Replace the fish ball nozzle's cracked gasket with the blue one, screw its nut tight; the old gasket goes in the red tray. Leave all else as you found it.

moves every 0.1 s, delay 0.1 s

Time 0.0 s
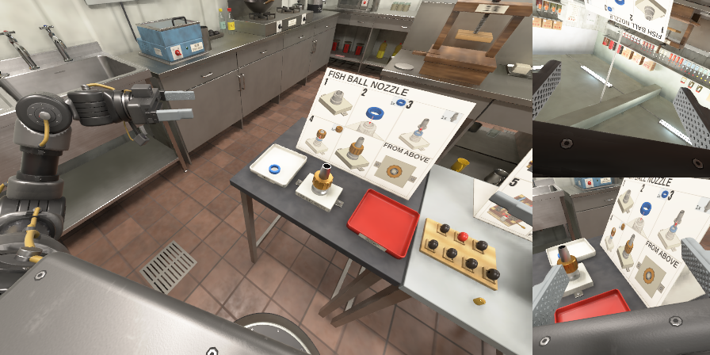C547 R613566306453508588587486547110e641608207 L454559365597507523477509597110e372594303

hold
L503501500500500501500
L508502499500501503500
L516505498500502507500
L525508496500502511500
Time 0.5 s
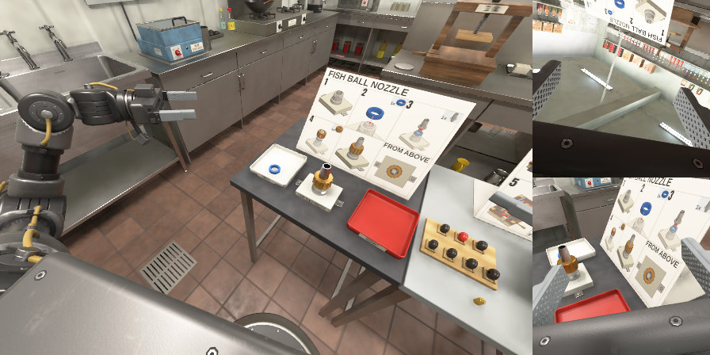C547 R613566306453508588587486547110e641608207 L458560365597511521478508597110e372592305

L534510494500503515500
L539511490499503518500
L542512488499504519500e515467532
L544513486500504519500e516462532
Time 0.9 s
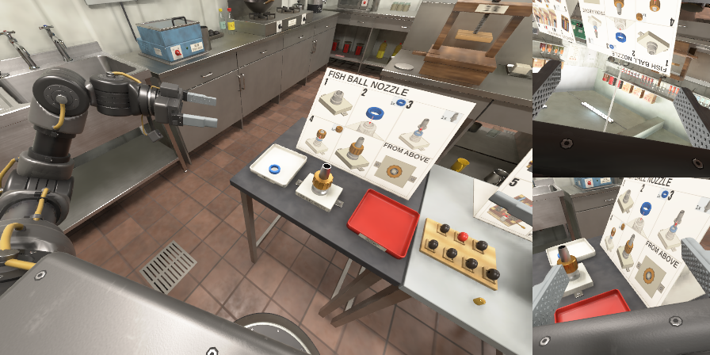C547 R613566306453508588587486547110e641608207 L471564362594531518480504598110e376585313

L544513487500504519500e522458534
L543512488499504520500e531456537
L543512489499504520500e537455536
L543513488500504520500e543453534
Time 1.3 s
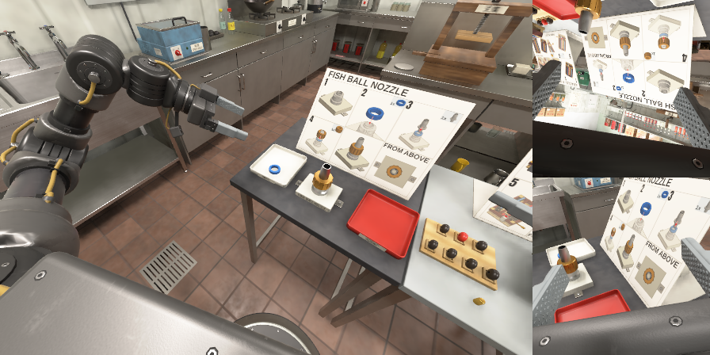C547 R613566306453508588587486547110e641608207 L489569357583555512485501599110e385570327

Re500500500 L543513488500504520500e547451530
L541512490499504519500e551450525
L541513492499504519500e556448520
L541513494500504520500e560445514
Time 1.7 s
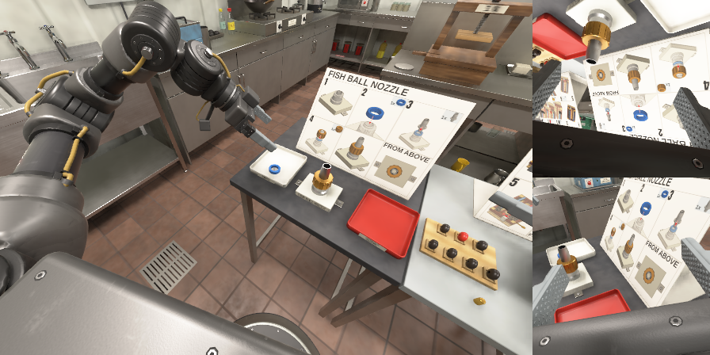C547 R613566306453508588587486547110e641608207 L506574353565575507492498600110e403550339

L541513493500504520500e565446508
L540512490500504519500e569447500
L540510489500504519500e572448492
L540510489500504519500e577450484
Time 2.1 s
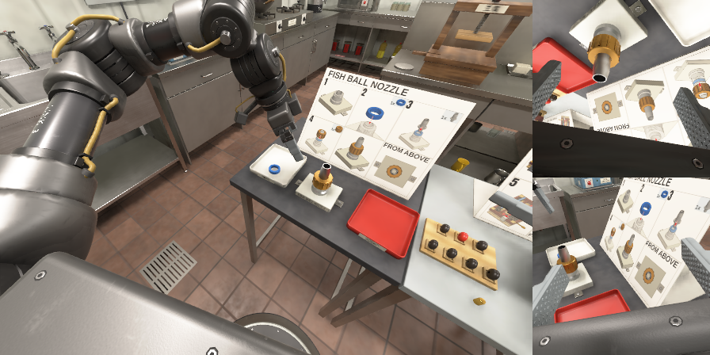C547 R613566306453508588587486547110e641608207 L523580350543590503498497600110e429528343

L539512490500504519500e581457477
L536516492500504519500e582469471
L530519493500504518500e577483470
L523521494500503516500e566494471
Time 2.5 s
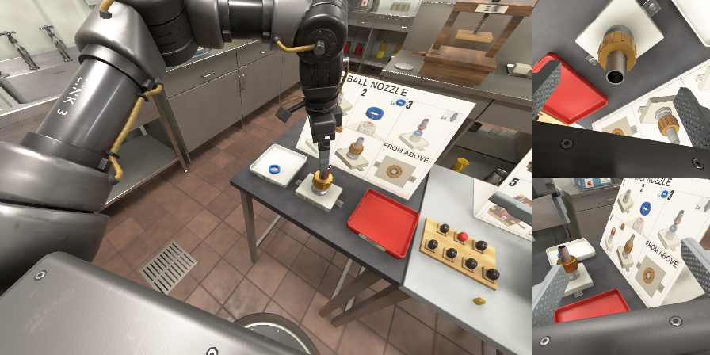C547 R613566306453508588587486547110e641608207 L538586346516599501505499600110e462511334

L515520496500502512500e550500476
L509516498500502508500
L504509499500501504500
hold
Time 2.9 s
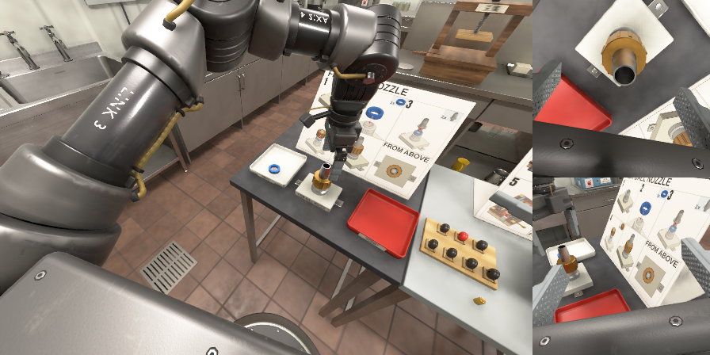C547 R613566306453508588587486547110e641608207 L544593345501600500508500600110e484510325

hold
hold
L500500500
L500501500500501500466
L500503501500502500500
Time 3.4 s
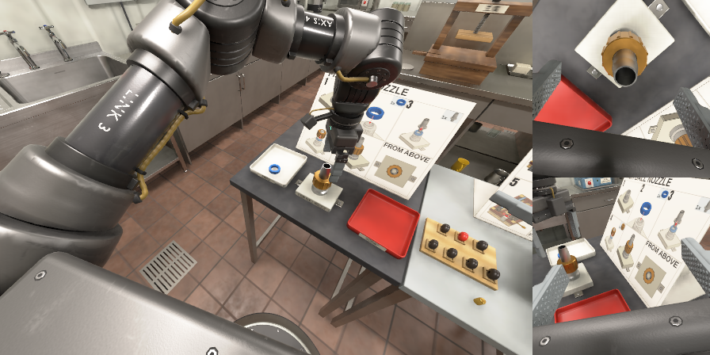C547 R613566306453508588587486547110e641608207 L544593345500600500508500600110e486511324

L499506501500504500500
L498510500500508500500
L498513500500511500500
L499516500500514500500
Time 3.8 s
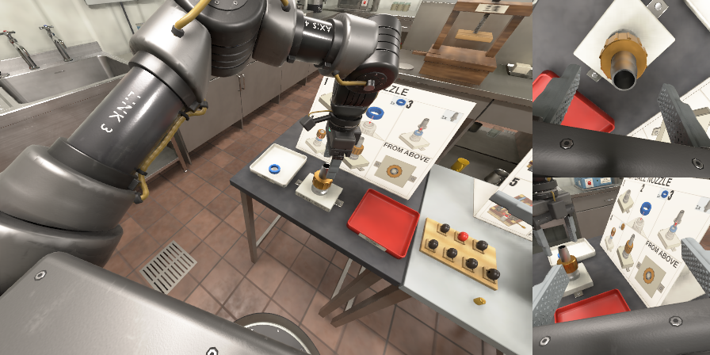C547 R613566306453508588587486547110e641608207 L544596345500600500514500599076e486512325

L499519501500516500500
L499521501500517500500
L499520502500517500500
L499519502501517500500
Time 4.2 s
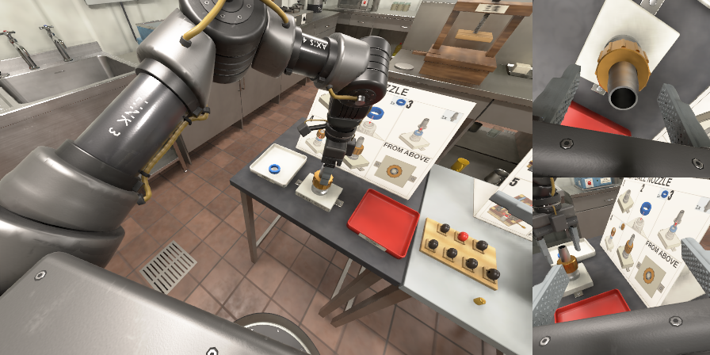C547 R613566306453508588587486547110e641608207 L544603345500600500535500594076e486515326

L499518501501516500500
L499516500500514500500
L499513500500513500500
L499509501500509500500
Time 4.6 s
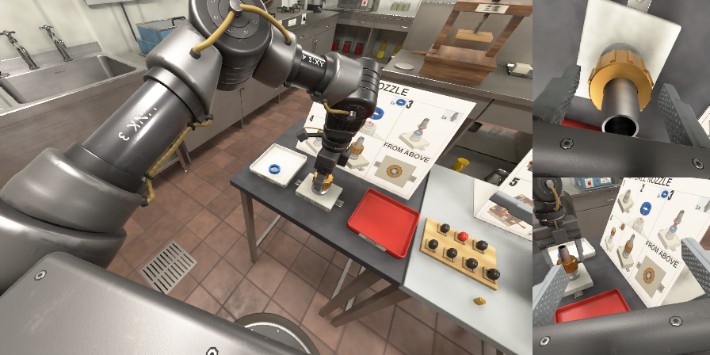C547 R613566306453508588587486547110e641608207 L543611346500600500555500583076e487518327

L499506501500505500500
L500503500500502500500
L500501500
hold
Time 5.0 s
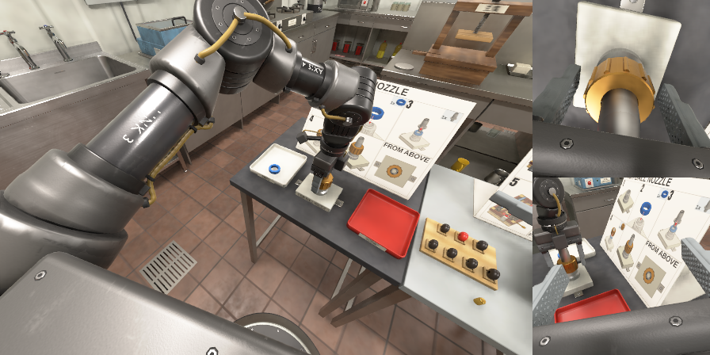C547 R613566306453508588587486547110e641608207 L543614346500600500563500578076e487519327

L500500500500500499468
hold
hold
hold
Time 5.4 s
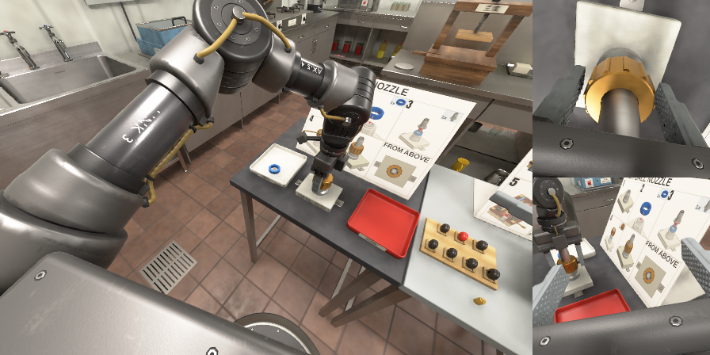C547 R613566306453508588587486547110e641608207 L543614346500600500563500578058e487519327

hold
hold
L500499501
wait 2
L500499501500478500500
L501499501500455500500
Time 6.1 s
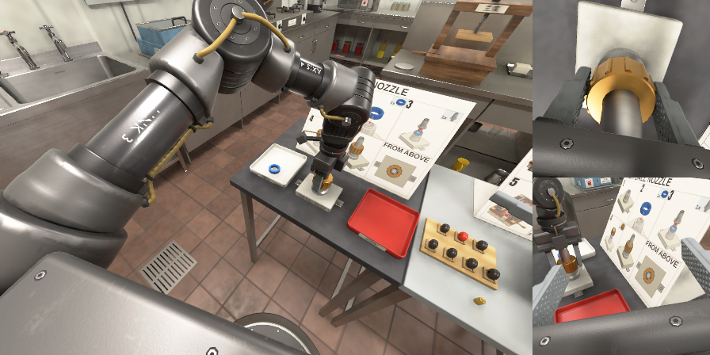C547 R613566306453508588587486547110e641608207 L543614346500600500563500578058e487519328

L501499501500443500500
L500500501500442500500
L501500501500442500500
L501499501500442500500e499507503
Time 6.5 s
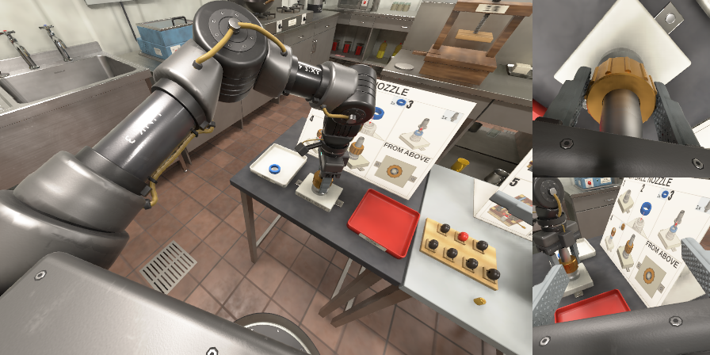C547 R613566306453508588587486547110e641608207 L543614346500600500499500600058e486524330

L500500502500443500500
L500500502500442500500e498501501
L500500502500442500500e499500500
L500500502500442500500e499499500
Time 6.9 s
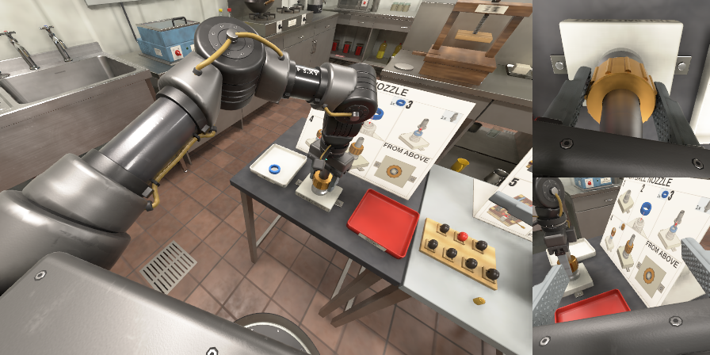C547 R613566306453508588587486547110e641608208 L543614346500600500427500568058e486527331

L499500502500442500500e499498500
L499500502500443500500e499499500
L499500502500443500500e499500500
L499500502501442500500e499500500
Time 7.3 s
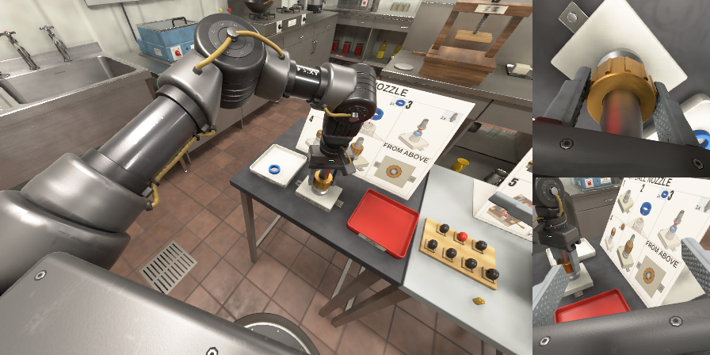C547 R613566306453508588587486547110e641608207 L543614346500600500400500495058e485527331

L499500502501441500500e500500500
L499500502500442500500e500499500
L499500501500442500500e500499500
L500500501500442500500e500500500
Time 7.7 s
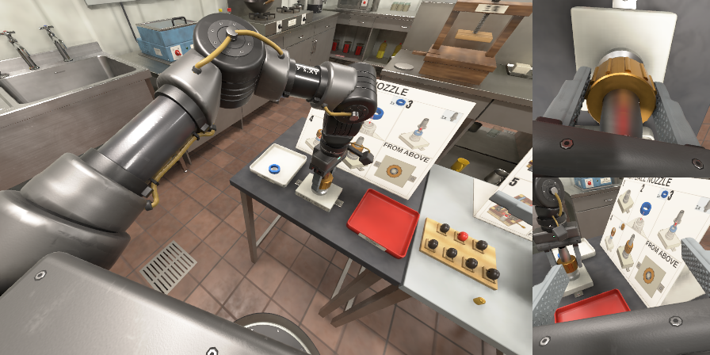C547 R613566306453508588587486547110e641608208 L543614345500600500443500418058e485526331

L500500501500442500500e500500500
L500500501500443500500e500501500
L500500501500442500500e500501500
L500500501500446500514e500498499
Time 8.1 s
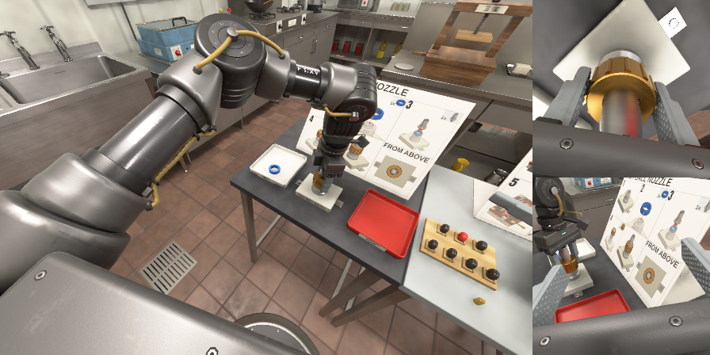C547 R613566306453508588587486547110e641608208 L543613345500600500520500402058e486527331

L500500501500465500511
hold
hold
L500500500500500500500
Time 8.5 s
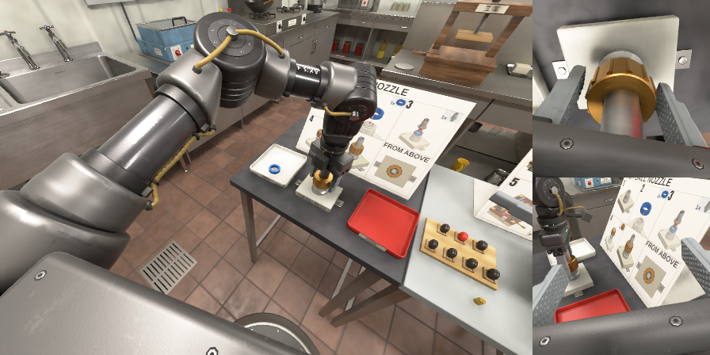C547 R613566306453508588587486547110e641608207 L543613346500600500558500419069e486526331

hold
hold
L499500500500523500500
L499500500500546500500e502488495
L499499500500557500500
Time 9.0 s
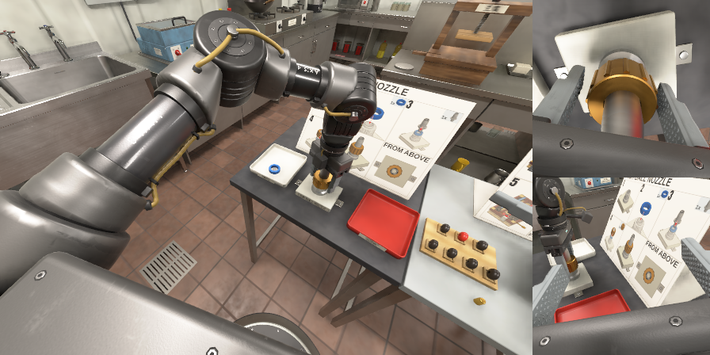C547 R613566306453508588587486547110e641608207 L543614346500600500541500409069e486526331

L499499499501558500500
L500500499500558500500e503484491
L500500500500558500500
L500499500500557500500e502492495
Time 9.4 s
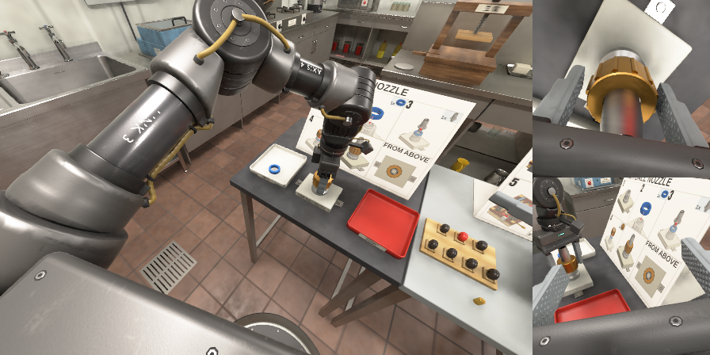C547 R613566306453508588587486547110e641608207 L543614345500600500461500408069e487520328

L500499500500557500500e499499500
L499499501500557500500e499501501
L499500501500557500500e499499500
L500500501500557500500e500500500
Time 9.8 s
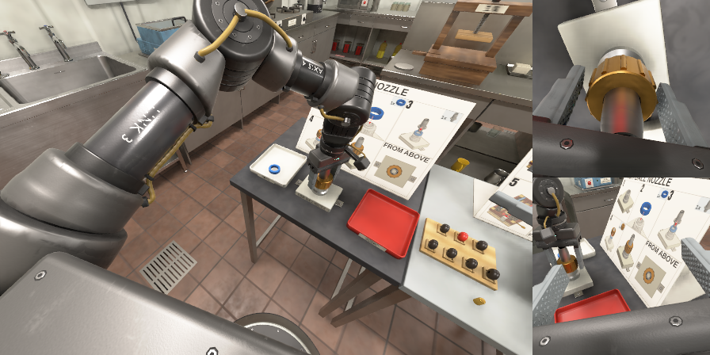C547 R613566306453508588587486547110e641608207 L543613346500600500403500474069e487518326

L500500500500558500500e500500500
L500500500500558500500e499501501
L499500500500558500500e499500500
L500500500500558500500e499500500
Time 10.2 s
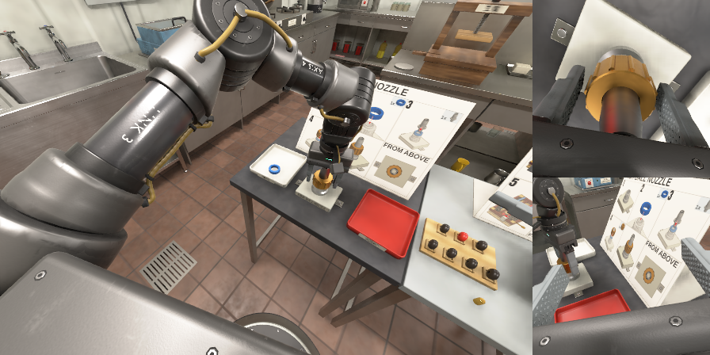C547 R613566306453508588587486547110e641608207 L543614346500600500410500544069e487518326

L500500499500557500500e500500500
L500499499500557500500e499500501
L500500499500557500500e499500500
L500499500500557500500e500500500
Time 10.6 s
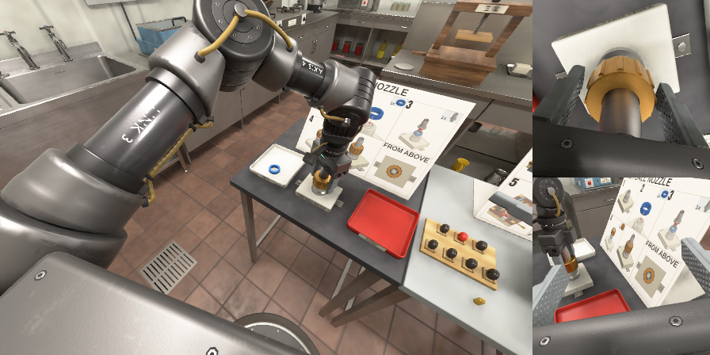C547 R613566306453508588587486547110e641608207 L543613346500600500480500598069e487518327

L500499500500557500500e500498499
L500499500500557500500e500497499
L500500499500558500500e500498499
L499500499500557500500e499499500
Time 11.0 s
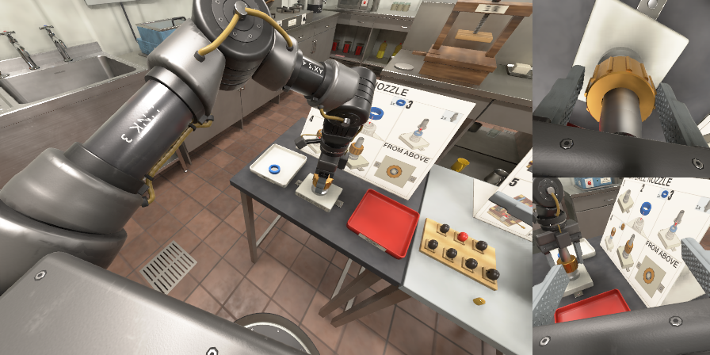C547 R613566306453508588587486547110e641608207 L543613346500600500549500587069e488518326

L499500499500554500500
L500500500500535500500
L500500500500514500500
Le499503502
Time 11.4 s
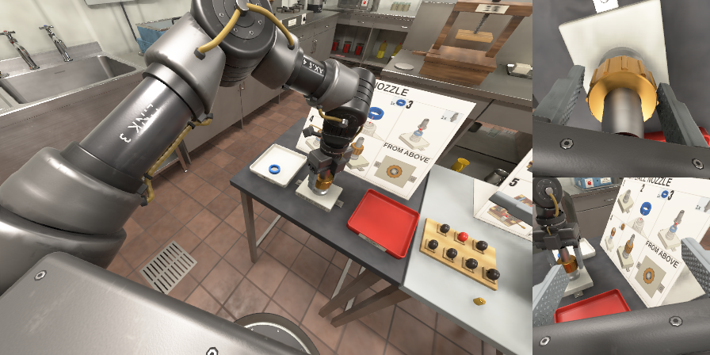C547 R613566306453508588587486547110e641608207 L543613345500600500590500543069e488516325

L500500500500500500475
hold
hold
hold
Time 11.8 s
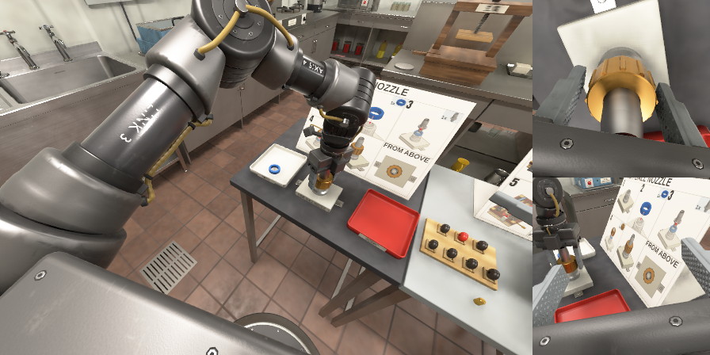C547 R613566306453508588587486547110e641608207 L543613345500600500590500543058e488517326

hold
hold
L499500500500496500500
L499500500500477500500
L499500500500455500500
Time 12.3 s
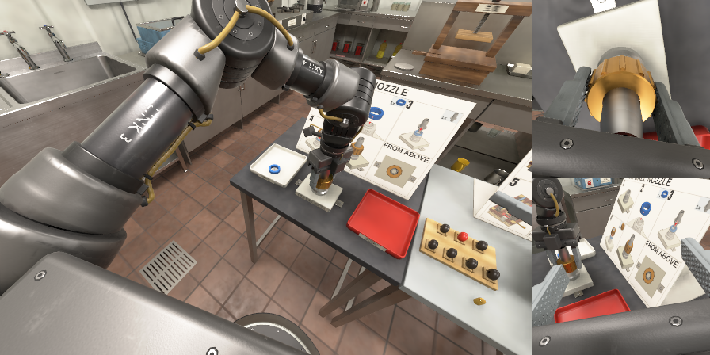C547 R613566306453508588587486547110e641608207 L543613345500600500590500544058e488517326

L499499500500443500500
L499499500500440500500
L500499500500442499500
L500499500500441499500
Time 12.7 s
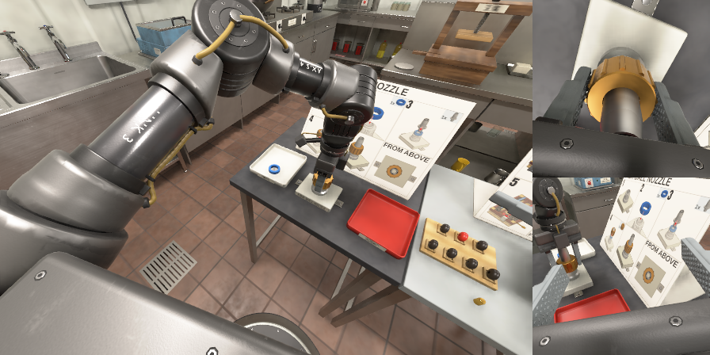C547 R613566306453508588587486547110e641608207 L543613345500600500539500592058e486521328

L500499500500441499500
L499499500500441499500e497506504
L499499500500441499500e498499501
L499499500500441499500e499497500
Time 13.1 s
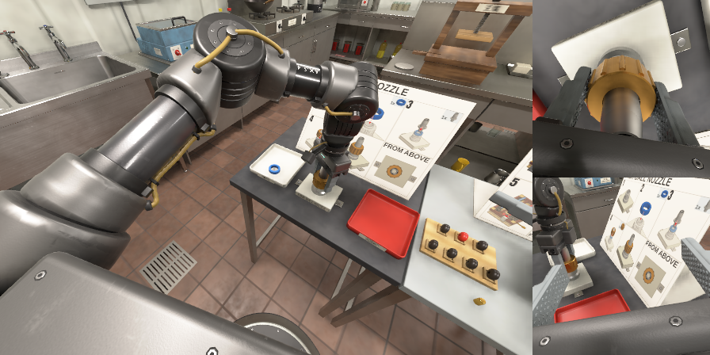C547 R613566306453508588587486547110e641608207 L543613345500600500449500586058e485526331

L499499500500441500500e499499500
L499499500500441499500e499500501
L499499500500441499500e498502502
L500500500500441499500e499500501
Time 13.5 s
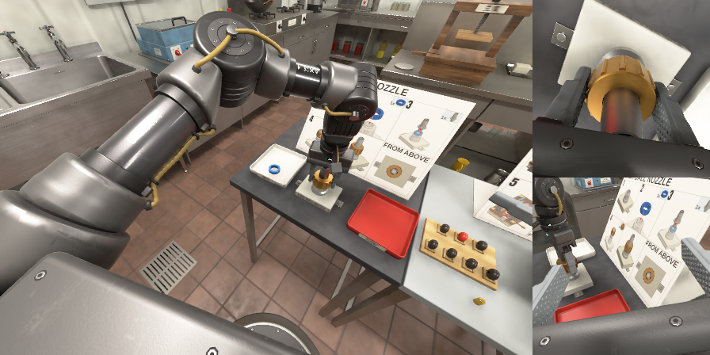C547 R613566306453508588587486547110e641608207 L543613345500600500404500530058e485526331

L500500501500441499500e500499500
L499500501500442500500e499502501
L499500501500441500500e498501501
L499500501500440500500e498498500
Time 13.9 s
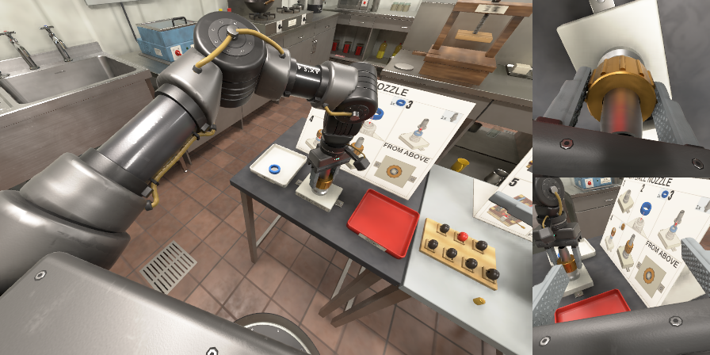C547 R613566306453508588587486547110e641608207 L543613346500600500414500450058e486526331

L499500500500440500500e499499500
L499500501500441500500e499499500
L500501501501441500500e499499500
L500501501501441500500e500501500
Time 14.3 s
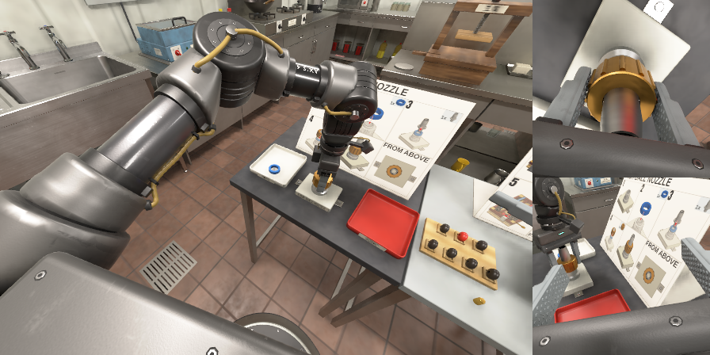C547 R613566306453508588587486547110e641608207 L543613345500600500490500401057e485526331

L500501501501440500500e499500500
L500501500501445500514
L500501500501464500511
hold
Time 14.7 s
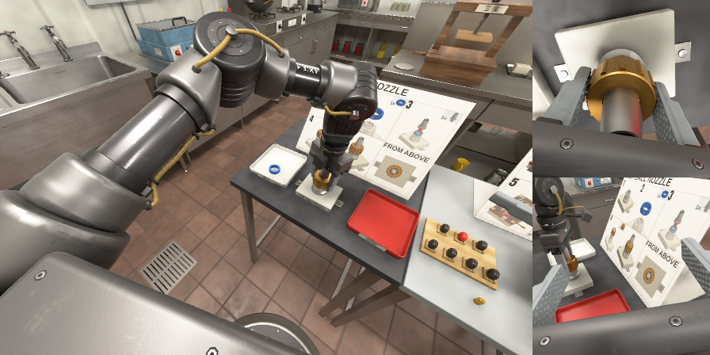C547 R613566306453508588587486547110e641608207 L543613345500600500558500418063e485527331

L499499500500498500500
hold
hold
hold
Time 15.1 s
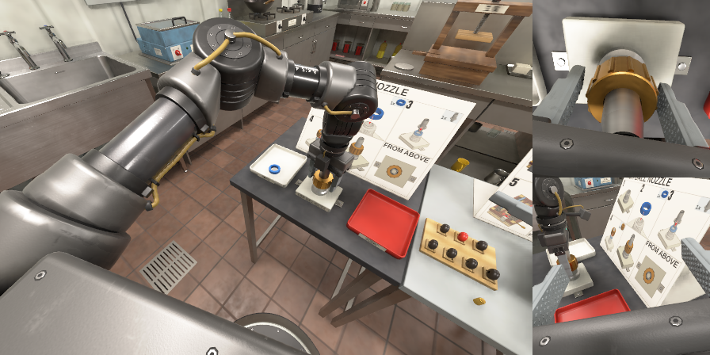C547 R613566306453508588587486547110e641608207 L543613345500600500568500427068e485528332

L500500500500523500500e501492497
L500500500500546500500
L500499500500558500500
L500499499500558500500
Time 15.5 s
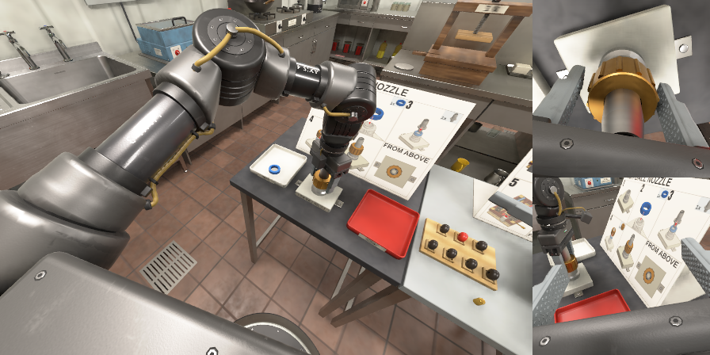C547 R613566306453508588587486547110e641608207 L543613345500600500533500406068e485525331

L500499500500559500500e503483491
L500500500500558500500
L499499500500559500500
L500500500500559500500e501493496
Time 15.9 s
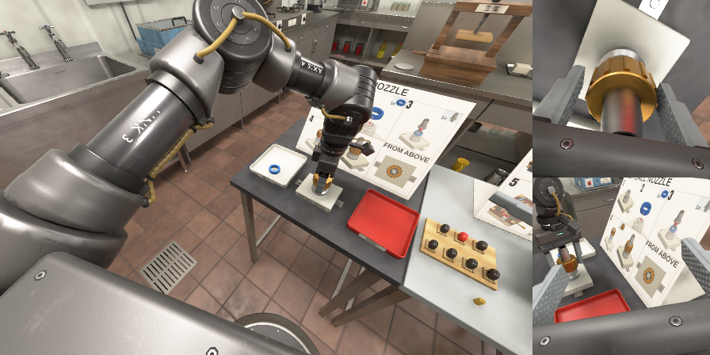C547 R613566306453508588587486547110e641608207 L543613345500600500452500412068e487519327

L499500500500558500500e499499500
L500500500500559500500e499501501
L500500500500559500500e499500500
L500499500500558500500e500498499
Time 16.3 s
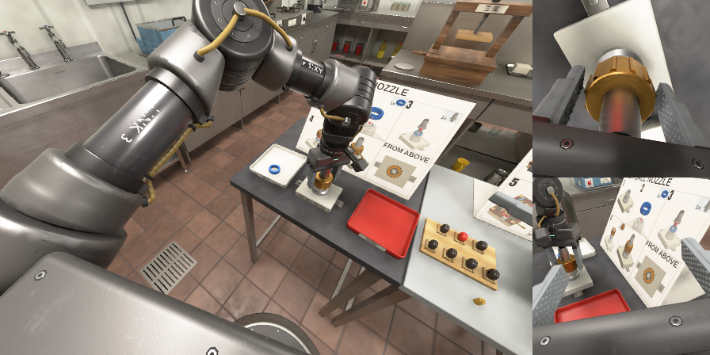C547 R613566306453508588587486547110e641608207 L543613345500600500401500486068e488518326

L499499500500559500500e499499500
L499499500500559500500e499499500
L499500500500559500500e499500500
L500500500500559500500e500500500
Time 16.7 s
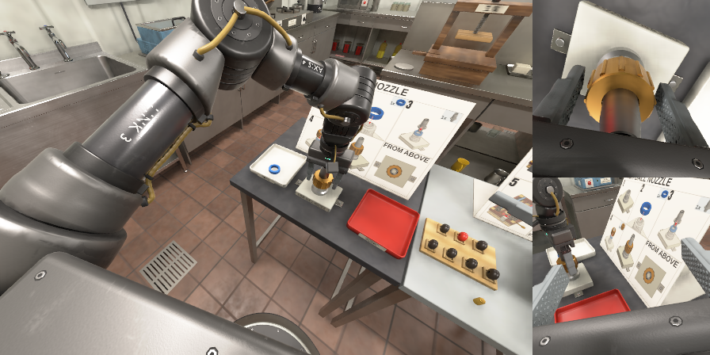C547 R613566306453508588587486547110e641608207 L543613345500600500417500556068e487517326

L500500500500559500500e499500501
L500499500500558500500e499500501
L500499501500559500500e500500500
L500500501500559500500e500499499
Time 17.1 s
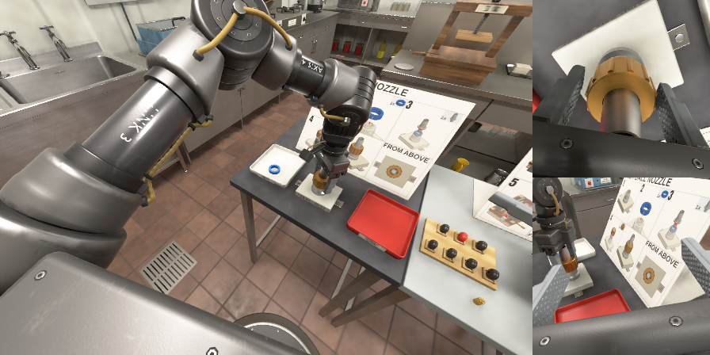C547 R613566306453508588587486547110e641608207 L543613346500600500486500599068e487517326

L500500500500558500500e500500500
L499500499500558500500e499500501
L500500500500559500500e500500500
L500500501500555500500e501500499
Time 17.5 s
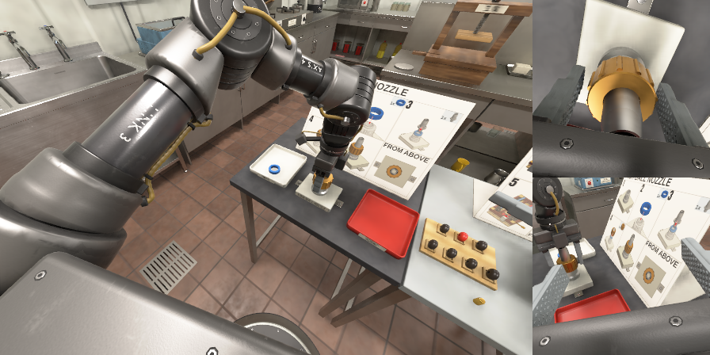C547 R613566306453508588587486547110e641608207 L543613345500600500563500577068e487517326

L500499500500536500500
L500499500500515500500
hold
L500500500500500500476
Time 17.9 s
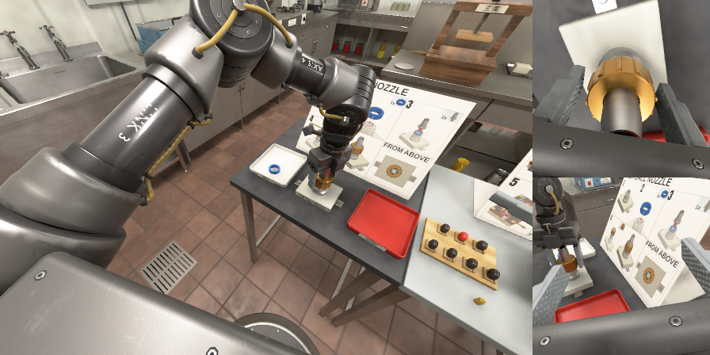C547 R613566306453508588587486547110e641608207 L543612346500600500590500544068e487516326

hold
hold
hold
L500500500500496500500
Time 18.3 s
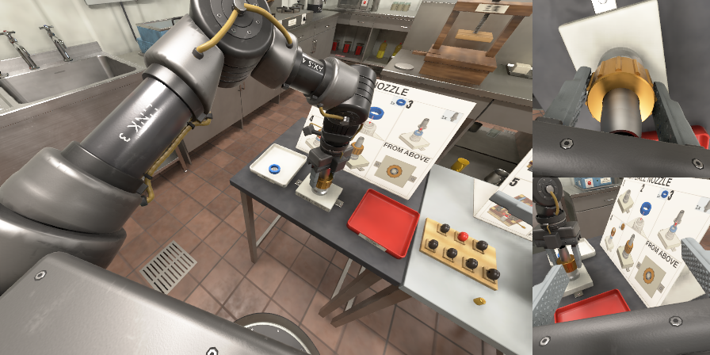C547 R613566306453508588587486547110e641608207 L543612346500600500590500544058e487516326

L500500500500477500500
L500500500500455500500
L500500500500443500500
L500500500500442500500
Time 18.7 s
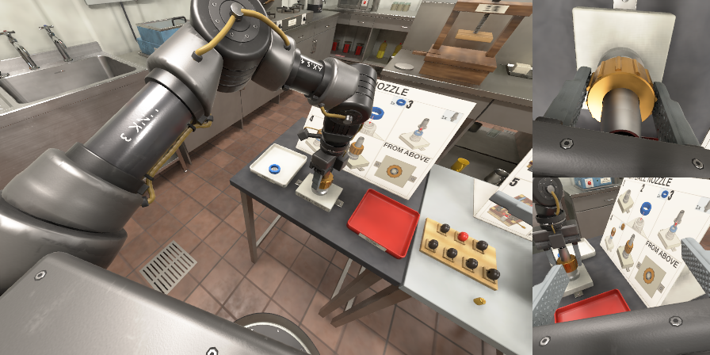C547 R613566306453508588587486547110e641608207 L543612346500600500556500583058e486520328

L500500500500441500500
L501500500500441499500
L501500500500440499500e498509505
L501500500500440499500
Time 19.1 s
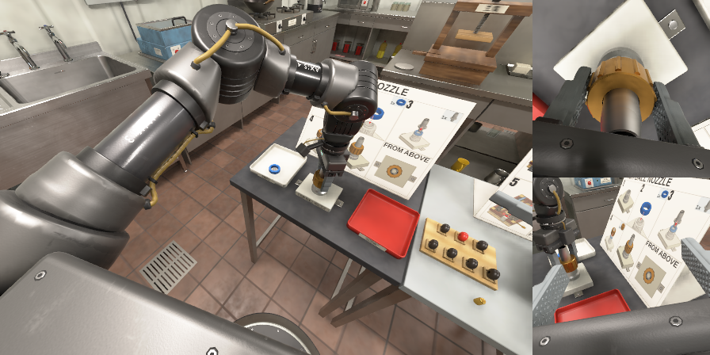C547 R613566306453508588587486547110e641608207 L543612346500600500487500599058e486524330

L501500501500441499500e499501501
L500500501500441499500e499498500
L500500501500441499500e499498500
L500500501500441499500e499500501
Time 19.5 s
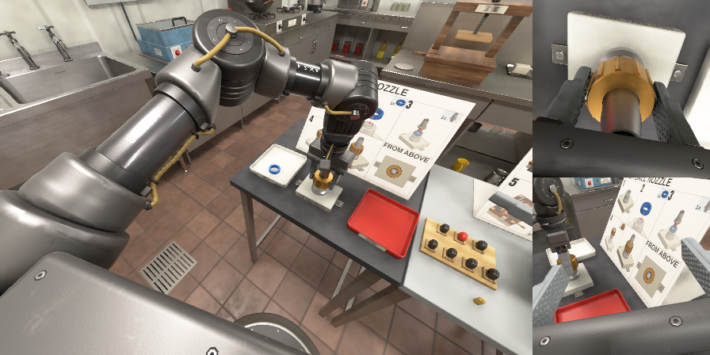C547 R613566306453508588587486547110e641608208 L543612346500600500417500556058e486525331

L500501501500441499500e500499500
L500501501500441499500
L500501501500441500500e499502501
L500501501500441500500e499499500
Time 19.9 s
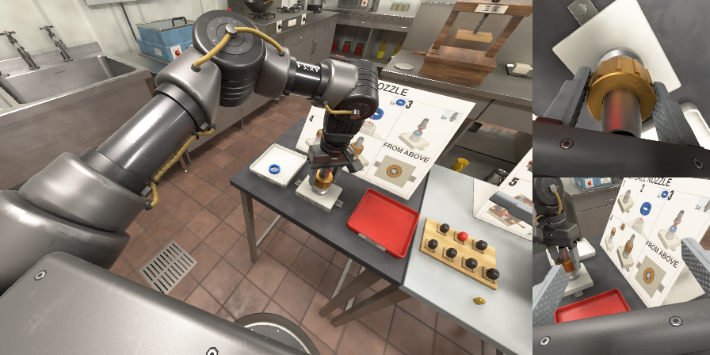C547 R613566306453508588587486547110e641608207 L543612345500600500406500467058e485526331

L500501501501441500500e500500500
L499501501501440500500e499499500
L499501501501441500500e499499500
L499501501501441500500e499500500
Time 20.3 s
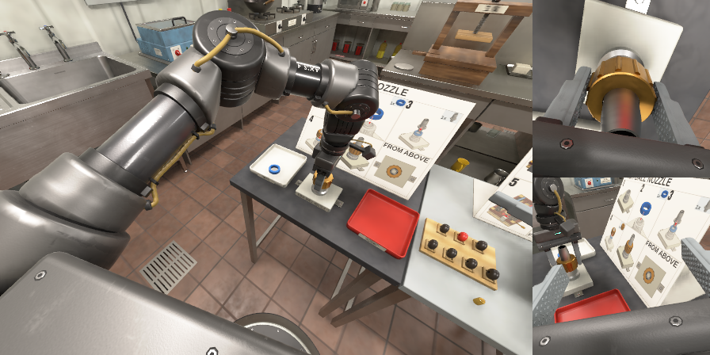C547 R613566306453508588587486547110e641608207 L543612345500600500452500412058e486526331

L499501500501440500500e499500500
L499501500501441500500e499499500
L499501500500441500500e499501501
L499501500500445500514e500499500
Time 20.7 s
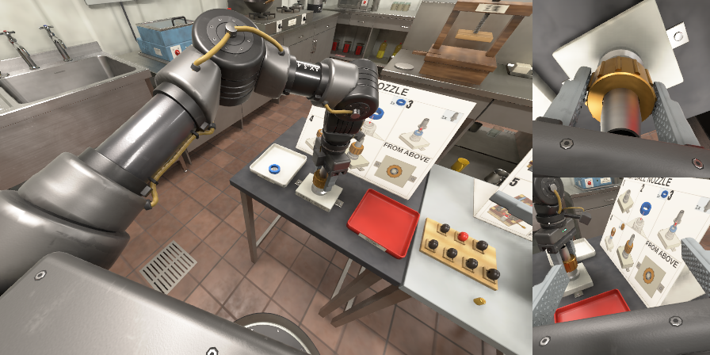C547 R613566306453508588587486547110e641608207 L543612345500600500543500410058e485525331

L499501499500464500511
L499500499500485500500
hold
hold
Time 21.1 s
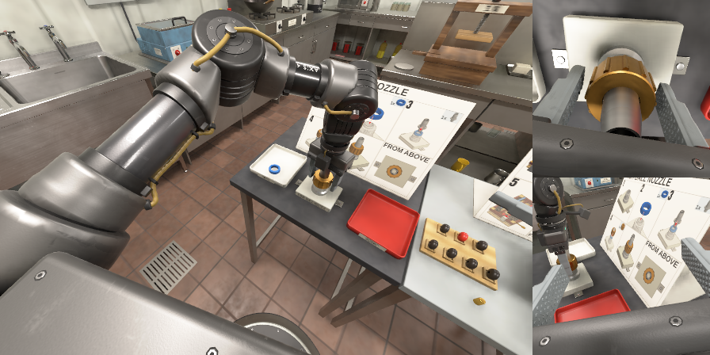C547 R613566306453508588587486547110e641608207 L543612345500600500570500428069e485525331

L500500500
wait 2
L500500500500523500500
L500500500501546500500
L499499500501558500500e502484493
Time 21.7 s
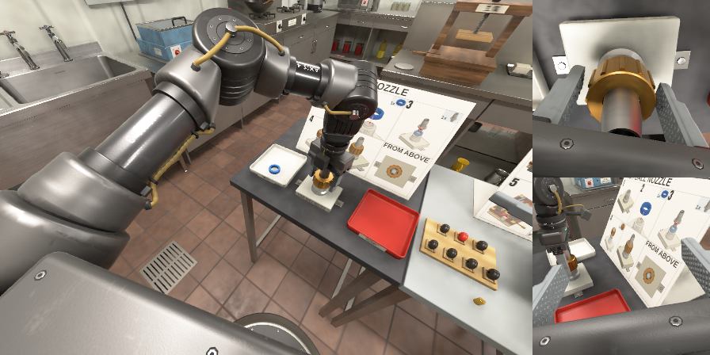C547 R613566306453508588587486547110e641608207 L543613345500600500553500415069e485525330

L499499500500558500500
L499499500500559500500
L499500499500559500500
L500500500500559500500
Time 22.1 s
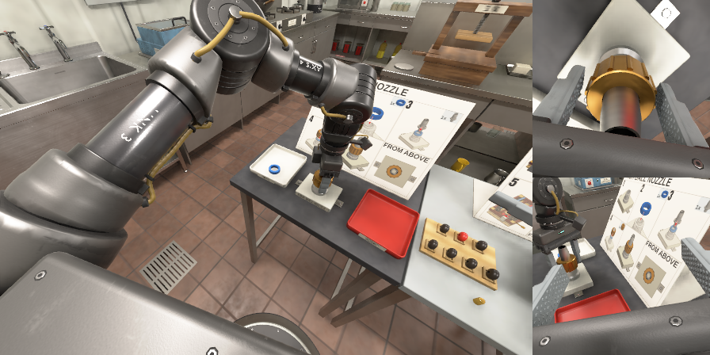C547 R613566306453508588587486547110e641608207 L543612345500600500464500407069e486518327

L500500500500558500500e503495496
L501499500500559500500e501498498
L500500500500559500500e500502501
L500500500500559500500e500502501
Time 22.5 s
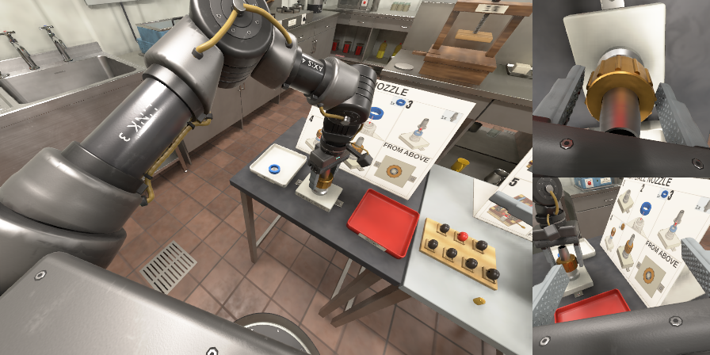C547 R613566306453508588587486547110e641608207 L543612345500600500407500464069e487517326

L500500500500558500500e500500500
L500500500500559500500e500499499
L499500500500558500500e500498499
L499500500500559500500e500501501
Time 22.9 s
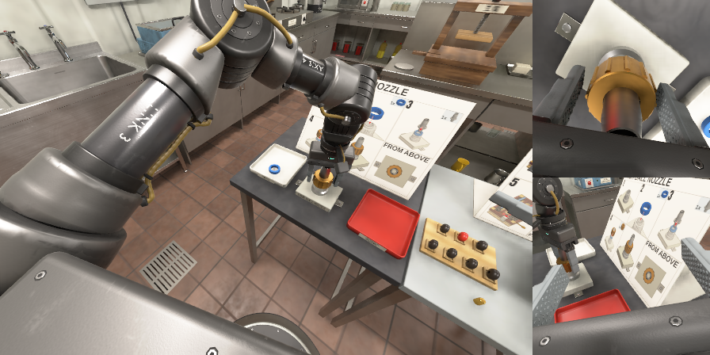C547 R613566306453508588587486547110e641608207 L543612345500600500410500544069e487517326

L500500501500559500500e500501501
L500500500500559500500e500500500
L500500500500559500500e500499499
L500499500500558500500e499500500
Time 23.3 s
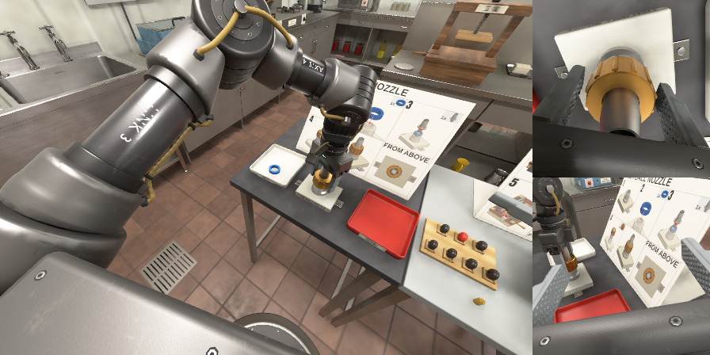C547 R613566306453508588587486547110e641608207 L543613345500600500462500593069e488517326

L500499501500559500500e499503502
L500500501500559500500
L499501500500558500500e500498499
L499500499500559500500e499499500
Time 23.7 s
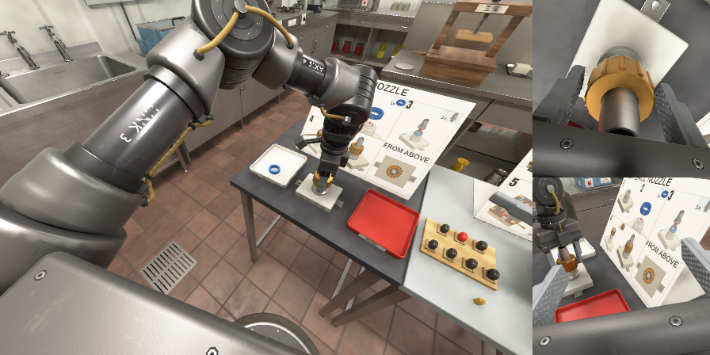C547 R613566306453508588587486547110e641608207 L543612346500600500542500591069e488517326

L500500499500559500500e498502502
L500500500500558500500
L500500500500555500500
L500499500500536500500
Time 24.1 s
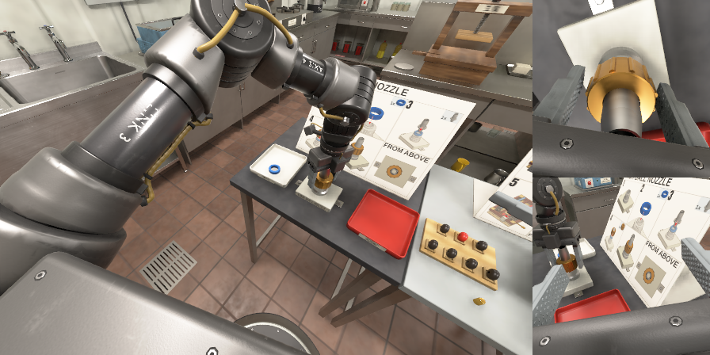C547 R613566306453508588587486547110e641608207 L543613345500600500596500530069e488516326

hold
hold
L499500500500500500475
hold
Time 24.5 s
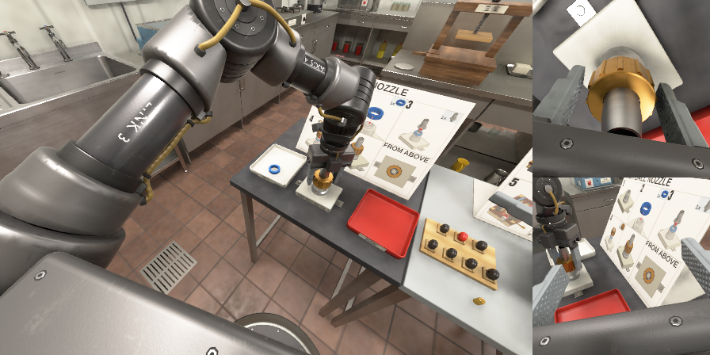C547 R613566306453508588587486547110e641608207 L543612345500600500600500508069e488514324

hold
hold
L499500499500496500500
L499500499500477500500
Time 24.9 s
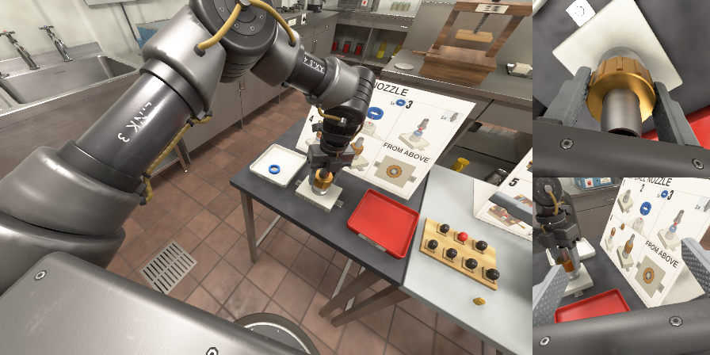C547 R613566306453508588587486547110e641608207 L543612345500600500600500508058e488514324

L499500499500455500500
L499500500500443500500
L499500500500441500500
L499500500500441500500
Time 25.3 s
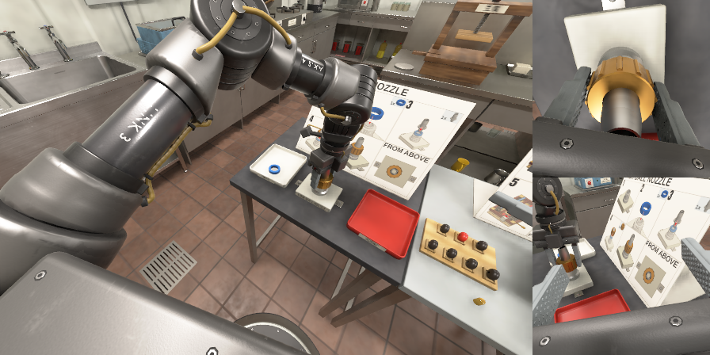C547 R613566306453508588587486547110e641608207 L543612346500600501577500564058e487517326

L500500500500441499500
L500500500500441499500
L500500500500441499500
L500500500500442499500e497509505
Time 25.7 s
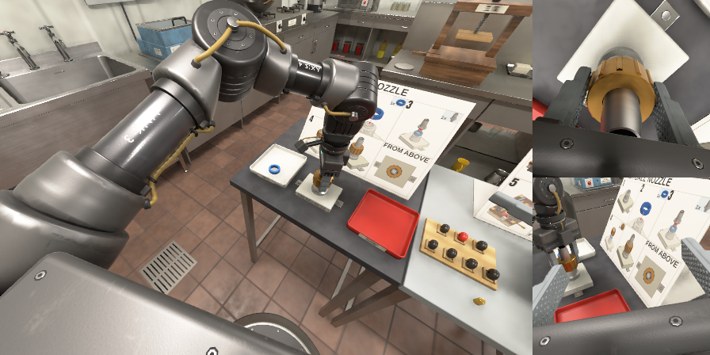C547 R613566306453508588587486547110e641608207 L543612345500600500494500600058e486525330

L500500500500441499500e498503502
L500500501500441499500e499500501
L500500501500441499500e499500501
L500500501500441499500e499500501
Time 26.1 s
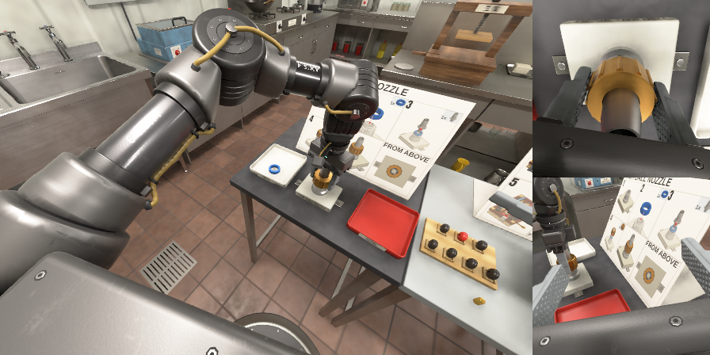C547 R613566306453508588587486547110e641608207 L543612346500600500423500563058e485525331

L500500501500442499500e498500501
L500500501501442500500e499499500
L500500501501441500500e499499500
L499500501501442500500e499501501
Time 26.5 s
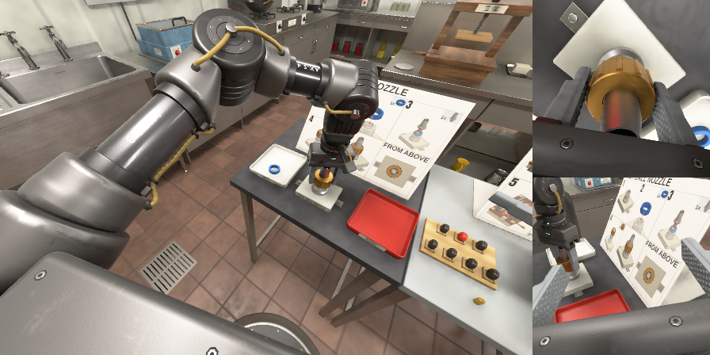C547 R613566306453508588587486547110e641608207 L543612345500600500401500486058e486525331

L499499501500441500500e498501501
L499499501500441500500e499497499
L499498501500442500500
L499498501500442500500e499498500
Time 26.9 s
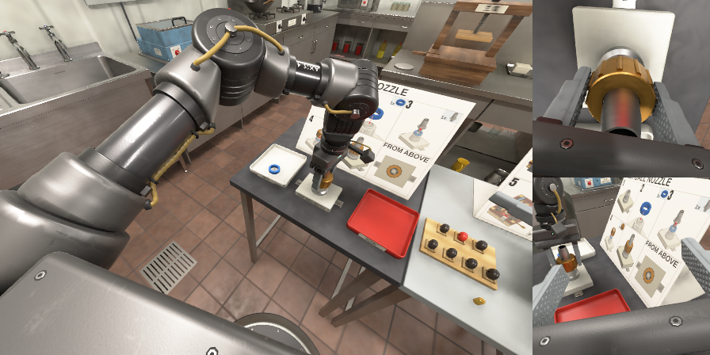C547 R613566306453508588587486547110e641608207 L543612345500600500435500424058e485525331

L499497501501441500500e499496499
L499497501501442500500e499497499
L499496501500441500500e499497499
L499495501500441500500e500495498
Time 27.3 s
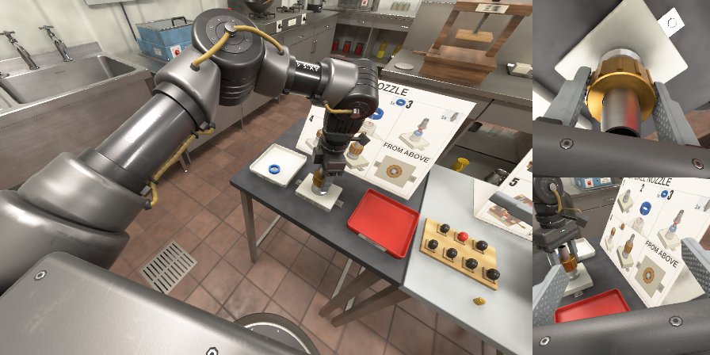C547 R613566306453508588587486547110e641608207 L543612345500600500511500401058e485525331

L499495500500445500500e500496499
L500497500501465500500
L500498500500486500500
L500499500500497500500
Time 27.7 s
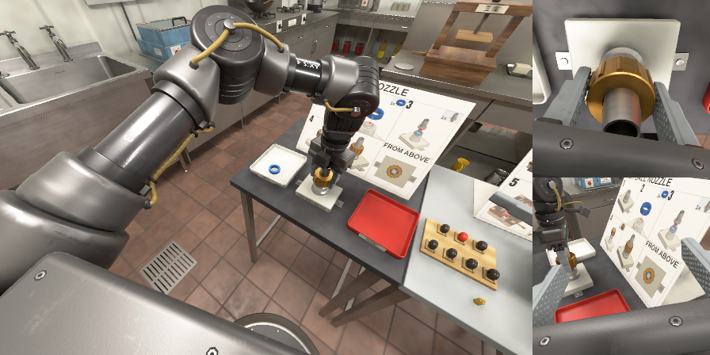C547 R613566306453508588587486547110e641608207 L543611345500600500567500426058e485524330

hold
hold
L499502499
L500505499500500500515
L500504500
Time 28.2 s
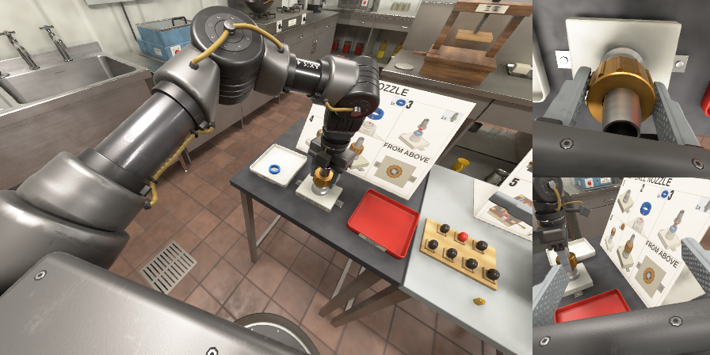C547 R613566306453508588587486547110e641608207 L543611345500600500568500427058e485525331

hold
hold
hold
L500497500502500498500
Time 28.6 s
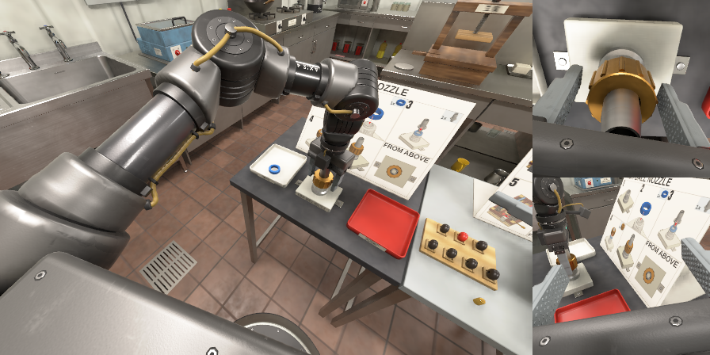C547 R613566306453508588587486547110e641608207 L543612346500600500568500427073e485525331

L500493500505500495500
L500489501508500491500
L500486502510500488500
L500484501512500487500
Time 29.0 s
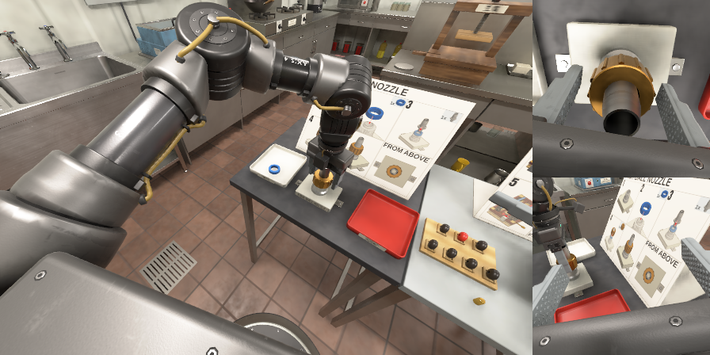C547 R613566306453508588587486547110e641608207 L543609346508599508568500427073e480524333

L501484500511501488500
L501488500509500490500
L501491500506500493500
L500495500503500496500
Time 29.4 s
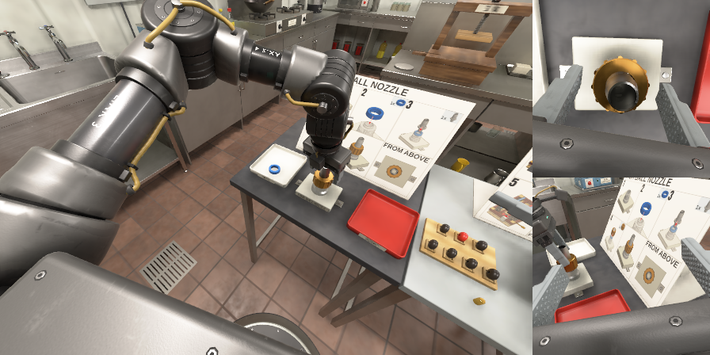C547 R613566306453508588587486547110e641608207 L544604346524595523568500427073e470520336

L500498500
hold
L500500500500500500460
L500500500500500500460
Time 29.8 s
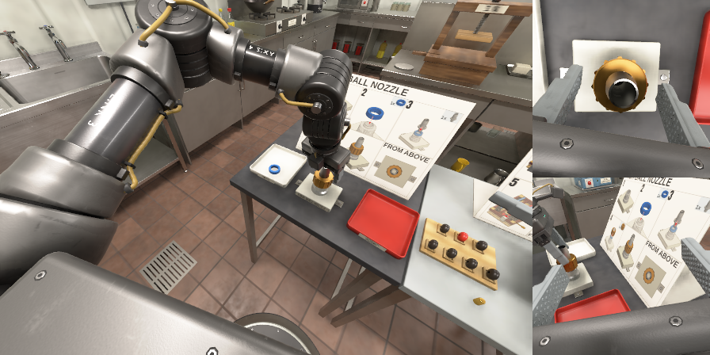C547 R613566306453508588587486547110e641608207 L544603346526593524568500426073e468520337

L500500500500500500460
L499500500500500500460
L499500500500500500466
hold
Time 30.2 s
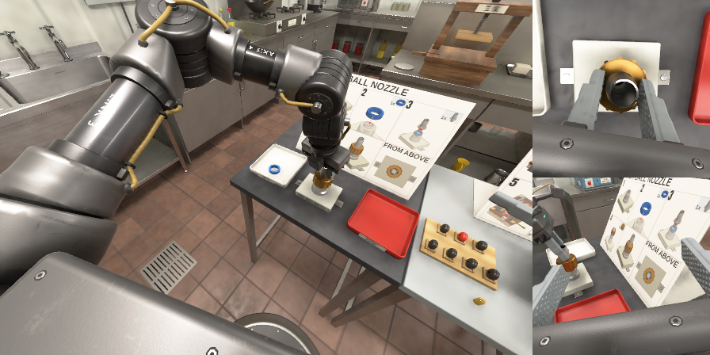C547 R613566306453508588587486547110e641608207 L544603346526593524568500427032e468520337

L500500500
hold
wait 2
R495502502498501500460 L500497500
R490504505496501499500 L500495499
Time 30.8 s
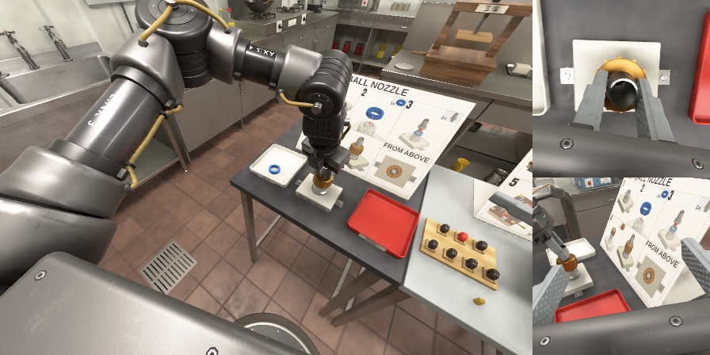C547 R613566306453508588587486547110e641608207 L544603346526593524568500427027e468520337

R482507509492502498500 L499493499500497500500e502492496
R475509513489504497500 L499493500500493500500
R466511516486505497500 L500492501500492500500
R461512517484505497500e522455536 L499489501500492500500
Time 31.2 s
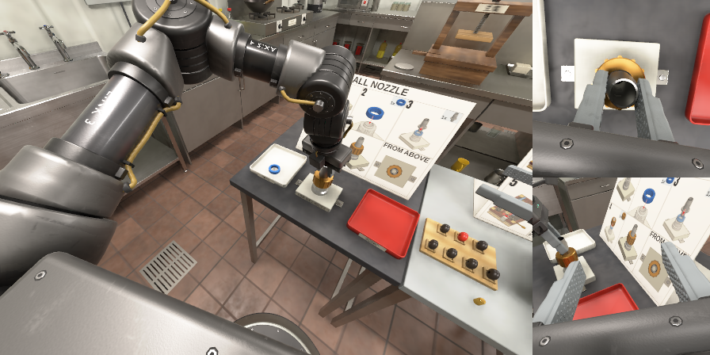C547 R606569310457518588588489546070e644603211 L543601346525594525571500430027e469518335

R461513517483506496500e520449547 L499484501501495499500
R464513515483506496500 L499479501
R466511514485505496500 L495481503
R467510515486505497500e496451564 L492481506500501500500
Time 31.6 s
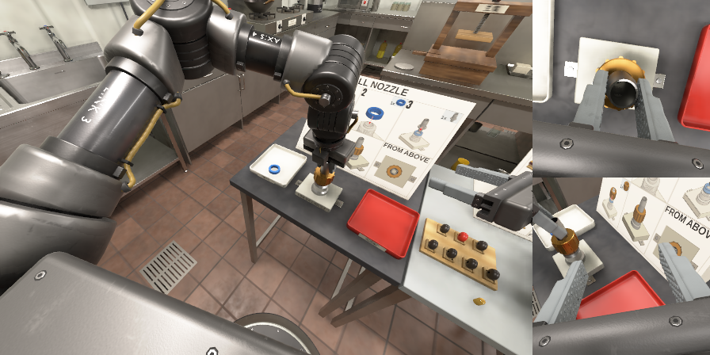C547 R591574317465540585591495540070e651586230 L543597346523593527576500435027e469515334

R468509515486505497500e496437554 L486480509
R468510513485505496500e492430549 L477484513500502500500
R467512512485504496500e482430548 L469489518500503500500
R465514514484505496500e471434551 L460494525500503500500
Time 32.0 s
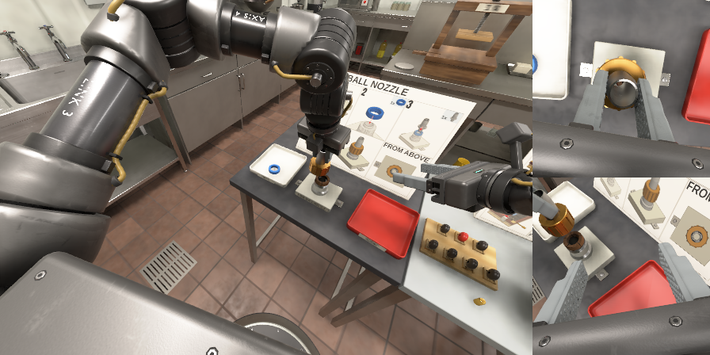C547 R578579323473557577594498535070e648563254 L538590350523593527575501434027e462511334

R465515515483506496500e462441551 L453498529500503500500
R463513515482506496500e454444549 L452496532500503500500
R460514514482506496500e448447544 L453496532500503500500
R461516515482506496500e446456538 L455496530500503500500
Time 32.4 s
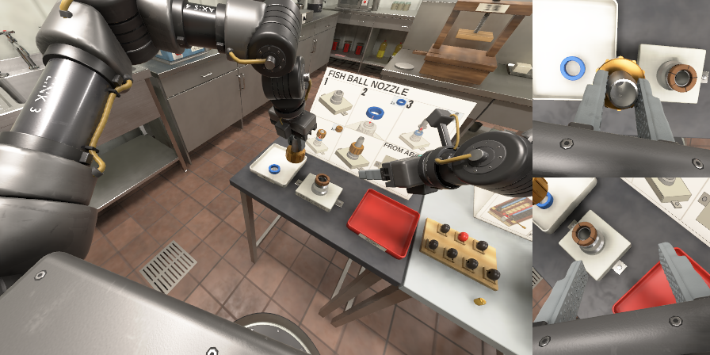C547 R564584329482575564596500527070e634538274 L520588361525593526572500430027e443512337

R464518517482506496500e444465534 L455495529500503500500
R470518517484505496500e450472526 L463496524500503500500
R476518515486504497500e456477519 L474498518
R484514511490503498500e468485512 L488498509501501500500
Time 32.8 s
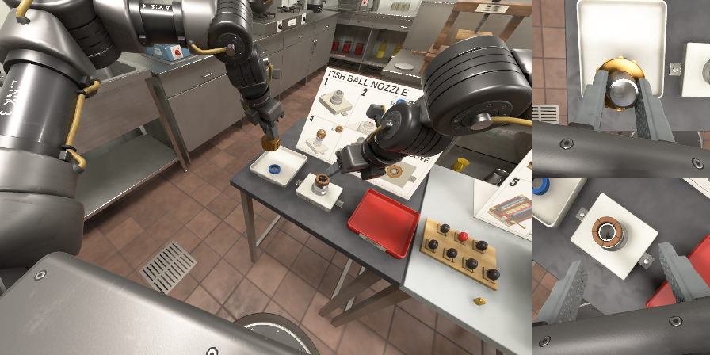C547 R549591336491589544598500519070e612523288 L503587373526594524568500427027e427514337

R491510507494502499500e477491508
R496505503497501500500
R498501501
hold
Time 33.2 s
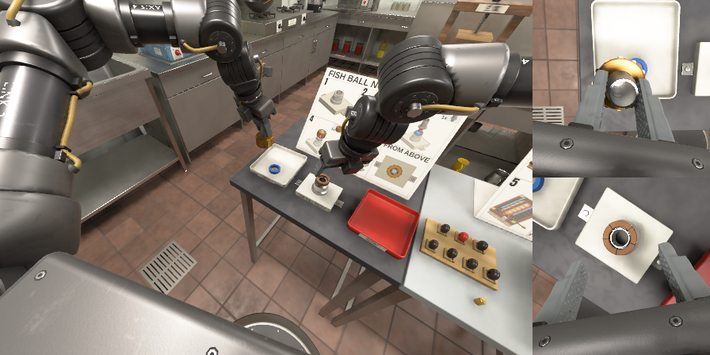C547 R544596340494594535599500515070e602518292 L500587375526593524568500426027e425514337

hold
R500500499
R500501500500500500492
R500505501e497499501
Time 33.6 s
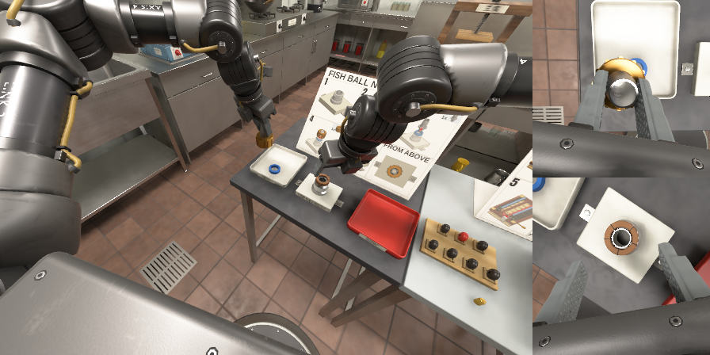C547 R544596340494594535599500515070e602518292 L500587375526593524568500426027e425514337

R500511503e496500502
R501518505e496503503
R501523507
R500525508
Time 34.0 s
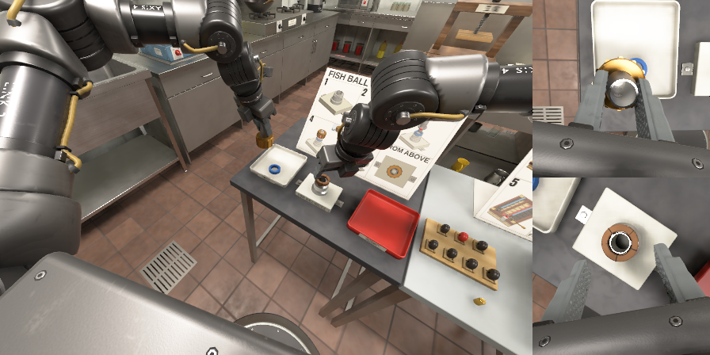C547 R544603342494594534599500515062e601520293 L500587375526593524568500426027e425514337

R499522508
R498516506
R498509503
R499504501
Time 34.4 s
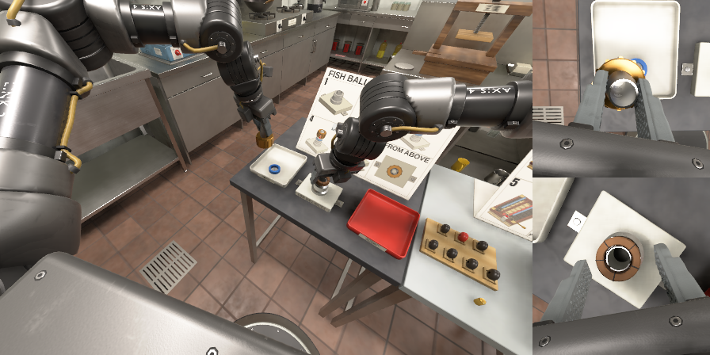C547 R544610345494594534599500515062e599525296 L500587375526593524568500426027e425514337

hold
hold
R500500499500500500465
hold
hold
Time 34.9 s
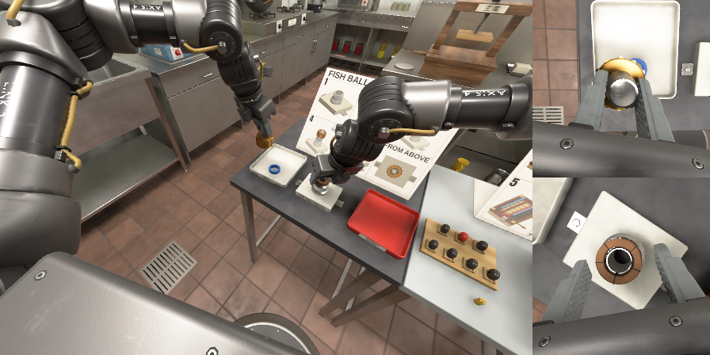C547 R544610345494594534599500515061e599526296 L500587375526593524568500426027e425514337

hold
hold
R500499500
R500497500
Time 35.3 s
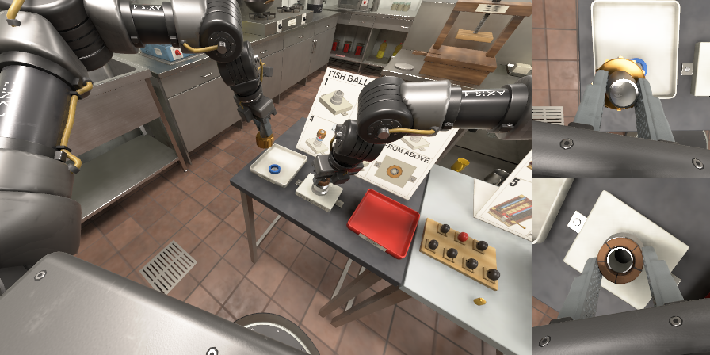C547 R544610345494594534599500515040e599526296 L500587375526593524568500426027e425514337

R500491500
R500486499
R500484499
R500487499
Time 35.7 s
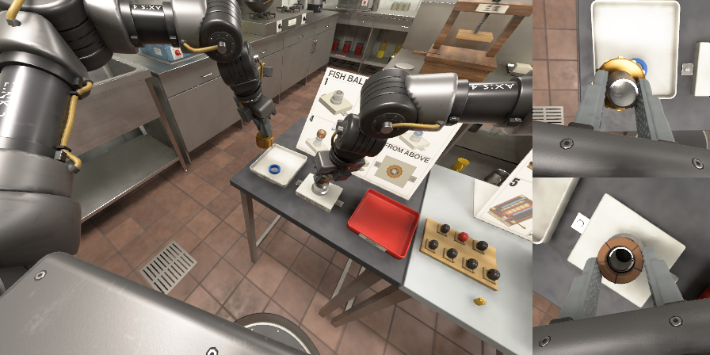C547 R543606345494594534599500515040e599523295 L500587375526593524568500426027e425514337

R500492500
hold
hold
R504500497500501500500
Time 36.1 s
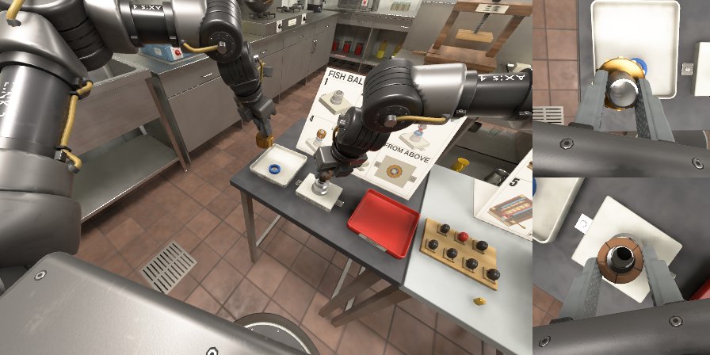C547 R543604345494594534599500515040e599522294 L500587375526593524568500426027e425514337

R510500493500503500500
R521500487500506500500
R530502482500508500500
R538504476500509500500e529497483
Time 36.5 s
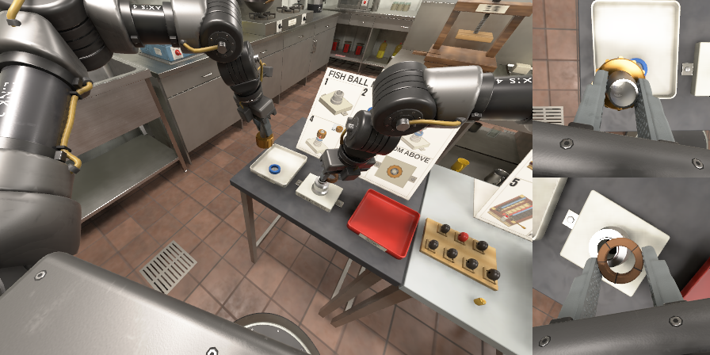C547 R549604342496594535600500510040e603521293 L500587375526593524568500426027e425514337

R542507473500510499500
R543511472500511499500
R542516472499512500500
R539520474499511500500
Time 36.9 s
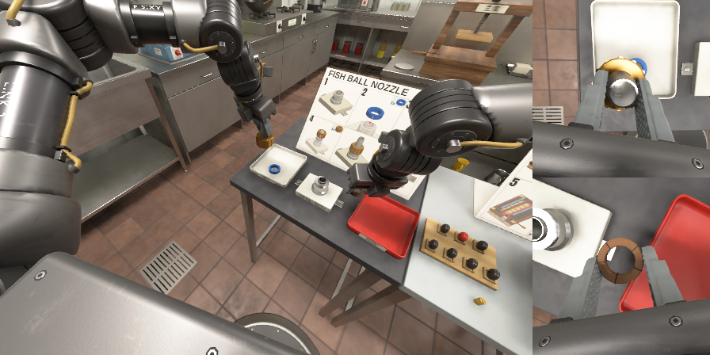C547 R566608331502594535600500495040e615522286 L500587375526593524568500426027e425514337

R535522475500509500500
R529523479500506500500
R524523484500504500500
R516522490
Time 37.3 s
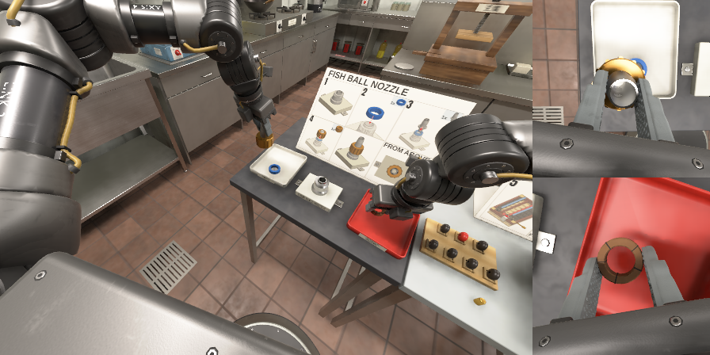C547 R579617322505594535599500484040e627528279 L500587375526593524568500426027e425514337

R510519494e506511497
R504513497e502507500
R501507498500500499523
hold
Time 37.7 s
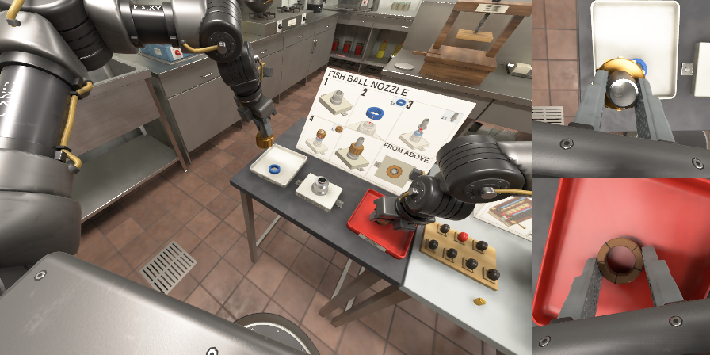C547 R583624320506594534598500483040e631533277 L500587375526593524568500426027e425514337

R500501499500500500500
hold
hold
hold
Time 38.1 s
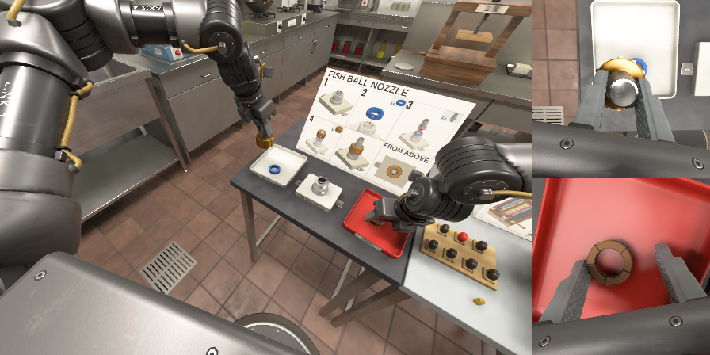C547 R583624319506594534598500483063e631534277 L500587375526593524568500426027e425514337

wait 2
R499494500
R497487501500499500507 L499498500
R491477505501498500500 L494498503
R485471509501497500500 L487497507
R476467513501496500500 L476495514
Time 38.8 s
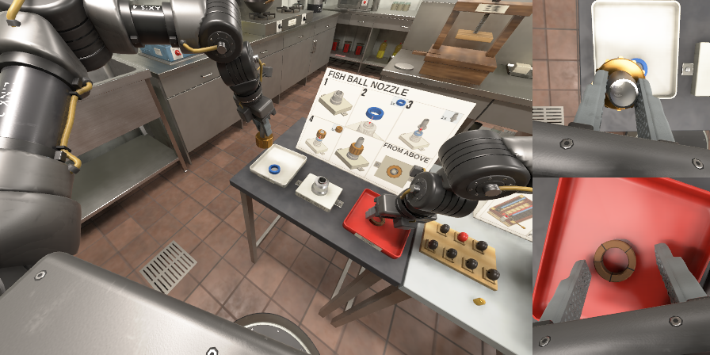C547 R581620320506594535599500484063e629531277 L499587376526593524568500426027e424514337

R469467517501495500500 L466494521
R463471520501495500500 L457492529e476499493
R460477522501495500500 L454490533
R457485525501495500500e461487522 L458490530
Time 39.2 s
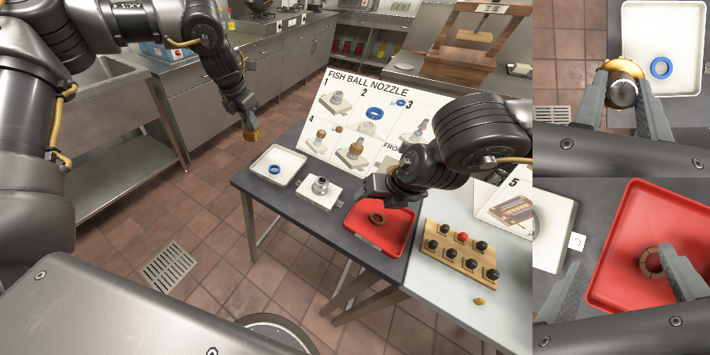C547 R568606328503593537600500491070e617520284 L484585386526593524568500426027e414515335

R456492528501495500500 L465492523
R455496529501495500500 L475495516
R454498528501495500500 L483497511
R453499529501495500500 L491498505
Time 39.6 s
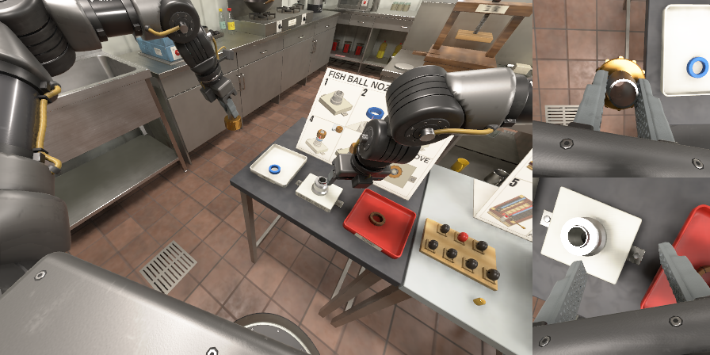C547 R552603338501593537600500497070e605519291 L472582394526593524568500426027e410515333

R452500530501495500500
R453501529502495500500
R454503527502495500500e455504512
R456509527502495500500
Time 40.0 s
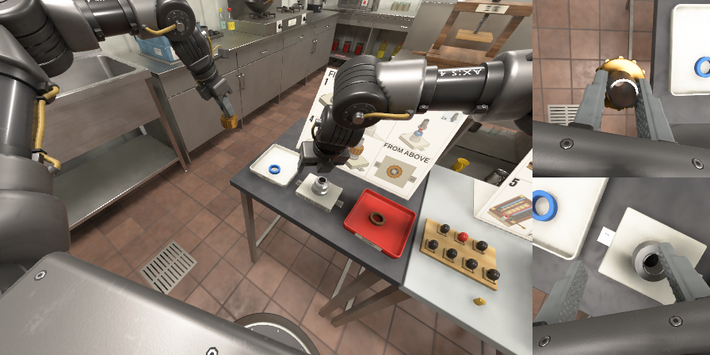C547 R533603350499593538600500504070e586521299 L469582396526593524568500426027e409515333

R458514527502495500500
R462518525501495501500
R470518521501496501500
R479515515
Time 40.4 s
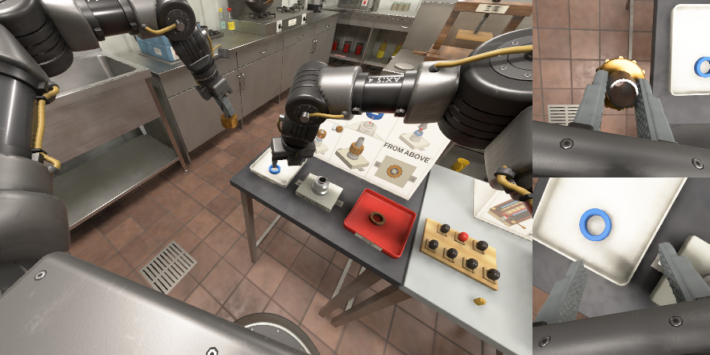C547 R514609362495592539599500512070e565528304 L470582396526593524568500426027e409515333

R487510510502498500500
R495505504
R499502501
hold
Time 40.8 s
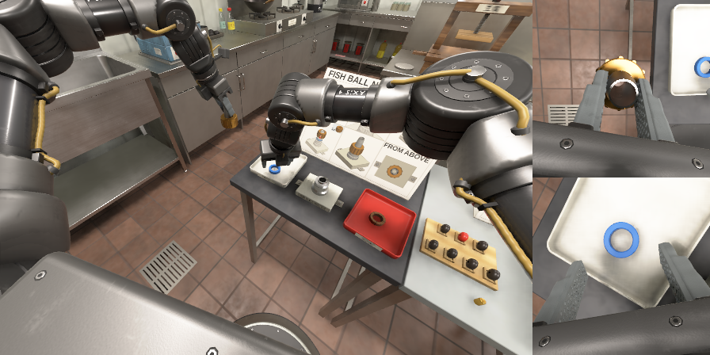C547 R509613365495592540599500514070e560531304 L470582396526593524568500426027e409515333

hold
L500499500
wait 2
R501499499
hold
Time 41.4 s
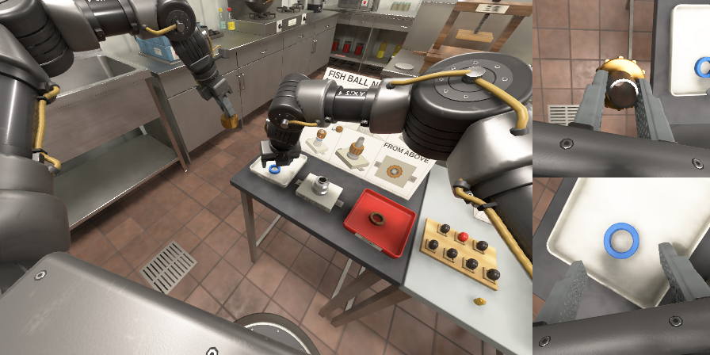C547 R509613366494591540599500514070e561531304 L470582396526593524568500426027e409515333

R500499499
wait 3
R501500500500499500493
R501502501500496500500
R500505503500493500500
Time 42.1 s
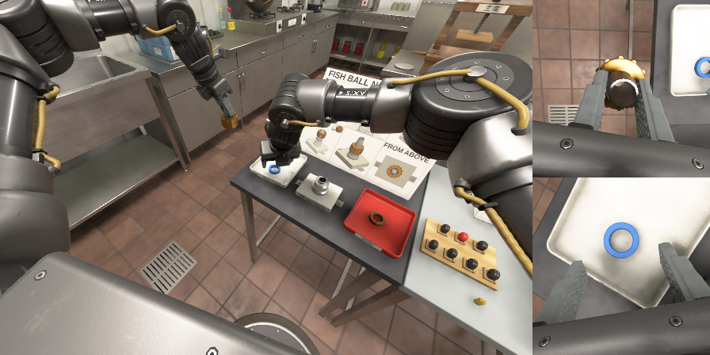C547 R509613365494591540599500515070e561531304 L470582396526593524568500426027e409515333

R500509504500491500500
R499513506500490500500
R499516507500490500500
R498517508500493500500
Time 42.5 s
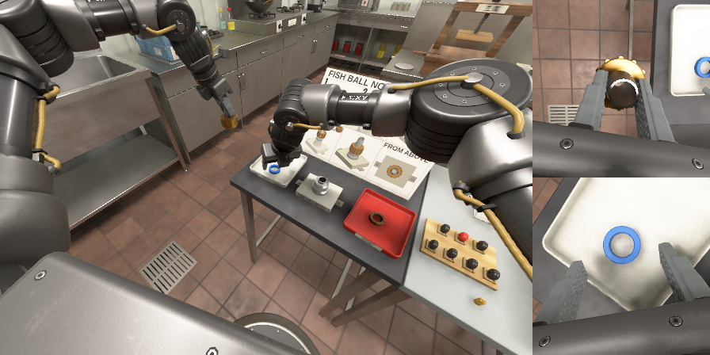C547 R509617368489592539596500528063e562535305 L469582396526593524568500426027e409515333

R498516507500496500500
R498513505 L500498499
R499509503
hold
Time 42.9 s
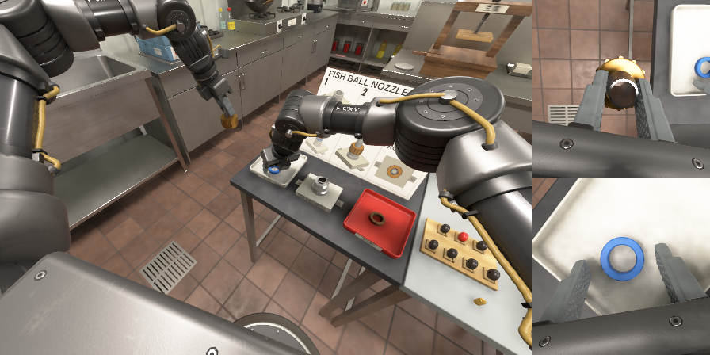C547 R508623370487592538594500533063e560539306 L470582396526593524568500426027e409515333

R500501500
hold
R500500500501500500464
hold
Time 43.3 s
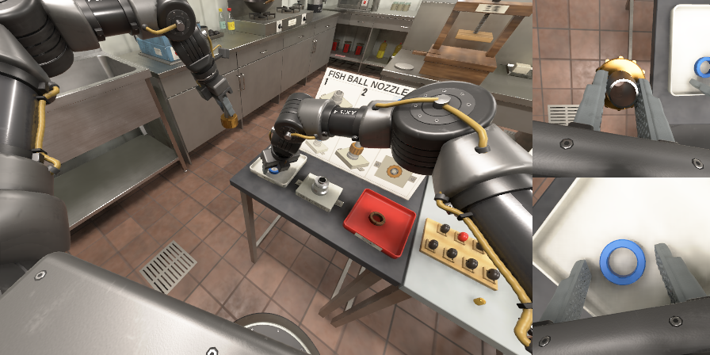C547 R508624371487592538594500533060e560540306 L470582396526593524568500426027e409515333

R501500499500500500500
R501500499
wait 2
R500498500
R501489500
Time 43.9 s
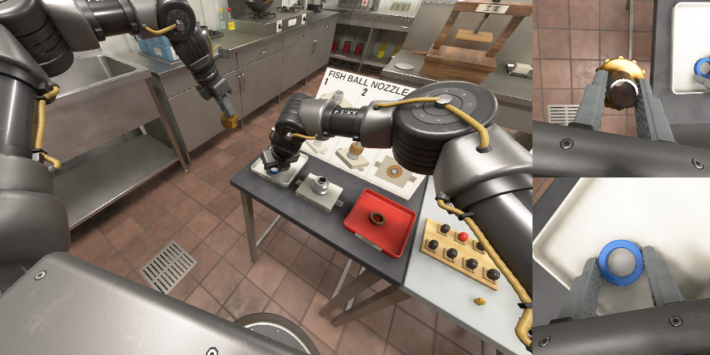C547 R508624371487591538594500533041e560540306 L470582396526593524568500426027e409515333

R501478500
R501471499
R500472498
R500482499
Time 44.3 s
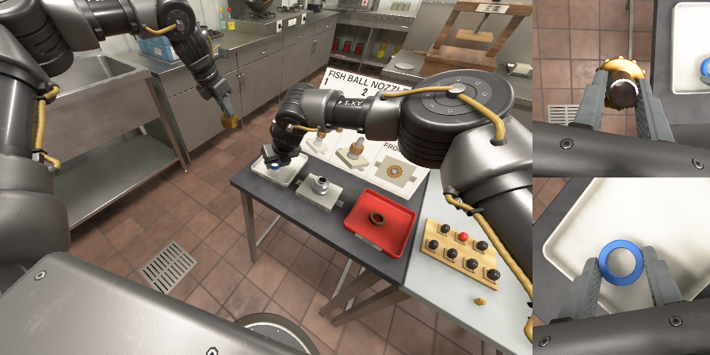C547 R508617371487591538594500533041e561535305 L469582396526593524568500426027e409515333

hold
hold
R500500499
hold
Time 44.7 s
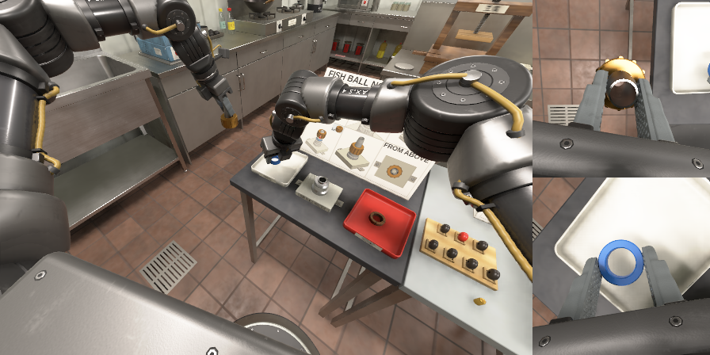C547 R508612371487592538594500533041e561532304 L470582396526593524568500426027e409515333

R501498498
R505495496500501500500
R510492493500502500500
R520487486500503500500
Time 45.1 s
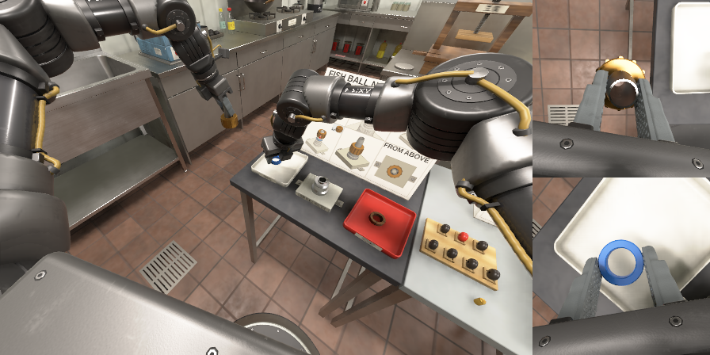C547 R509611370487592538595500532041e562531304 L470582396526593524568500426027e409515333

R530484479500505500500 L501498499
R538484471500506501500e544480491 L506499495
R544487467500507500500e547481488 L512500491
R546492465499507500500e548486486 L521502485
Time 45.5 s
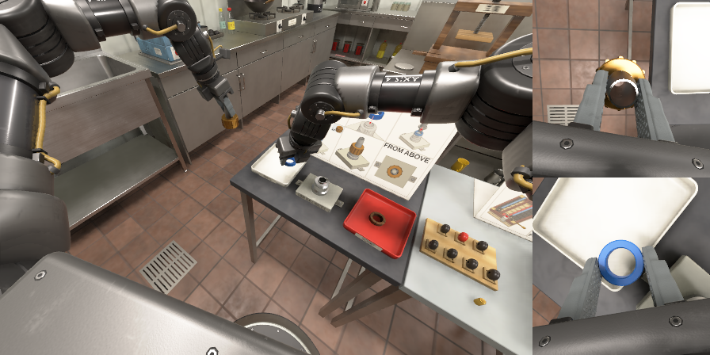C547 R522606361490591540597500525041e575525302 L471583395526593524568500426027e410515333

R546497466499507500500e546491485 L529503480
R541503470499506500500e539495486 L539505473
R533505477499504500500 L546506468
R521506485 L545506469e525497506
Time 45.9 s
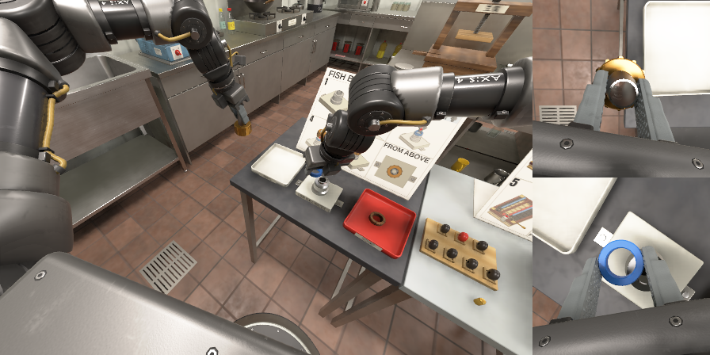C547 R539605348493591540599500517041e594521296 L484584386526593525568501427027e413515335

R511505492500501500500 L539506474e525496505
R504504497 L529504481
L519504487
R500500499 L510501493
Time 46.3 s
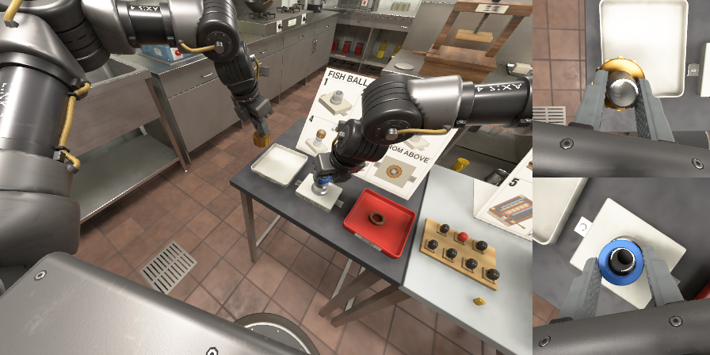C547 R543607345494591540599500515041e599522294 L498587376526593525568501427027e423514337

hold
hold
hold
R500501500
R500502501
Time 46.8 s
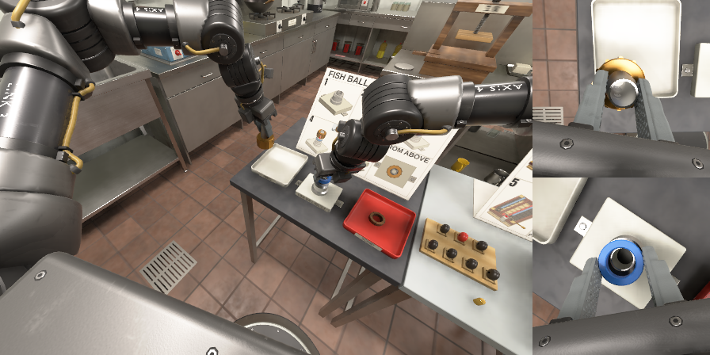C547 R543607345494591540599500516041e600522294 L500588375526593524568500426027e425515337

R500506501
R501508501
R501508500
R500505500
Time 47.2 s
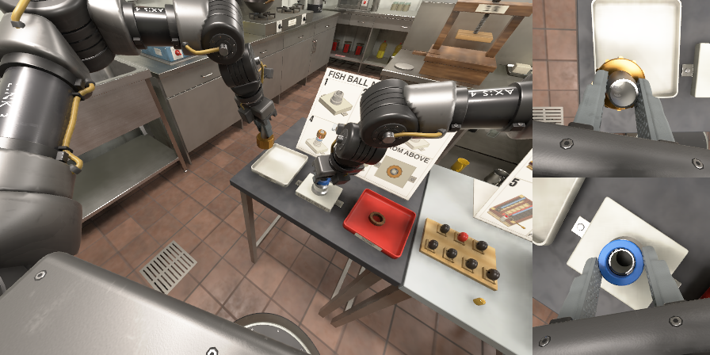C547 R543610346494591540599500516041e600523295 L500588375526593524568500426027e425515337

hold
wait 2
R500502500499500500524
hold
hold
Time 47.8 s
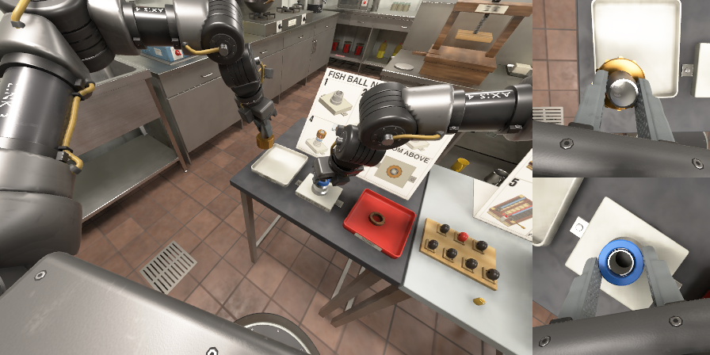C547 R543610346494591540599500515041e600524295 L500588375526593524568500426027e425515337

R500501500
hold
hold
R500496497500501500500
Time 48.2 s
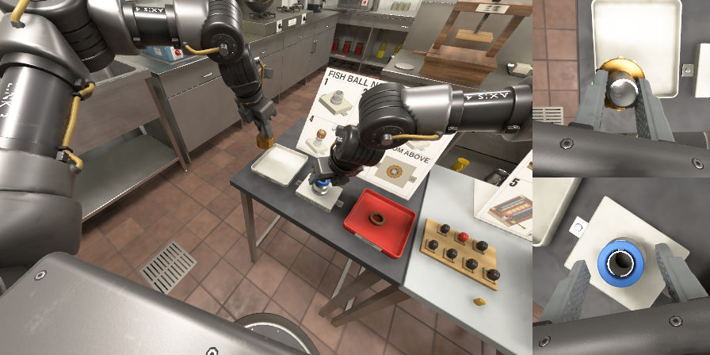C547 R543611346494592540599500515065e599524295 L500588375526593524568500426027e425515337

R502492495500502500500
R506486490499504500500
R513480483499506500500
R522476477498508500500 L502499497
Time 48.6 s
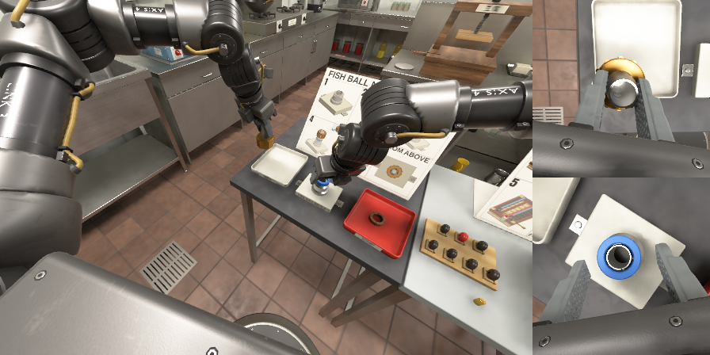C547 R544608344495592539599500513065e600522294 L500588375526593524568500426027e425515337

R531476473497509500500 L507499493
R539479470497510500500 L515499488
R544482467497510500500 L524500482
R547484465497511500500e535484466 L533501476
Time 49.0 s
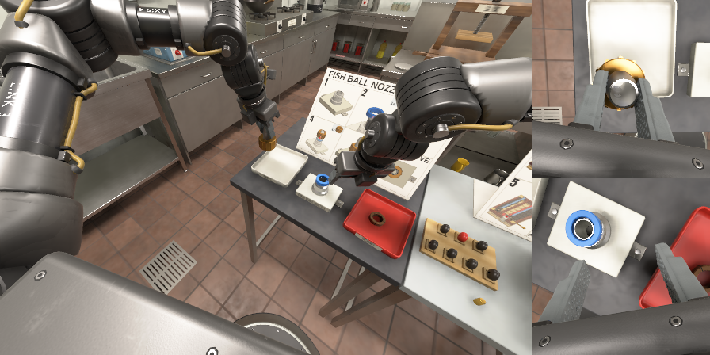C547 R558598332500593537600501498065e613513283 L504588372526593525568500426027e429514338

R549485465496511500500e532479461 L539502472
R548485466496511500500e530478457 L542501471
R548486467496511500500e530484457 L543501469e542494497
R545487470497510500500e529491459 L544502469e544495495
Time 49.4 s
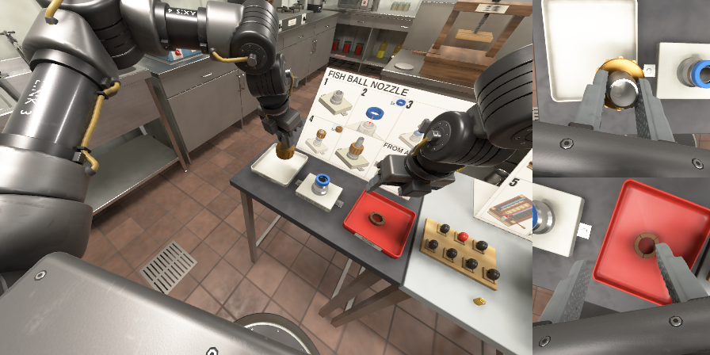C547 R575592320504594533599501485065e623507271 L518589363526593525568501426027e440513338

R539487474497509500500e521489461 L544503470e544497494
R530489479497507500500e513487467 L541505472e542501493
R519492485498505500500e507491478 L533505476e535502493
R509495491 L525506482e528504495
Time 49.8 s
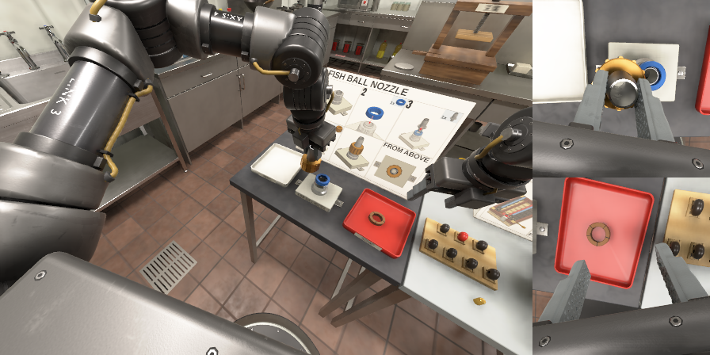C547 R591587309508595529596500473065e632502255 L535591351526593525568501426027e458512336

R503498496 L517508489e519504497
L510507494
L504505497
L500503499
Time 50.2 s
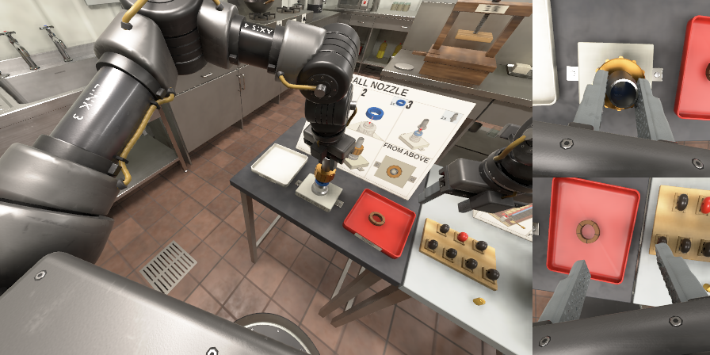C547 R594586307508596528596500471065e633502252 L544595345526593524568500426027e467515334

R499499499500501500500
hold
hold
hold
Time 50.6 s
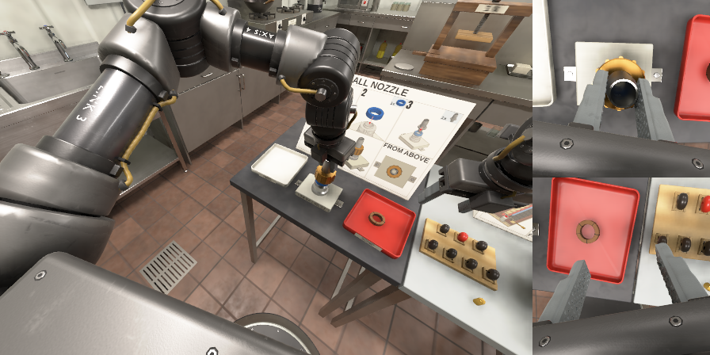C547 R594586307509596528595500470065e633501252 L544596345526593524568500426027e467515335

L499500501
L498501502
L498505502
L498508501
L499509500
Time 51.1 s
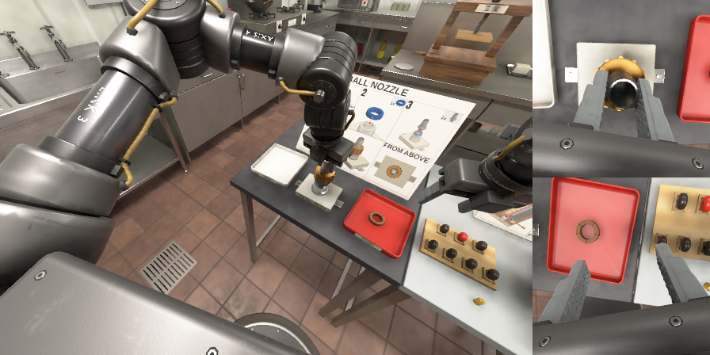C547 R594586307509596528595500470065e633501252 L544597346526593524568500426027e467516335

L499506500
L499507500
hold
hold
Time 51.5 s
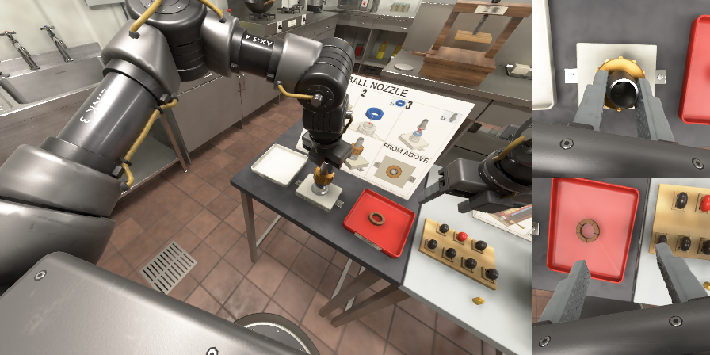C547 R594586307509596528595500470065e634502252 L544598346527593526568501426027e467517336

L500505502
L501503503
L500502503
L499503503
L497502501
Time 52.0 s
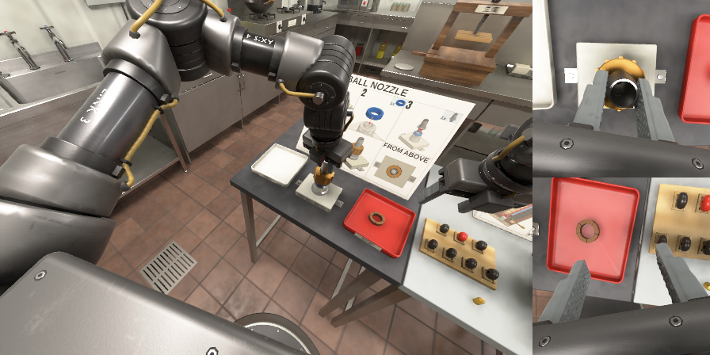C547 R594586307509596528595500470065e634501252 L544598347526593524568500426027e467517336

L497502500
L497502498
L498502497
L499502496
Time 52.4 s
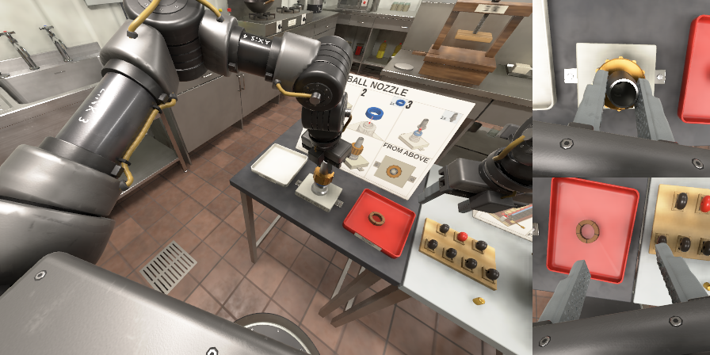C547 R593586307509596528595500470065e633501252 L543598346527593525568500426027e466517336

L501501498
L502500498
L503499499
L503498500
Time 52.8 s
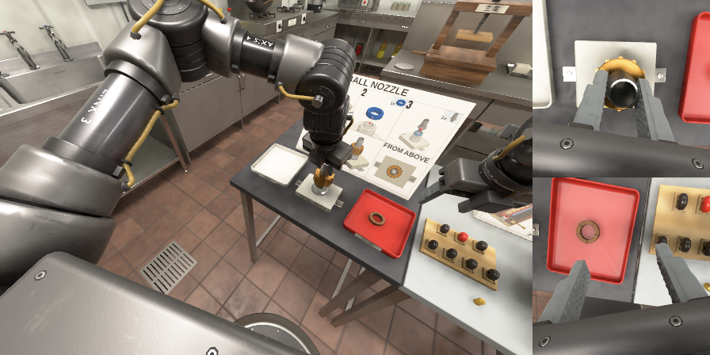C547 R594586307509596528595500470065e633501252 L544599345526593525568501426027e467517335

L503498500
L503498502
L502498503
L501498504
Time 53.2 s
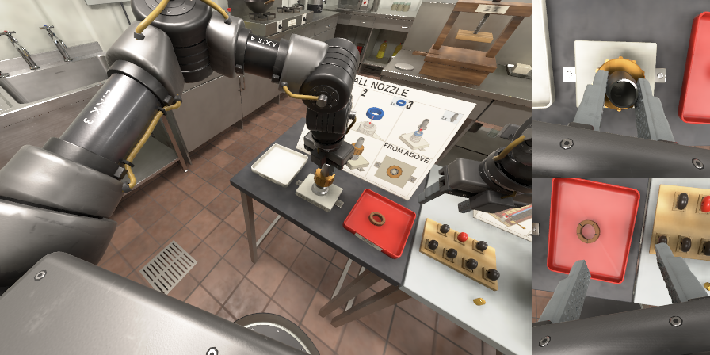C547 R594586307509596528595500470065e634501252 L544599346525594524568501426027e469517335

L500499504
L500500502
L500501500
L500501500
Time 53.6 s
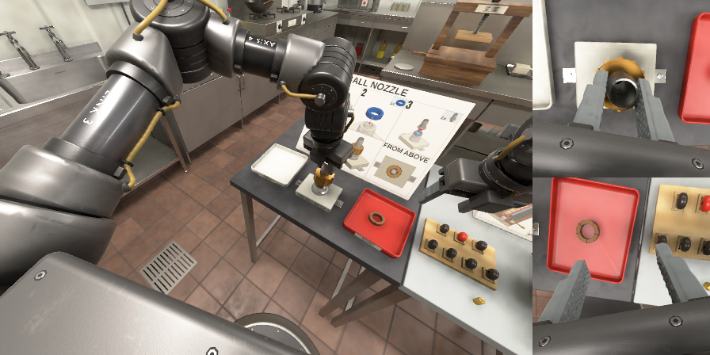C547 R594586307509596528595500470065e633501252 L544599346526594523568500426027e468518336

L500500500
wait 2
L500501500
L500503500
L499506500
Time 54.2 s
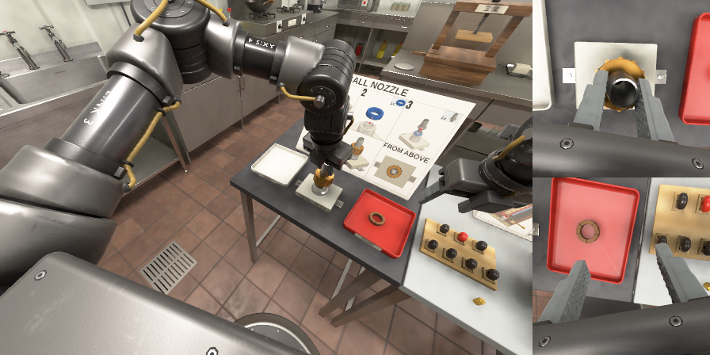C547 R594586307509596528595500470065e633501252 L544600346526593524568500426027e468519336

L499507501
L498506501
L498505501500500500540
L499504501500500500540
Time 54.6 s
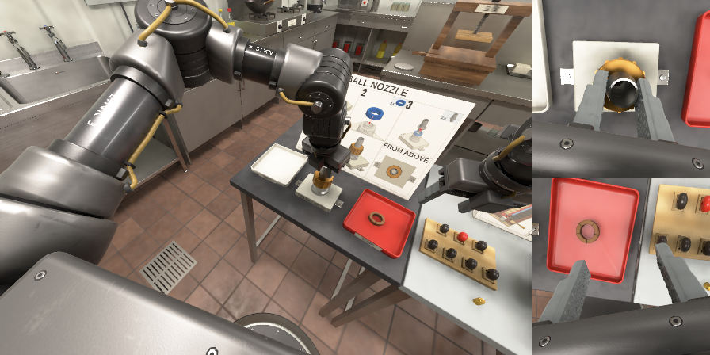C547 R594586307509596528595500470065e633501252 L544603346526593524568500426027e467520337

L499502501500500500540
L500500500500500500530
Le501496498
hold
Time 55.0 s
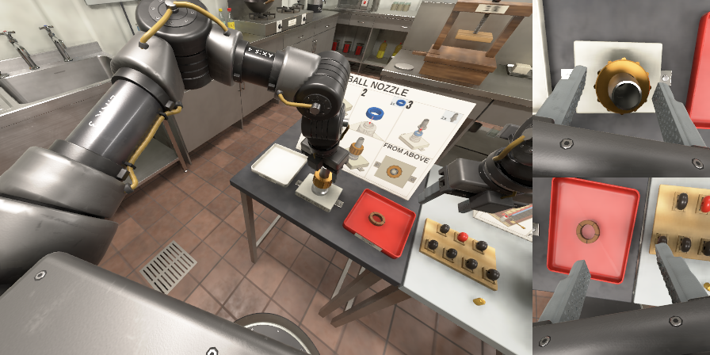C547 R594586307509596528595500470065e633501252 L543603346526593524568500426074e467520337

hold
hold
L499502500498497502500
L499505499496495504500
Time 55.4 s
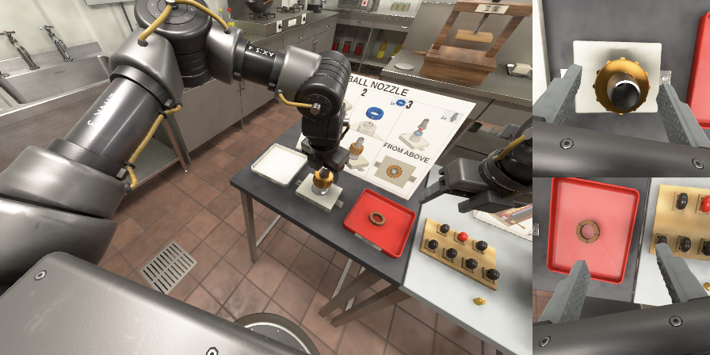C547 R594586307509596528595500470065e634501252 L543603346525594524569500427074e468520336

L499508499493492505500
L500510499491489506500
L500511499490487508500
L500512498490488508500
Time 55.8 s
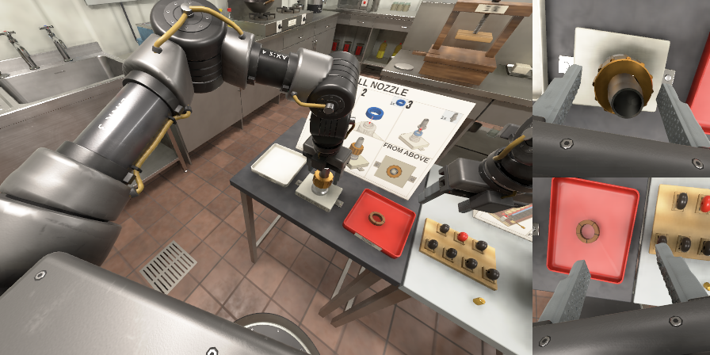C547 R594586307509596528595500470065e633501252 L543607346516597517577498436074e472522336

L500511498490488508500
R500500500 L500510499490488508500
L499508499492490506500
L499506499494493504500
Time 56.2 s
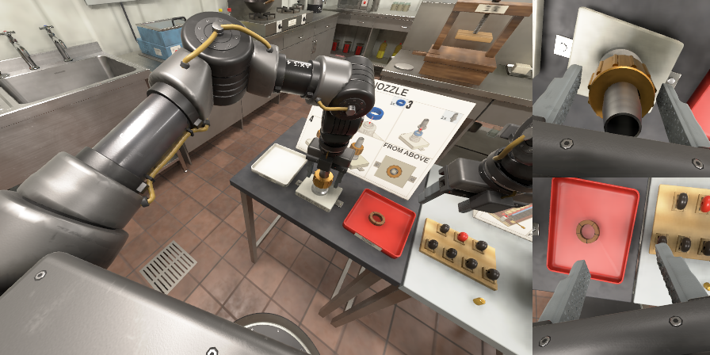C547 R594586307509596528595500470065e633501252 L543611345503600504587499450074e482526333

L499503499497496502500
hold
hold
L500500500500500500470
hold
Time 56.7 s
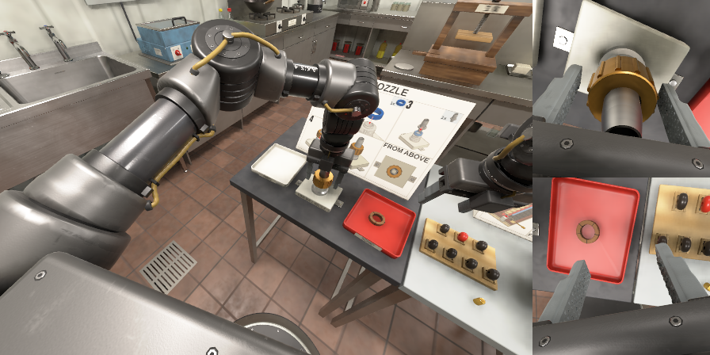C547 R594586307509596528595500470065e633501252 L543612345500600500589500455074e485528332

hold
hold
hold
hold
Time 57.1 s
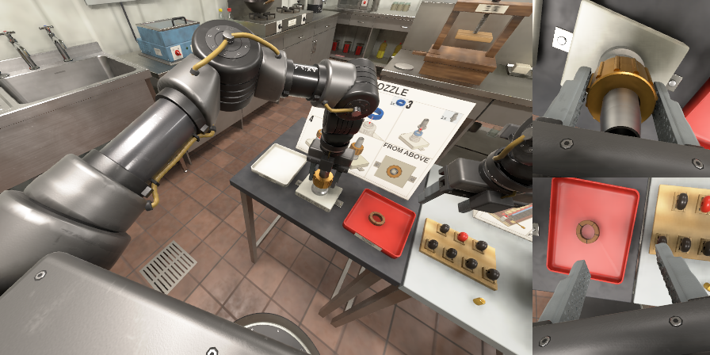C547 R594586307509596528595500470065e633501252 L543612345500600500589500455057e485528332

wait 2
L499499500500523501500
L499499500500545501500e503487494
L500499500501556500500
L500499500501556500500
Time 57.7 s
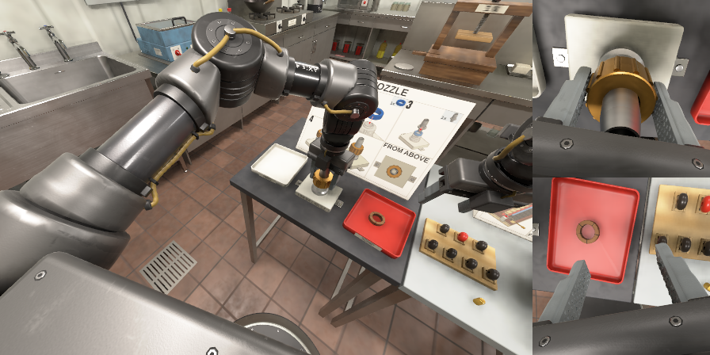C547 R594586307509596528595500470065e633501252 L543612345500600500564500424057e485526331

L500499500501557500500
L500499501501558500500e504484491
L500499501501557500500
L500499501501557500500
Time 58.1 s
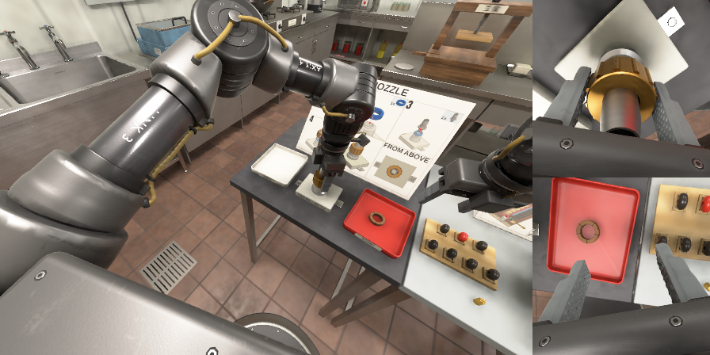C547 R594586307509596528595500470065e634501252 L543612345500600500489500401057e486521329

L500499501501557500500e503492495
L500499501501557500500e502496497
L500499501501557500500e501497498
L500498501501557500500e500498499
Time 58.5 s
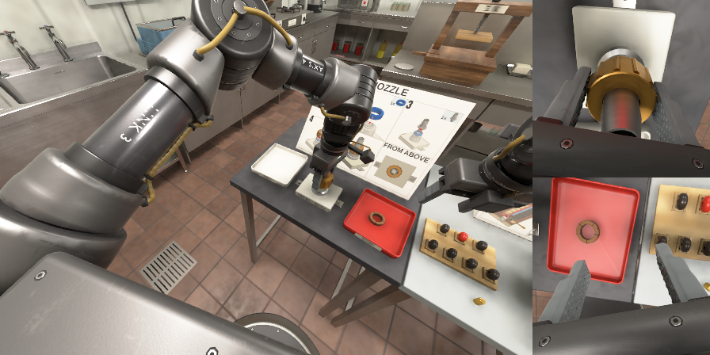C547 R594586307509596528595500470065e633501252 L543612345500600500421500439057e487517326

L500498501501557500500e499499500
L500498501500557500500e499500500
L500498501500557500500e499499500
L500498500500556500500e499499500
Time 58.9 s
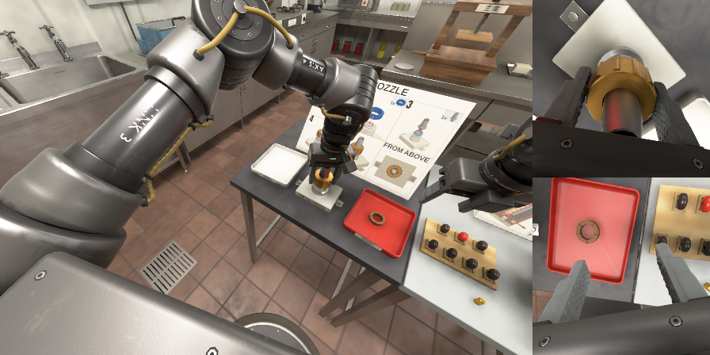C547 R594586307509596528595500470065e633501252 L543612345500600500403500524057e488517326

L500498500500557500500e499499500
L500498500500558500500e499500500
L500498500500557500500
L500498500500556500500e501497498
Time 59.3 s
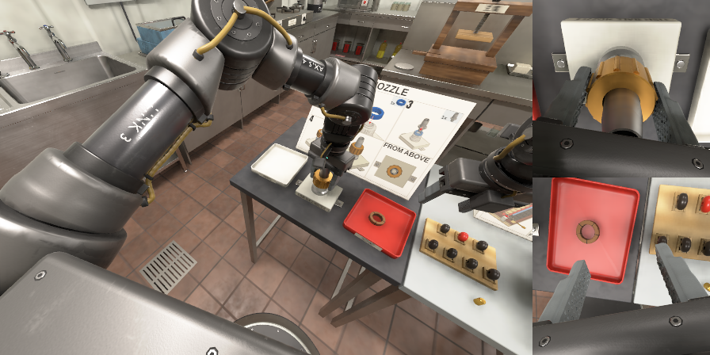C547 R594586307509596528595500470065e633501252 L543612345500600500451500587057e488517326

L500498500500557500500e500499500
L500498500500557500500e500501501
L500498500500557500500e500499500
L500498500500557500500e500499500
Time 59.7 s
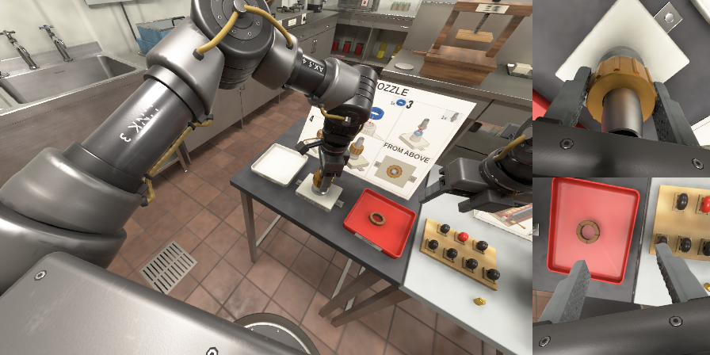C547 R594586307509596528595500470065e633501252 L543613345500600500518500598057e488517326

L500498500500557500500e500500500
L500498500500558500500
L500499500500557500500e503493495
L500499500500554500514
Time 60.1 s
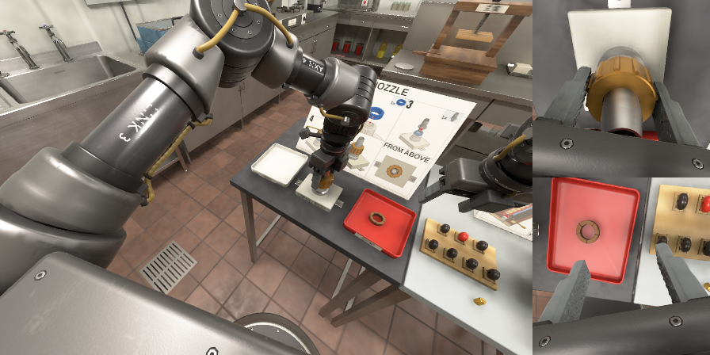C547 R594586307509596528595500470065e633501252 L543612345500600500584500554057e488516326

L500499500500534500512
L499499500500514501500
hold
L499500500500500500500
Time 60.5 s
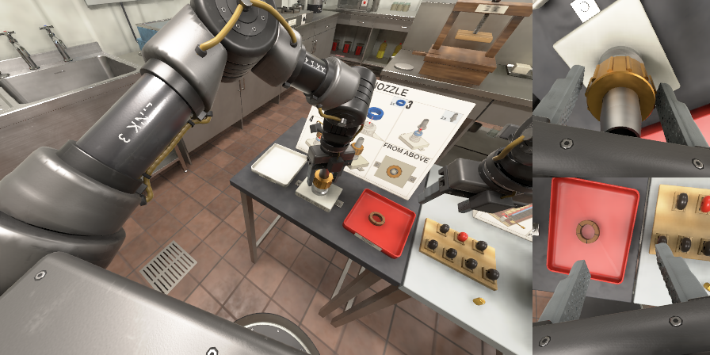C547 R594586307509596528595500470065e633501252 L543612345500600500599500517069e489514324

hold
hold
hold
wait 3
L500500500500478500500
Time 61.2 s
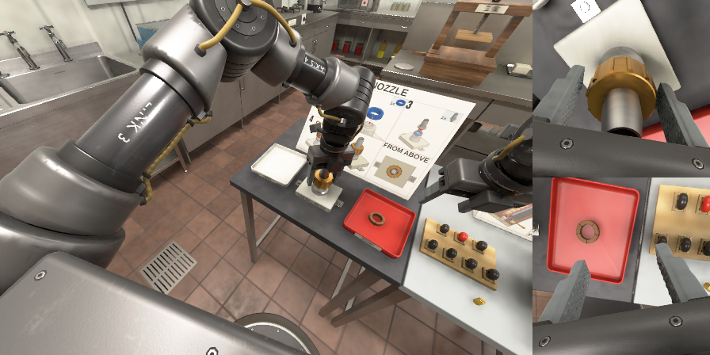C547 R594586307509596528595500470065e633501252 L543612345500600500599500517069e488514324

L500500500500456500500
L501500499500446500500
L500500500500445500500
L499500499500445500500
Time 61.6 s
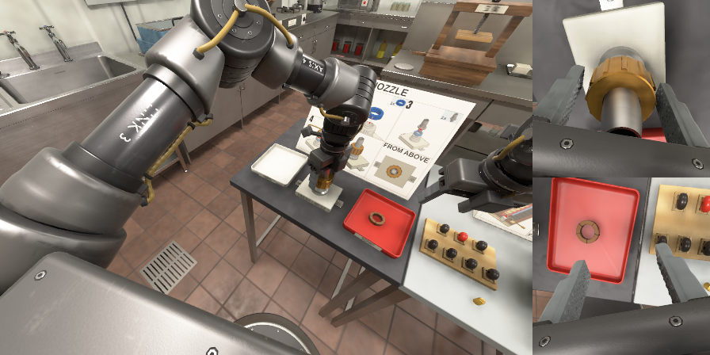C547 R594586307509596528595500470065e633501252 L543612345500600500580500561069e487517326

L499499500500445500500
L500500499500444500500
L500500500500444500500
L500500500500445500500
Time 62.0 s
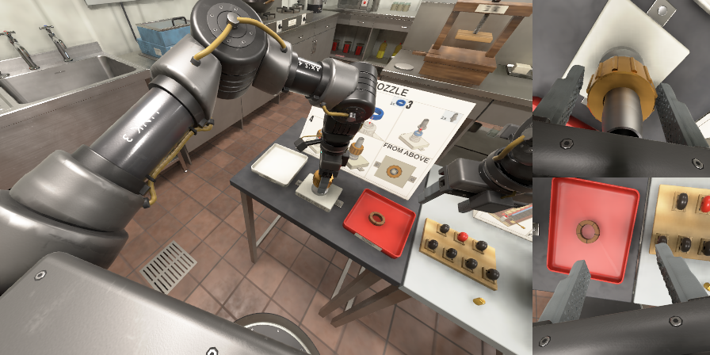C547 R594586307509596528595500470065e633501252 L543612345500600500513500599069e486522329

L499500500500445500500e500505502
L499500500500445500500
L500499500500445500500e500500500
L500500500500445500500e501496498
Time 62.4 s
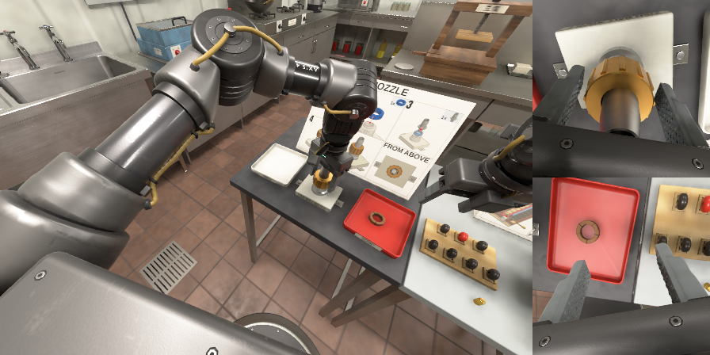C547 R594586307509596528595500470065e633501252 L543612346500600500440500580069e485526331

L500500500501445500500
L500500499500445500500e501501500
L500499500500445500500e501498499
L500500501500446500500e501499499
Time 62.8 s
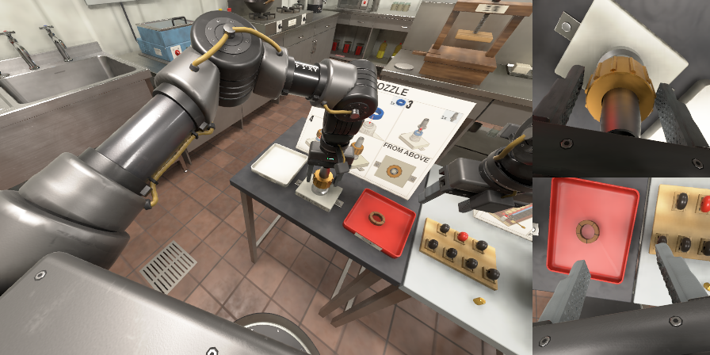C547 R594586307509596528595500470065e633501252 L543612345500600500401500513069e485526331

L500500500500445500500e501499499
L500501500500445500500e500501500
L500500500500444500500e500500500
L500500500500444500500e500501500
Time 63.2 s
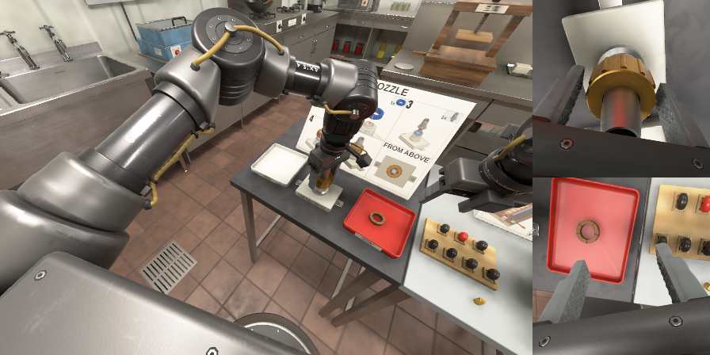C547 R594586307509596528595500470065e633501252 L543612345500600500426500433069e485525331

L500499500500445500500e500501500
L500499500500445500500e500500500
L500500500500444500500e500500500
L500500500500444500500e500500500
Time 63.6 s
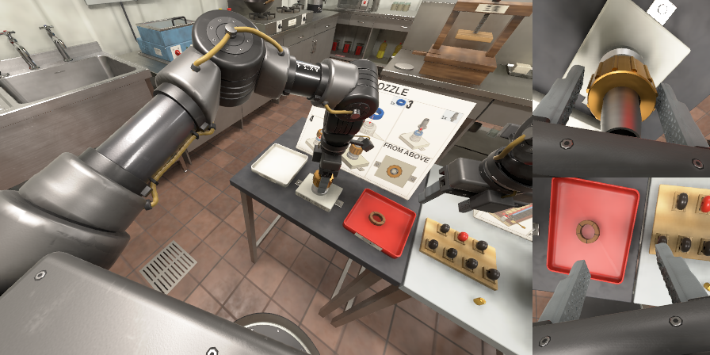C547 R594586307509596528595500470065e633501252 L543612345500600500485500401069e485526331

L499501499500448500500e500498499
L499500500500467500500
L500500500500487500500
hold
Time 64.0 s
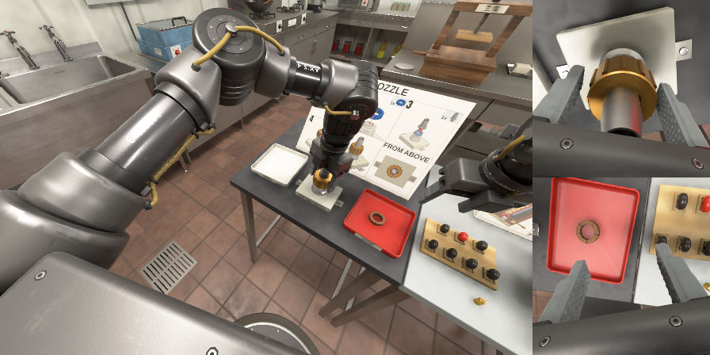C547 R594586307509596528595500470065e633501252 L543612345499600500550501414069e486525330

L500500500500500500475
hold
hold
hold
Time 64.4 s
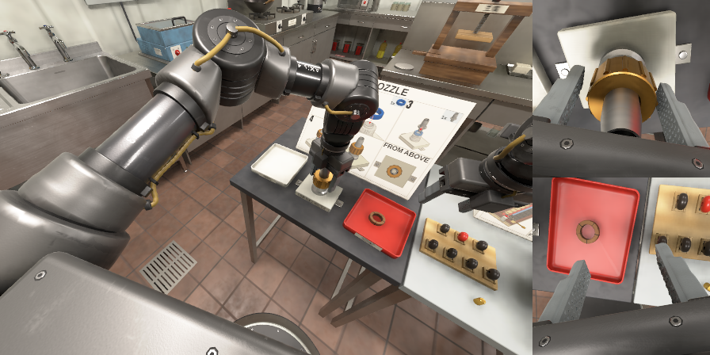C547 R594586307509596528595500470065e633501252 L543612345500600500552500415058e486525330

hold
hold
L499499500500504500500
L499499500500522500500e500492497
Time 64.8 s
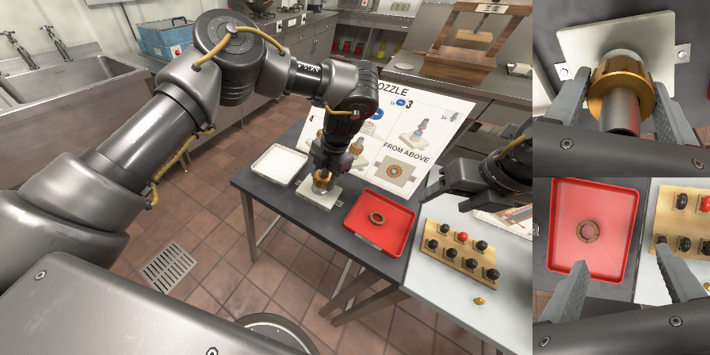C547 R594586307509596528595500470065e633501252 L543612345500600500552500415057e486525331

L499499501500542500500
L499500500500553500500
L499500500500555500500e502486493
L499500500500556500500
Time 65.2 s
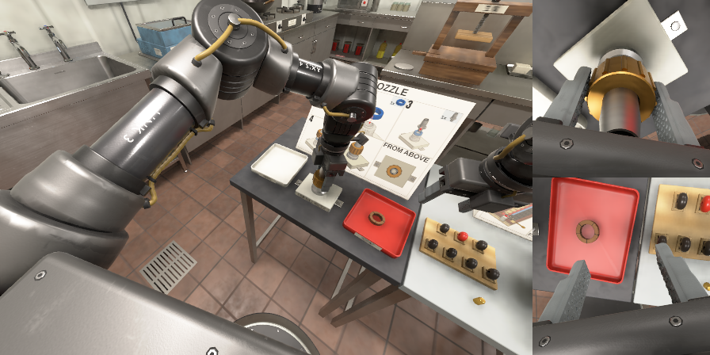C547 R594586307509596528595500470065e633501252 L543612345500600500487500401057e486520328

L499499500500556500500
L499499500500555500500e502493496
L499499500500555500500e501498499
L499499500500555500500
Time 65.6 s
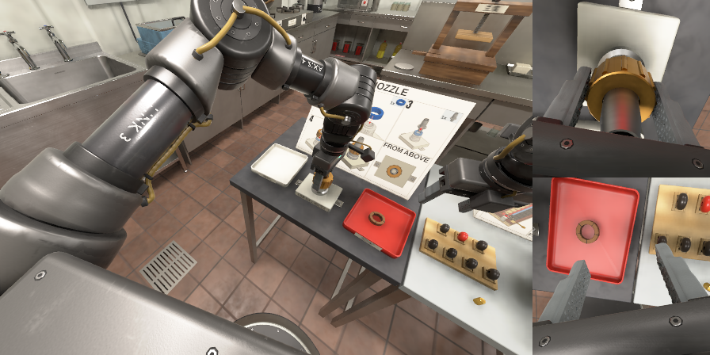C547 R594586307509596528595500470065e633501252 L543613345500600500421500439057e487517326

L499499500500555500500e501498499
L499499500500556500500e500501501
L499499500500555500500e500502501
L499499501500555500500e501499499
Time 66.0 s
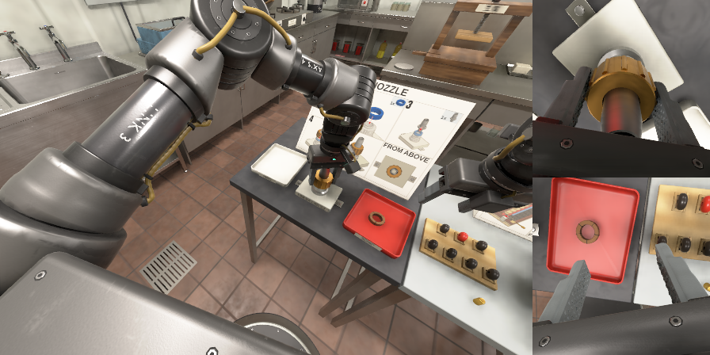C547 R594586307509596528595500470065e633501252 L543613345500600500401500512057e487517326

L499499501500556500500e500499499
L499499501500555500500e500500500
L499499501500555500500e500500500
L499499501501555500500e500499500
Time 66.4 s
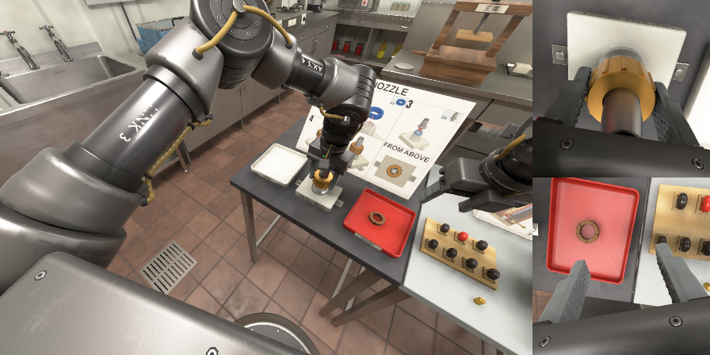C547 R594586307509596528595500470065e633501252 L543613346500600500431500572057e487517326

L499499500501555500500e499500501
L499499500500554500500
L499499500500556500500e500498499
L499499500500556500500e499501501
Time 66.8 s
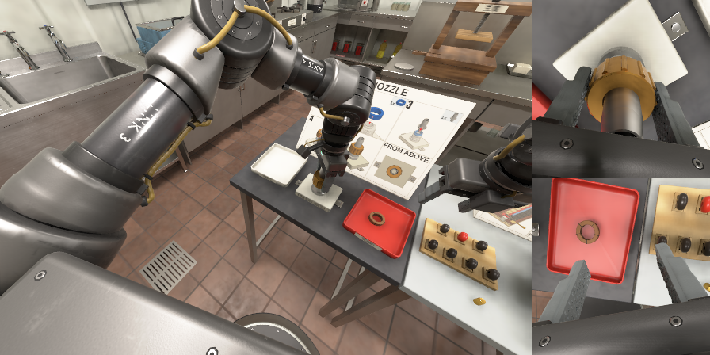C547 R594586307509596528595500470065e633501252 L543613346500600500512500599057e487517326

L499499500500555500500e499502502
L499499500500554500500e500500500
L499499500500551500515e500500500
L499499500500533500512
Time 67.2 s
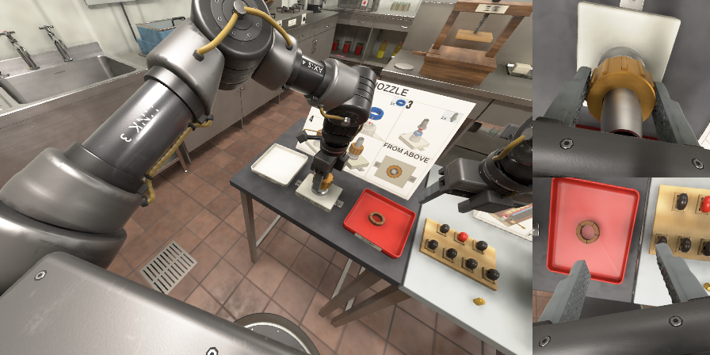C547 R594586307509596528595500470065e633501252 L543613345500600500577500564058e487517326

L499499500500514500500
hold
hold
hold
L501500500500478500500
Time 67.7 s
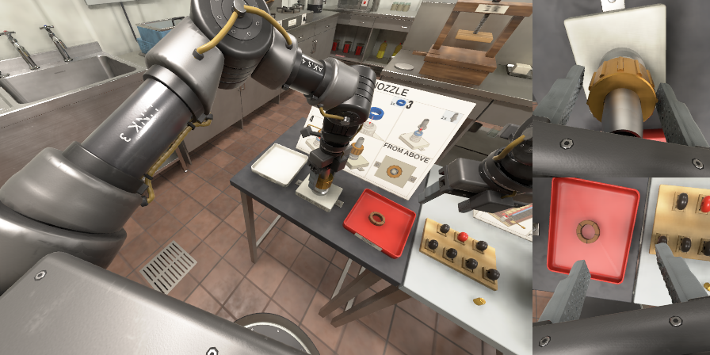C547 R594586307509596528595500470065e633501252 L543613345500600500584500554069e487517326

L500500500500456500500
L500500500500445500500
L500500500501444500500
L500500500500444500500
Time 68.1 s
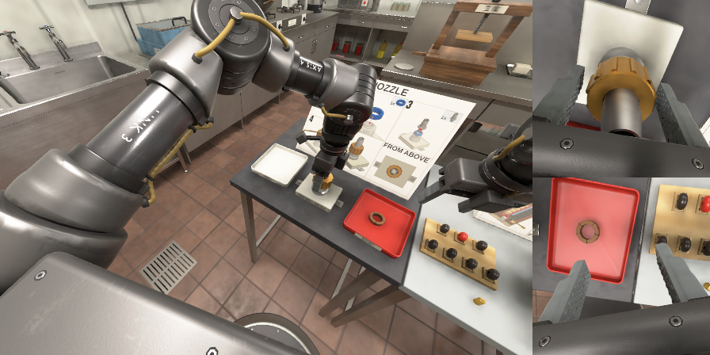C547 R594586307509596528595500470065e633501252 L543613346500600500549500587069e486520328

L500500500500444500500
L500500500500444500500e499509504
L500500500500444500500
L500499500500444500500e500501500
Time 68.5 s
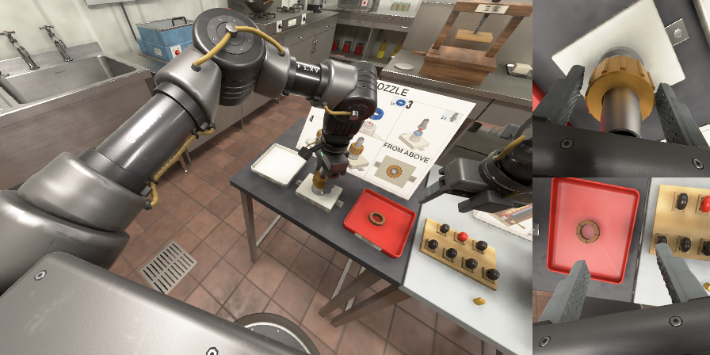C547 R594586307509596528595500470065e633501252 L543613346500600500463500593069e485526331

L499500500500444500500e500497499
L499500499501444500500e500497499
L499500499500444500500e500499500
L500500500500445500500e500501500
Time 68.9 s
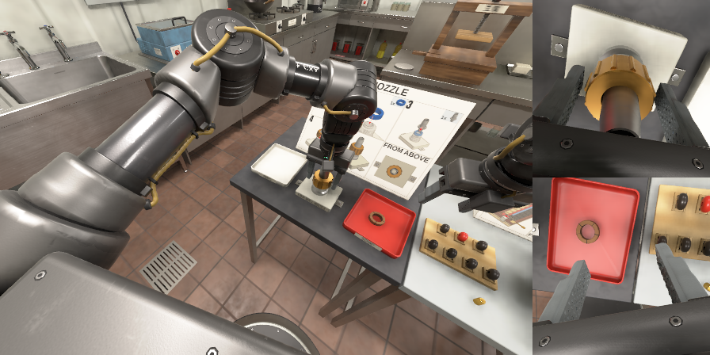C547 R594586307509596528595500470065e633501252 L543613346500600500412500547069e485525331

L500500500500445500500e500500500
L500500499500444500500e500500500
L500500500500444500500e501501500
L500500500500444500500e500500500
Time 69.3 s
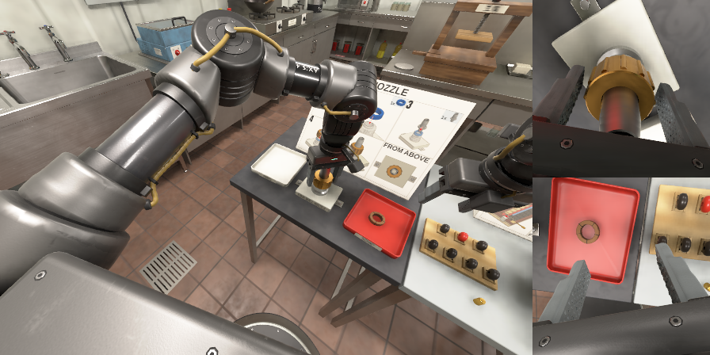C547 R594586307509596528595500470065e633501252 L543613345500600500404500471069e485525331

L500500500500444500500e500501500
L500500500500444500500e500500500
L500500500500444500500e500499499
L500499500500444500500e500500500
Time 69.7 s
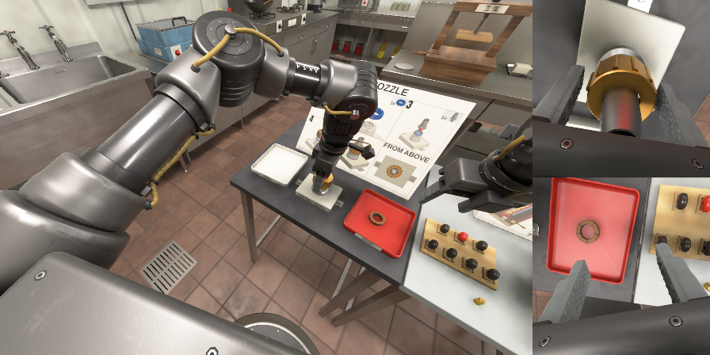C547 R594586307509596528595500470065e633501252 L543613345500600500454500411069e485526331

L500499500500444500500e500500500
L500499500500444500500e500500500
L500500500500447500500e500501500
L500500500500466500500
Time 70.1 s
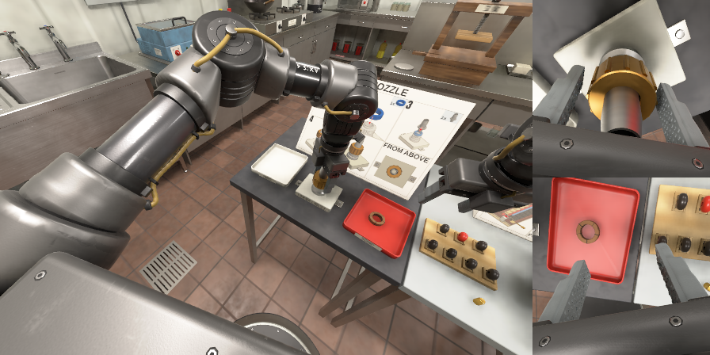C547 R594586307509596528595500470065e633501252 L543613345500600500530500405069e485526331

hold
hold
L500500499500500500475
hold
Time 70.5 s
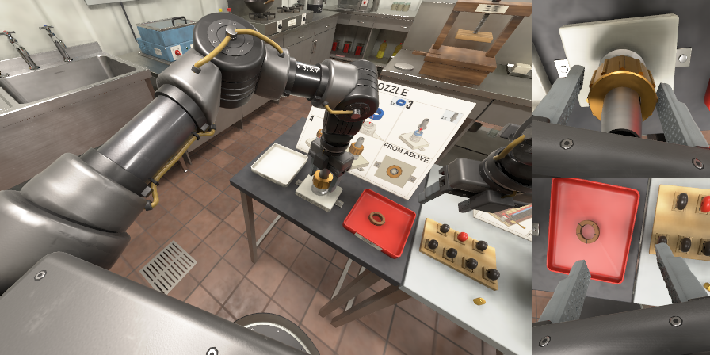C547 R594586307509596528595500470065e633501252 L543613345500600500557500418069e486526331

hold
hold
hold
hold
L500499500500504500500
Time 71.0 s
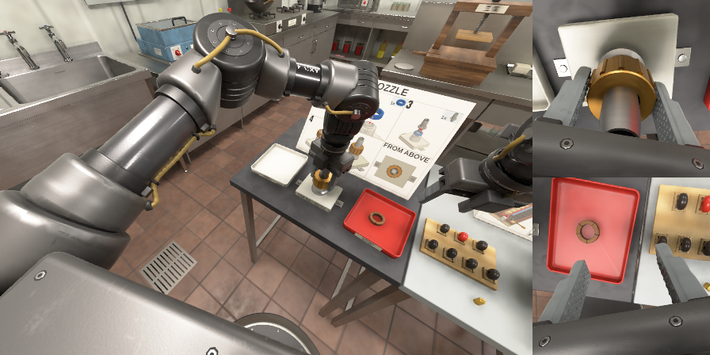C547 R594586307509596528595500470065e633501252 L543613345499600500558500418058e486526331

L500500500500522500500
L500500500500542500500e501488495
L500500500500553500500
L500500500500555500500
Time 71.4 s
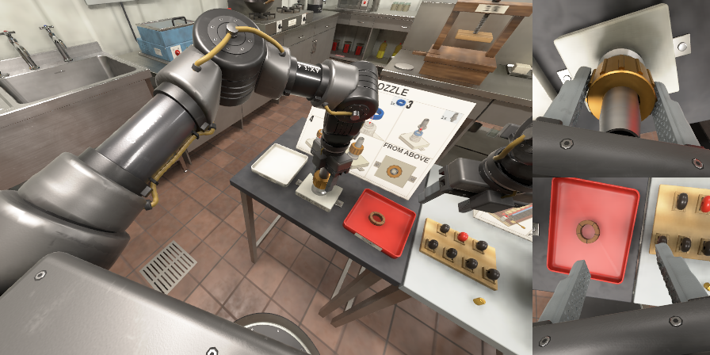C547 R594586307509596528595500470065e634501252 L543613345500600500522500402058e486523329

L500500500500555500500
L500500500500555500500e503486492
L500500500500555500500
L499500500500555500500e502492495
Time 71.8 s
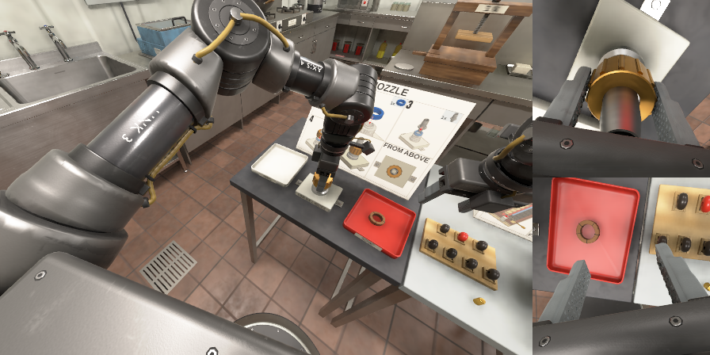C547 R594586307509596528595500470065e634501252 L543613345500600500455500411058e487519327

L499500500500555500500e500499500
L500500500500554500500e500502501
L499500499500555500500e501500500
L499500499500555500500e501500500
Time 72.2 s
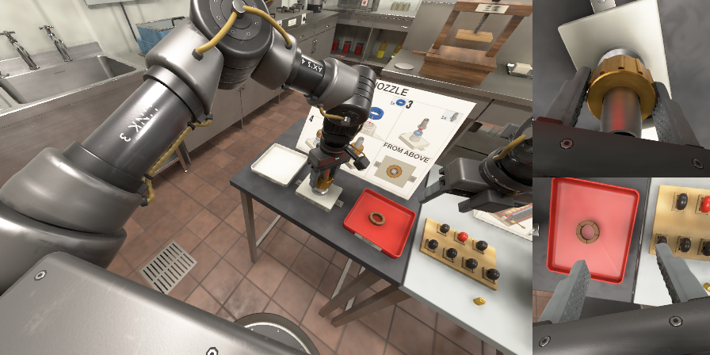C547 R594586307509596528595500470065e633501252 L543613345500600500406500467058e487517326

L499500499500555500500e500500501
L499500500500555500500e500500500
L499500499500556501500e501502500
L500501499500555500500e501503501
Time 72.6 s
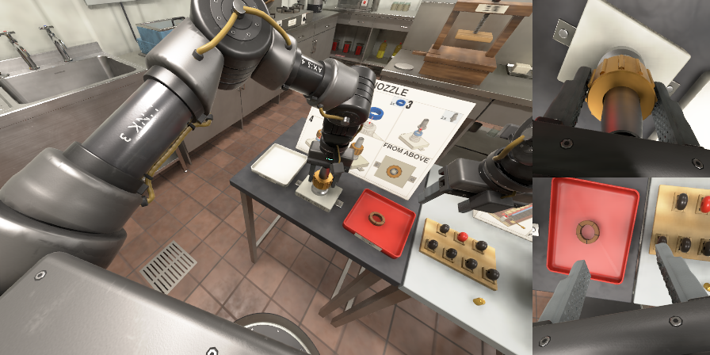C547 R594586307509596528595500470065e633501252 L543613346500600500415500552058e487517326

L500501499500555500500e501500499
L500501499500555500500e502499498
L500501500500555500500e500501500
L500501500500556500500e500502501
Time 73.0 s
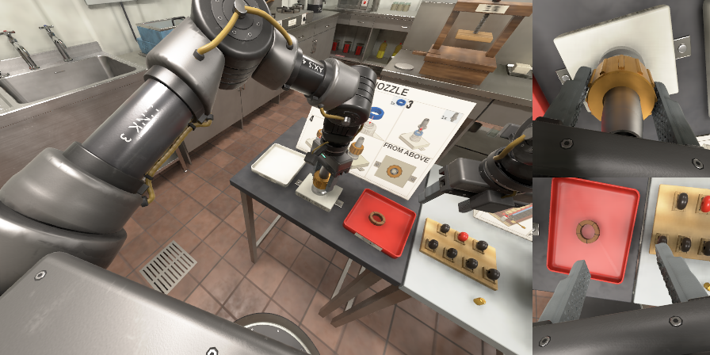C547 R594586307509596528595500470065e633501252 L543613346500600500475500597058e487517326

L500501500500556500500e500501501
L500501500500556500500e500500500
L500501500500555500500e500502501
L500501500500551500514
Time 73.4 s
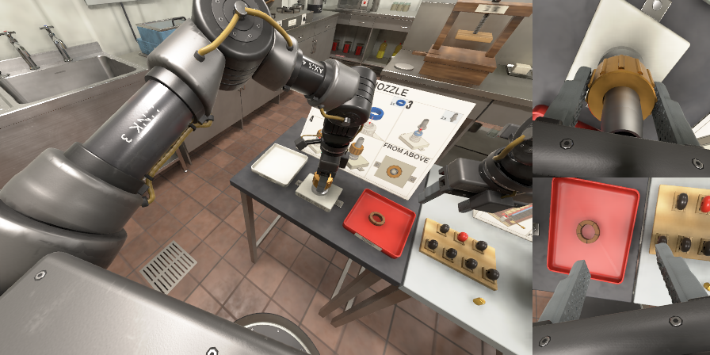C547 R594586307509596528595500470065e633501252 L543613345500600500543500590058e488517326

L500501500500533500511
L500501500500514500500
hold
hold
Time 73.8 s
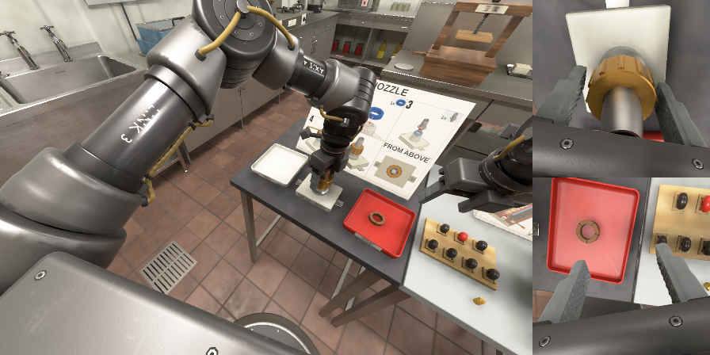C547 R594586307509596528595500470065e633501252 L543613345500600500581500559069e488517326

hold
L499499499501478500500
L499499500501456500500
L500500500500445500500
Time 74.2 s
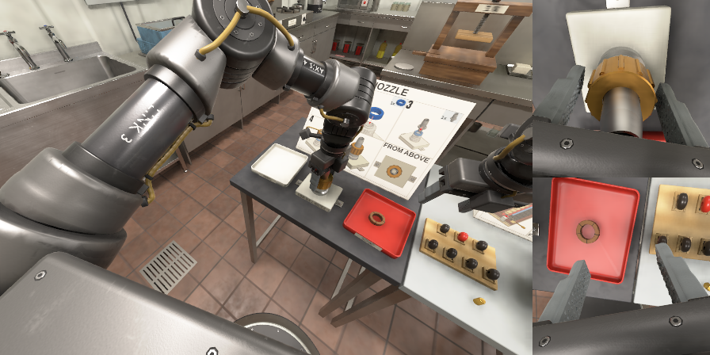C547 R594586307509596528595500470065e633501252 L543613345500600500575500567069e488517326

L500499501500446500500
L500500500500446500500
L500499500500445500500
L500500500500445500500
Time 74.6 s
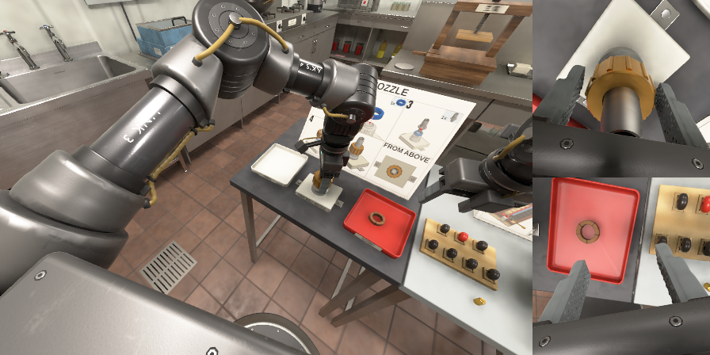C547 R594586307509596528595500470065e633501252 L543613345500600500497500600069e486524330

L500500500500445500500e499507503
L500500500500445500500
L500499500500445500500e500500500
L499500500500445500500e499498500
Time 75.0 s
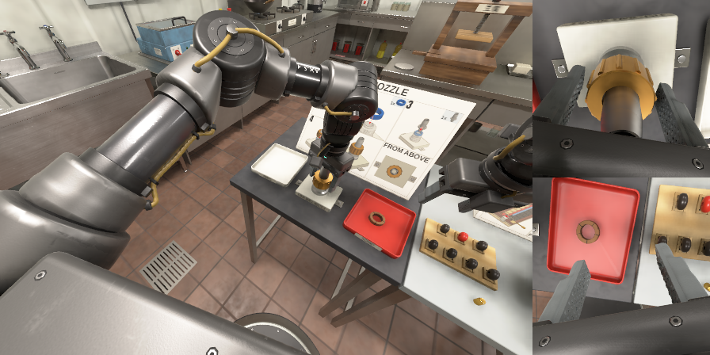C547 R594586307509596528595500470065e633501252 L543613346500600500427500569069e485526331

L499499500501445500500e500499500
L500500500500446500500e500500500
L500500500500446500500e502500499
L500499500500446500500e500498499
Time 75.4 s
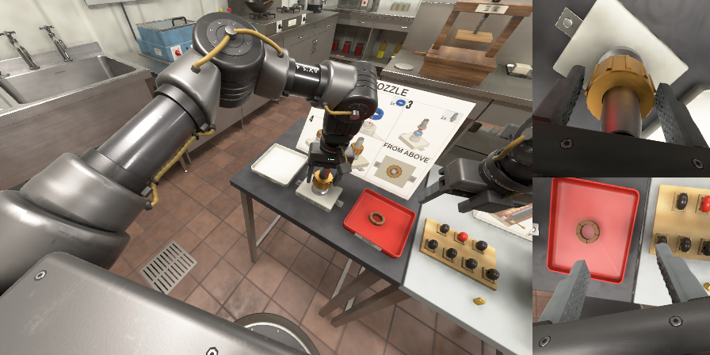C547 R594586307509596528595500470065e633501252 L543613346500600500400500507069e485526331

L500499499500444500500e500498499
L499500500500445500500e500499500
L499500500500445500500e500500500
L499500500500446500500e500500500
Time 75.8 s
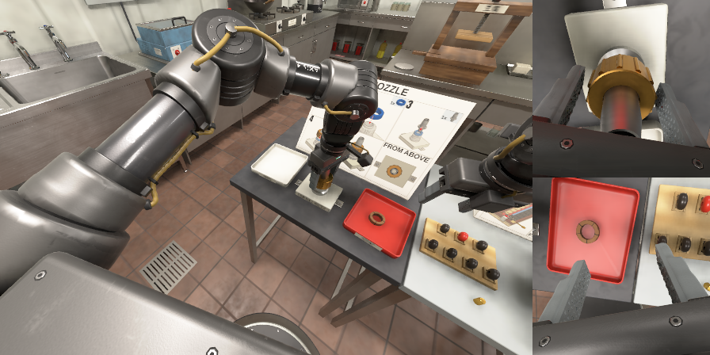C547 R594586307509596528595500470065e633501252 L543613345500600500424500435069e485525331

L500500500500445500500e500501500
L500499500500445500500e500500500
L500500499500445500500e500500500
L500500499500445500500e500500500
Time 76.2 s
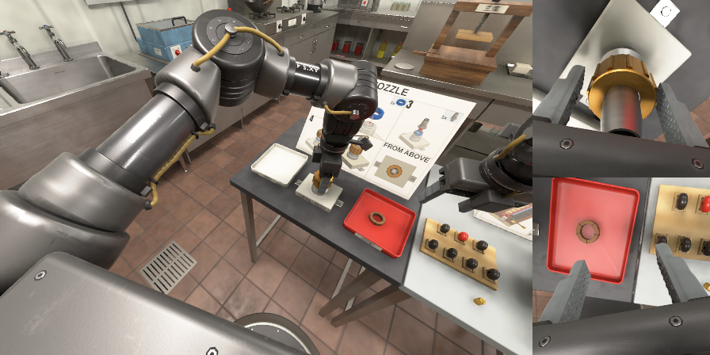C547 R594586307509596528595500470065e633501252 L543612345500600500491500400069e485525331

L500500500500449500500e499502501
L500500500500466500500
hold
L500500500
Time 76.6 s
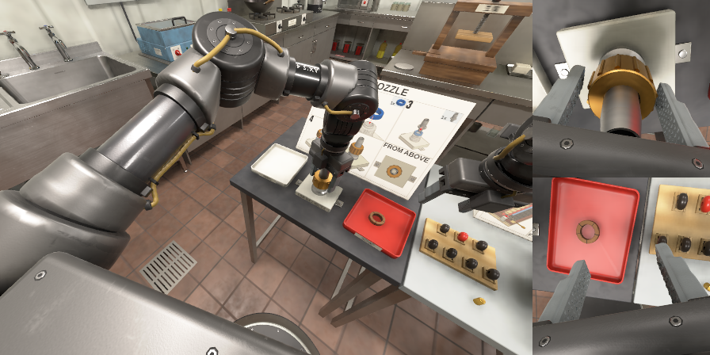C547 R594586307509596528595500470065e633501252 L543613345500600500554500416069e485526331

L500499500500500500475
hold
hold
hold
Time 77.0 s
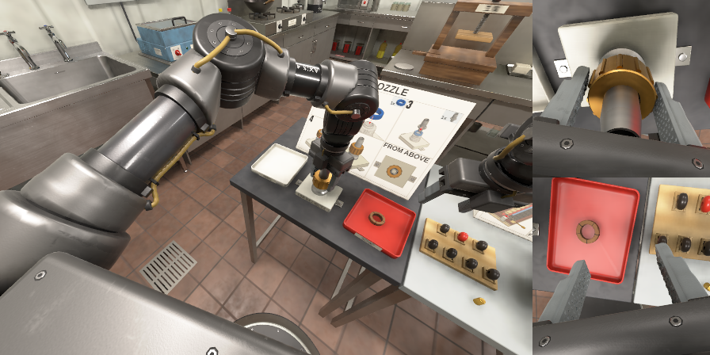C547 R594586307509596528595500470065e633501252 L543613345500600500556500417058e485526331

L500500500500504500500
L500500500500522500500e500492497
L500500500500541500500
L500500500500552500500
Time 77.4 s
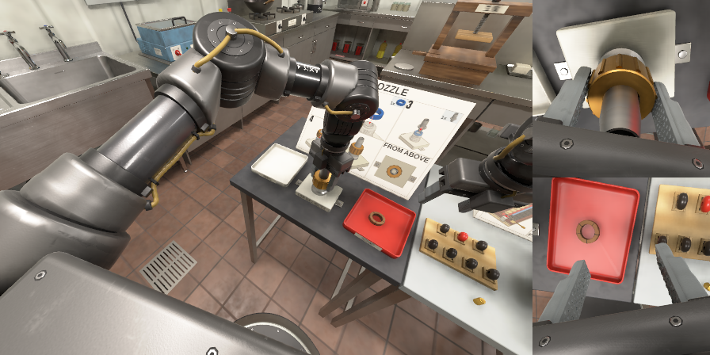C547 R594586307509596528595500470065e633501252 L543613345500600500547500411057e486525331

L500500500500555500500
L500500500500555500500e501486493
L500500500500554500500
L499500500500555500500
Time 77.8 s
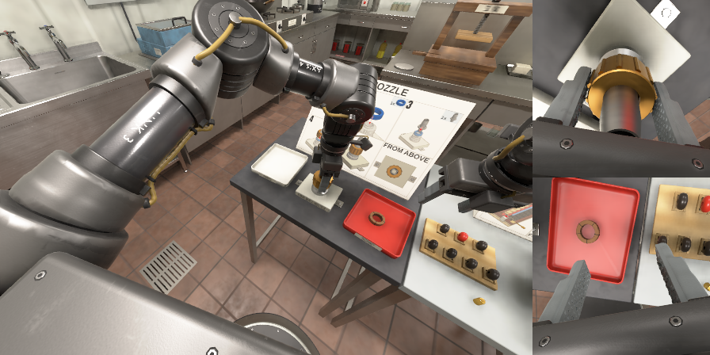C547 R594586307509596528595500470065e633501252 L543613345500600500474500403057e487521328

L499500500500554500500e501493496
L500500500500554500500e500498499
L500500500500554500500e500500500
L499500500500555500500e500500500
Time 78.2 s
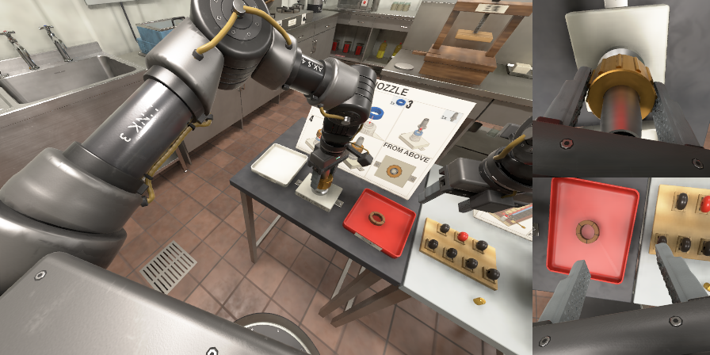C547 R594586307509596528595500470065e633501252 L543613345500600500409500458057e487517326

L499500500500554500500e499499500
L499500500500554500500e499500501
L499500500500555500500e500500500
L499500500500554500500e500500500
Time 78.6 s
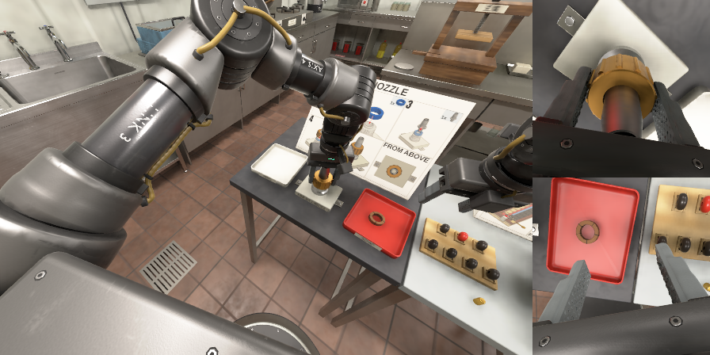C547 R593586307509596528595500470065e633501252 L543613346500600500403500524057e487517326

L499500500500554500500e500500500
L499500500500554500500e500500500
L499500500500555500500e500500500
L499500500500554500500e500501501
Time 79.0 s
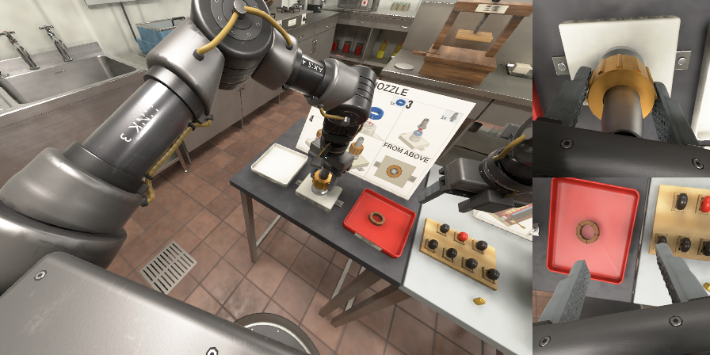C547 R594586307509596528595500470065e633501252 L543613346500600500455500589057e487517326

L499500500500554500500e500499500
L499499500500554500500e500499499
L498499501500553500500e499500500
L498499501500546500500
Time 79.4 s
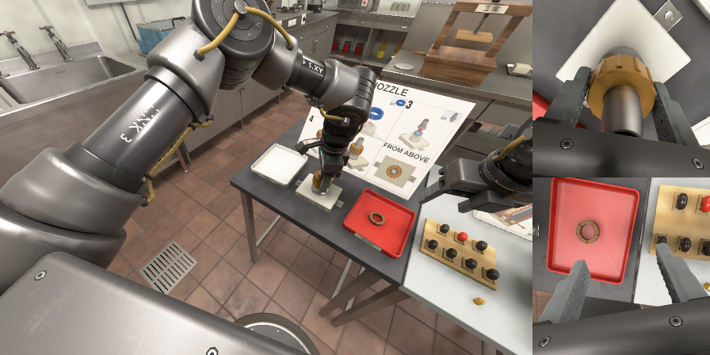C547 R594586307509596528595500470065e633501252 L543613346500600500521500598057e487517326

L498499501500538500500e500500501
L498499501500533500500
L498499501500530500500e499501501
L499499500500520500500
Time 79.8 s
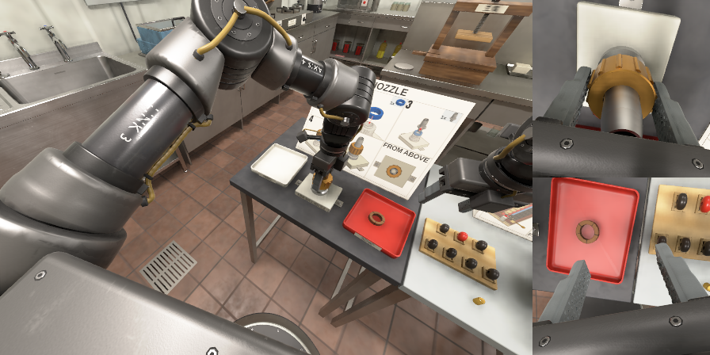C547 R594586307509596528595500470065e633502252 L543613346500600500573500568057e487517326

L499499500500510500500
hold
hold
L500499499500503500522
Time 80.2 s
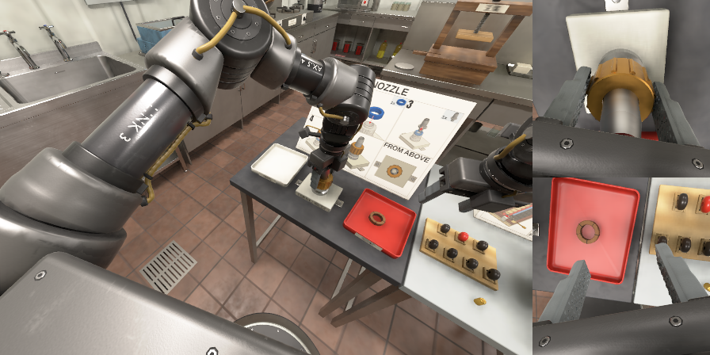C547 R594586307509596528595500470065e633501252 L543613346500600500580500560057e487517326

hold
hold
hold
hold
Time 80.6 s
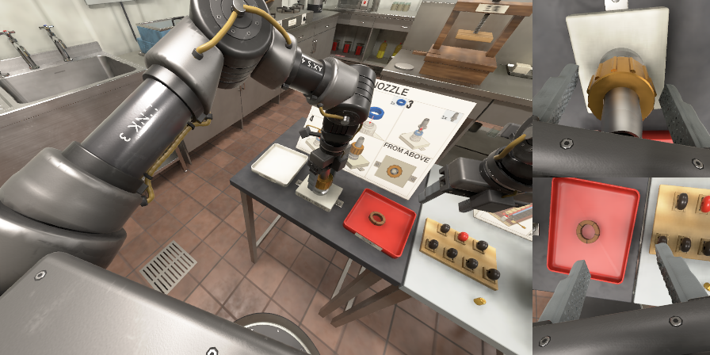C547 R594585307509596528595500470065e633501252 L543612346500600500581500559079e487517326

hold
hold
L499494500
L499487500
L499476500501500500500
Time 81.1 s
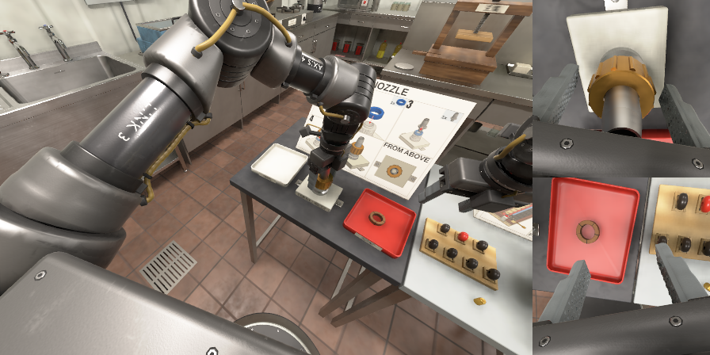C547 R594586307509596528595500470065e633501252 L543610346500600500581500558079e487515326

L498467499501500500531
L493461501502500499500
L486461504504500497500
L475466509507500495500
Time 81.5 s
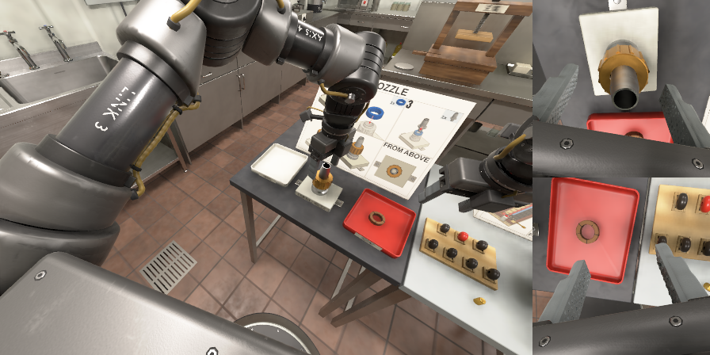C547 R593586307508596528595500470065e633501252 L541598346501600502581498558088e484508323

L465472512509500494500
L458477514510500493500
L455479515510500493500
L459482512510500493500
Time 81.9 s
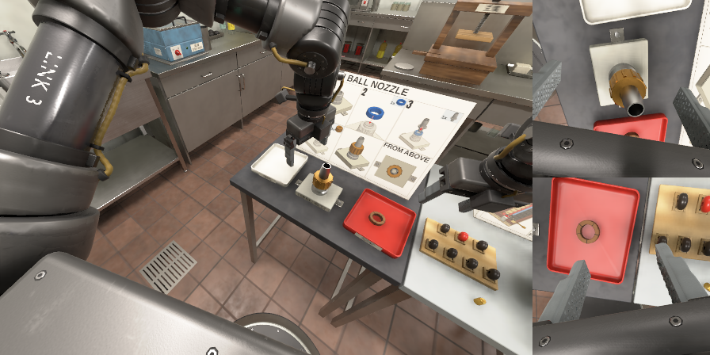C547 R594586307508596528595500470065e633501252 L527587351510598515581483557110e465497325

L464485508509500494500
L474489505506500496500
L482492504504500498500
L491496503502500499500
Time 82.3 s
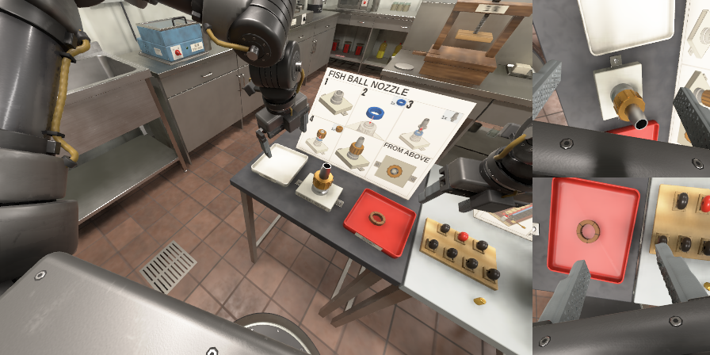C547 R594585307509596528595500470065e634501252 L513581354518595526579470554110e445492325

hold
hold
hold
hold
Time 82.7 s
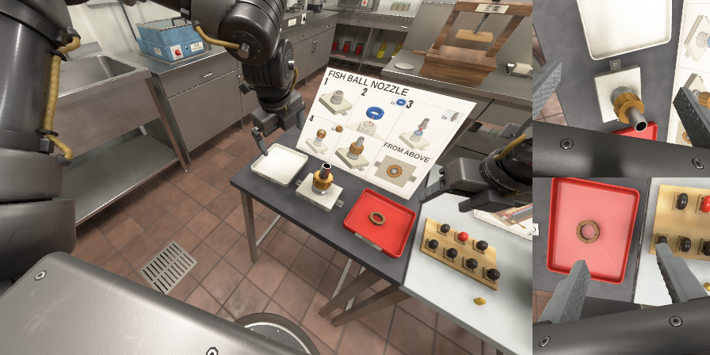C547 R594586307509596528595500470065e633501252 L512580355519594527579469554110e442492325

hold
hold
hold
hold
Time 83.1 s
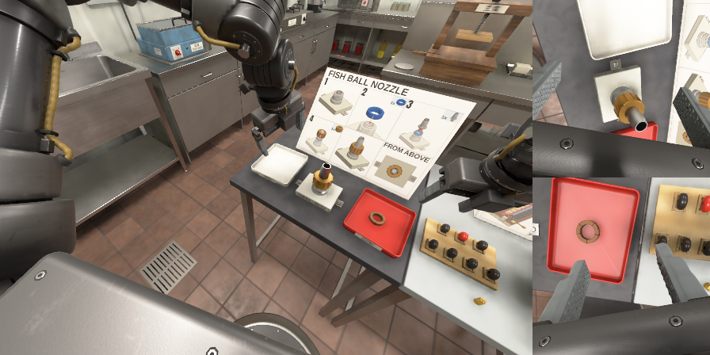C547 R594586307509596528595500470065e633501252 L512580355518594527579469554110e442492325

hold
hold
hold
hold
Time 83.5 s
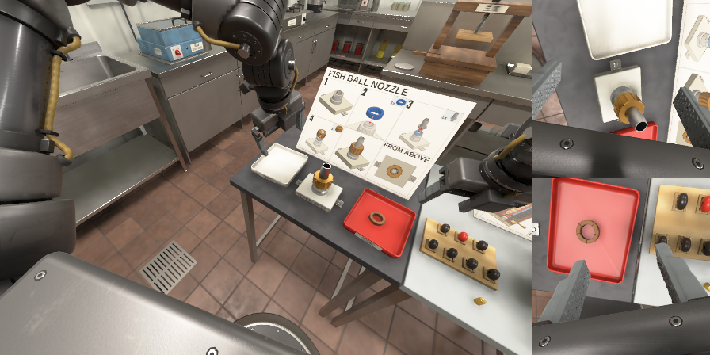C547 R594586307509596528595500470065e633501252 L512580355518594527579469554110e442492325

done
